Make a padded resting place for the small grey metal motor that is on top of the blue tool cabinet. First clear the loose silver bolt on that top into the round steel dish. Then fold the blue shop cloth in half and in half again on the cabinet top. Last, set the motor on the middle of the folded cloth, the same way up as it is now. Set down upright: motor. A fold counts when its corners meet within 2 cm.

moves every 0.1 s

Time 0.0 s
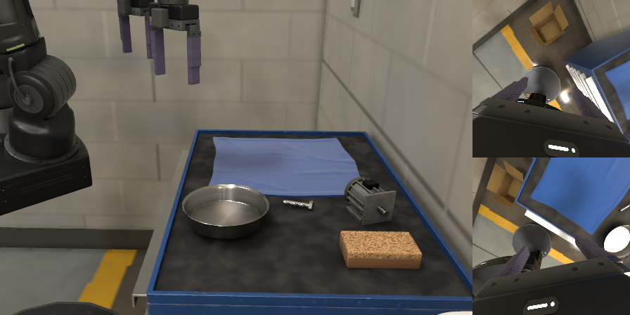C523 R469560498500600500570500428110e388486476 L435560568500600500570500428110e351487561

R499499500500500500460 L499499500
R500500499500501500460
R503501496500503500460
R507503492500505500500
R511505488500507500500
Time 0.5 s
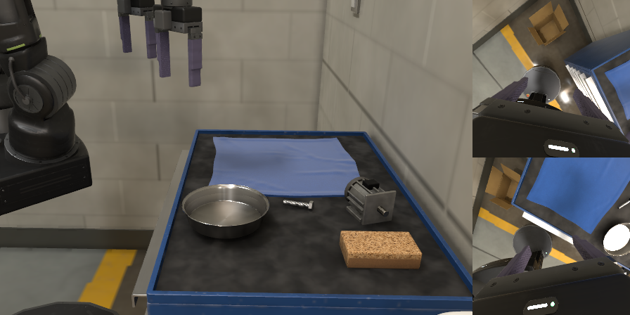C523 R472561495499600500566500425096e390486476 L435560568500600500570500428110e351487561

R516507485500510499460
R519508482500512499460
R521509479500513500460
R522509479500513500460
R522510480499513500468
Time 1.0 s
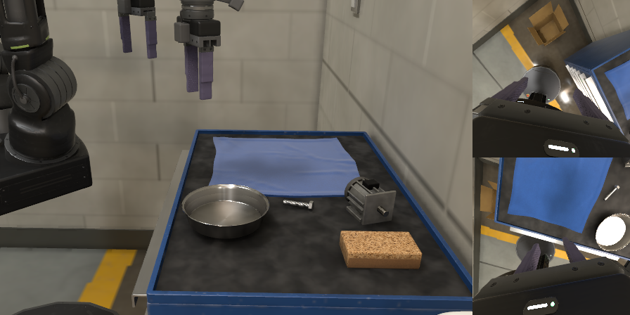C523 R484566484499600500546501411051e400485475 L435560568500600500570500428110e351487561

R522509480499514499500
R522509479500514499500
R522509479500513499500
R522508479500513499500
R521508479500514499500
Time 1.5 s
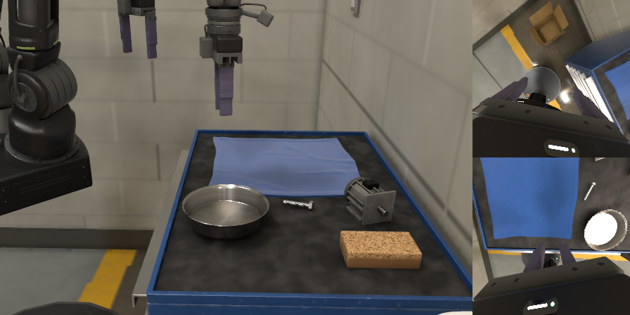C523 R497571473500600501521501402032e413487473 L435560568500600500570500428110e351487561

R521508479499513499500
R521508480499513500500
R521508481500513500500
R521509481500513499500
R521509479500514499500
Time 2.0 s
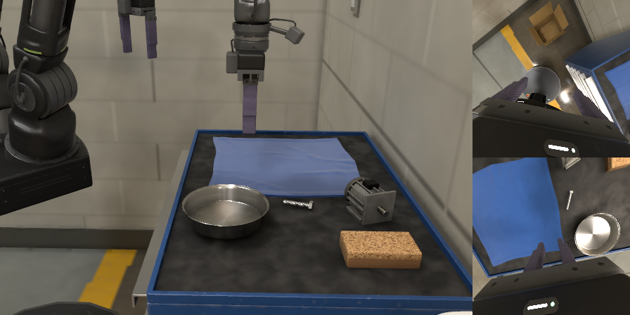C523 R510577462499600500496500400032e426491468 L435560568500600500570500428110e351487561

R521509479500514499500
R521509479499513499500
R521509479499513499500
R521509480500513499500
R521509480500513499500
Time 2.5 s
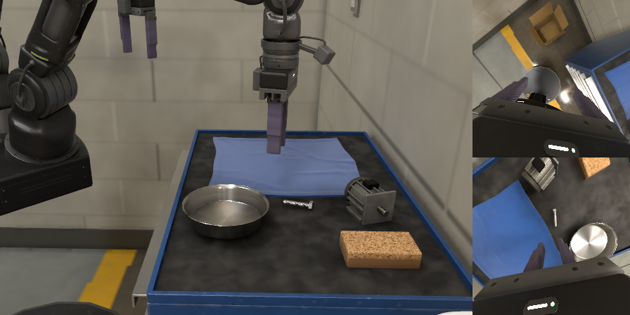C523 R522582450500600500470500405032e439499464 L435560568500600500570500428110e351487561

R520512481500512499500
R518516483500511500500e520520489
R515518485499507500500
R511519487 L498500500
R507516492
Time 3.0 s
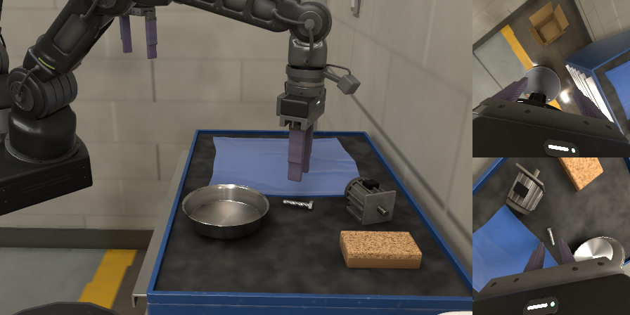C523 R531592442499600500458500409032e450509459 L435560568500600500570500428110e351487562

R503512495500500499500
R501507498
hold
R499499500
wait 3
R498498500
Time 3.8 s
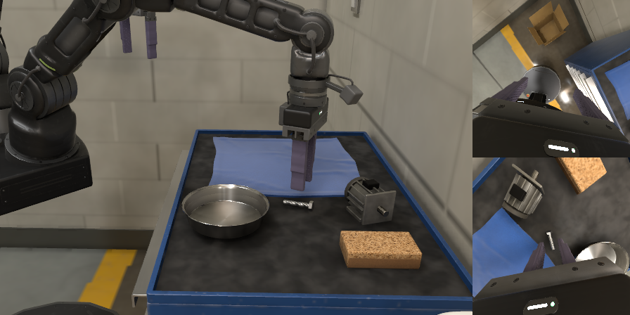C523 R532595441500600500458500409032e451511458 L435560568500600500570500428110e351487561

R497497500
hold
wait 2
R499500501
R499503501
R499504500
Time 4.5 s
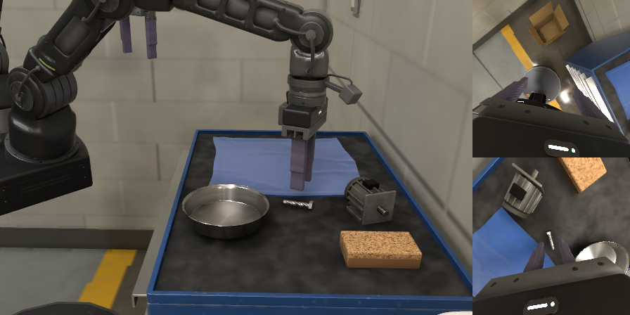C523 R532595441500600500458500409032e451511458 L435560568500600500570500428110e351487561

R498504500
R498504500
R499504500
R499504500
R499505500
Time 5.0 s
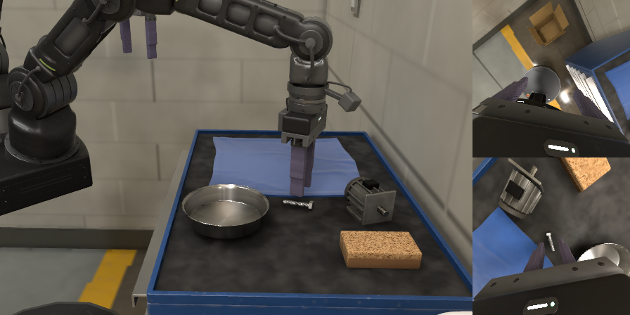C523 R532598441500600500458500409032e451511458 L435560568500600500570500428110e351487561

R499505500
R499504500
R499504500
R498504500
R498504500
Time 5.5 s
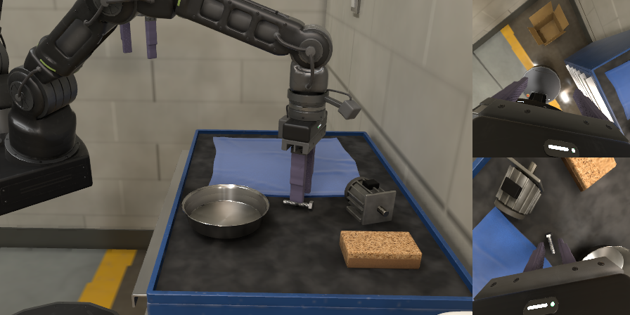C523 R532601441500600500458500409032e452512458 L435560568500600500570500428110e351487561

R499504500
R499505501
R499504501500499499500
R499504500
R499504500
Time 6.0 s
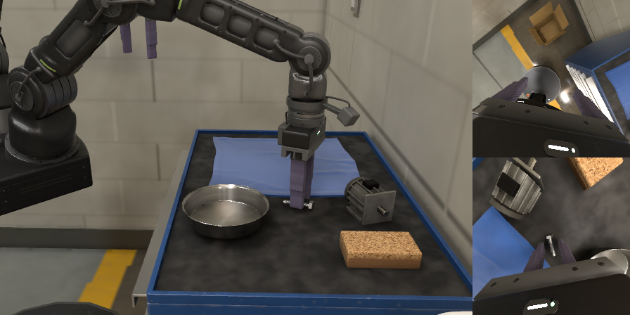C523 R533604441500600500458500409032e452513458 L435560568500600500570500428110e351487561

R498505500
R499505500
R499504500
R499502501
hold
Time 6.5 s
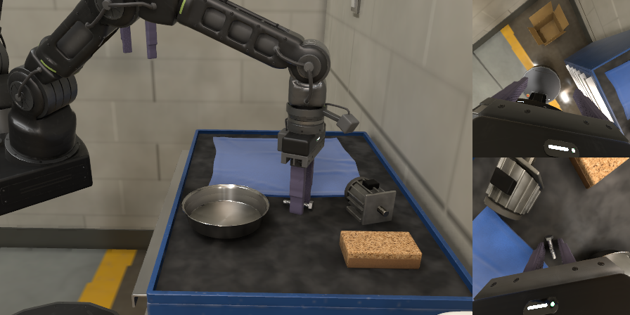C523 R533607441500600500458500409032e453514457 L435560568500600500570500428110e351487561

R498500500
hold
R498499500500500500495
hold
hold
R499499500500500500495
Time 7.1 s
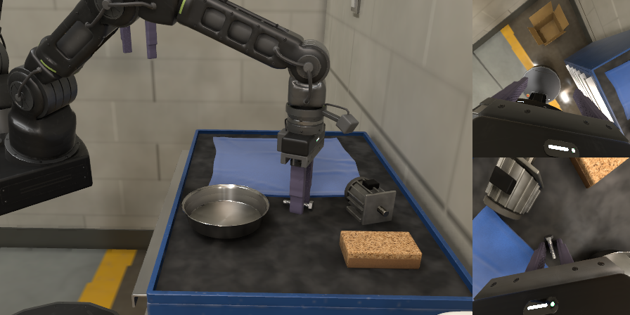C523 R532607441500600500458500409025e453514457 L435560568500600500570500428110e351487561

R499499500500500500495
R499499500500500500495
R499499500500500500495
R499499500500500500495
R499499500500500499495
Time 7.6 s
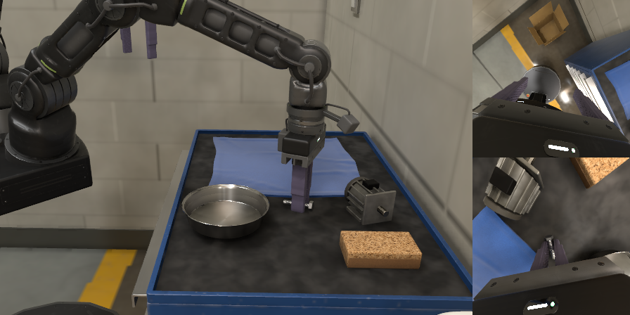C523 R533607441500600500458500409012e453514457 L435560568500600500570500428110e351487561

R499499500500500499495
R498499500500500500496
hold
R499499501500500500497
hold
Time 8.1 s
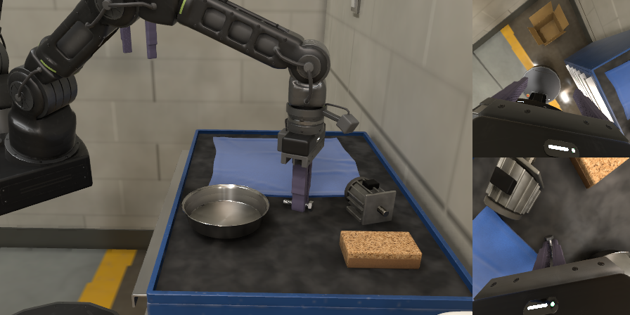C523 R533607441500600500458500409008e453514457 L435560568500600500570500428110e351487561

hold
hold
R498496500
R498491500
R499484500
R499479500
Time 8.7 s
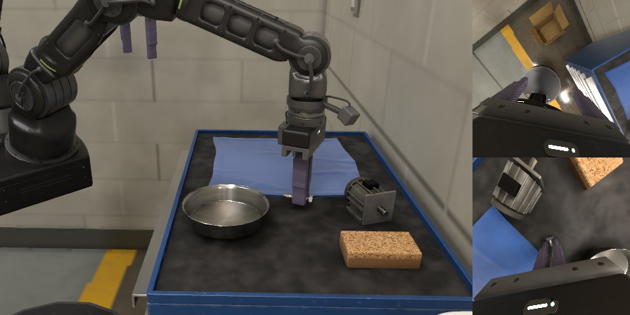C523 R533603441500600500458500409008e452513458 L435560568500600500570500428110e351487561

R498476499
R497474499
R494476498
R490481496
R485487493
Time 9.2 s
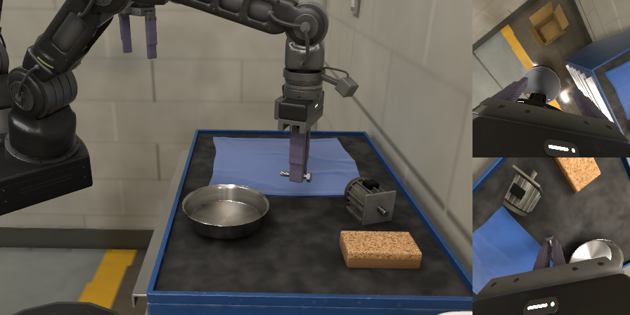C523 R530591440500600500458500409008e449509459 L435560568500600500570500428110e351487561

R480492491
R477495490
R475497489
R473499489
R473499489
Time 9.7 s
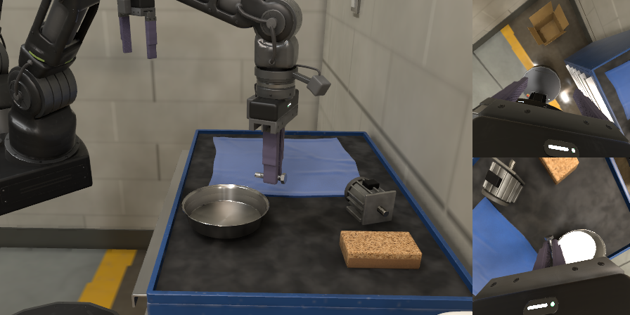C523 R519590434501600500458500409008e440501460 L435560568500600500570500428110e351487561

R473499489500500501500
R474499489
R475499489
R475499489
R477502491
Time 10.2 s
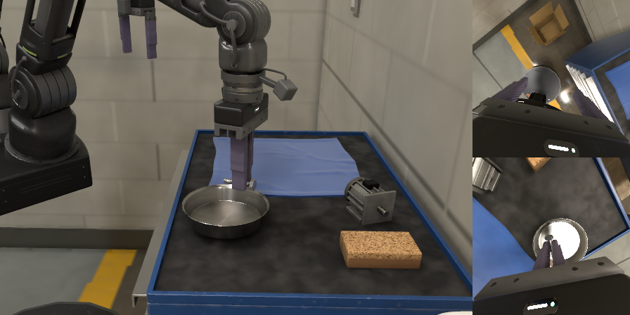C523 R504590428500600500458500409008e431496462 L435560568500600500570500428110e351487561

R480506492
R486512494
R491516497
R495519499
R498519500
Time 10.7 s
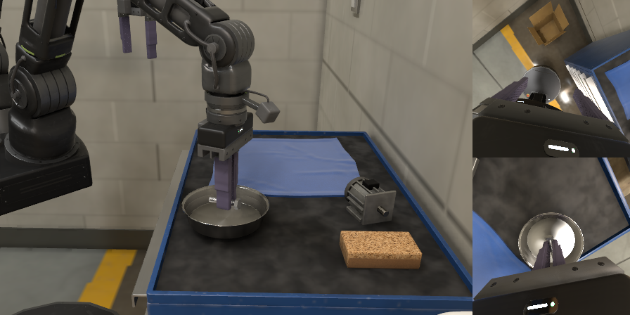C523 R498599425500600500458500409008e430495461 L435560568500600500570500428110e351487561

R499515500
R499509501
R499503501
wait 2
R499499500
R498501500
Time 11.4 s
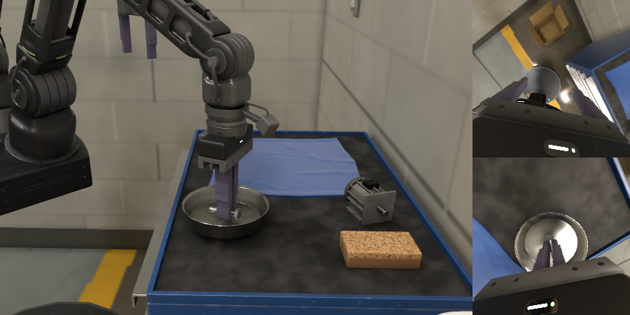C523 R499603425500600500458500409008e432496460 L435560568500600500570500428110e351487561

R498504500
R498505499
R499499500
hold
hold
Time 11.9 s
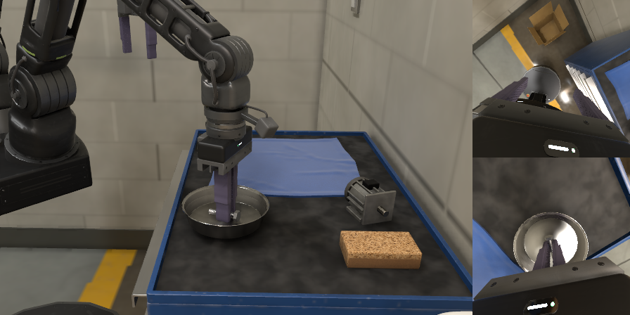C523 R498604425500600500458500409008e432496460 L435560568500600500570500428110e351487561

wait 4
R499500500
R499502500
R499503500
R499499500
hold
hold
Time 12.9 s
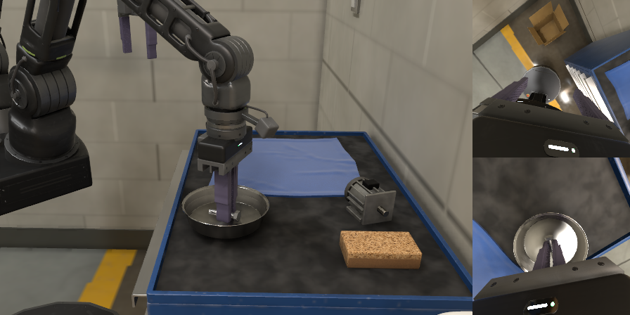C523 R498604425500600500458500409008e432497460 L435560568500600500570500428110e351487561

hold
hold
hold
R499499500500500500537
hold
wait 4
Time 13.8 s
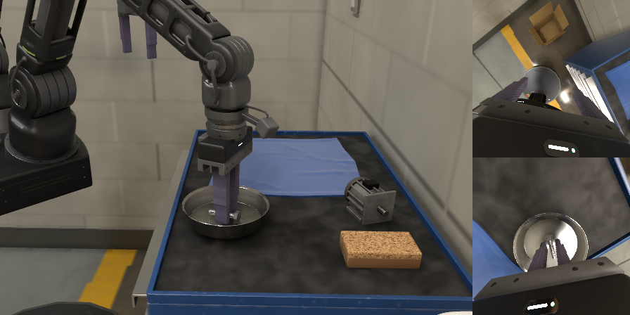C523 R498604425500600500458500409025e432497460 L435560568500600500570500428110e351487561

hold
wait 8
R499500501
hold
hold
R499497500 L501500498500501499460
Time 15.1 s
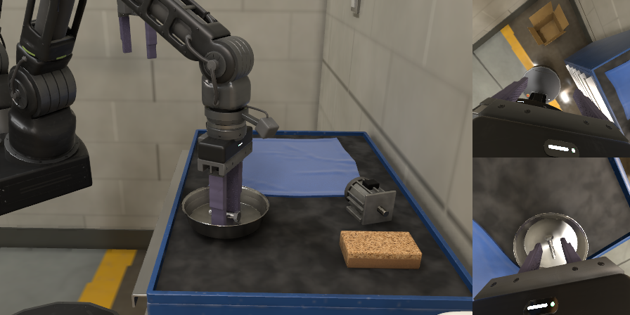C523 R498604425500600500458500409045e432497460 L435560568500600500570500428110e351487561

R499494500 L504502496500502499460
R499490500 L508504493501504498460
R498487500 L512506491501505497460
R498482500 L515508487501506497460
R498479501 L519509485501508496460
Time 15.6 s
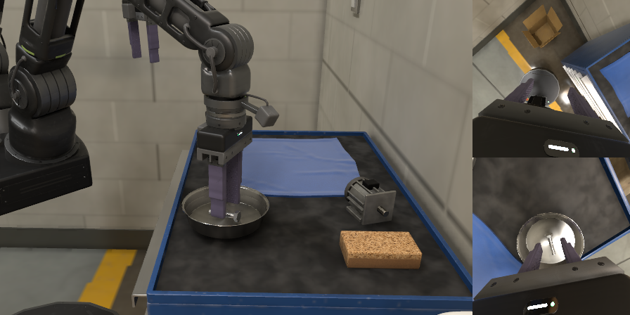C523 R498598425500600500458500409045e430495462 L441563563504600501564498423079e354488559

R498479503 L520510484502509496466
R498481504500500499500 L520510484502509495500
R498486507500498498500 L521511483501508495500
R497490511499496496500 L521510483501509495500
R498494515498494495500 L520510484502509495500
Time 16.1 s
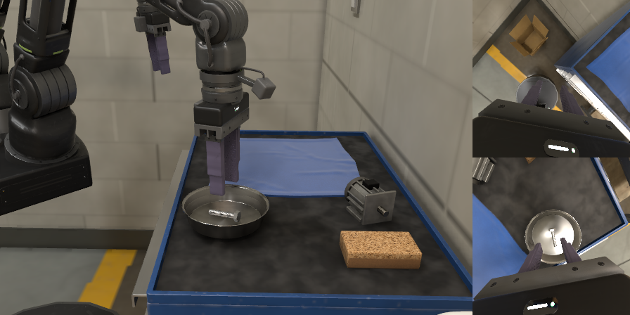C523 R498590428503600499461501408045e425492465 L453569554512599503550497413045e361491555

R497497517499493494500 L519510483502508495500
R497499518499493494500 L520510483501508496500
R497499518499494494500 L521510482501509496500
R498499519499494494500 L521510483501509495500
R497499519498493494500 L520510483501509495500
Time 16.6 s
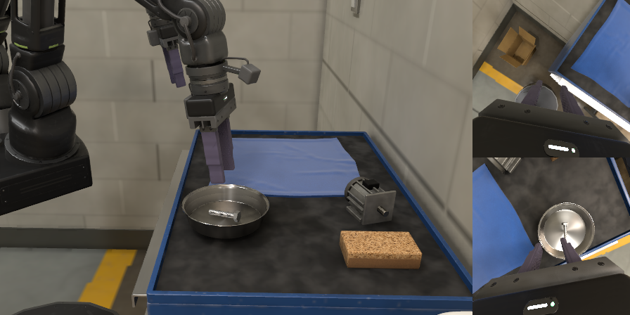C523 R497589438515599498473502404045e416488471 L465575544520598504534496406045e368495551

R496499519498493494500 L520509484501509495500
R497499520499494494500 L520510483502508495500
R497499520499493494500 L521510483502508495500
R497499519499493494500 L521510483501509495500
R497499520499493494500 L520510484501509495500
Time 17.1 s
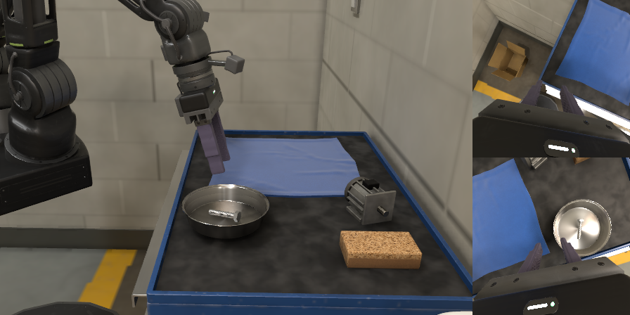C523 R496589449527596498486501401045e406485476 L478581535528596503518497402045e376500547

R497499520499493493500 L520510484501509495500
R497501518499494493500 L520510482501508495500e512512489
R498503517499494494500 L519510483501508496500
R498507514499495496500 L517512485501508496500
R498511511 L515516490501506496500
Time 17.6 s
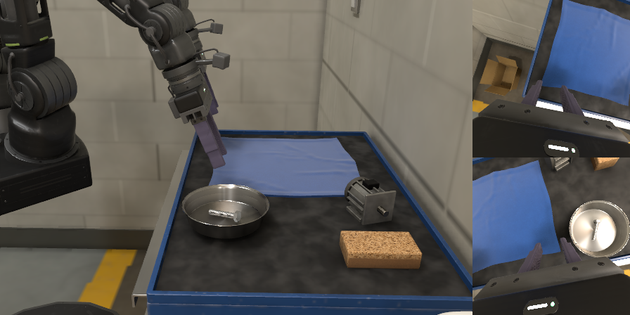C523 R495591458537593499498500400045e399485478 L489587526535594500502499400045e383507543

R498514508 L511520494
R499517506 L508523496500501499500
R499517504 L505522498
R499513503 L502518500
R498509503 L500512501
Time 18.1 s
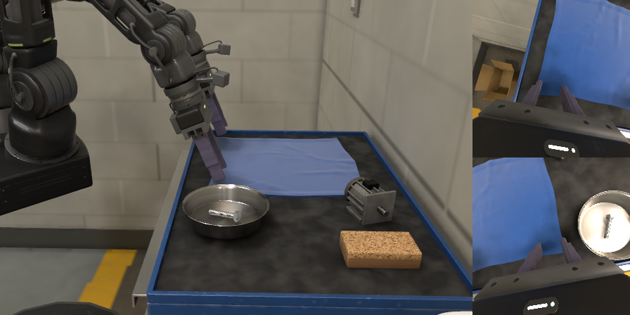C523 R495600461537593499499500400045e403485476 L494599524537593500499500400045e388513541

R498505501 L500507500
L500503500
hold
R499499501
hold
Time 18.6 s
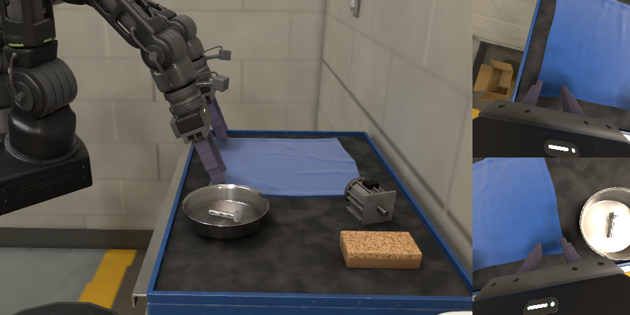C523 R495602462537593499498500400045e404485476 L494601524537593499499500400045e389514541

hold
hold
L498498500
hold
L498499501
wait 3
R499501501 L499501500
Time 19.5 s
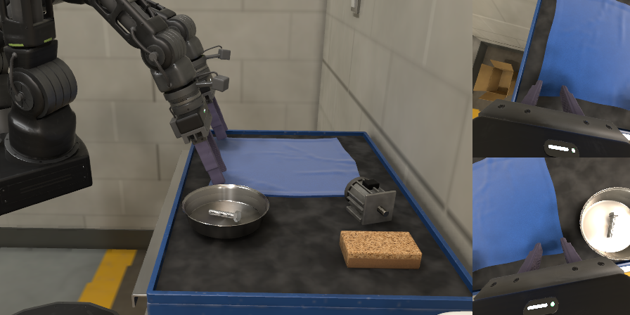C523 R495602461537593499498500400045e404485476 L494601524537593499499500400045e389513541

R499503501 L499503500
R499504501 L499504500
R499503501 L499504500
R499503501 L499504501
R499503501 L498504501
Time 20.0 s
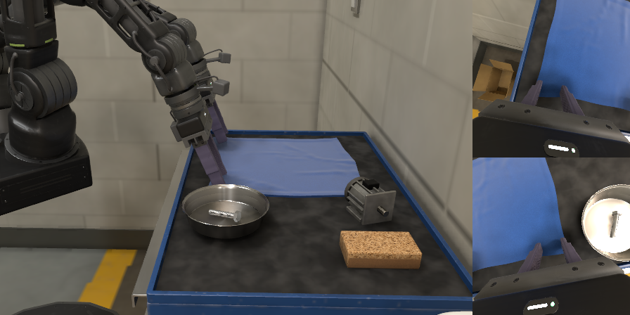C523 R495604462537593499498500400045e406485475 L494603524537593499499500400045e390514541

hold
R498500501 L499500500
L499499500500500499500
hold
hold
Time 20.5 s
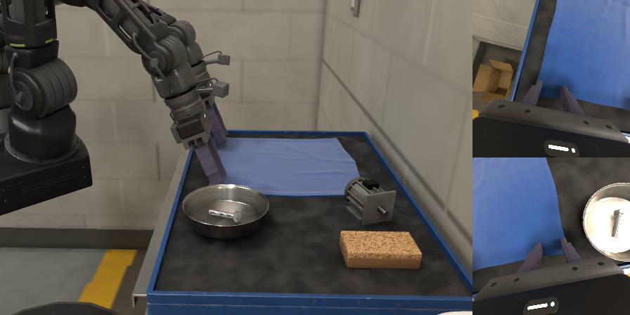C523 R495605462537593499498500400045e406485475 L494604524538593499499500400045e389514541

L499499500
R499500500 L499501500
R499501500 L499502500
R499502500 L499502500
R499502500 L499502500
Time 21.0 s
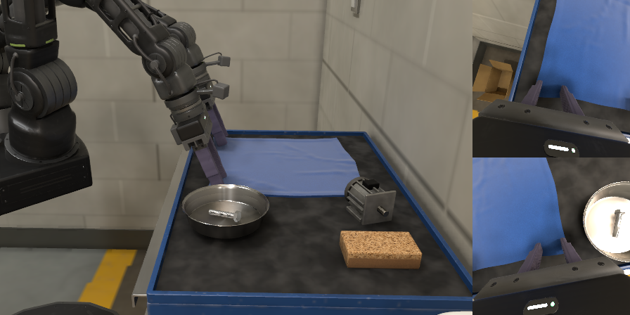C523 R495605462537593499498500400045e407486475 L494605524538593499499500400045e390514541

R499502500 L498503501
R499502500 L498504501
hold
hold
R499502500
L499504500
hold
L499503501
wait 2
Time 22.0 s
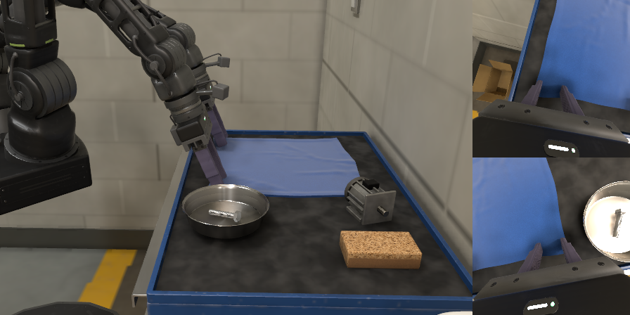C523 R495606462538593499498500400045e407486474 L494606524538592499499500400045e390515541

R499502501500499500490 L499503500500500501490
R499501502 L499503499
R499501503 L498503498500500500500
R499502504 L498503497
R498502503
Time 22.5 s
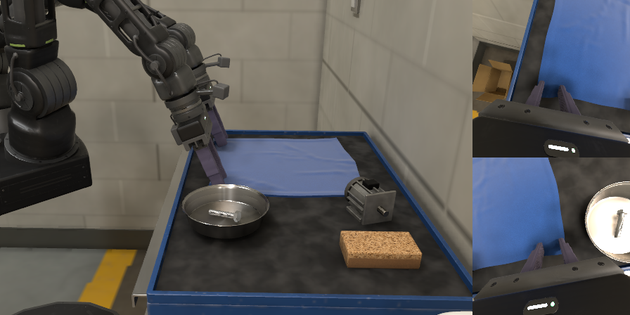C523 R495606463538593500499500400035e407486474 L494606523538592499499500400035e390515540

R498502501500500500497 L498503499500500500497
hold
hold
L499503501
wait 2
R499502501500500501490 L499503500500500501490
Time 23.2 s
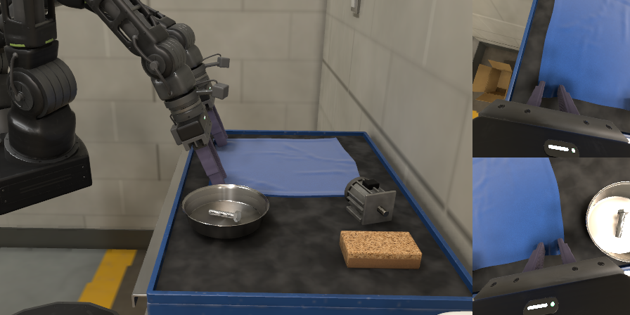C523 R495606463538593500499500400033e407486474 L494606522538592499499500400032e390515540

R499502503 L498503499
R498502503 L498503498
R498502503 L498503498
R499502502 L498503498
hold
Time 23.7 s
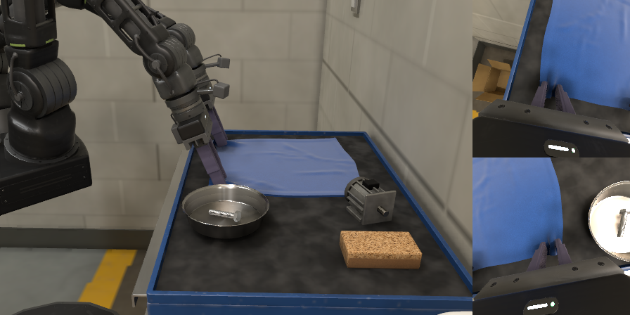C523 R495606464537593500499500400023e407486475 L494606521538592499499500400022e390515539

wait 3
R498502502500500500490 L499503501500500500490
R498502503 L499503500
R499502504 L498503498
R499502504 L498503497
R499502503
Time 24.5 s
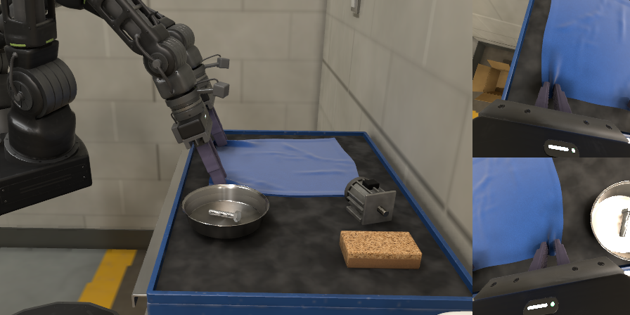C523 R495606465538593500500500400014e407485475 L494606520538592499499500400012e390515539

R499502502500501500497
hold
hold
hold
hold
R498502501500500500494 L499503500500500501494
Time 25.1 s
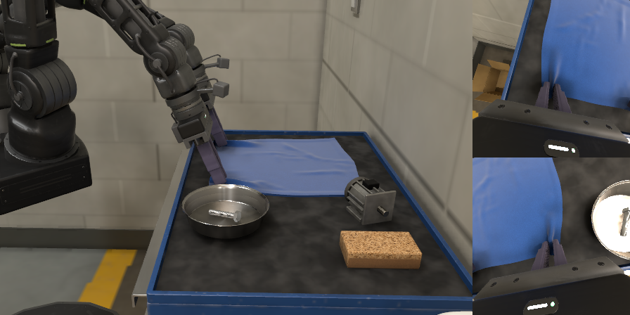C523 R495606466538593499499500400010e407485475 L494606520538592499499500400012e390515539

R498502501500500500494 L499503499500500501494
R498502501 L499503499500500500494
R498502502 L498503499
L498503500
hold
hold
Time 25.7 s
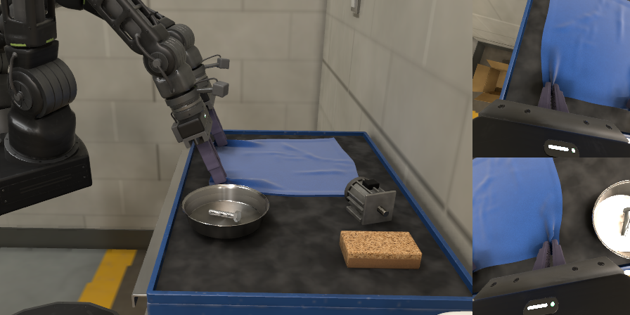C523 R495605466538592499499500400008e407485476 L494606519539592499499500400006e390515538

L498502501
L498502501500500501490
hold
hold
R498499501 L499500501
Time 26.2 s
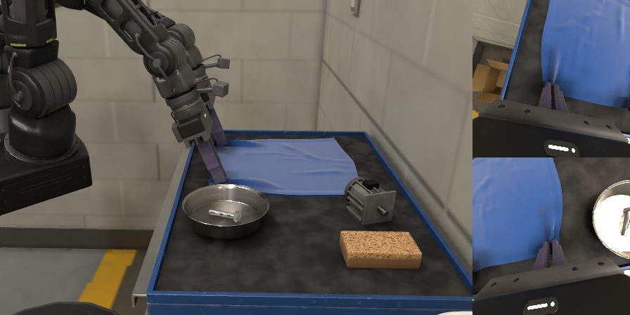C523 R495605466538592499499500400008e407485476 L494606519538592499499500400005e390516538

R498496501 L498497501
R498491501 L498492501501500499500
R498486500500500499500 L499486501
R497483500500500498500 L499483501500500499500
R497483501 L498483500500500499500
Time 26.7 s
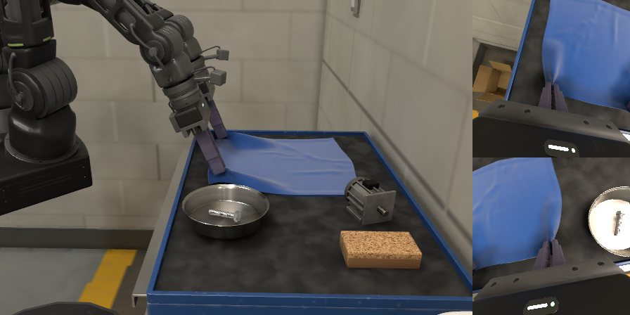C523 R494599467539592499499500400008e401485477 L494600519539592500499500400004e388514539

R498483500500500499500 L498482500500500499500
R499482499 L498482500500500498500
R498482500500500499500 L498482500
R498482501500500498500 L498482500500500499500
R498482500 L498483500500500499500
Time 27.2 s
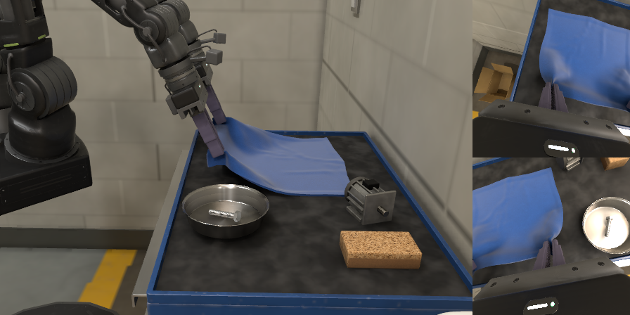C523 R494590467541591499499500400008e394485479 L493590519541591500499500400004e385510539

R497482500500500499500 L499482500
R497483500500500499500 L499482500500500499500
R498482500500500499500 L498483501500500499500
R498482501500500499500 L498483501500500498500
R498483501500500499500 L498482500
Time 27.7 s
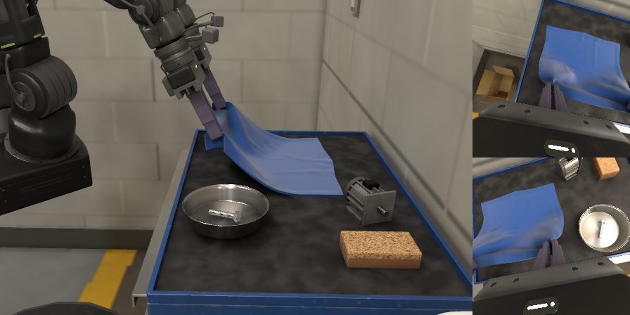C523 R493580467543590499499500400008e387486481 L493580519544590500499500400004e382507540

R498483501500500498500 L498482500500500499500
R498482500 L498482500500500499500
R498482500500500499500 L498482500500500498500
R498483500500500499500 L498483500
R498484500 L498484501
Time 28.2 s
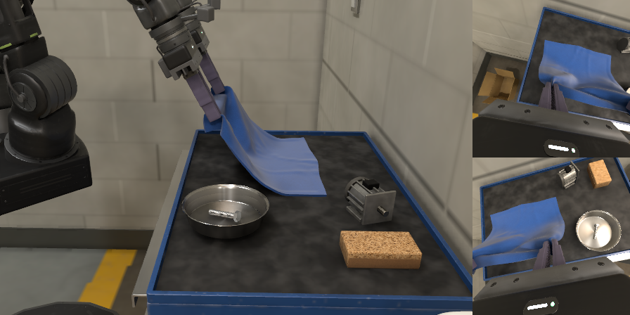C523 R492571467545589499499500400008e382487482 L493571519545589500499500400004e380504541

R498485500500500499500 L499485501500500499500
R498489501 L499488501
R498492501e497501504 L499492500
L499496500
hold
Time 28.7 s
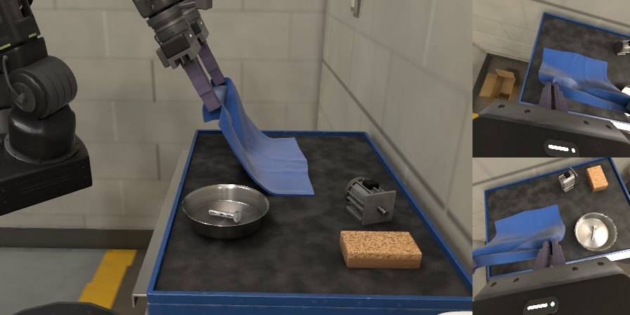C523 R492567467546589499498500400008e380487484 L493567519546589500499500400004e379504541

R499500500500499499500
hold
hold
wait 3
R498497500 L498497501500500499500
R498495500 L498495501
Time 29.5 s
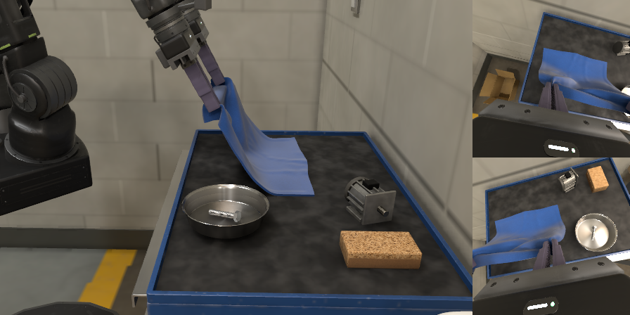C523 R492566466547588500499500400008e379487484 L493566519546589500499500400004e379504541

R498492501500500499500 L498492501500500499500
R498489501500500498500 L497490501500500498500
R497487500500500498500 L497487500500500498500
R496485500499500498500 L497485500500500498500
R497484500499500498500 L497485501500500497500
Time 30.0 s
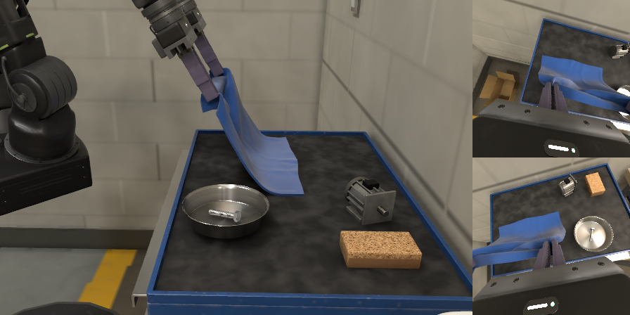C523 R491561467549587499499500400008e375489484 L492561519549587500499500400004e377502541

R497484500500500498500 L496485501500500497500
R497485500500500497500 L496484501500500498500
R497485500500500497500 L497484501500500498500
R497484500500500498500 L498484501500500497500
R497484500500500498500 L497484500500500497500
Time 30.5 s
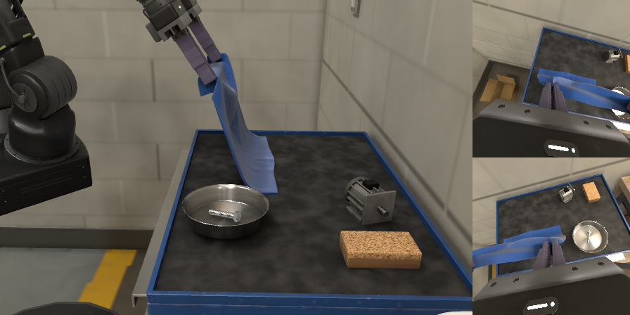C523 R490552466553585499499500400008e371490485 L491552519553585500499500400004e373499542

R497484500500500498500 L496485500500500498500
R497485501500500498500 L496485500500500498500
R497485501500501497500 L497485501500500497500
R497485501500500497500e494502506 L497485501500500497500
R497484501499500498500 L496484501500500497500
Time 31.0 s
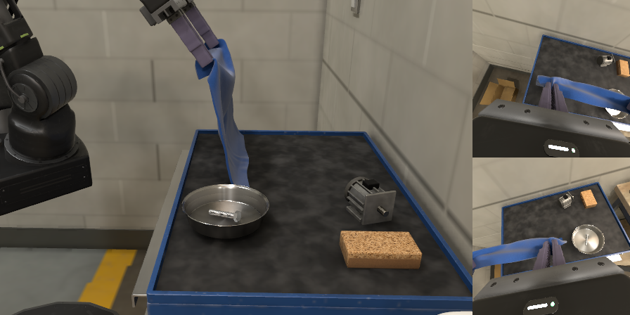C523 R489544466557582499499500400008e368492487 L489544519557582499499500400004e369496543

R497484501500500498500 L496484501
R497484500500500497500 L497485501500500498500
R497485499 L497484500500500497500
R497484500500500498500 L496483501500500497500
R497484501500500497500 L497484501500500497500
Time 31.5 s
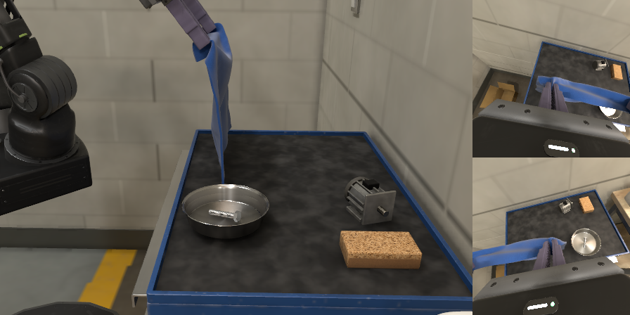C523 R488535466560580499499500400008e365493487 L488536519561579499499500400004e366494544

R497485501500500497500 L497485501
R497485500 L497485501500500498500
R497486500499500498500 L497486501500500498500
R497488501499500498500e495502496 L497488501500500498500
R498491501 L498492501500500498500
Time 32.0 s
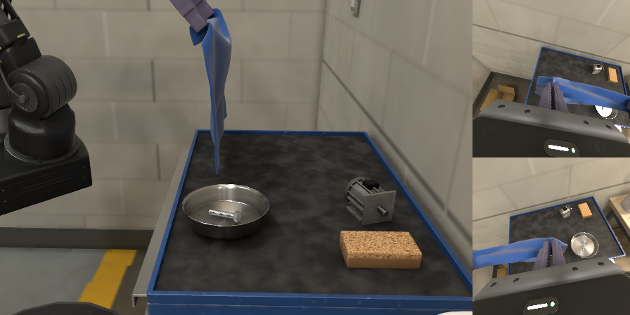C523 R487528466564577498498499400008e363494487 L487528519564577499499500400004e364493544

R498494501500500499500 L499495501
hold
R499499501
hold
hold
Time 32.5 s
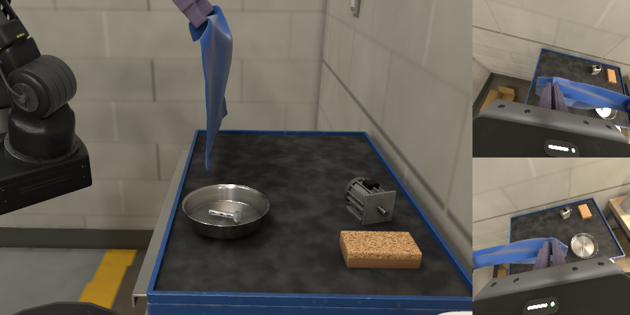C523 R486527466564577499498499400008e363494486 L487527519565576499499500400004e364493544

hold
L498499501
hold
hold
L499499501
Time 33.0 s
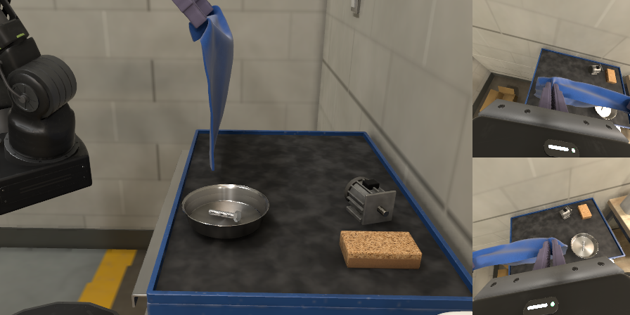C523 R486527466564577499498499400008e363494486 L487527519565576499499500400004e364493544

hold
hold
hold
hold
hold
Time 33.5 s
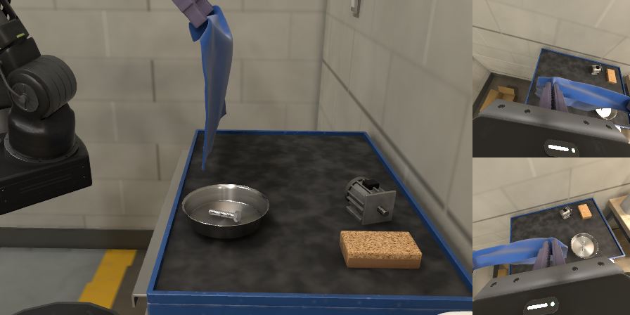C523 R486527466564577499498499400008e363494486 L487527519565576499499500400004e364493544

R498500501 L498501501
R498502501 L498502501
R497505501 L497504500
R495507501500500501500 L496507500500500501500
R494509501 L495509501
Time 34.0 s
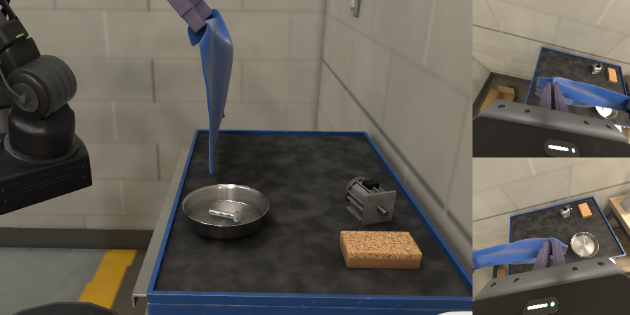C523 R486529466564577499498500400008e362494486 L486529519564577500499500400004e363493544

R494511501500500501500e495503494 L494511501500501501500
R494512501500500501500 L494512501500501501500
R495512502500500501500 L495512500500500502500
R497511502500500501500 L498511500
R500510501500499501500 L501511501
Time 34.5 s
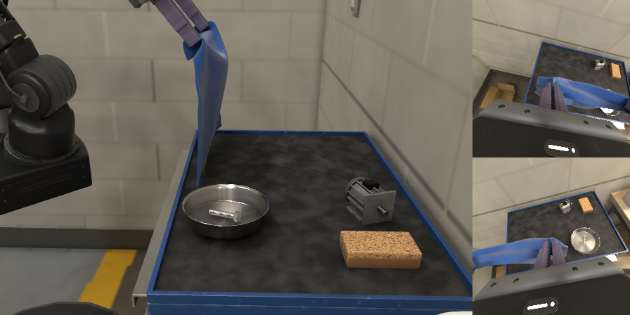C523 R483536467562578499498500400008e359496485 L484536519562578499498500400004e362492545

R504509500 L505510501e504503495
R508508501 L508508500
R510508501 L510508500
R510508500 L510508501
R510508501 L510507501
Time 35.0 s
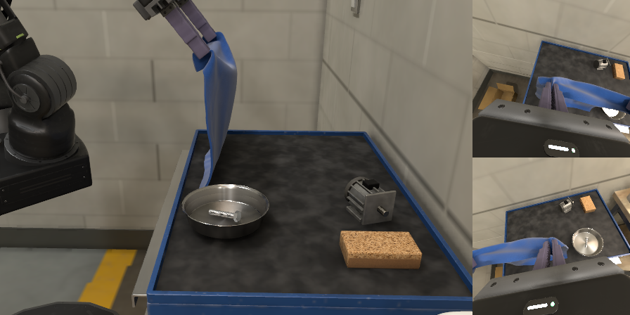C523 R488541466561579499499500400008e363494483 L489541519562579499498500400004e366494543

R510507501 L509507500
R509507501 L509508500
R509508500 L510507500
R509509500 L510508501
R509509501500500499500 L509508501499500498500
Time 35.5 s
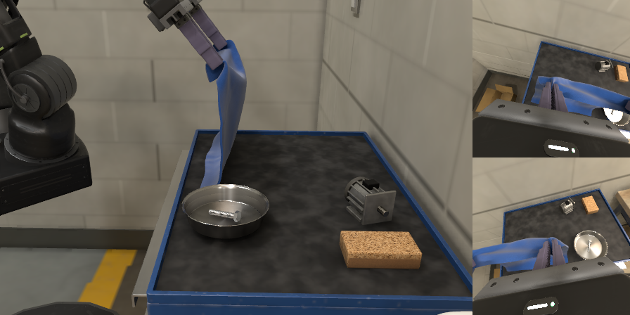C523 R494546466562579499499500400008e369491482 L495546519562579499498500400004e371498542

R509508501500500498500 L508509500
R508508500500500498500 L508508500500500498500
R508509500500500498500 L508508500
R509509500500500498500 L509509501500500498500
R509508500500500498500 L509509501
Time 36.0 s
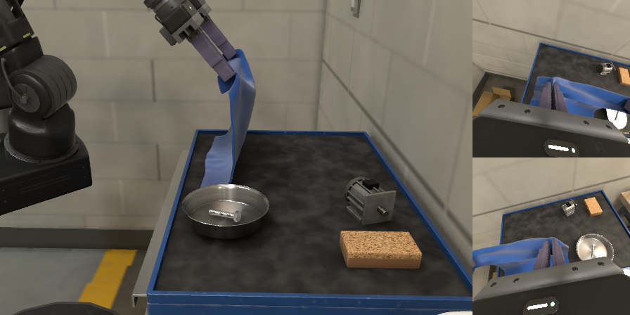C523 R500552466564577499499500400008e373489480 L500551519564577499498500400004e374500541

R509508500500500498500 L508509501500500498500
R508508501500500498500 L508508500
R508508501500500498500 L508508500500500498500
R507506500 L507507500500500498500
R505505500500500498500 L505505501500500498500
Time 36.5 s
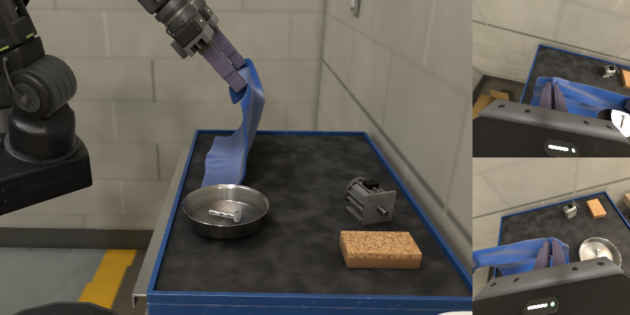C523 R505557466566575500499500400008e378488479 L505556519566575499499500400004e378503540

R503503500 L504503501
R501502501 L502502500
L500501500
hold
R499499500
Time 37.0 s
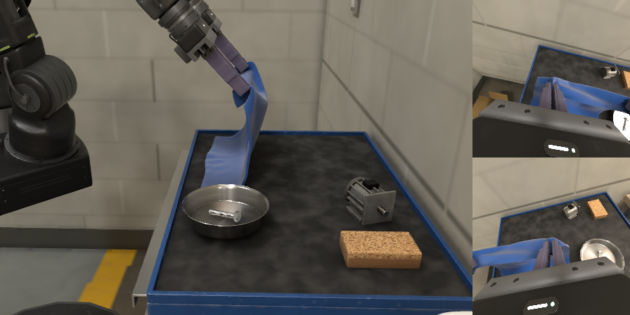C523 R506558466567574500499500400008e379488478 L507558519567574499499500400004e379504540

hold
hold
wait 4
R500501501 L501501500
R503503501 L503503500500500499500
R506506500500500499500 L505506501
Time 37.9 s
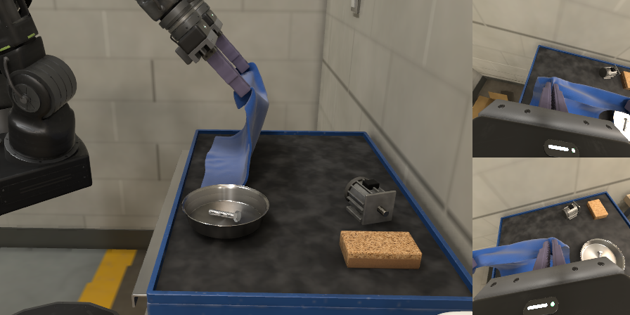C523 R507559466567574500499500400008e380487478 L508559518567574499499500400004e380504539

R507508499499500498500 L507509501500500498500
R508510500499500498500 L509511500
R509511500500500498500 L509510500500500498500
R510511499500500498500 L509510500500501498500
R509511499500501498500 L509510501500500498500
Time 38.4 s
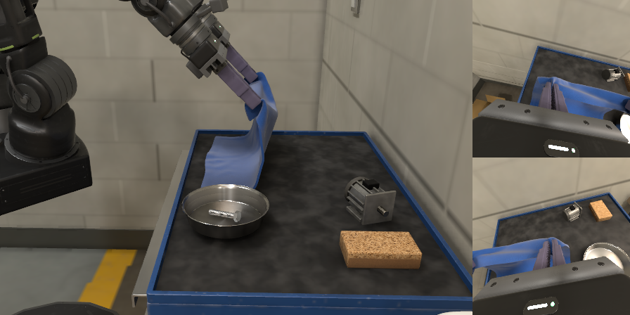C523 R512564466569572499499500400008e386486476 L512564518569572499498500400004e383508539

R509510500500501498500 L510511500500500498500
R509510500500500498500 L509511500500500498500
R509510500500500498500 L509510500500500498500
R508510500500500498500 L509510500500500498500
R508510500499500498500 L509510500499500498500
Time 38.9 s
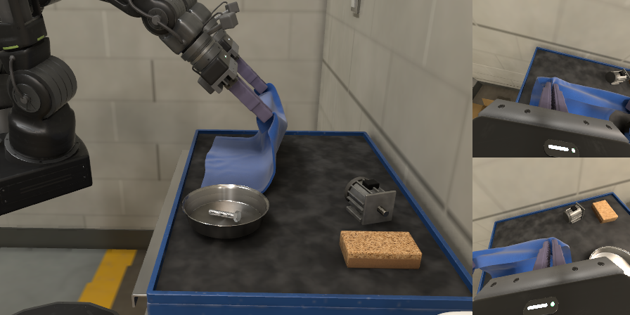C523 R518571466571570499498500400008e394486474 L519571518571570499498500400004e388514538

R509510501499500498500 L509510500499500498500
R509510500500500498500 L509511501500500498500
R509510499500500498500 L509510501500500498500
R508511500500500498500 L509510501500500498500
R508510501500500498500 L509510500500500498500
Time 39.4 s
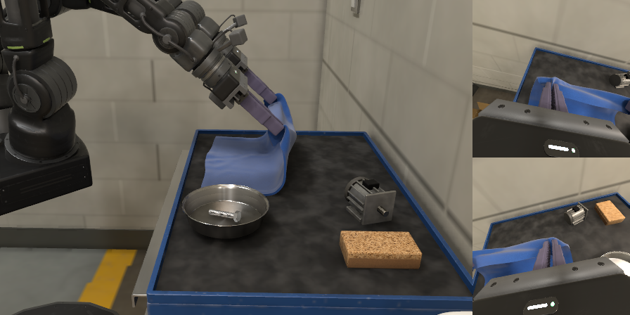C523 R524578466574568499498500400008e403486472 L525577519574568499499500400004e392520537

R508510500500500498500 L509510501500500498500
R508509500500500498500 L508509501500500498500
R506507500 L505506500
R503504500 L502504500500500499500
hold
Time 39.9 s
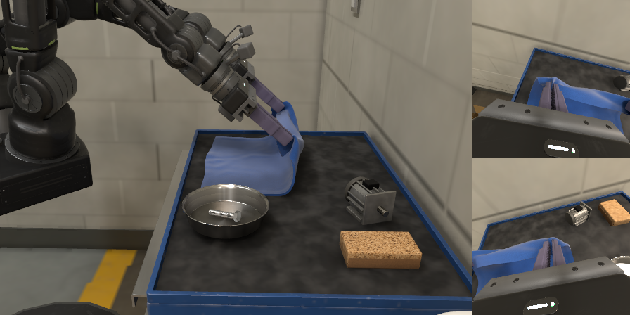C523 R528583466575566499498500400008e409487470 L529582519575566499499500400004e396525537

hold
L499498500
hold
hold
hold
R497499500 L497499501
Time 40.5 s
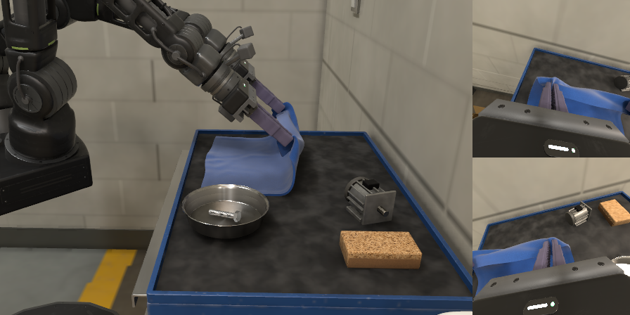C523 R528583466575566499498500400008e409487470 L529582519575566499499500400004e396525537

R495499501500500501500 L495499501500500501500
R493499501500500502500 L492499500500500502500
R490499501500500503500 L490500500501500503500
R487500501500500505500 L488500501501500505500
R486500500500500505500 L487500501500500505500
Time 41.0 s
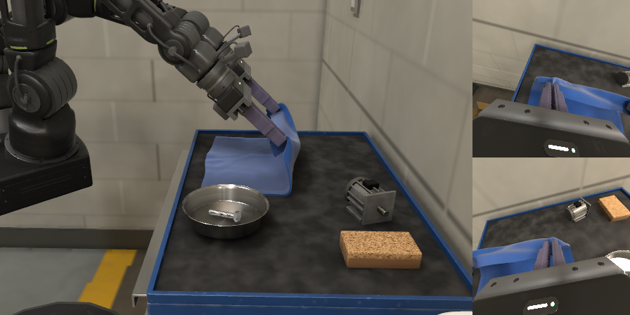C523 R524583466572570499499500400008e407486471 L526583519572569499499500400004e394523537

R486499501500500505500 L487500501500500505500
R485499501500500505500 L487501501500500505500
R485500501500500505500 L487501501500500505500
R485500501500500506500 L487500501500500506500
R486501501500500506500 L487500501500500506500
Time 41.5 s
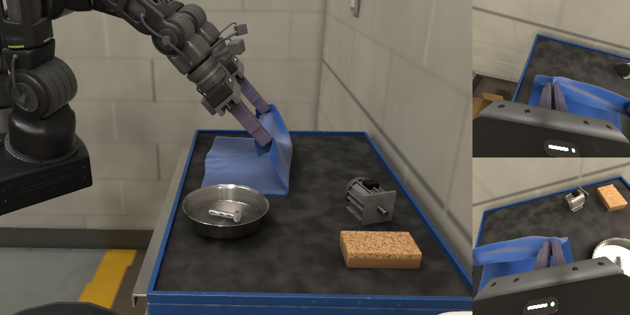C523 R517584466564577499499500400008e402485474 L519584519565576499499500400004e393520538

R486501501500500505500 L487501501500500505500
R486502500500500505500 L487502501500500505500
R486502500500500505500 L487502500500500505500
R487503501500500505500 L487503501501500505500
R487504501500500505500 L487505501501500505500
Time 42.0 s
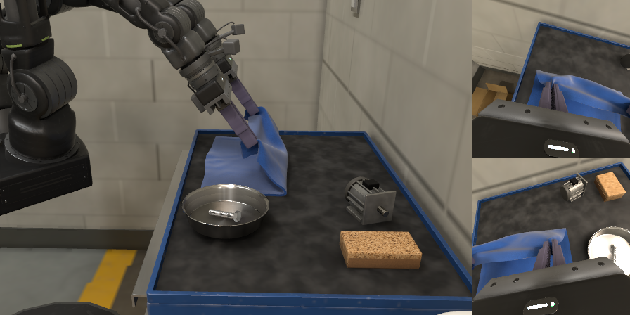C523 R510585466557582499498500400008e399485475 L513585519557582499499500400004e392518539

R487505500500500505500 L487505501500500505500
R487506500500500505500 L488506501500500505500
R487507501500500505500 L488506501500500505500
R487507502500500505500e501500505 L487506501500500505500
R487506501500500505500 L487506501500500505500
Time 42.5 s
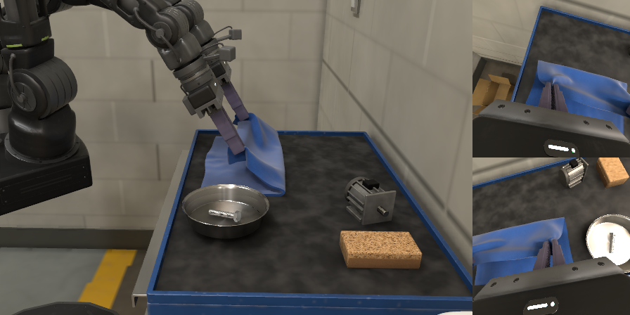C523 R504589467549587499499500400008e399485477 L507588519550587499499500400004e391517540

R487506500500500505500 L488507501500500505500
R488506501500500505500 L488507501500500505500
R488506501500500505500 L487507501500500505500
R488505500500500504500 L489506502500500505500
R489505500500500503500 L491505501500500504500
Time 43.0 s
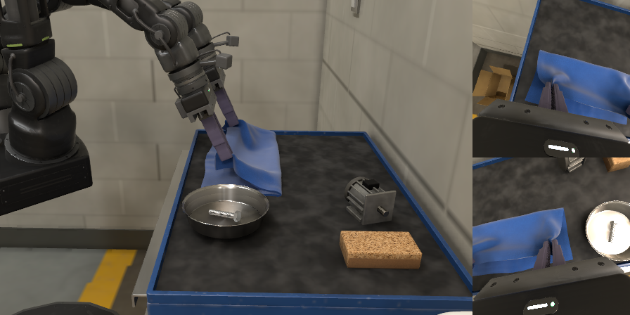C523 R497593467540592499499499400008e399485478 L501593520540591499499500400004e392517540

R492503500500500502500 L493503501
R495502500500500502500 L494501501501500501500
hold
L498500500500500501500
hold
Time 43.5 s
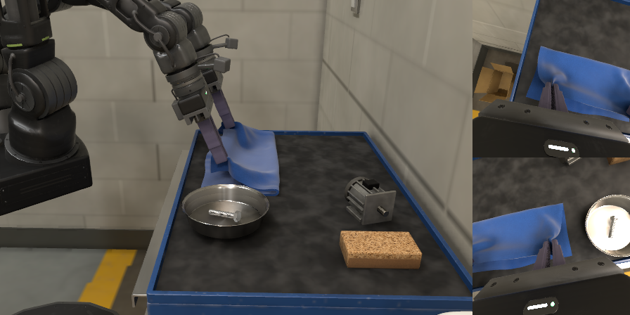C523 R495594467538593499499500400008e399485478 L499594520538592500499501400004e392517540

hold
hold
R497500500 L498500500
R496501500 L497501500
R494502500 L496503501
R493503500 L495504501
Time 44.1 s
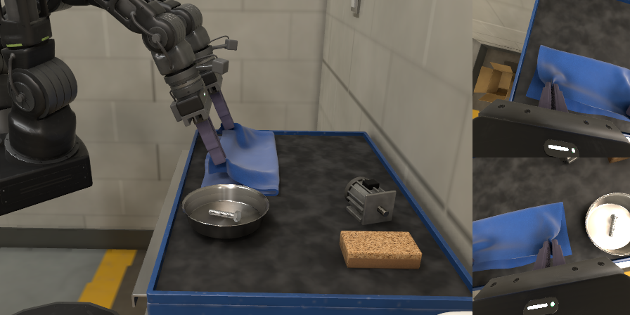C523 R494595467538593499499500400008e398485478 L498595520538593500499500400004e391517540

R493504500 L494505500
R493505500 L495504500
R493504500 L495504501
R494504500 L494504501
R495505501 L496505500
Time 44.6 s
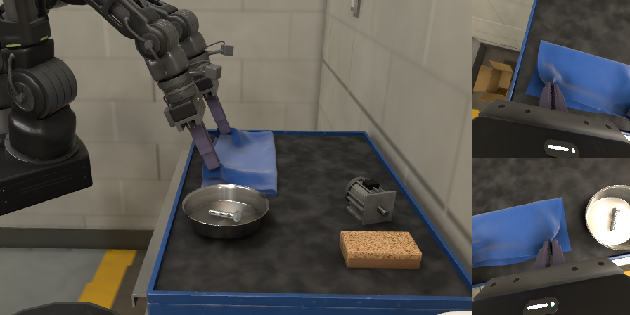C523 R491598467538593499499500400008e397485478 L496598520538593500499500400004e390515540

R497505502 L498506499
R498505503 L498506499
R499506504 L499505499
R499506504 L499505499
R499506504501500500500 L500506499
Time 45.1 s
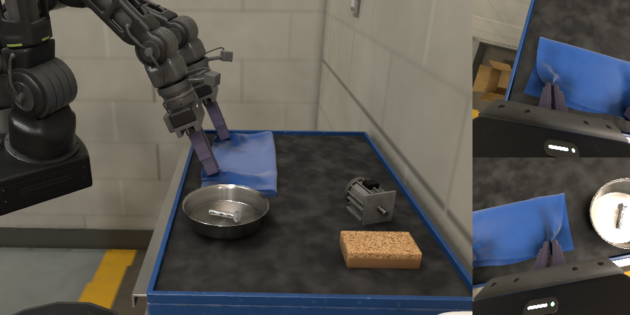C523 R491601468538593499499499400008e399485478 L495601520538593500499500400004e390516540

R499505503 L499505499
R499503502 L499503499
hold
hold
hold
L499499501
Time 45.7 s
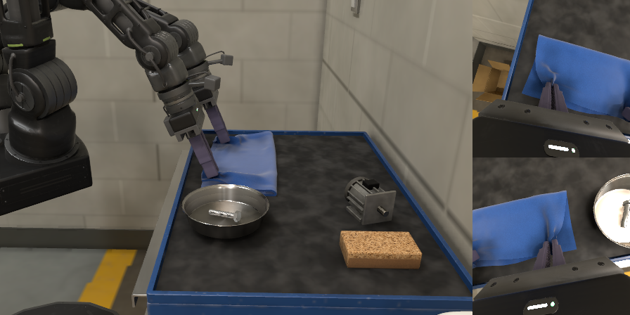C523 R491603469538593500499500400008e401485477 L496603519538593500499500400004e391517539

R499500500 L499500502
L499500503
L499500504
L499500503
L498501502
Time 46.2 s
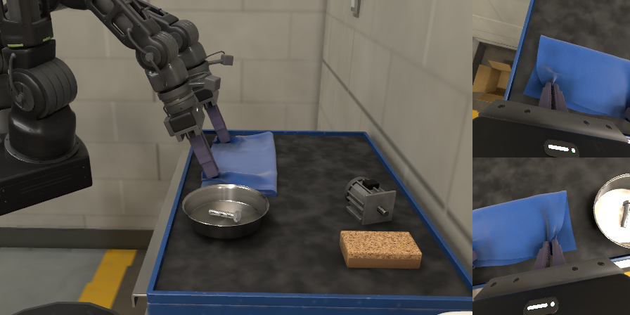C523 R491603469538593500499500400008e401485477 L496604520538593500499500400004e391517540

R499500501 L498501501
hold
L499500500
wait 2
R499500500500500500508 L499500501500500500514
R499500499 L499500502500500500511
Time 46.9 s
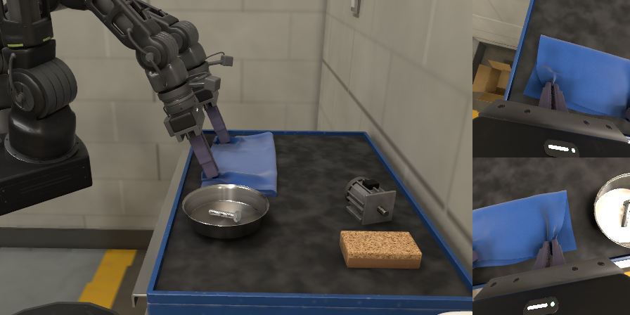C523 R491604469538593500499500400008e401485477 L496604520538593500499500400004e391517540

R499499498 L499500503
R499499498 L499500504
R499499497 L499499504
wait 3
L499500501
hold
hold
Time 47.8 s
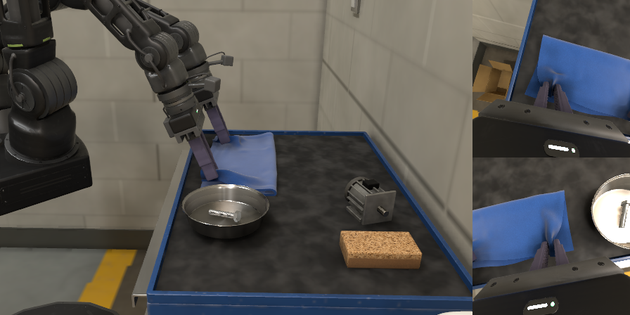C523 R491604468538593500499500400016e401485477 L496604522538593500499500400015e391516541

hold
R499499500500500500511 L499499501500500500511
R499499498 L499500502
R499499497 L499500503
R499499497 L499500504
hold
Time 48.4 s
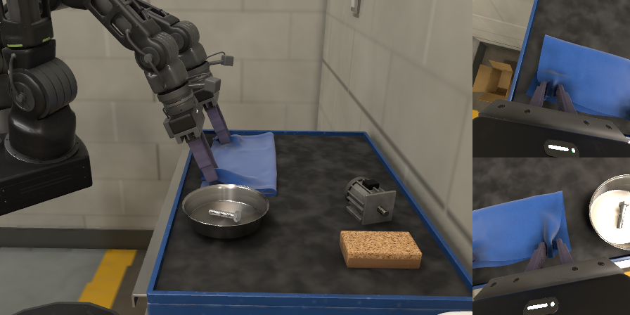C523 R491603467537593500499500400027e401485476 L496605523537593500499500400026e391516542

hold
L498499501
hold
hold
hold
R500499500500500502500
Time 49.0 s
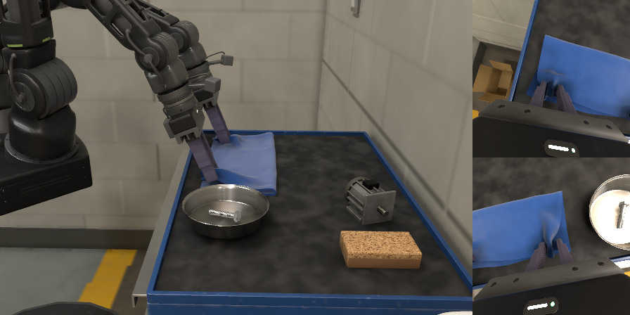C523 R491603467537593500499500400027e401485476 L496604523537593500499500400026e391516542

R501498500500500505500
R502497500500500508500
R503496501500500509500
R503497501500499509500
R503497501500500509500
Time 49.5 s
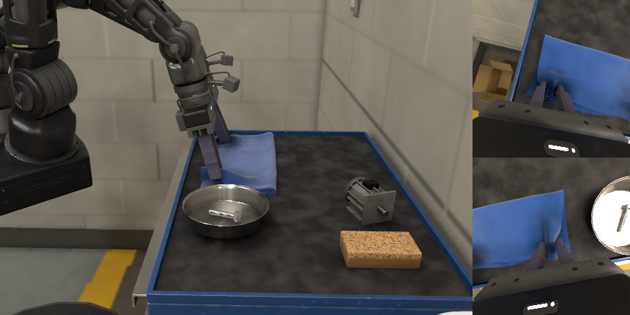C523 R493602467522598500499500400027e408486475 L496604523537593500499500400026e391516542

R501498500499500509500
R499499501500500509500
R498500501500500509500
R497501501500500509500
R497501501500500508500
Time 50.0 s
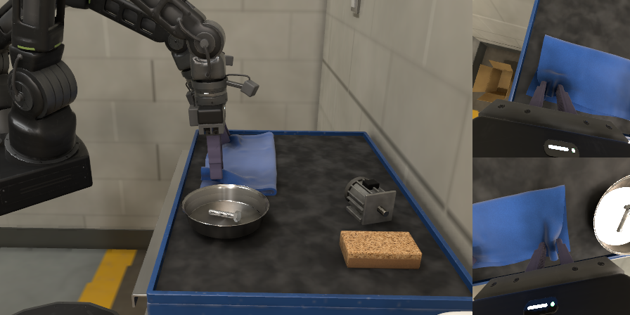C523 R492603467505600500499500400027e417488472 L496604523537593500499500400026e391516542

R498500501500500506500
R498499501500500503500
hold
hold
hold
R500500500500500500485 L499500500
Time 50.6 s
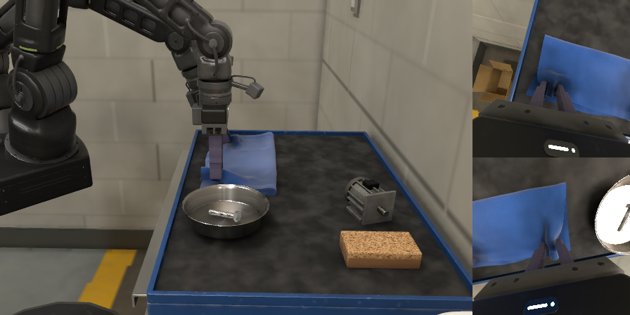C523 R492603467501600500499500400027e420489470 L496604523537593500499500400026e391516542

R500500500501500501500
hold
hold
R499499500
hold
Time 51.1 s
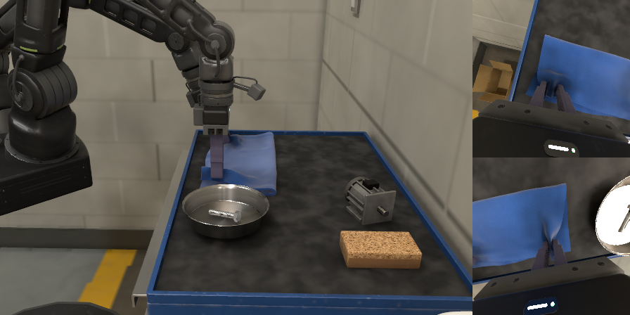C523 R493603467500600500499500400012e421489470 L496605523537593500499500400026e391516542

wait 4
R499500500
R499501500
R499501500
R498501500
R498501500
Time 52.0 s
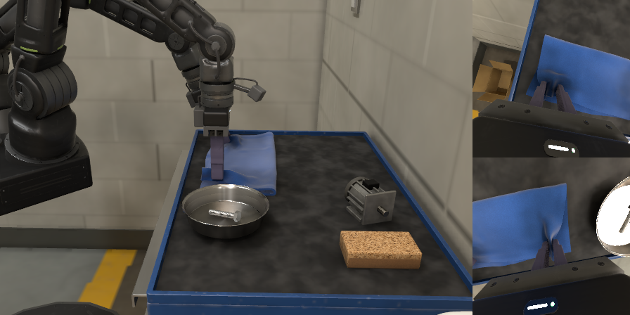C523 R493604467500600500499500400012e422490470 L496605523537593500499500400026e391516542

R499501500
R499501500
R499501500
R499502500
hold
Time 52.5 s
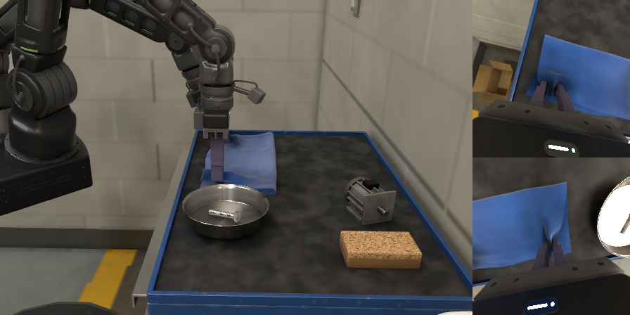C523 R493605467500600500499500400012e422490469 L496605523537593500499500400026e391516542

R498501501
R498501501
R499501500
hold
hold
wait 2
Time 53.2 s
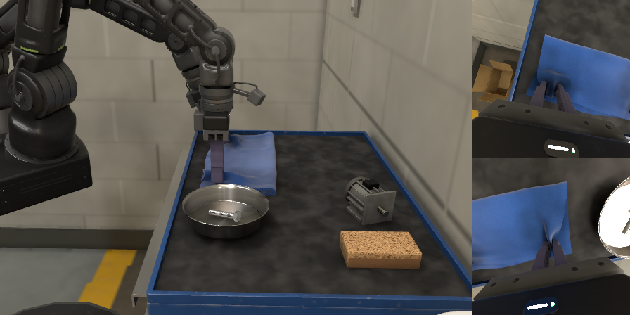C523 R493606467500600500499500400012e423490469 L496605523537593500499500400026e391516542

R498500500500500500512 L499500501500500499509
R498500498 L499500502
R499500497 L499500503500500500500
R499500496 L499501503
R499500497 L499501502
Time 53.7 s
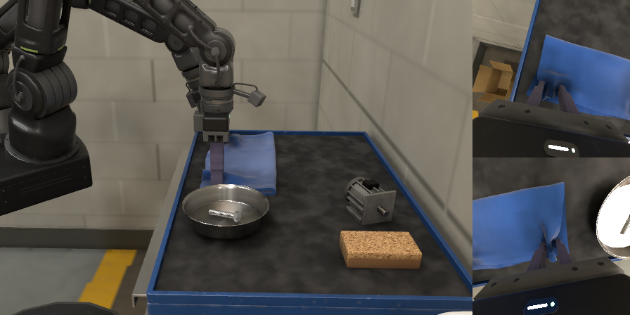C523 R493606466499600501499501400024e423490469 L496605524538593500499500400035e391516542

hold
hold
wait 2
R498500500502500500500
R498499499504500499500
R499499499506500499500
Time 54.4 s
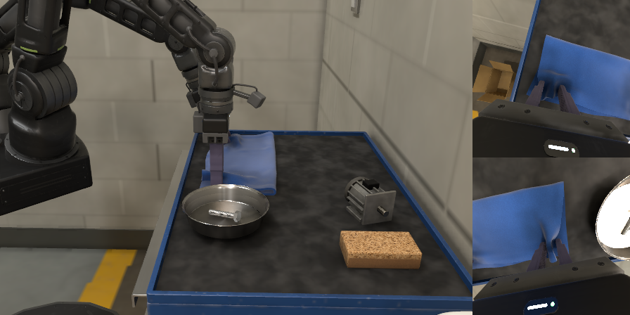C523 R493606466500600504499504400024e422490469 L496605524538593499499500400035e391516542

R499498499507500500500
R499498499507500500500
R499498500507500499500
R499498500507500499500
R499498499506500499500
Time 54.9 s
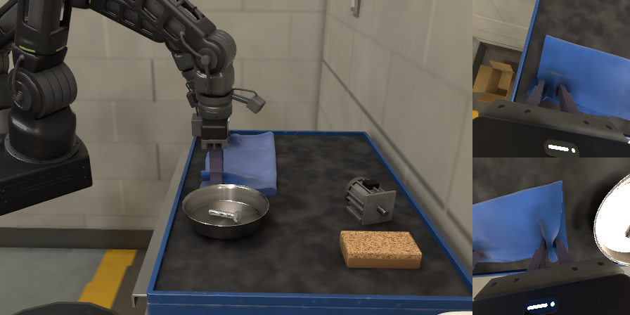C523 R493605465501598517499517402024e423491468 L496605524538593499499500400035e391516542

hold
hold
R499499501
hold
hold
R499501500
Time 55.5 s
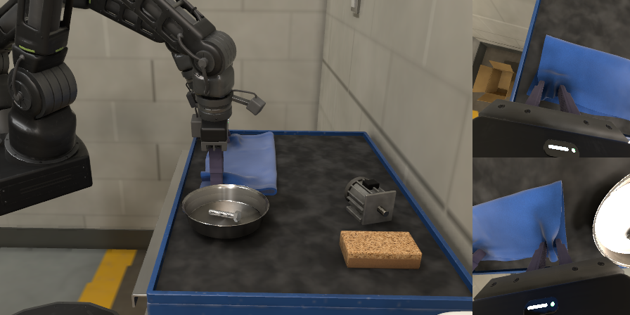C523 R493605465501598520499520402024e423491468 L496605524538593500499500400035e391516542

R499502500
R499502500
R499502500
R499502500
hold
R499502501
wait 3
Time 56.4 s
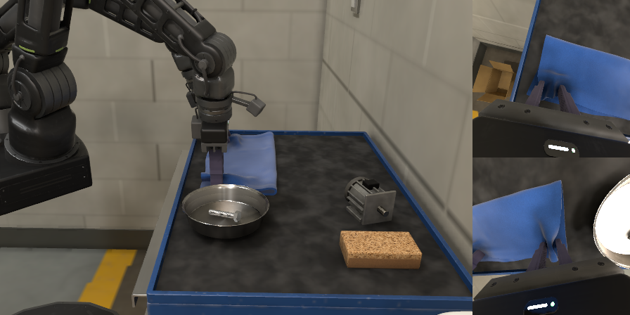C523 R493606465501598519499519402024e424491467 L496605524538593500499500400035e391516542

R499502500501500500500
hold
hold
L499500501500500500509
L499500502
L499500504
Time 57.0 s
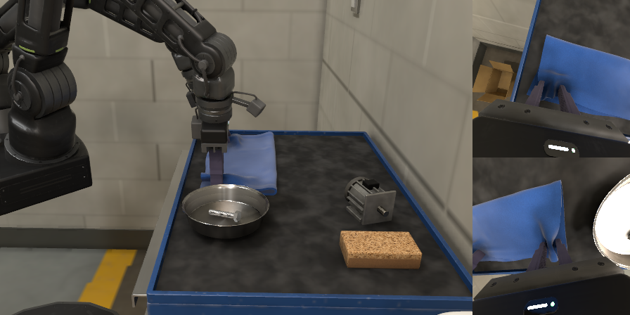C523 R493606465501598520499520402024e424491467 L496605525538593499499500400035e391516542

L499500505
L499500505
L499500504
L500500504
L500500503
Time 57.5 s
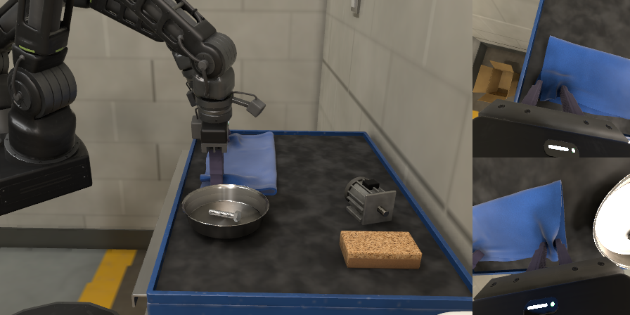C523 R493606465501598520499520402024e424491467 L496605527538593499499500400045e391515544

L499500502500500500497
L499500501500500500509
hold
hold
hold
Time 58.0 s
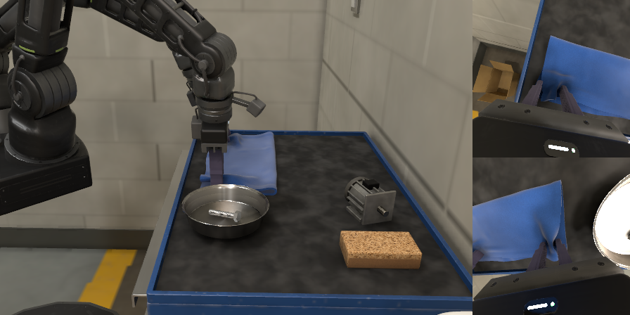C523 R493606465501598520499520402024e424491467 L496605527538593499499499400043e391515544

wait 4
L499502500
L499503500
hold
L499503501
hold
hold
L499504500
hold
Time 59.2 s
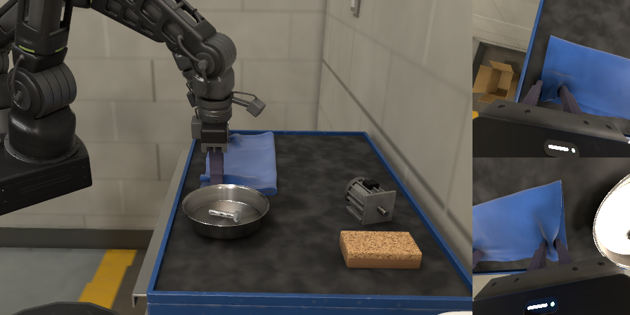C523 R493606465501598520499520402024e424491467 L496605527538592499499499400044e391515544

hold
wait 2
R498500501498500500500 L499504501
R497501501496500501500
R496500501495500501500
R496498501495500501500
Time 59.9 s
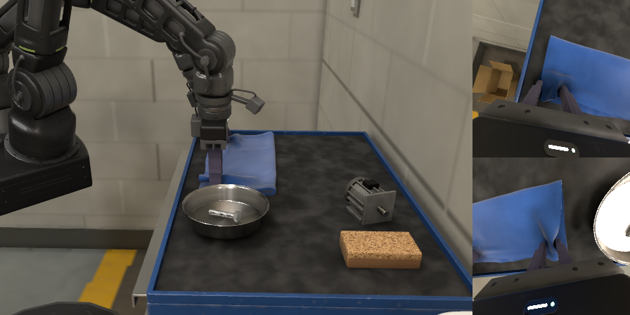C523 R492606465500599514499514401024e423490468 L496605527538593499498499400044e391515544

R496498501494500500500
R497498501494500500500
R497499502494500500500
R496500502494500500500
R496500501494500500500
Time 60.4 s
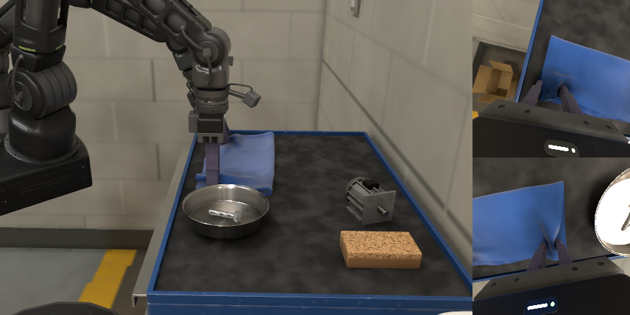C523 R490605466500600503499503400024e421489470 L496605527538592499498499400044e391515544

R497499501495500500500
hold
R499500500
hold
hold
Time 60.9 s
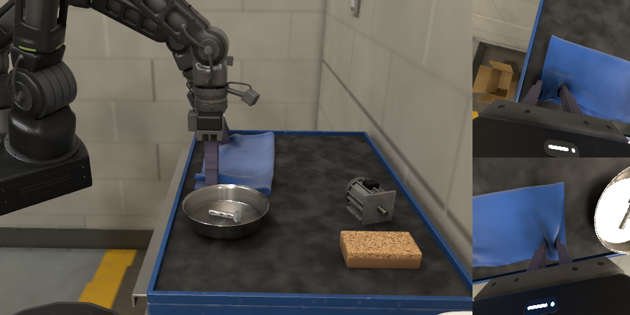C523 R490605466500600500499500400024e420489470 L496605527538592499498499400044e391515544

R499499502500500500497
R499499503500500500496
R499500503500500500509
R499500503
R499499502500500500497
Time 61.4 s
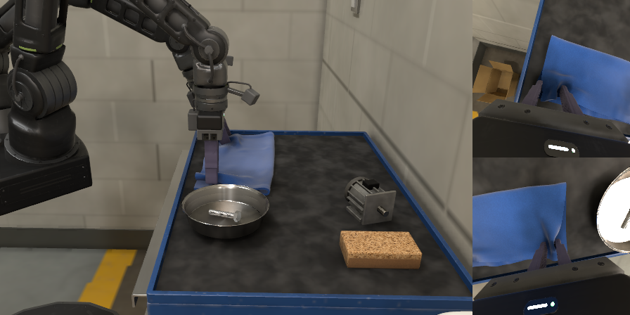C523 R490605467500600500498500400023e420489470 L496605527538592499498499400044e391515544

R499499501
hold
hold
hold
R499500501500500500497
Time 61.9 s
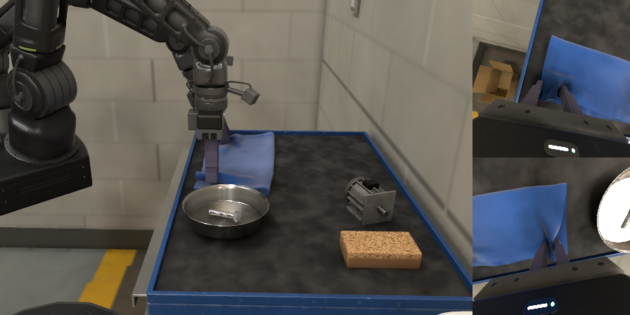C523 R490605467500600500498500400015e420489470 L496605527538592499498499400044e391515544

hold
R499500500500500500497
hold
R499499500500500500497
hold
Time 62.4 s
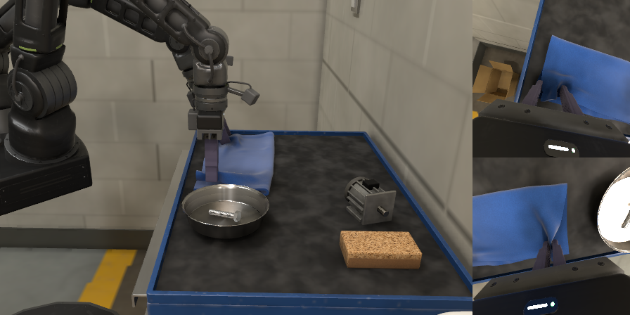C523 R490605467500600500498500400009e420489470 L496605527538592499498499400044e391515544

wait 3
R500499500
R500498500
R500496500
R500494500
R500494499
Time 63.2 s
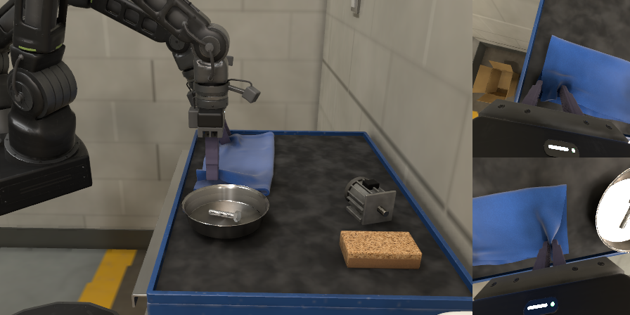C523 R490604467500600500499500400009e420489470 L496605527538592499498499400044e391515544

R500495499499500500497
R500495500
R500494500
R499496498
R499498496
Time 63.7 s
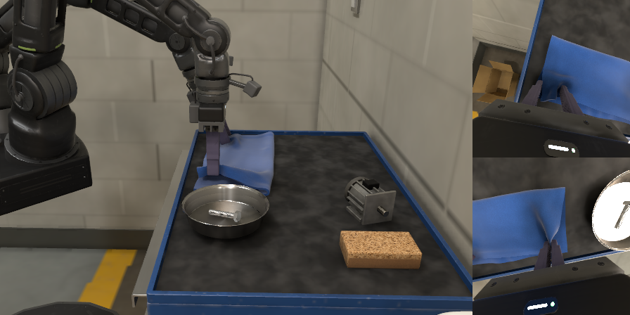C523 R491601467500600500499500400005e419489471 L496605527538592499498499400044e391515544

R499498495
R499498495
R499498494500500500509
R499499494
R499499495
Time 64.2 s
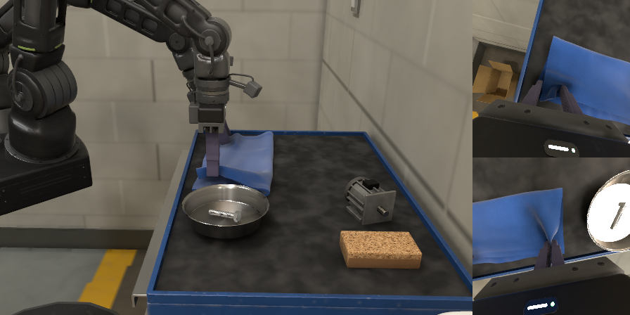C523 R491601464499600500499500400006e419489470 L496605527538592498498499400044e391515544

R499499496
R499499497499500500509
R499499497
R499499498499500500509
hold
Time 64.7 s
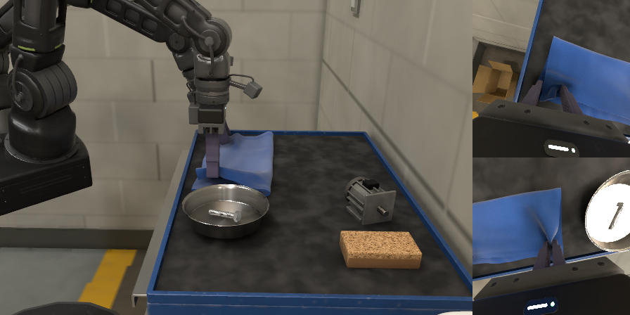C523 R491601463499600500498500400008e419489470 L496605526538592498498499400044e391515544

hold
hold
R499499497499499499509
R498499497
R498499496499500500509
R498499496
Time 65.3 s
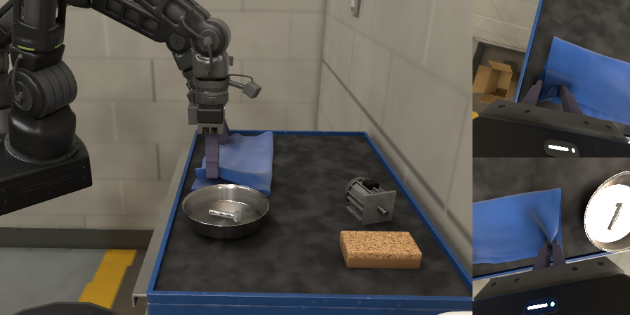C523 R490601463500600500499500400009e419489471 L496605526538592498498499400044e391515544

R498499496499500500509
R497499496
R497499495499500499509
R498498495
R498498495499500500509 L498504503
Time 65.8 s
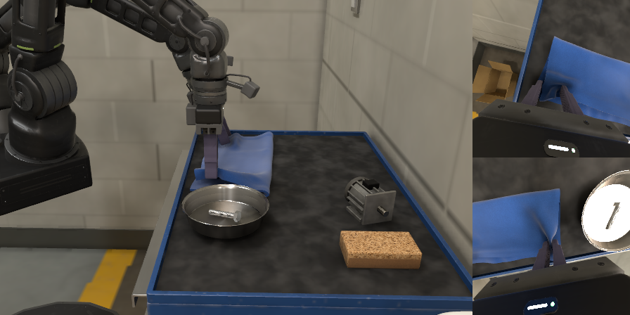C523 R490601462501600500499500400009e418488471 L496605526538592498498498400044e391515544

hold
R498499496499500500509
hold
R498499497499500500509
hold
R499499500500500500509
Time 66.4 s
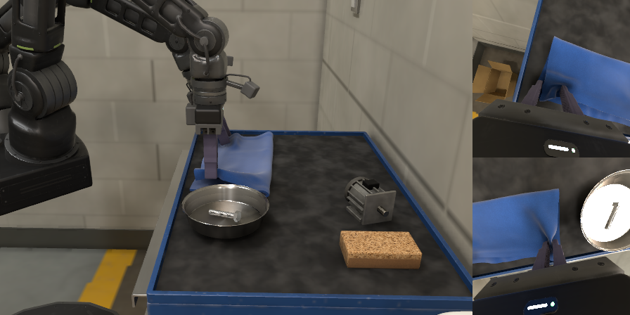C523 R490601462501600500499501400010e418488471 L496605526538592498498498400044e391515544

hold
hold
hold
R498499498499500500520
hold
R499500501
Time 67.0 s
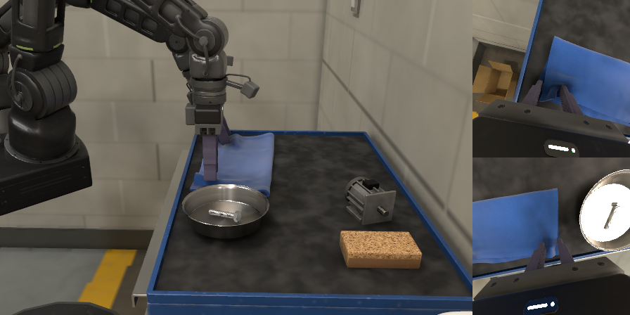C523 R490600461501600500498500400030e418488471 L496605526538592498498499400044e391515544

hold
R499499500
hold
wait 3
R499499501500500500470
R500499502
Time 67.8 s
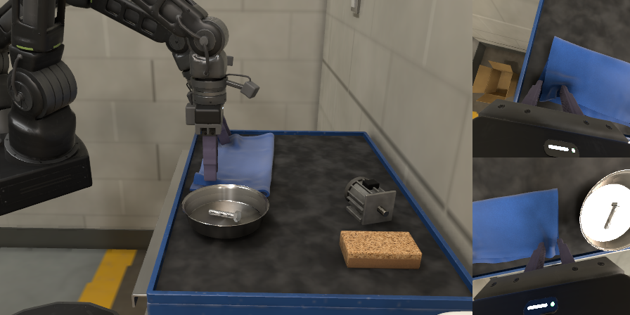C523 R490600461500600500499500400030e418488471 L496605526538592498499499400044e391515544

R501499503
R502500504
R502500504
R502499505
R503499505
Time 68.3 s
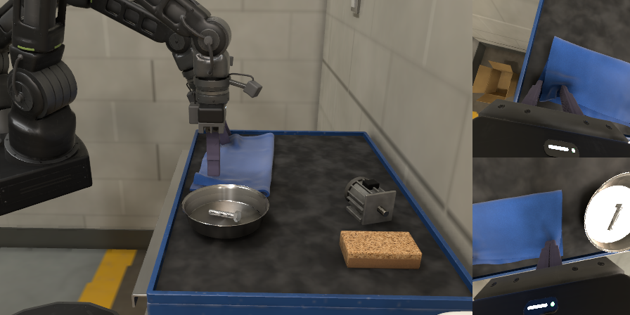C523 R491601463500600500499500400000e419489470 L496605526538592498499499400044e391515544

R503500505
R503500505
R502500505
R500502503
R499504501
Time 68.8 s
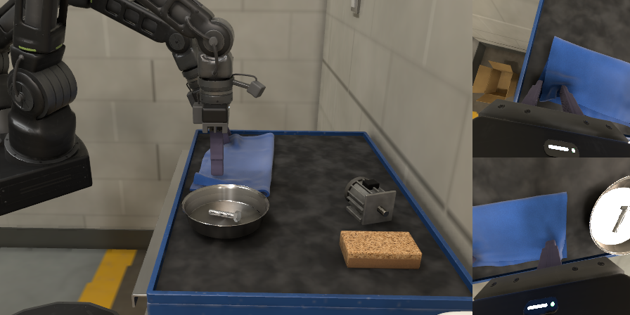C523 R493602465500600500499500400000e420489470 L496605527538592498499499400044e391515544

R498505500
R498505500
R498505500
R498504500
R497502500
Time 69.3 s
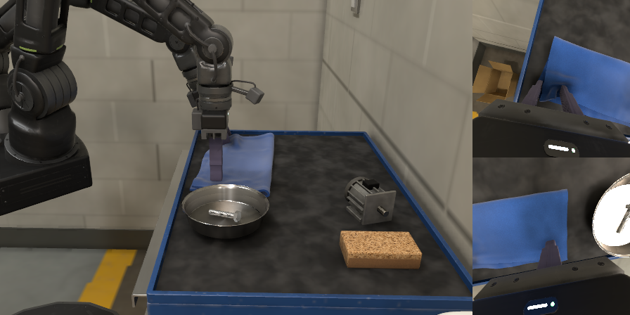C523 R492605465500600500499500400000e421489469 L496605526538592498499499400044e391515544

R495501501
R493500501
R493499500
R493499499
R493500500
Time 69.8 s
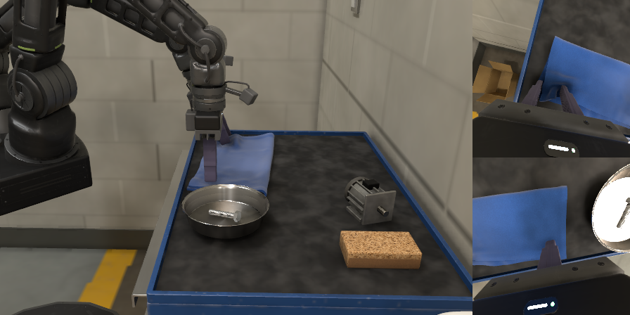C523 R489605465501600500499500400000e419489470 L496605527538592498499499400044e391515544

R494499500
R494499500
R494499501
R495500501
R496500500
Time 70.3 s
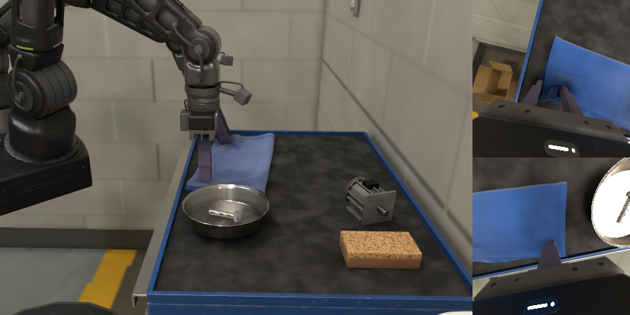C523 R486605465501600500499500400000e417488471 L496605527538592498499499400044e391515544

R497499500
hold
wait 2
R499500501
R499501501
R499502500
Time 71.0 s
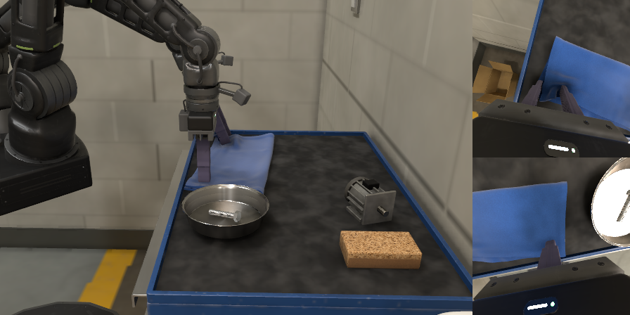C523 R486605465501600500499500400000e417488471 L496605527538592498499499400044e391515544

R499502500
R499502501
R499502501
hold
hold
R499502500
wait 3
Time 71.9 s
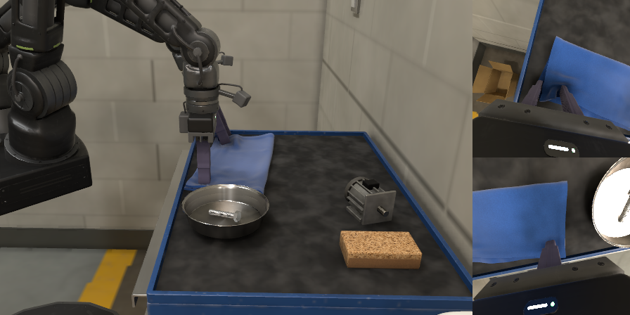C523 R486606465501600500499500400000e417488471 L496605527538592498499499400044e391515544

L499499501
L498497502
L498494501
L498490501501500500500
L499487500
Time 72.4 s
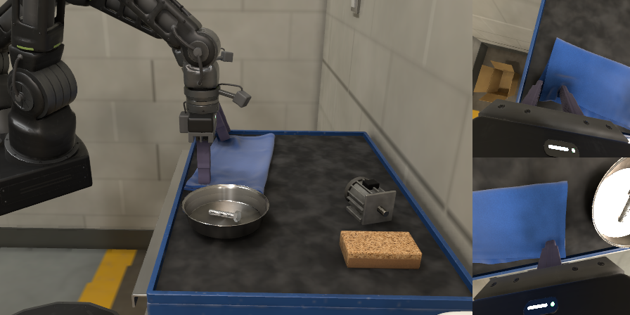C523 R486606465500600500499500400000e417488471 L496602527538593500499500400044e391515544

L500487500501500501500
L502489500501500500500
L504491500
L506493499500500498500
L508495500500500497500
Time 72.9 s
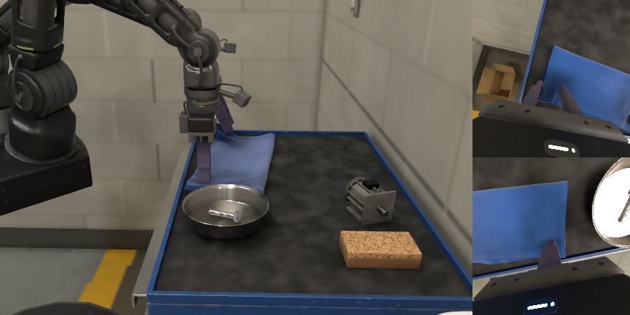C523 R486606465500600500499500400000e417488471 L498597527539592500499501400044e391515544

L510496500500500497500
L511497500500500497500
L509498500500500497500
L507497500
hold
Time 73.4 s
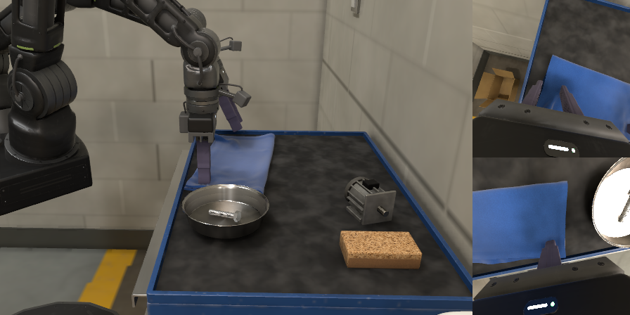C523 R486606465500600500499500400000e417488471 L504596527543591500499501400044e393518543

L500499499500500499500
hold
L499499500
L499499500500500500465
hold
L498500499
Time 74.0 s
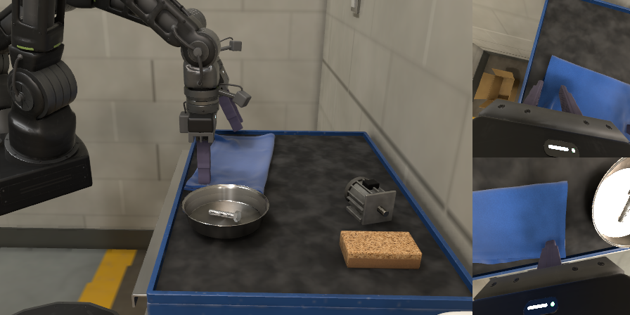C523 R486606465500600500499500400000e417488471 L504596526543590501499501400036e393518543

L496501497
L495501496500500501500
L495501496
L494503495500500501500
L493502494499500502500
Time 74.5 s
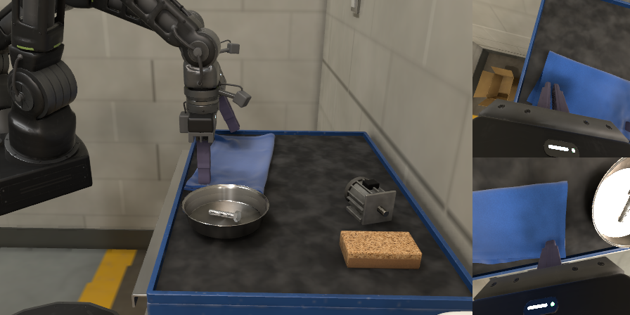C523 R486606465500600500499500400000e417488471 L501598524541591500499501400007e392518542

L493502494
L493503494500500502500
L493502493
L493502494500500501500
L494503496499500501500
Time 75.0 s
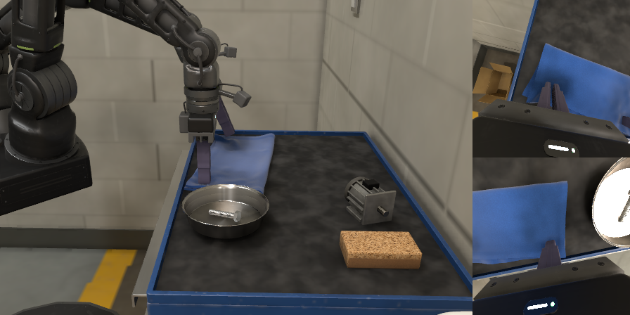C523 R486606465500600500499500400000e417488471 L498599520539592500499500400007e392517540

L495505498
L495506500
L495506501
L496506502
L496505503
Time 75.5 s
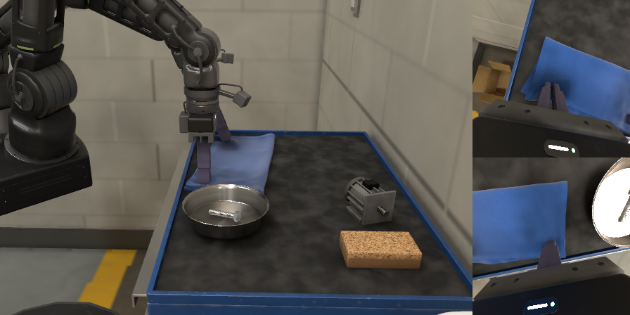C523 R486606465500600500499500400000e417488471 L496603520538592499499500400007e391517541

L497503505
L498501508
L499500509
L499499508
L499499508
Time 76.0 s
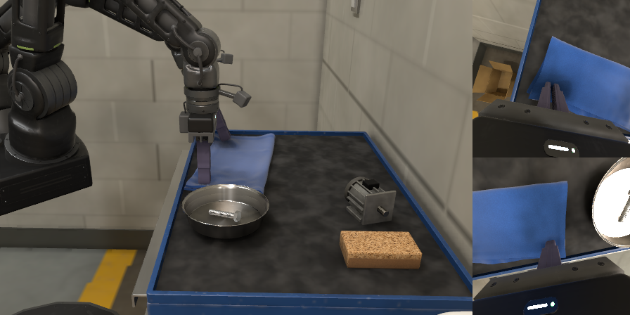C523 R486606465500600500499500400000e417488471 L496604524538592499499500400007e391515543

L499499509
L499499509
L499499509
L499499508
L499499507
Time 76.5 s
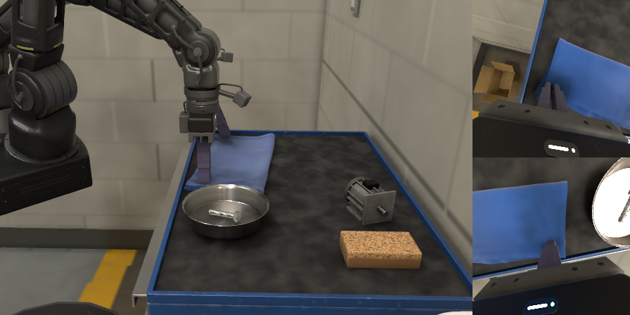C523 R486606465500600500499500400000e417488471 L496604529538592499499500400007e391514545

L499500506
L499500505
L498500503
hold
L499499501
hold
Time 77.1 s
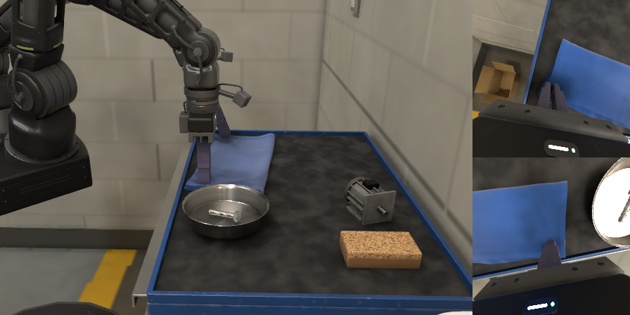C523 R486606465500600500499500400000e417488471 L496604531538592499499500400007e391514546

hold
hold
L499501500
hold
L499502500
hold
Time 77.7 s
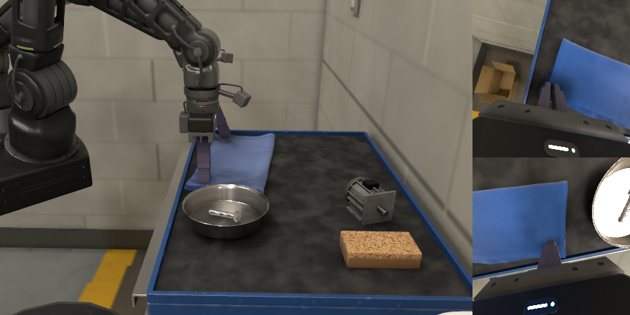C523 R486606465500600500499500400000e417488471 L496605531538592499499500400007e391514546

L498502500
hold
L499501500
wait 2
R499498500 L499501500
R499496500
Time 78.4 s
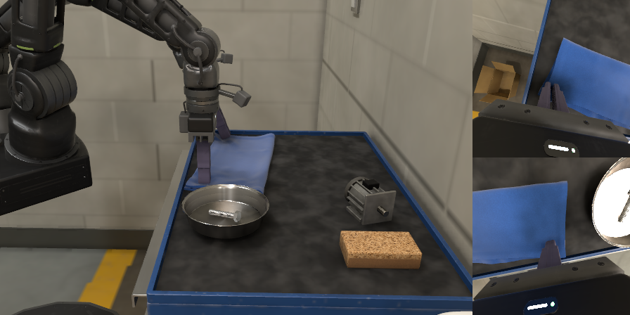C523 R486605465500600500499500400000e417488471 L496605531538592499499500400007e391514546

R499494500
R500491500499500501500
R501490500
R502491500500501500500 L499502500
R504493499500503500500
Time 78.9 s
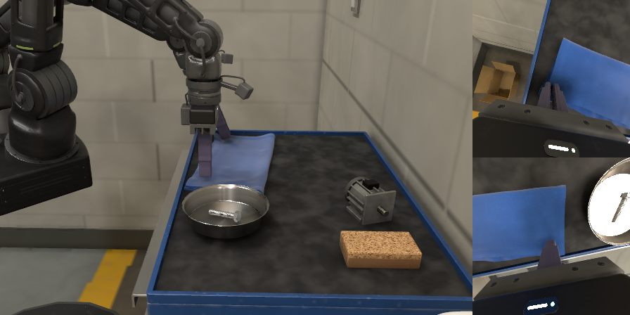C523 R487602465500600500498500400000e416488471 L496605531538592499499500400007e391514546

R505494498500505500500
R506496498500505500500 L499501500
R506498498500505500500
R506500498500504500500 L499502500
R506501498500504500500
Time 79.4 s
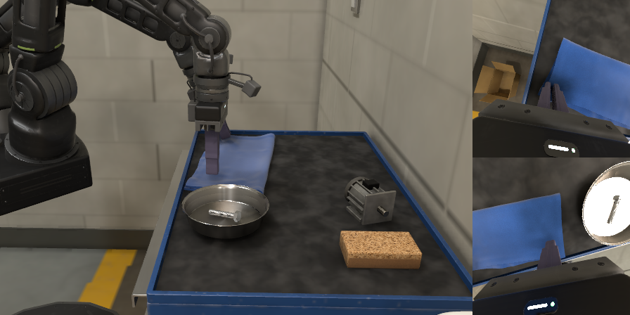C523 R491600464499600500489500401000e419489470 L496605531538592499499500400007e391514546

R506501498500505499500
R505502499500505499500
R504501499500504500500
R503501499500502500500
R501500500
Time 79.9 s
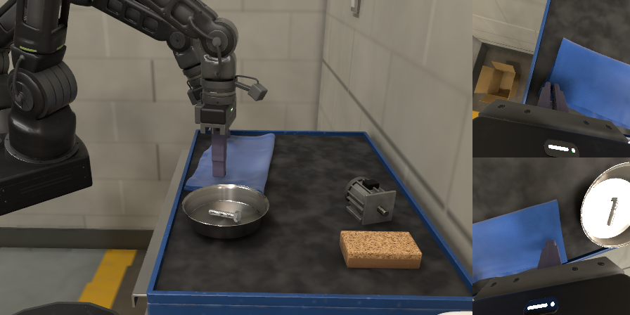C523 R494601463499600500482500402000e422490469 L496605531538592499499500400007e391514546

hold
hold
hold
R499499500500501500540
R499499500500501500540
R499500500500500500540
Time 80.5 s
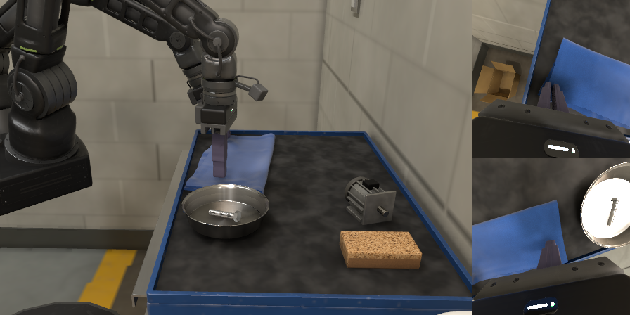C523 R494601463499600500481500402003e422490469 L496605531538592499499500400007e391514546

R499500500500500500540
R499499500500500500538
hold
hold
hold
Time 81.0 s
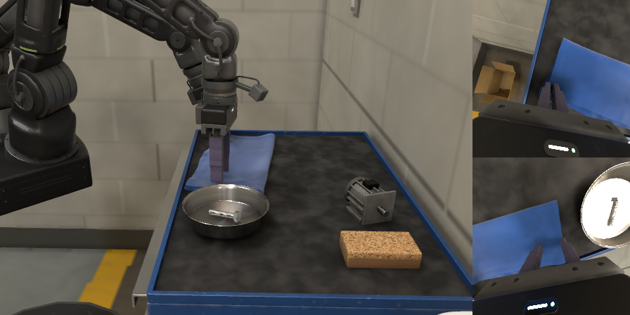C523 R494601463499600500481500402045e422490469 L496605531538592499499500400007e391514546

hold
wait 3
R499501501
R499504501
R499505501
R499504500500499499500
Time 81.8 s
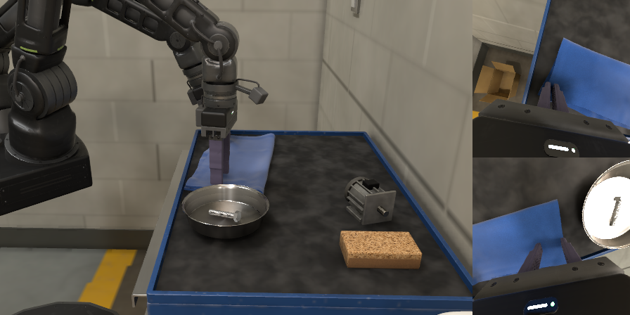C523 R494603463499600500481500402045e423490469 L496605531538592499499500400007e391514546

R499504500
R499503501
R499502501
hold
hold
hold
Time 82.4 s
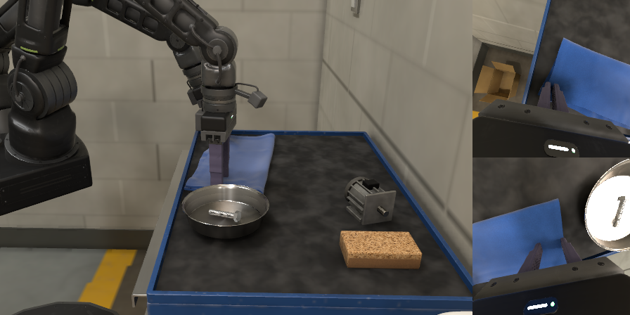C523 R494605463500600500482500402045e423490469 L496605531538592499499500400007e391514546

hold
R499501500
R499502500
R499503500
R499503500
hold
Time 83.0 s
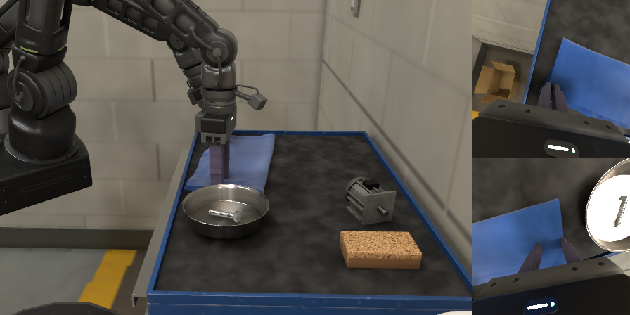C523 R494606463500600500482500402045e424491468 L496605531538592499499500400007e391514546

hold
R499502501
hold
hold
R499502500
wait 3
R499502501500500500490
R499503502
R499502503
R499502504
R499503503
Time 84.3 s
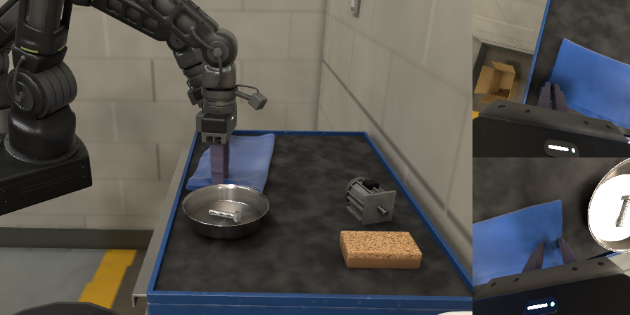C523 R494606464500600500482500402035e424491468 L496605531538592499499500400007e391514546

R499502502500500500497
hold
hold
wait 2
R498503502500500500491
R499502503
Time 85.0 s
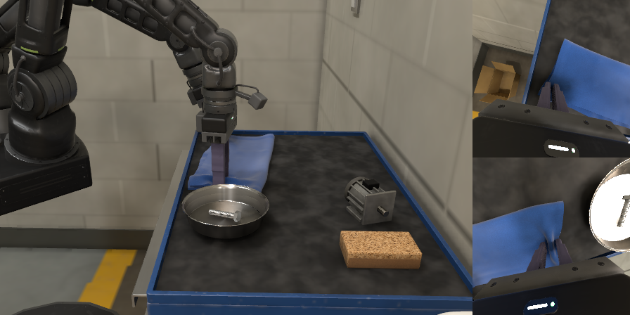C523 R495606465501600500482500402024e424491468 L496605531538592499499500400007e391514546

R499502503
R499503503
R499503503
hold
R498502502500500500504
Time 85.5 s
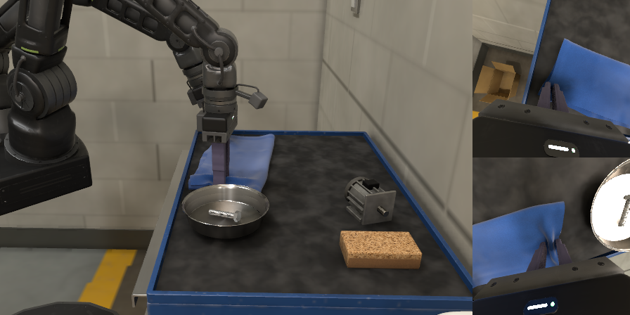C523 R495606465501600500482500402024e424491468 L496605531538592499499500400007e391514546

hold
hold
hold
R498503501500500501497
hold
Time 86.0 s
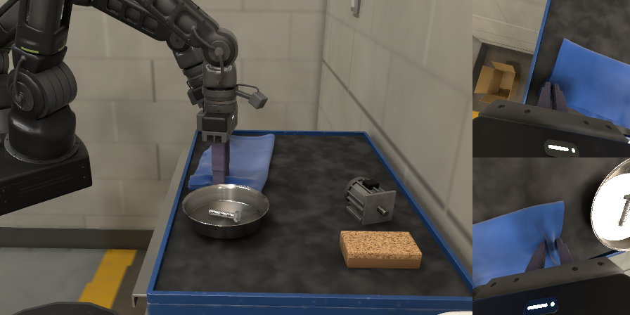C523 R495606465500600499481499402027e424491468 L496605531538592499499500400007e391514546

hold
R498502502500500500490
R499502502
R499503502500499500497
R499502503
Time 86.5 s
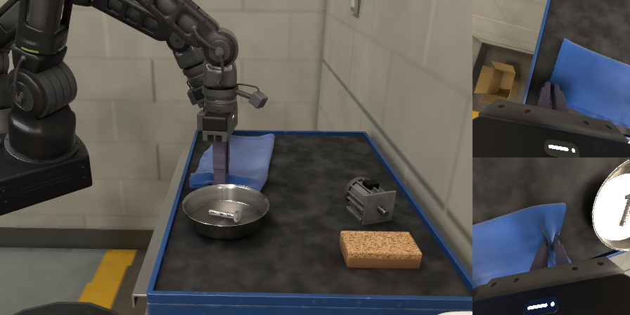C523 R495606466501600499482500402016e424491468 L496605531538592499499500400007e391514546

R499502504
hold
hold
hold
R498502502501500500492
R498502502501500500492
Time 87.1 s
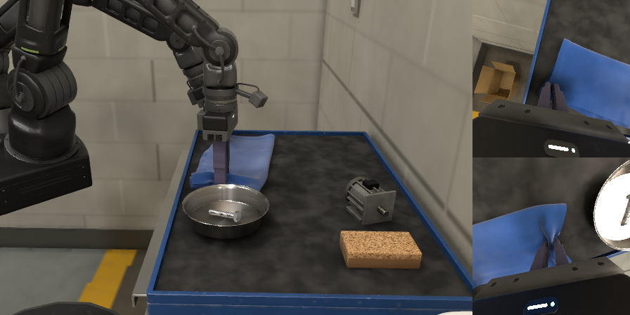C523 R495606467501600500482500402016e424491469 L496605531538592499499500400007e391514546

R498502503500500501492
hold
R499502503500500500493
R498502501500500500495
R498502501500500500495
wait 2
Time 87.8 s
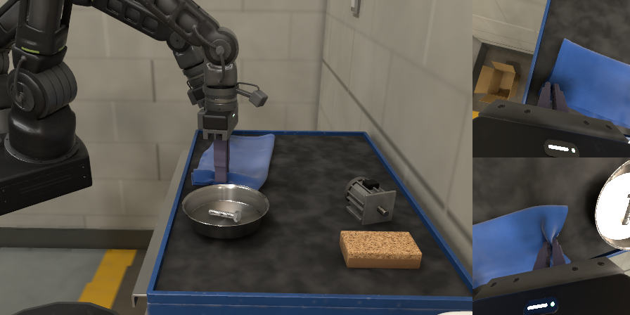C523 R495606467501600500481500402008e424491469 L496605531538592499499500400007e391514546

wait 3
R499498501
R498496501
R498494502500499501500
R498490502
R499488503
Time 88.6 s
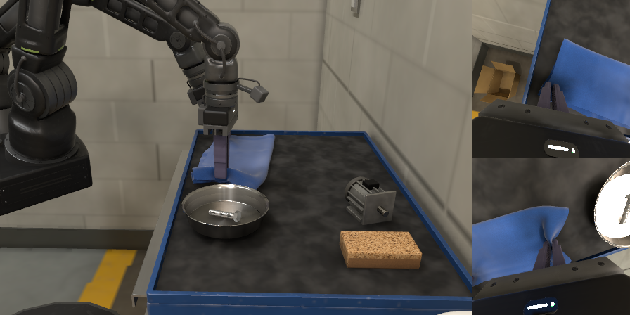C523 R495603468500600500482500402008e423490469 L496605531538592499499500400007e391514546

R500488503
R500488504
R500489505
R500489506
R500489506500500501500
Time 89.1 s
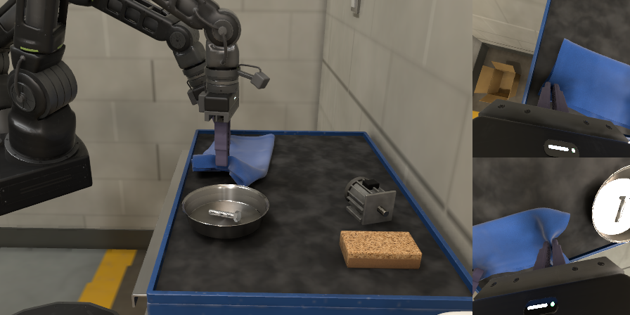C523 R495597470500600500482500402008e420489470 L496605531538592499499500400007e391514546

R500489506
R500490506
R500490507
R500490507
R500490507
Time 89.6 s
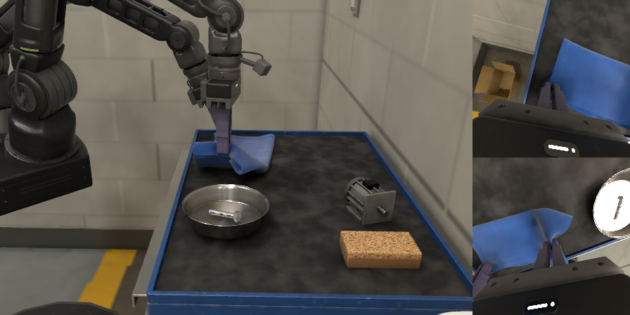C523 R496591474499600499482499402008e419489471 L496605531538592499499500400007e391514546

R500490506
R499492505
R499495504
R499497502
hold
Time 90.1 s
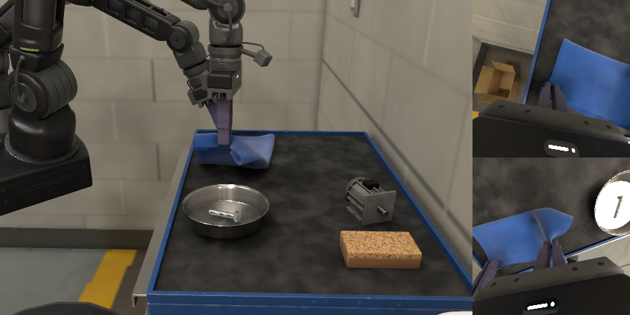C523 R496588476499600500482499402008e418488471 L496605531538592499499500400007e391514546

hold
hold
L497497500
L495492500
L494484501
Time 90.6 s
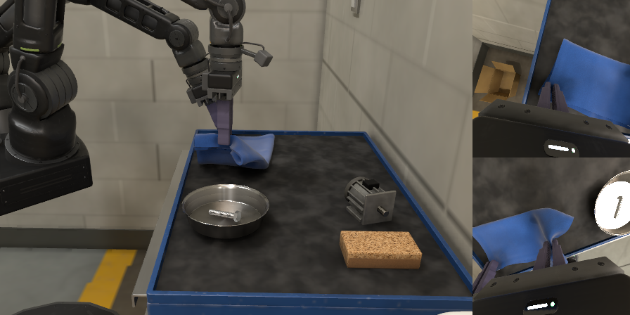C523 R496588476499600500482499402008e418488471 L495604531538592499499500400007e390513546

L492478502
R499498501 L488478506
R499497503 L485480512501502500500
R499496506499500499500 L483483517501503501500
R500494508498500499500 L482487520500503501500
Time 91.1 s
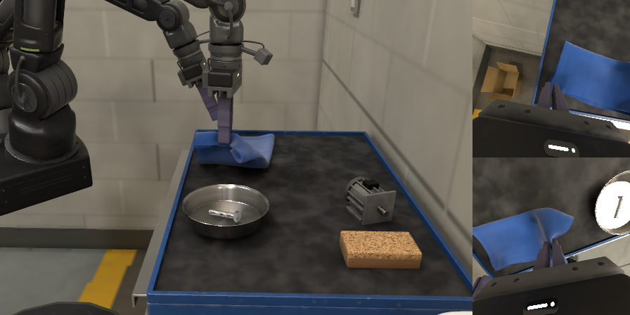C523 R496587477499600499482499402008e418488471 L489593536538592499496501400007e383505550

R500493510498500500500 L481489522500503501500
R501493511497500501500 L481488523500504500500
R501492511497500500500 L482488523500504500500
R500492511497500500500 L481489523500503501500
R500493512497500500500 L481489523500504501500
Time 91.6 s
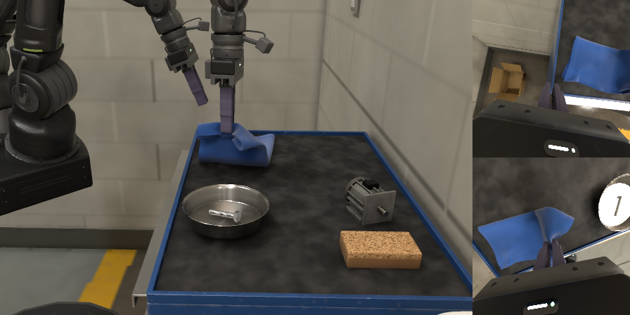C523 R497584483499600494482494402008e419488472 L479587548537593496490500401007e373497560

R501494512497500500500 L482489523500505501500
R500495512496500501500 L483490524500505501500
R500497511495500501500 L483491525500506500500
R501498511494500501500 L484492525500506500500
R500498511493500501500 L484492525500506500500
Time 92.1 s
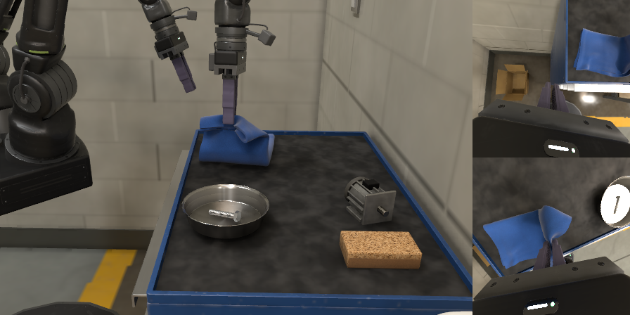C523 R499582490498599486482486403008e424490471 L470582562537593492479500402007e364493570

R500498512493500501500 L484491525500507500500
R501498512494500501500 L483491525500507500500
R501499511494500501500 L485492522500506501500
R500500511494500501500 L487493520500505501500
R500502510495500501500e514505506 L490495514500504500500
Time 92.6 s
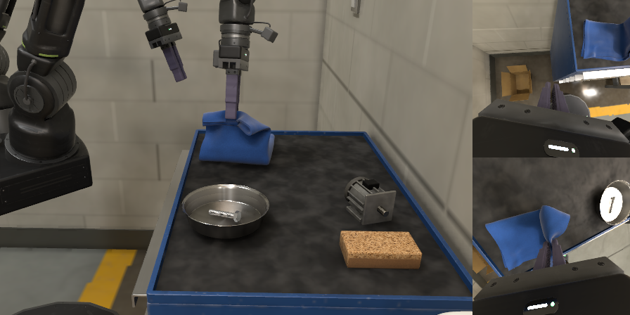C523 R499582496495597474482474405008e432493472 L462578574535593488467500405007e357492578

R500503509496500501500e510502511 L493497508
R500502508496500501500e506500515 L495498505500501500500
R500501508496500501500e504500518 L497498503
R500501509496500500500e503499521 L498499501
R500502510495500500500e503499523
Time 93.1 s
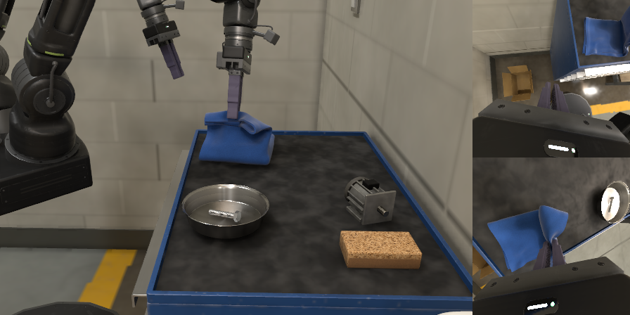C523 R500583501494594468482467407008e436493481 L461577577535593487465500406007e355491579

R500503510495500501500e503500527
R500503510495500501500e503502529
R500503510495500501500e501502527
R500502508496500500500e501502523
R500500505497500500500
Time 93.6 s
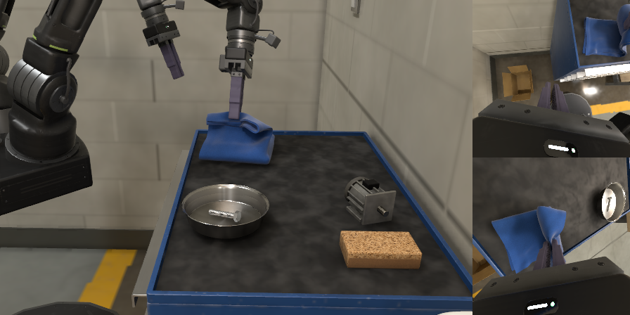C523 R501585506492592461483460410008e437494495 L461577577535593487465500406007e355491579

R499499503e500501511
hold
hold
R499499499499500500500
hold
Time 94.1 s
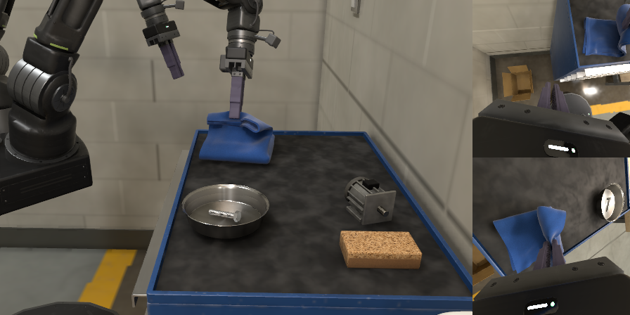C523 R501585507492591459483458411008e437494497 L461577577535593487465500406007e355491579

hold
R498499500
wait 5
R499501501
R499503503499500500500
R500505506498500501500
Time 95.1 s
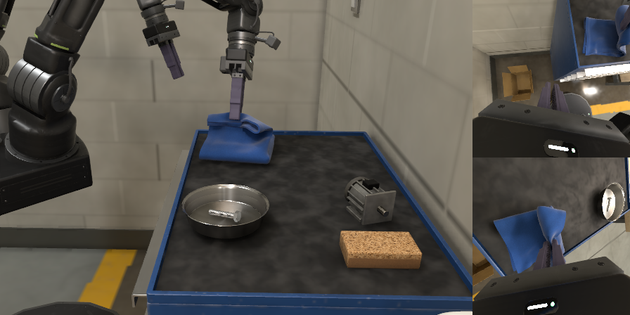C523 R501586508492591458483458411008e437495498 L461577577535593487465500406007e355491579

R500506508498499501500
R500506508498499500500
R500506507498500500500
R500506507498500500500
R500506507498500500500
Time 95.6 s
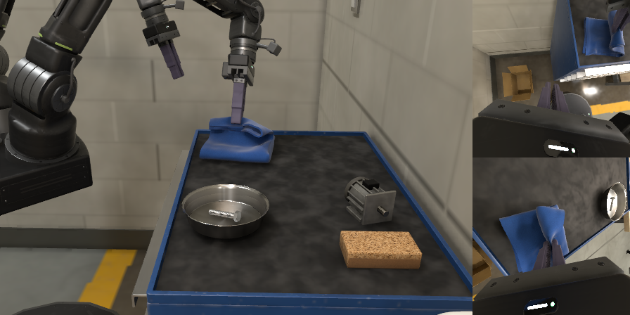C523 R502591513492589455484454413008e440497504 L461577577535593487465500406007e355491579

R500507507498500500500
R499507506498500500500
R499507506498500500500
R500508506498500500500
R500508506498500501500
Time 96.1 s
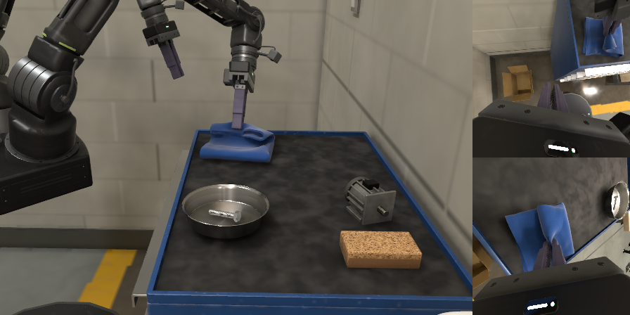C523 R503595516491587452484451414008e442501510 L460577577535593487465500406007e355491579

R500508505
R499506504499500500500
R499504503
R499501502
hold
hold
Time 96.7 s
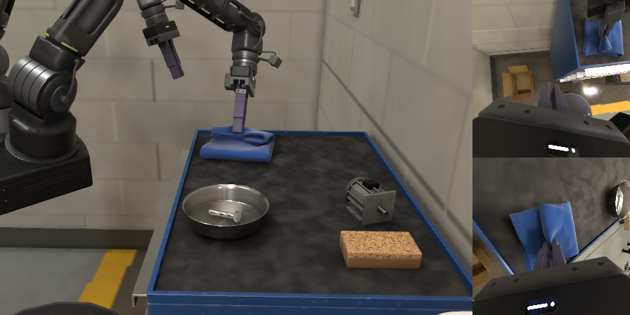C523 R503598518491587451484450415008e443503513 L461577577535593487465500406007e355491579

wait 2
R498499500499500500526
hold
R499499500
R499499500500500500500
hold
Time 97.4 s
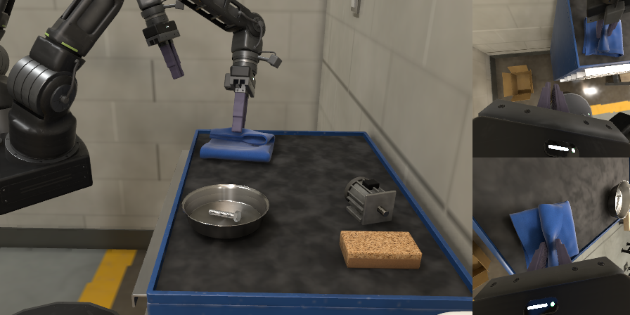C523 R503598518490586451484450415027e443503513 L461577577535593487465500406007e355491579

hold
hold
hold
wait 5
R499499500501500500500
R499499502503500499500
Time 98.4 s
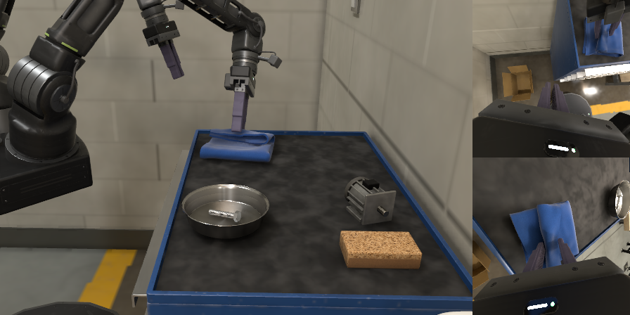C523 R503598518490587451484450415034e443503513 L461577577535593487465500406007e355491579

R499499504504500499500
R499499505504500499500
R500499504504500499500
R500499504505500499500
R499499505506500499500
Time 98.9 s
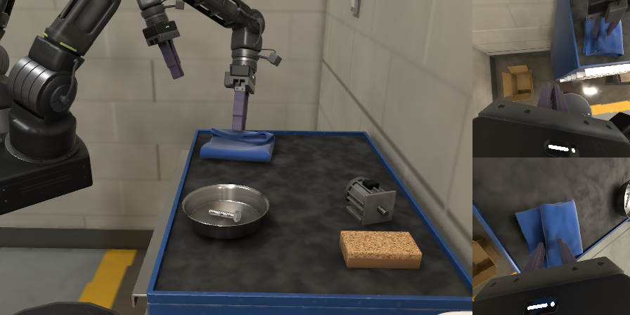C523 R503598521492591458483457411034e442501510 L461577577535593487465500406007e355491579

R499498505505500498500
R500498506505500498500
R500499506505500499500
R500500506505500499500
R500499506505500499500
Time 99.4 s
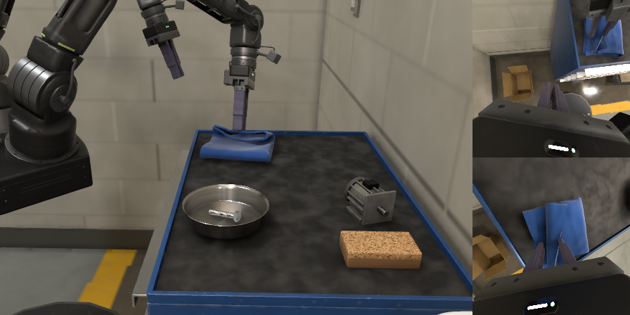C523 R504598524494594467483467407034e441499507 L461577577535593487465500406007e355491579

R499499506505500499500
R500499506506500499500
R500499506506500499500
R500499506505500499500
R499499507505500499500
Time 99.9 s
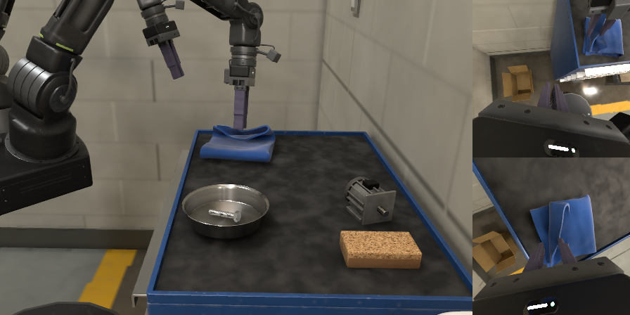C523 R504598528496597477482477404034e441498503 L461577577535593487465500406007e355491579

R499499507505500499500
R500499506505500498500
R500499506505500498500
R500500506505500499500
R499500505504500500500
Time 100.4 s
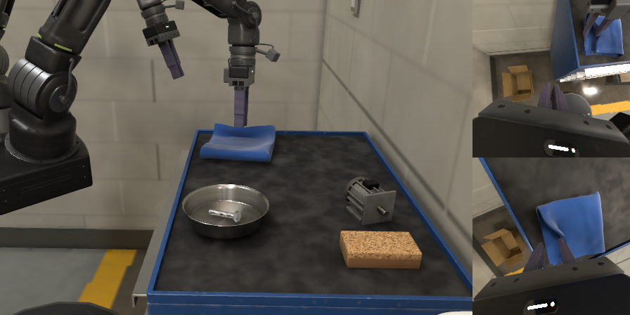C523 R505598531498599486482486403034e440497500 L460577577535593487465500406007e355491579

R499499504503500500500
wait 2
R499499500
hold
R499498501501500499500
R499497504
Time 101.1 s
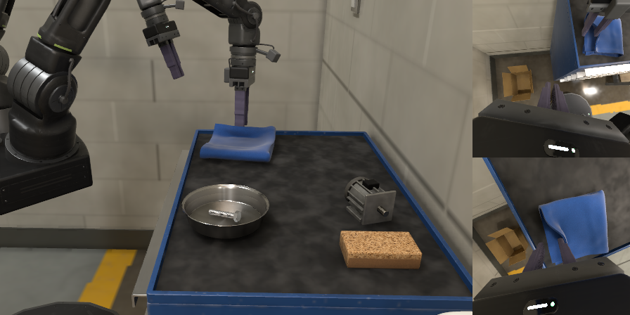C523 R505598532498599489482489402034e440496499 L461577577535593487465500406007e355491579

R500496506502500499500
R501495508503500499500
R501494508504500499500
R500493508504500499500
R500492506503500499500
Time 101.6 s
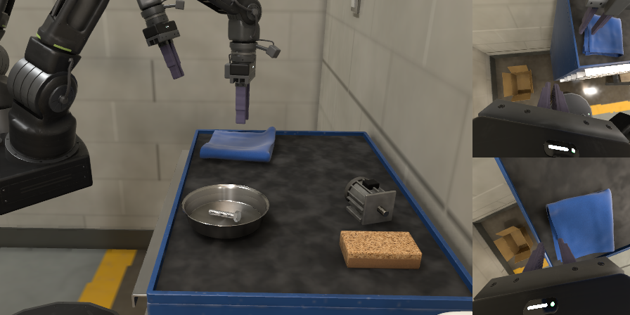C523 R506596537500600495482495402034e439496498 L461577577535593487465500406007e355491579

R500491506502500500500
R499490505502500500500
R499490503
R498489502501500499500
R499489502502500499500
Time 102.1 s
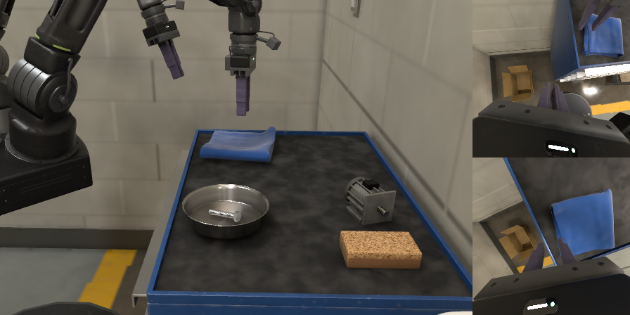C523 R506591539500600498482498402034e438495497 L461577577535593487465500406007e355491579

R499491501
R499492501
R499494501
hold
hold
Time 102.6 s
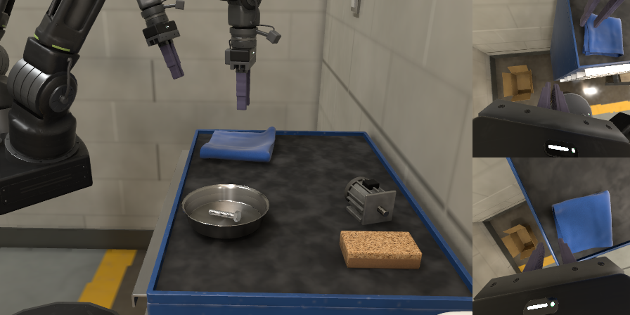C523 R506587539501600500482500402034e438495496 L461577577535593487465500406007e355491579

R498499500
hold
R498499500501500500500
R498499500501502500500
R497500499500504499500
R496500498500506499500
R496500498501508499500
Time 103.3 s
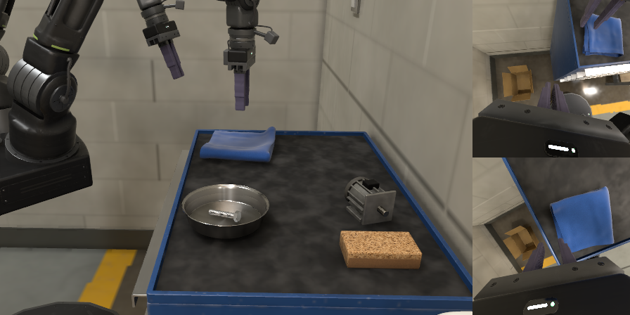C523 R505588539501600500476501403034e437494495 L461577577535593487465500406007e355491579

R496500498501511499500
R494501497501513499500
R493501497501513498500
R493501498501513498500
R494501498501514498500
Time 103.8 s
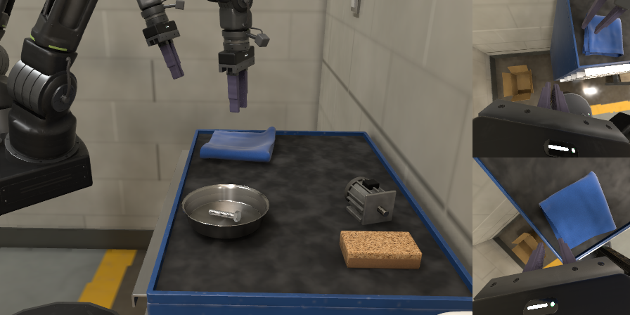C523 R503589538504600502456503410034e434492492 L461577577535593487465500406007e355491579

R494501498502514498500
R494501497502513498500
R494501497501513498500
R493501496501514499500
R493501497501514499500
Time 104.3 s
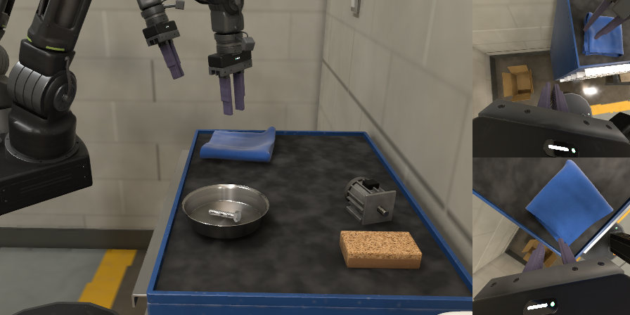C523 R500590536508600503432508427034e431491487 L461577577535593487465500406007e355491579

R493501497501514498500
R494501497501514498500
R494501497501513498500
R494501497501513498500
R493501498502514499500
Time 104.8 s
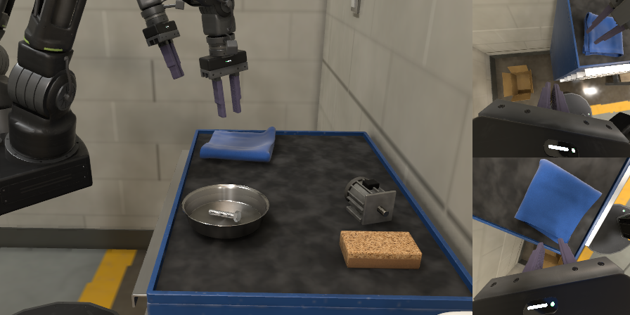C523 R498591535512599502416512447034e429490484 L461577577535593487465500406007e355491579

R493501497502514499500
R493501497501514498500
R493501497501513498500
R494501497501513498500
R494501496501514498500
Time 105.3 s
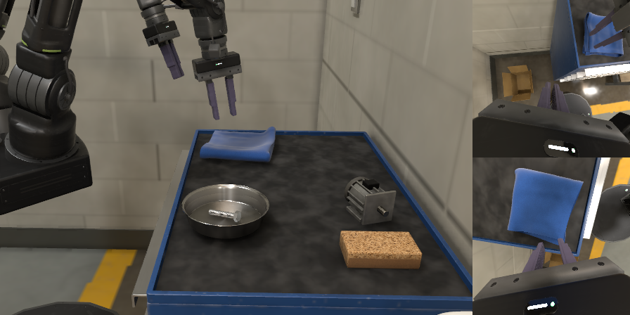C523 R495592533516599502405515472034e427490480 L461577577535593487465500406007e355491579

R494501496501514498500
R493501497501514499500
R493501497501514499500
R493501497501513498500
R493501497501513498500
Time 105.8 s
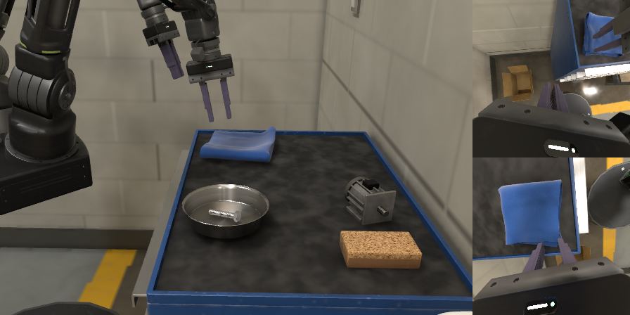C523 R492593531519598499402519498034e426490476 L461577577535593487465500406007e355491579

R494504497501513498500
R495507497501510499500
R496511498501506499500
R498514499500503499500
R498513500500501500500
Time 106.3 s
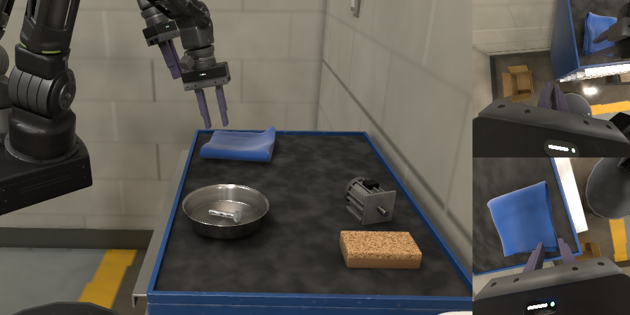C523 R490598530521598497403521514034e426490478 L461577577535593487465500406007e355491579

R499510500
R499506499
hold
hold
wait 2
R500499500
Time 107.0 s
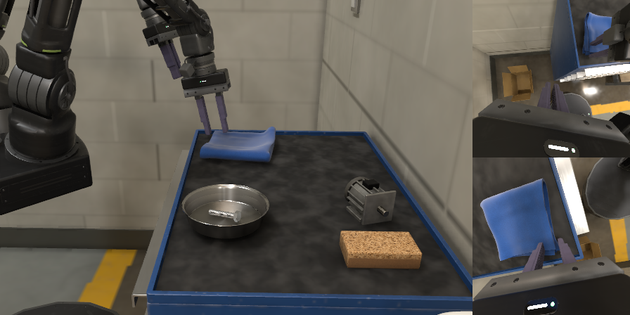C523 R490602530520598498403520515034e427490479 L461577577535593487465500406007e355491579

R501499500
R502499500
R503499500
R503499500
R502500500
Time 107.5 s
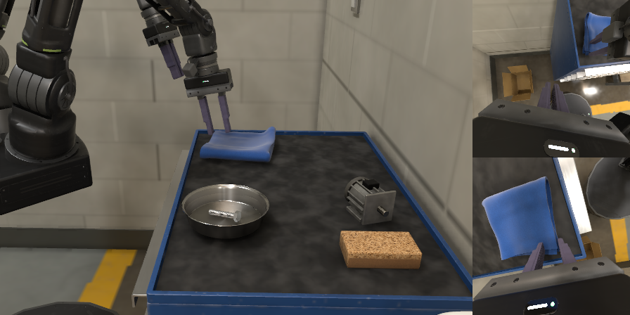C523 R492602530520598498403520515034e428490481 L461577577535593487465500406007e355491579

R502500499
R502499499
R502498500499500500500
R501497500
R501497500
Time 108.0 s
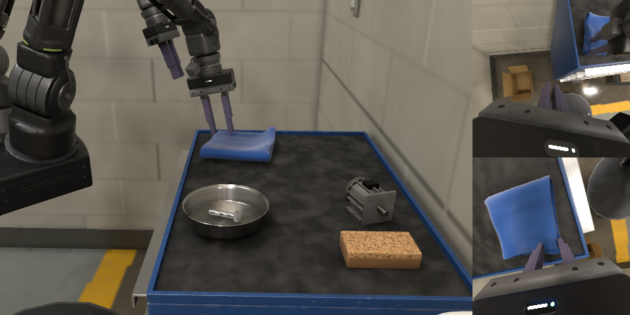C523 R493602530520598497403520514034e428490482 L461577577535593487465500406007e355491579

R501497499
R501497499
R501496499
R501496500
R501496500
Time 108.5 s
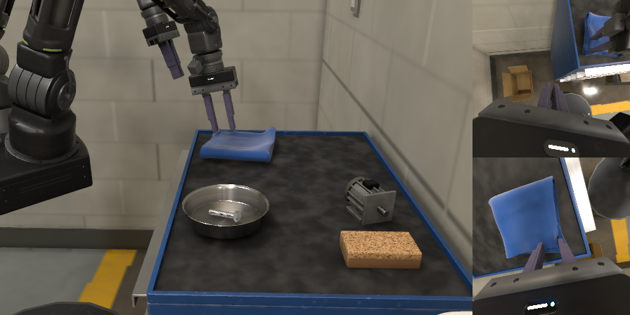C523 R495600530520598497403520514034e428490482 L461577577535593487465500406007e355491579

R500496500
R500496500
R500496500
R500496499
R500496499
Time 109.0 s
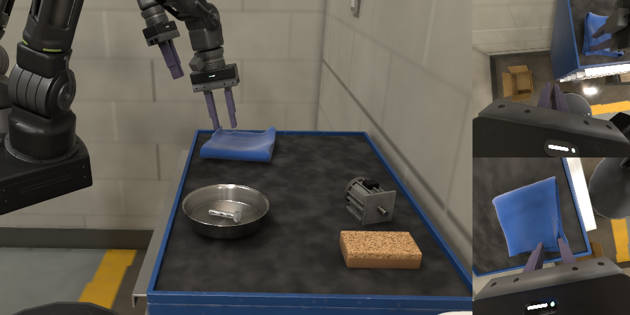C523 R495598530520598497403520514034e428490481 L461577577535593487465500406007e355491579

R500497500
hold
R499499500
hold
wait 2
R497500500500500499497
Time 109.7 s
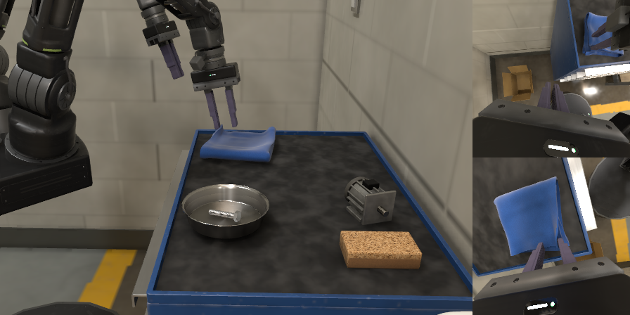C523 R496598530520598497403521514034e428490481 L461577577535593487465500406007e355491579

R495502500
R494502500
R495502500501500500497
R495502500501501500497
R495503500
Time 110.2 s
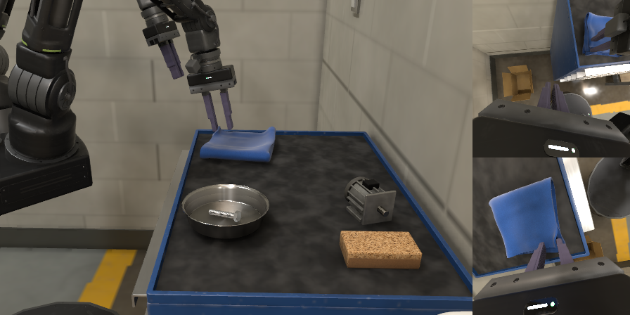C523 R493600530521598497403521515028e428490480 L461577577535593487465500406007e355491579

R496501501500500500497
hold
R499499500500500500497
hold
R499499499500500500497
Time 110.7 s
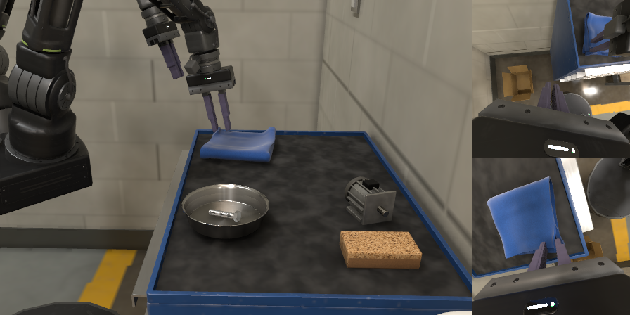C523 R493600530521598497403521515019e428490481 L461577577535593487465500406007e355491579

hold
R498499500500500499497
hold
R499499500500500500497
hold
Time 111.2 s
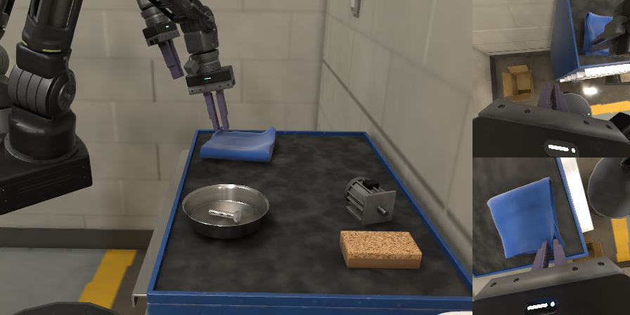C523 R493600530521598497403521515013e427490480 L460577577535593487465500406007e355491579

R499499499500500500497
hold
R499499500500500500497
hold
R499499500500500500497
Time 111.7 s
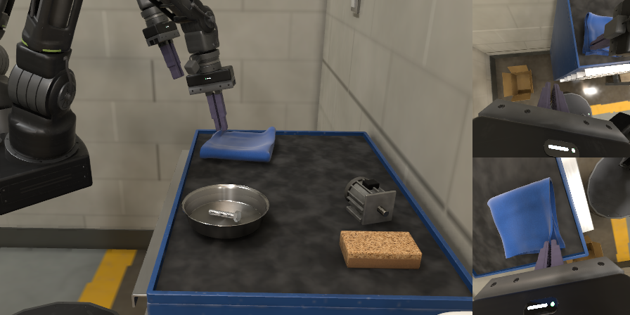C523 R493600530521598497403521515003e427490480 L461577577535593487465500406007e355491579

hold
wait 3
R498499501500500500507
hold
R499499502
R499499503
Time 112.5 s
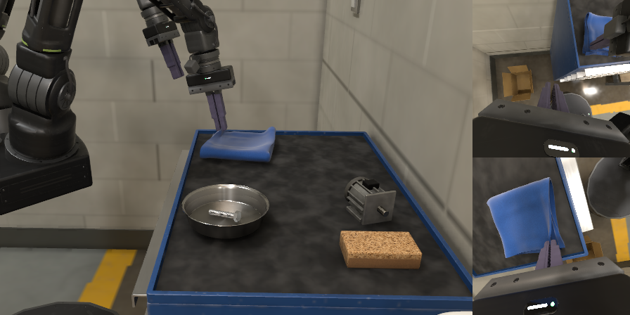C523 R493600530521598497403521515003e428490481 L461577577535593487465500406007e355491579

R499499503
R499499503
R499498503
R499498502
R499499502
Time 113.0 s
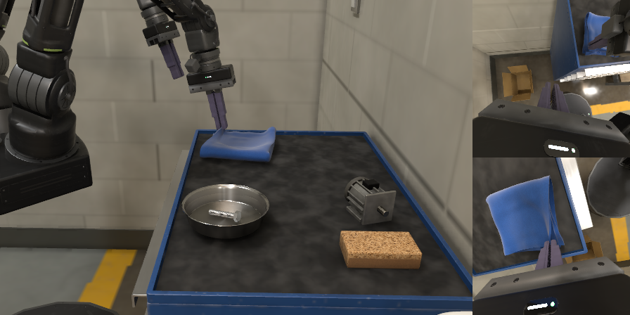C523 R493600532521598497403521515003e428490482 L461577577535593487465500406007e355491579

R499499503
R499498503
R499498503
hold
hold
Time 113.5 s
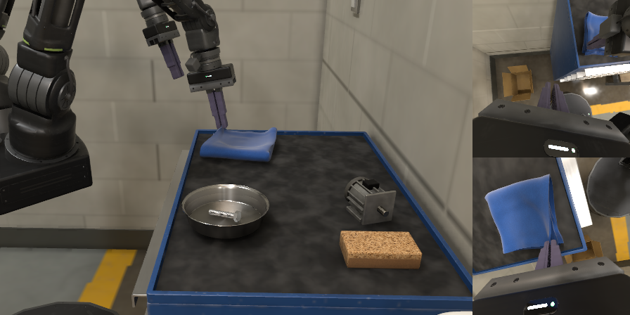C523 R493599533521598497403521515003e428490483 L461577577535593487465500406007e355491579

hold
R498499500
hold
R498499501
R497499501
R498499501
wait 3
R498499500500500500540
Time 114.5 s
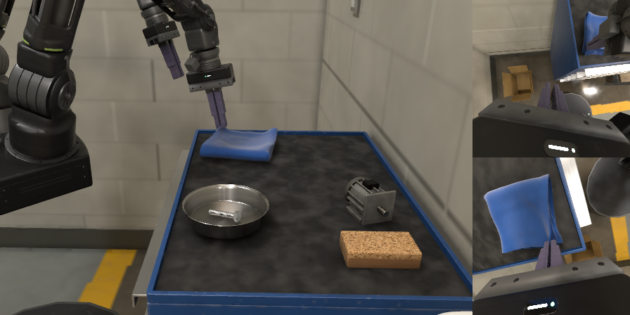C523 R493599534521598497403521515003e428490483 L461577577535593487465500406007e355491579

R498499500500500500540
R499499500500500499540
R499499500500500499540
R499499500500500500540
R499499500500500500538
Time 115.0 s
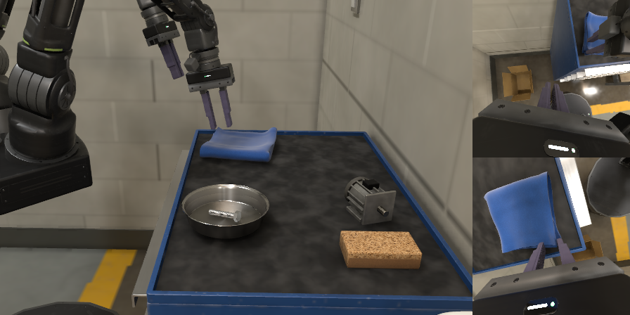C523 R493599534521598497403521515035e428490483 L461577577535593487465500406007e355491579

hold
hold
hold
hold
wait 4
R499498499
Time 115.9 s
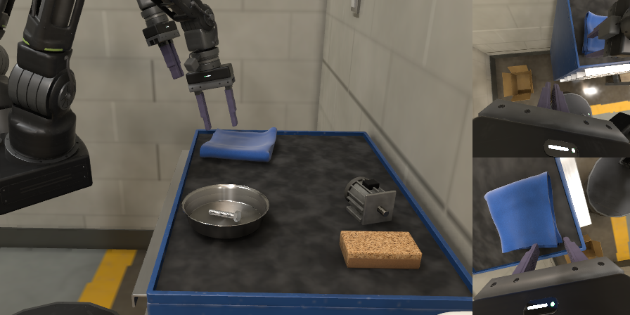C523 R493599534521598497403521515060e428490483 L461577577535593487465500406007e355491579

R499496498
R498493498
R498491498
R499491498
R499491498
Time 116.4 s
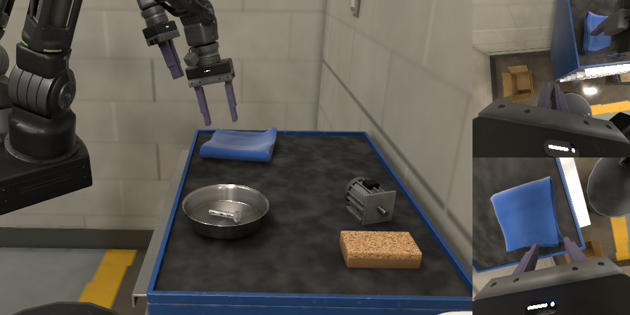C523 R493596533521598497404521515060e427489480 L460577577535593487465500406007e355491579

R498491497
R498491497
R499491497
R499491497
R499491498
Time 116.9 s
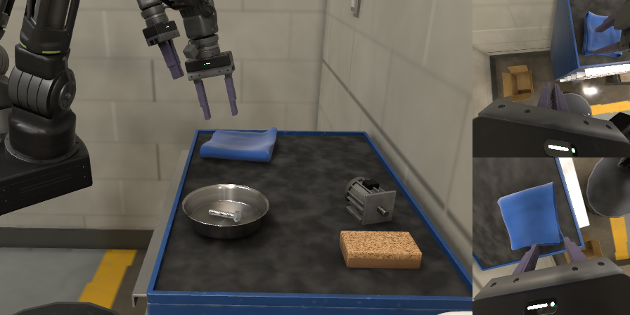C523 R493591531521598497403521515060e426490477 L461577577535593487465500406007e355491579

R499492498
R499495498
hold
hold
R498500500500500501460
R498501500500500503460
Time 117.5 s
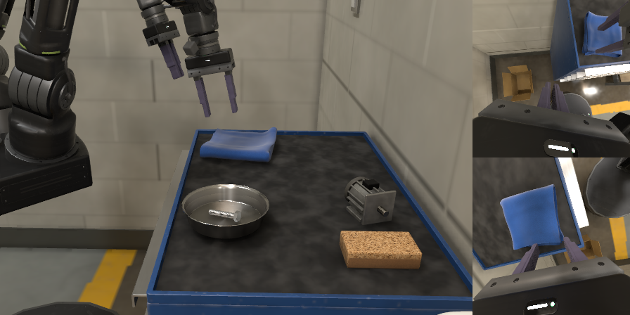C523 R493590531521598497403521515060e426490475 L461577577535593487465500406007e355491579

R498503500501500504460
R498504500501500505460
R497504500501500505461
R497504501501500505500
R497505501501500505500
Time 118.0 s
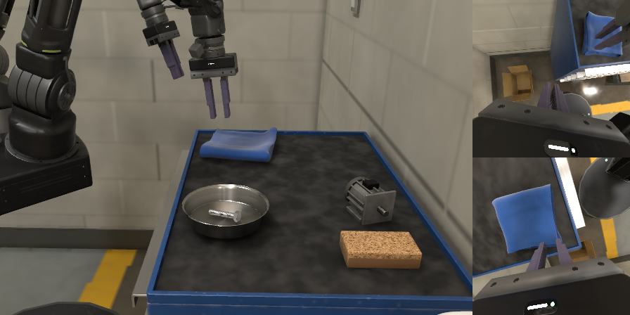C523 R492592531511599499402511515020e427490480 L461577577535593487465500406007e355491579

R498505501501500505500
R498504500501500505500
R497504500501500505500
R497505501501500504500e503501513
R498508500500500503500
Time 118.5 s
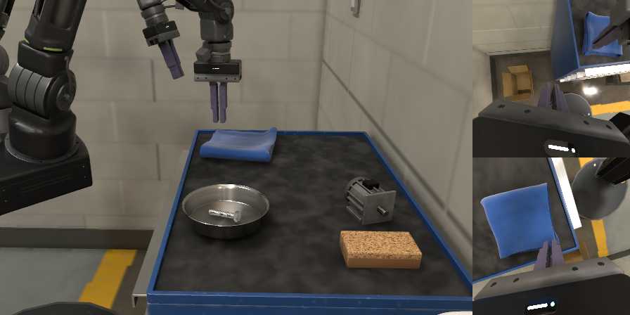C523 R491595531502600500401502516007e429490485 L461577577535593487465500406007e355491579

R498509500500499502500
R498510499
R499509500
R499507500
hold
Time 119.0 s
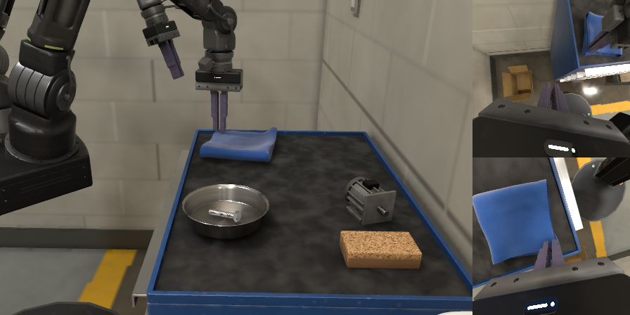C523 R491601531500600500401500515007e431491489 L461577577535593487465500406007e355491579

hold
hold
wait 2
R499500500
R499502500
R498502500
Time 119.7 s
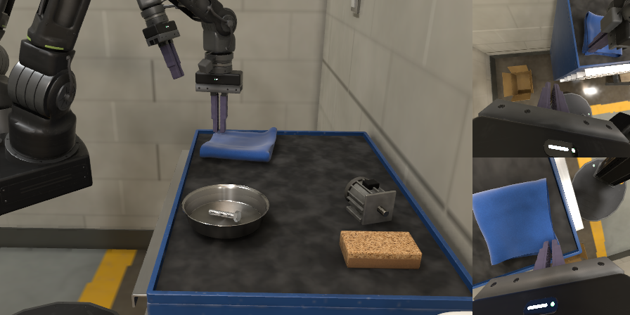C523 R491602531500600500401500515007e431491490 L461577577535593487465500406007e355491579

R498502500
hold
R499502500
R499502500
R499502500
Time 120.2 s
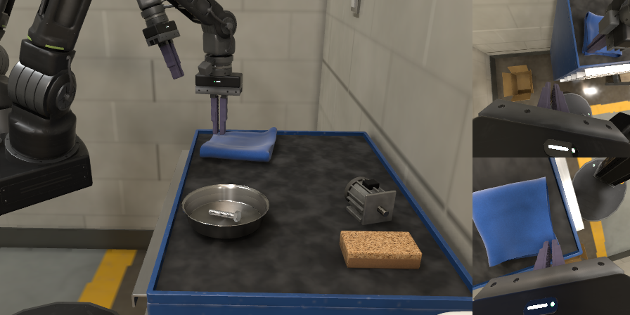C523 R491603532500600500401500515007e431491490 L461577577535593487465500406007e355491579

R499502500
hold
R499501499
R499501499
R499501500
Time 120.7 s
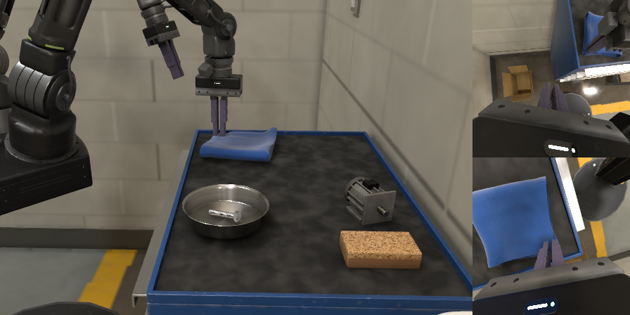C523 R491604532500600500401500515007e432491491 L460577577535593487465500406007e355491579

hold
R499501500
hold
hold
R499501499
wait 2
R499496500 L499499500
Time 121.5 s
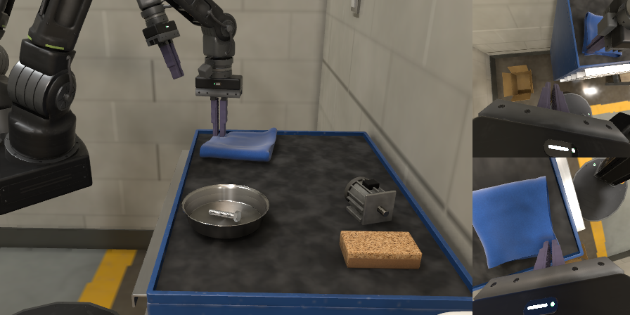C523 R491604532500600500401500515007e432491491 L460577577535593487465500406007e355491579

R499493500
R499490500
R499488500
R499487500
R499487499
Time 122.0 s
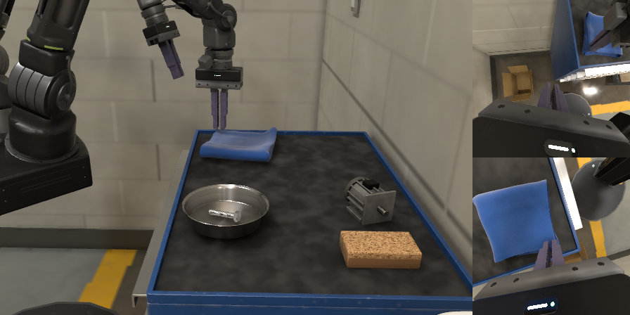C523 R491598532500600500401500515007e430491488 L461577577535593487465500406007e355491579

R500487497
R501488495500498500500
R500489494500497500500
R500490493500497500500
R500489492500497500500
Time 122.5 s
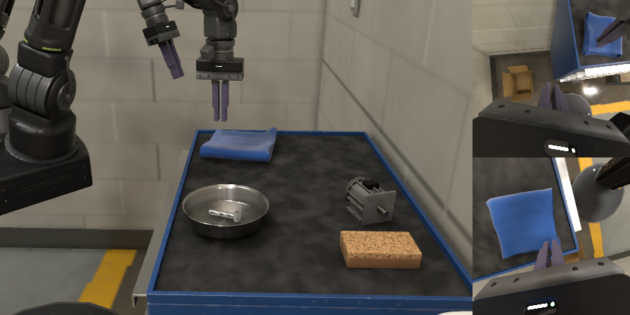C523 R492592528500600500401500511007e429490484 L461577577535593487465500406007e355491579

R501489492500497500500
R500491493500497500500
R500493494499498500500
hold
R499498499500499500500
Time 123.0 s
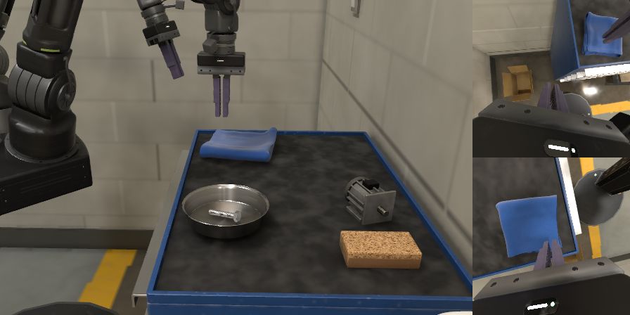C523 R493589526500600500400500507007e428490481 L461577577535593487465500406007e355491579

hold
hold
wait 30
R501499497499500500540
R505499493499499499540
R509499487498498499540
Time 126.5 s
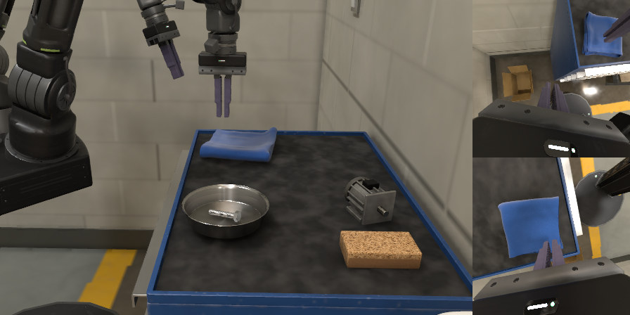C523 R494589525500600499400500506007e429490481 L461577577535593487465500406007e355491579

R513499481497498500540
R517499476495498500540
R521499472495497499540
R522499471495496499540
R521498470494496499540
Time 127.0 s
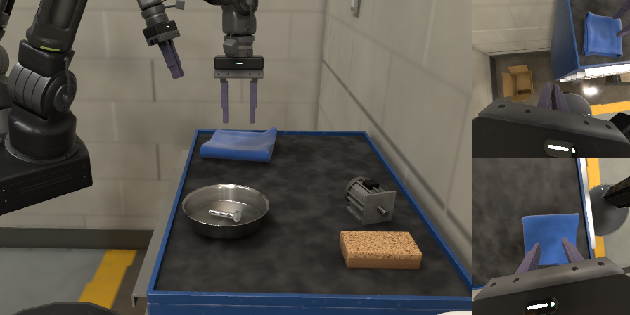C523 R505589511501600491400501500056e432491484 L461577577535593487465500406007e355491579

R521498470494496498532
R522498471495496498500
R522498471495497499500
R522498471494497499500
R522498471494496499500
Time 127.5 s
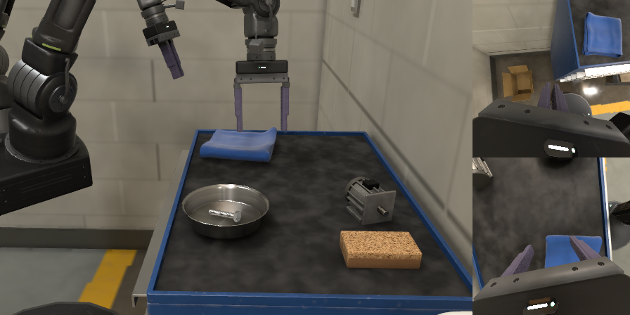C523 R518588495503598481400502493088e437494489 L461577577535593487465500406007e355491579

R521498471495496499500
R521498471495496499500
R522498471494497498500
R522498471494497498500
R522498471495496499500
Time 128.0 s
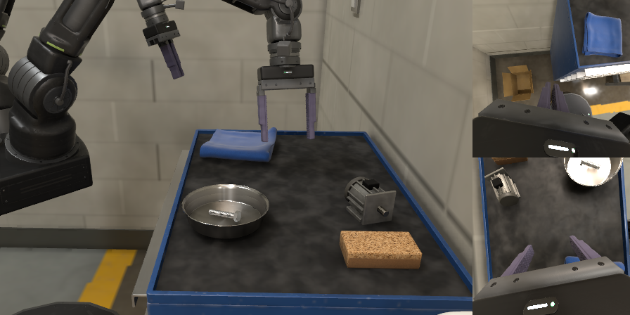C523 R531588478506596471401502486088e445499493 L461577577535593487465500406007e355491579

R522498471495496499500
R522498470494496498500
R522498471494496498500
R522497472494497499500
R522497472495497499500
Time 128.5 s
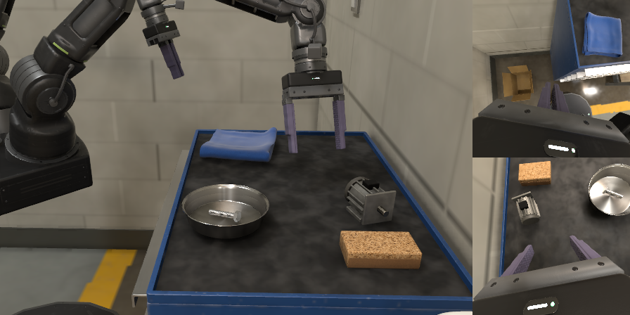C523 R544587462509592462402501479088e455507494 L461577577535593487465500406007e355491579

R522497471495496498500
R522497470494496498500
R521497472494496499500
R519498476495497499500
R516498480496497499500
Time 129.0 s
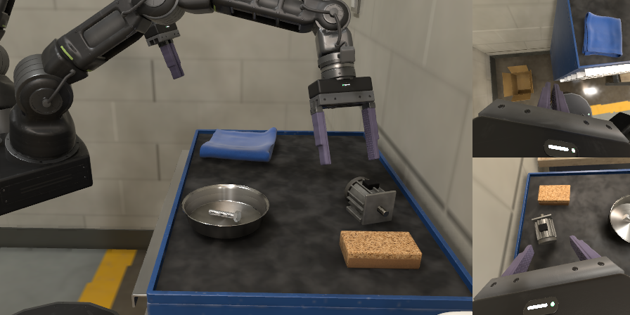C523 R557587447513588454404500472088e464518491 L461577577535593487465500406007e355491579

R510498485
R505498490498499499500
R502498495
hold
hold
hold
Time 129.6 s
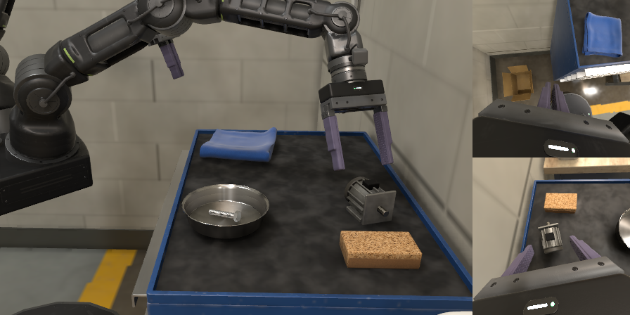C523 R561587442515586452404500470088e467523489 L461577577535593487465500406007e355491579

hold
hold
R498498500
hold
hold
R499498500
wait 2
R498501499
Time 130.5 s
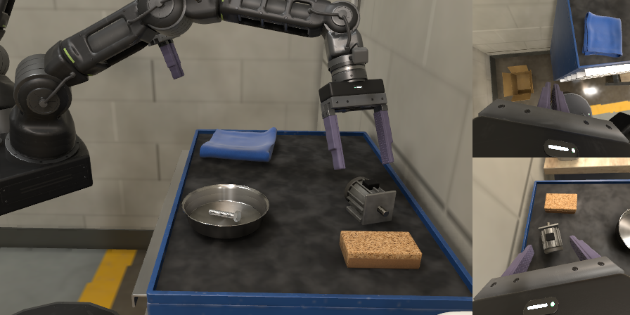C523 R561586442515586452405500470088e467523489 L461577577535593487465500406007e355491579

R498504497
R499507496
R500508495
R500509494
R500509494500499499500
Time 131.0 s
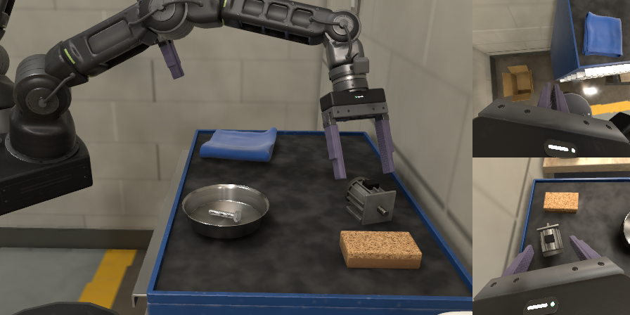C523 R561590440515586452404500470088e468524488 L461577577535593487465500406007e355491579

R499509494
R499509494
R500509494
R501509494
R500509495
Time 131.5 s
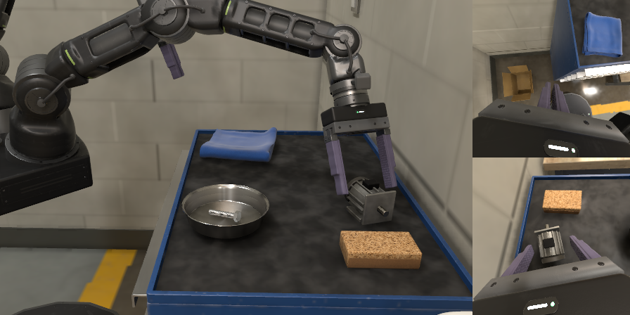C523 R562597436516586452405500470088e469526487 L461577577535593487465500406007e355491579

R500509495
R500509494501500500500
R499509495
R499507496
R499504497
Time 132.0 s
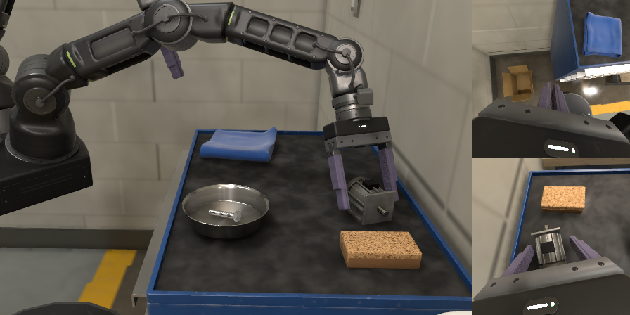C523 R563602434515587453405500470088e471530486 L461577577535593487465500406007e355491579

R499502498
hold
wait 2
R498498501500500500460
R498498500500500500460
R499498500500500500460
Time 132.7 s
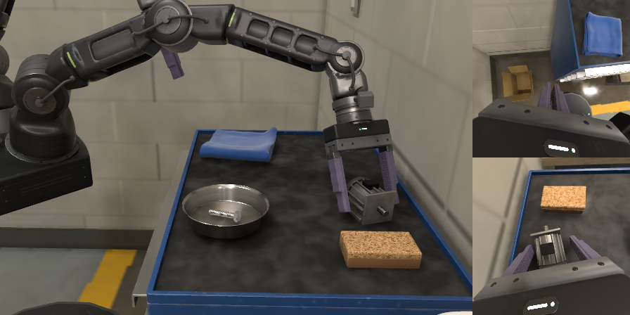C523 R563603433515587453405500470088e471530485 L461577577535593487465500406007e355491579

R499499500
R498499500500500500460
R498499500500500500460
R498498500499500500460
R498499500499500500460
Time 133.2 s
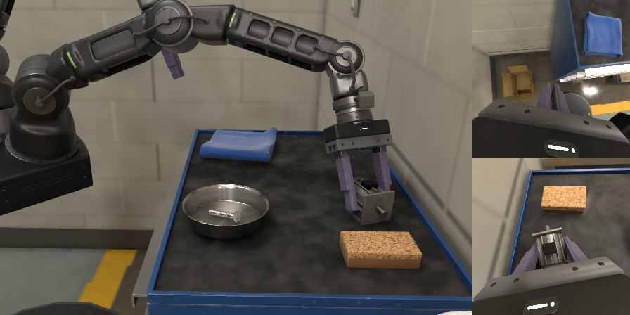C523 R563603433515587452405500470059e471530485 L461577577535593487465500406007e355491579

R498499500500500500490
R498499500500500500490
R498499500500500500490
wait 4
R498497500
R498495500
R498491499
R499487500
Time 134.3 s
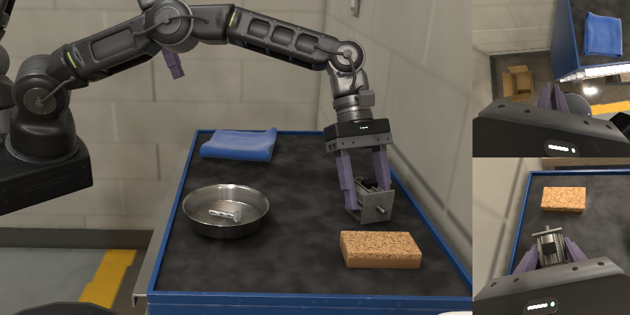C523 R563602433515587453405500470059e471530485 L461577577535593487465500406007e355491579

R499483500
R498479501
R498476501
R498475501
R496478503
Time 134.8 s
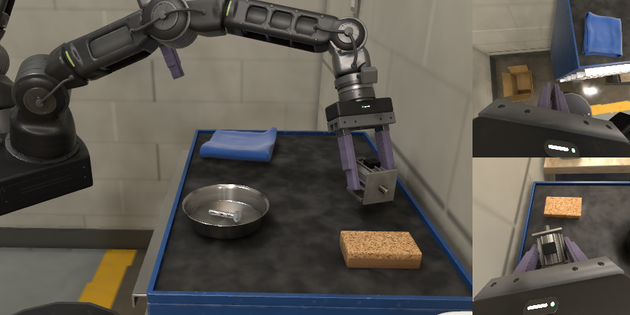C523 R563591433515587453405500470059e470528484 L461577577535593487465500406007e355491579

R494480506
R490484511
R488489515
R486493518
R484496520
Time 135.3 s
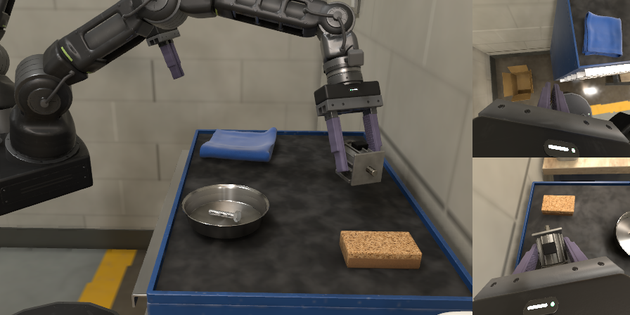C523 R558587441516587453405500469059e465519488 L461577577535593487465500406007e355491579

R483497520
R483497521500500500500
R483497521
R483497521
R483497521
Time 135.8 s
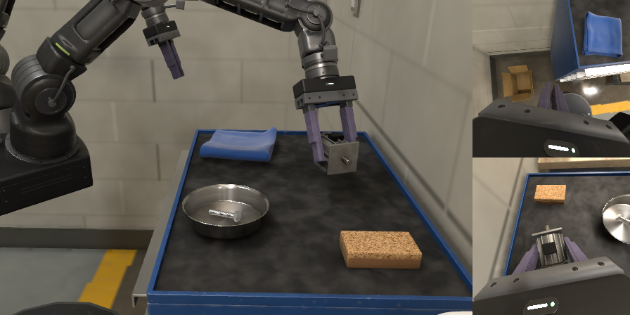C523 R549587452516587453405500469059e457509494 L461577577535593487465500406007e355491579

R484497521
R484497521
R484497521
R484496521
R483496521
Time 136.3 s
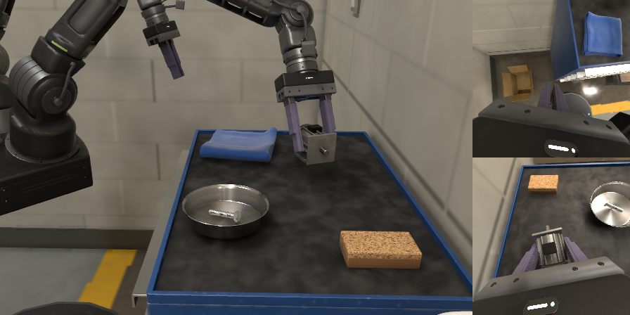C523 R541587463516587453405500469059e450503497 L461577577535593487465500406007e355491579

R483497520
R484498520
R484498521
R484497521
R483496521
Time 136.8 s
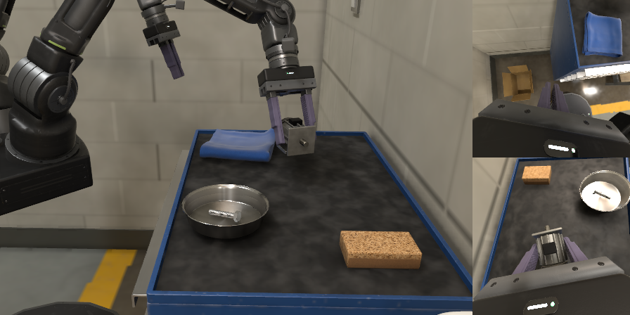C523 R533587474516587453405501469059e443498498 L461577577535593487465500406007e355491579

R483496521
R484497520
R484498520
R483498521
R483498521
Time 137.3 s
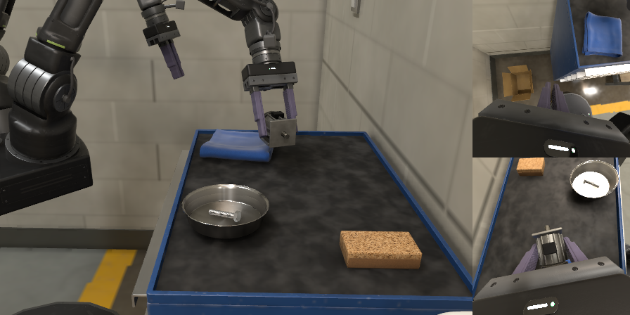C523 R524587486516587453405500469059e438495499 L461577577535593487465500406007e355491579

R484497521
R484497521
R484498520
R483498519
R483497520
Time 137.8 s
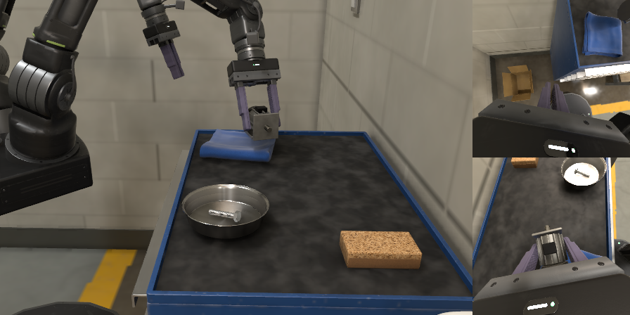C523 R516587497516587453405500469059e434493500 L461577577535593487465500406007e355491579

R484496521
R484496522
R483497521
R484498520
R485499519
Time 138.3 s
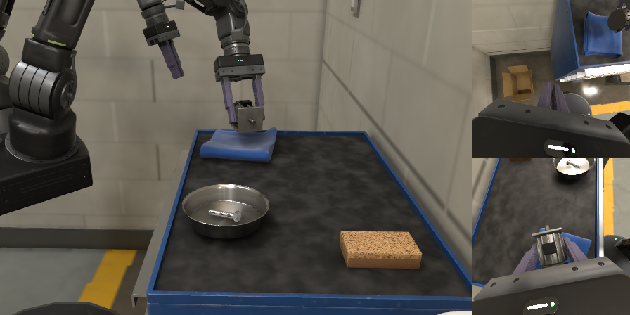C523 R509587507516587453405500469059e430492502 L461577577535593487465500406007e355491579

R488502515
R491505511
R493508507
R495508504
R497507502
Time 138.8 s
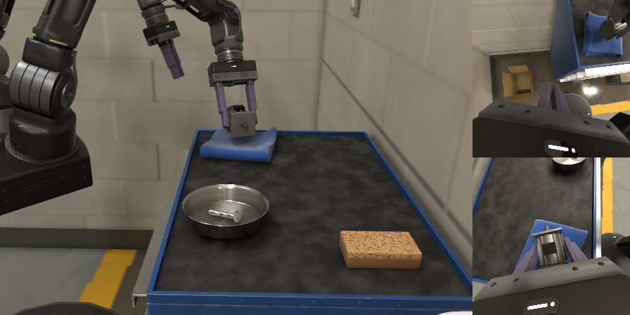C523 R504592513515587453405500469059e430493506 L461577577535593487465500406007e355491579

R499506501
R499504500
R499502500
hold
hold
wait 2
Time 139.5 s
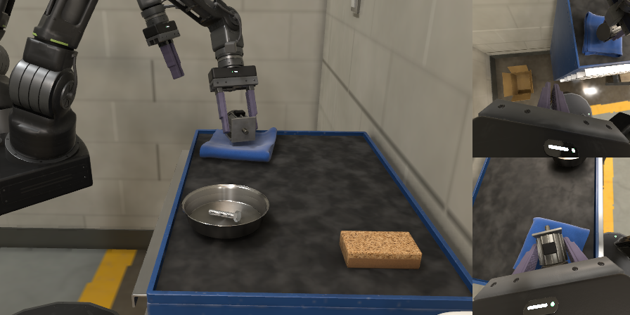C523 R505595513515587453405500469059e431494507 L461577577535593487465500406007e355491579

hold
R498498500
R499499500
R499500500
R499500500
R499500500
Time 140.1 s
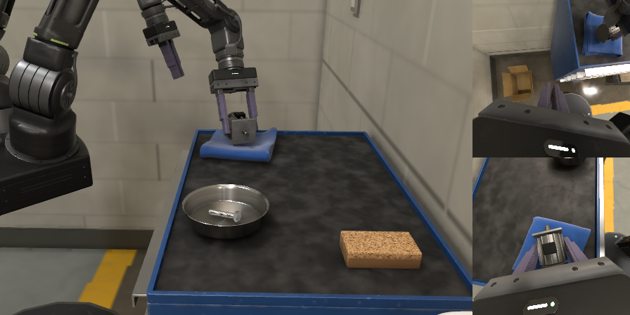C523 R505596512515587453405500469059e431494508 L461577577535593487465500406007e355491579

R499500499
R499500499
R499500500
R499501500
R499501500
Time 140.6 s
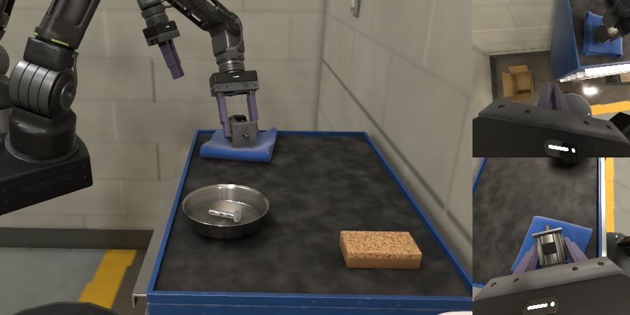C523 R505598512515587453405500469059e431494509 L461577577535593487465500406007e355491579

R499500501
R498500501
R498501501
R499501500
R498501500
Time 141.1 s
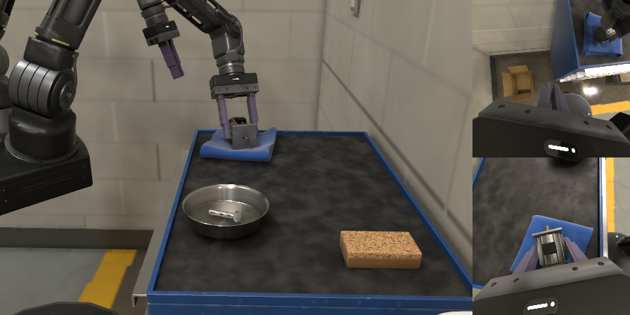C523 R505599512515587452405500469059e432495510 L461577577535593487465500406007e355491579

R498502500
R499497500
hold
hold
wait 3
R499497500
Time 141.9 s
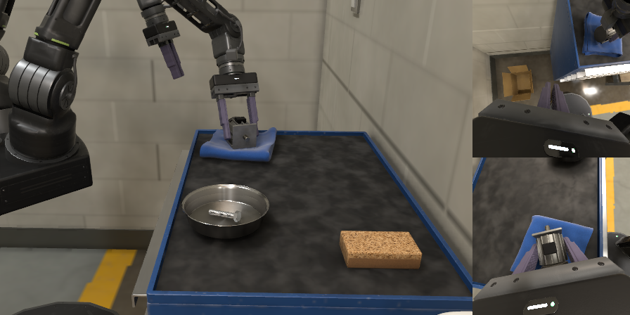C523 R505599512515587453405500469059e432495510 L461577577535593487465500406007e355491579

hold
hold
hold
R499500500500500500523
hold
hold
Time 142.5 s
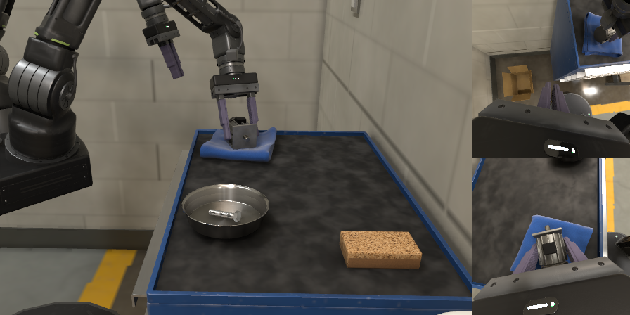C523 R505599512515587453405500469059e432495510 L461577577535593487465500406007e355491579

hold
hold
hold
hold
hold
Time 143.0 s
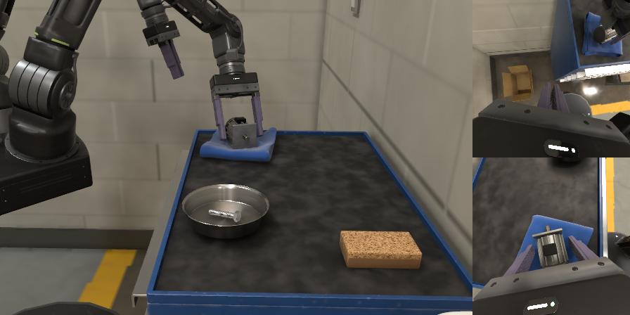C523 R506599512515587453405500469082e432495510 L461577577535593487465500406007e355491579

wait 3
R498497501
R497494503
R496489505
R496485507
R496483508
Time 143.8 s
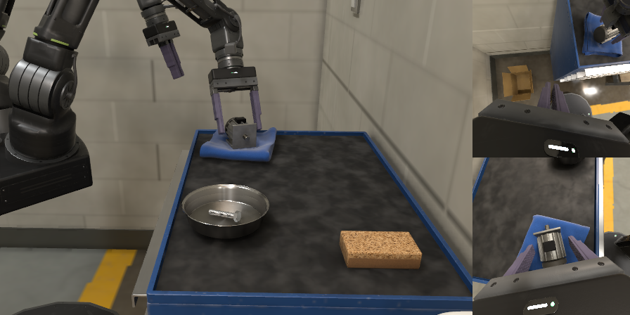C523 R504595514515587453405500469082e431494509 L461577577535593487465500406007e355491579

R496482509
R495482510
R495481509
R495481508500500499500
R495482507
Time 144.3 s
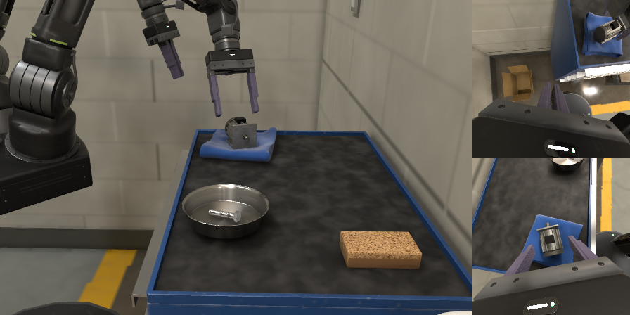C523 R502585520516587453405501469082e428492507 L461577577535593487465500406007e355491579

R494483505501499500500
R492484501502498501500
R490484498503497502500
R489484495503496502500
R488485494504495502500
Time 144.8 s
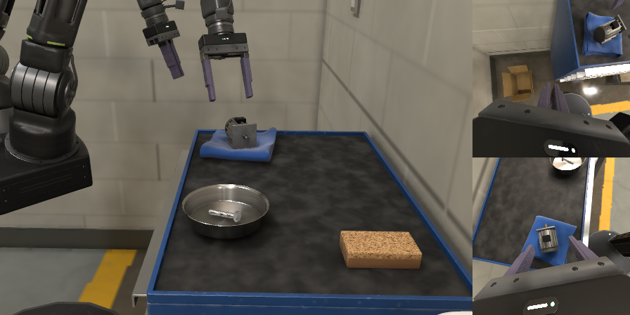C523 R499576520517589458406501465082e425489497 L461577577535593487465500406007e355491579

R487485493504496502500
R489486493503496502500
R490486494503496502500e495499479
R490487495503497501500e490498486
R491490496502497501500e489497492
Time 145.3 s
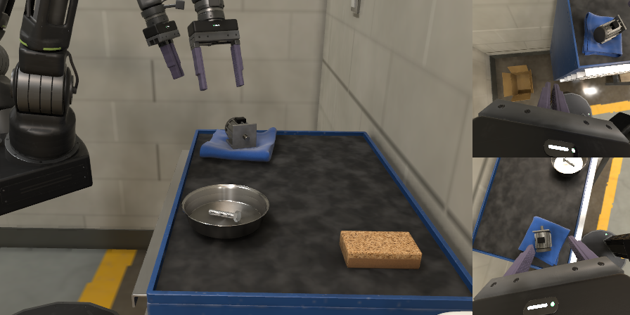C523 R493569517517592466410500457082e423488482 L461577577535593487465500406007e355491579

R491491496502498502500e488497496
R491490496503498502500e484496499
R490488494503497501500
R490487493503497501500
R492490495502498501500
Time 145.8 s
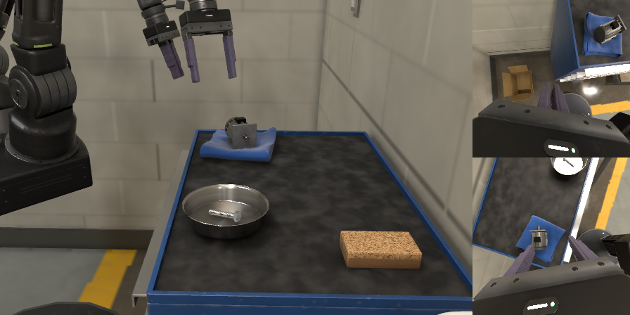C523 R489563514516595472412501452082e411485483 L460577577535593487465500406007e355491579

R495494497501498501500e487498508
R497497498
hold
hold
R499499499
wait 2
R499500499
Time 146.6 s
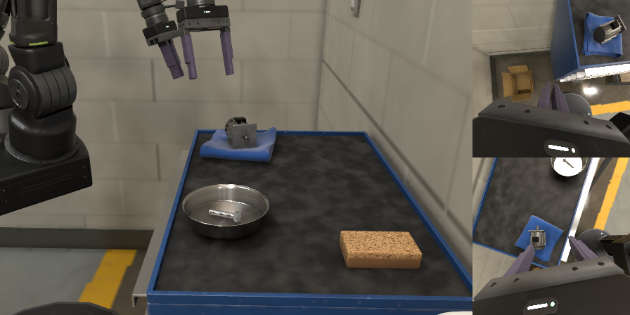C523 R488562513516595473413500451082e408485485 L461577577535593487465500406007e355491579

hold
hold
R499499500500500500528 L499499500500500500540
L499499500500500500540
L499499500500500500540
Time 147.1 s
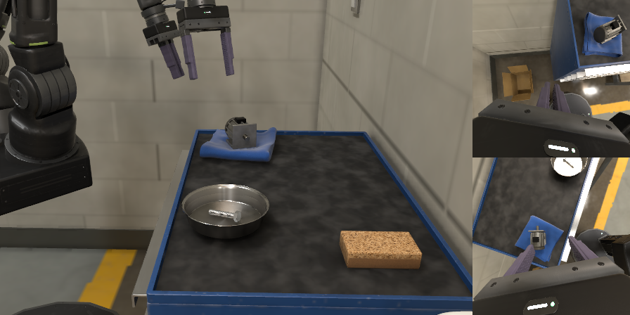C523 R488562513515595473413500451082e408485485 L461577577535593487465500406014e355491579

L498499499500500500540
L498499499500500500540
L499499500500500500540
L499499500500500500540
L499500500500500500540
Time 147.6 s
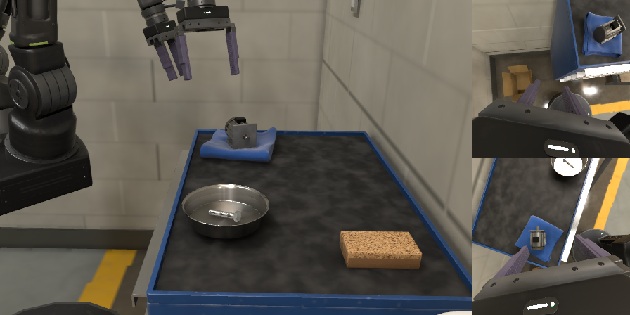C523 R488562513515595473413500451110e408485485 L460577577535593487465500406059e355491579

L499500500500500499540
L499499500500500499540
L498499499500500500537
hold
L499499500
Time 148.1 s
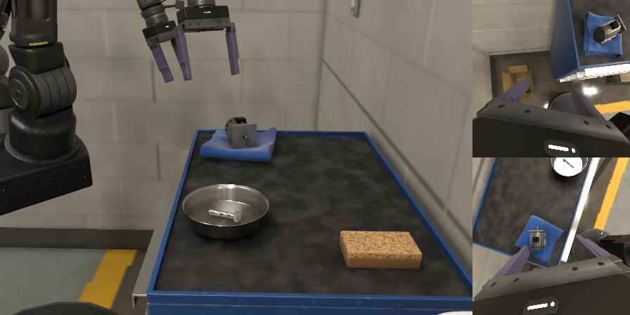C523 R488562513515595473413500451110e408485485 L460577577535593487465500406104e355491579

hold
hold
hold
hold
hold
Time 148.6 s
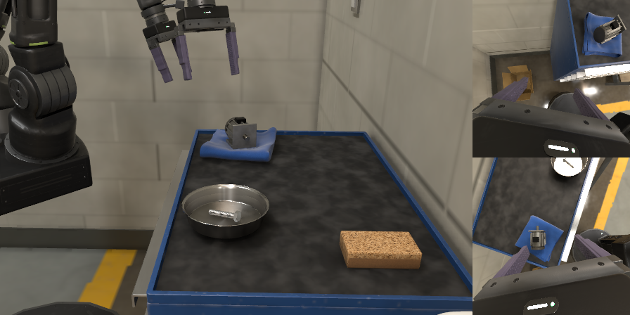C523 R488562513515595473413500451110e408485485 L461577577535593487465500406110e355491579

hold
hold
hold
hold
hold
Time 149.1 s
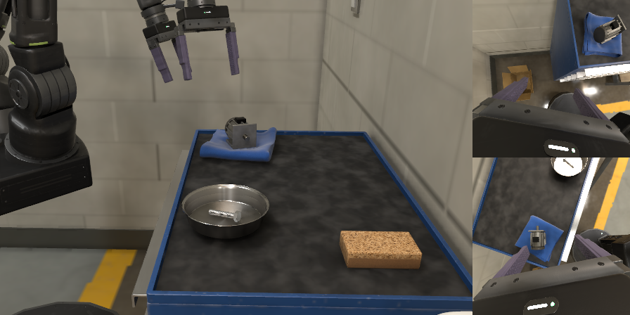C523 R488562513515595473413500451110e408485485 L461577577535593487465500406110e355491579

done
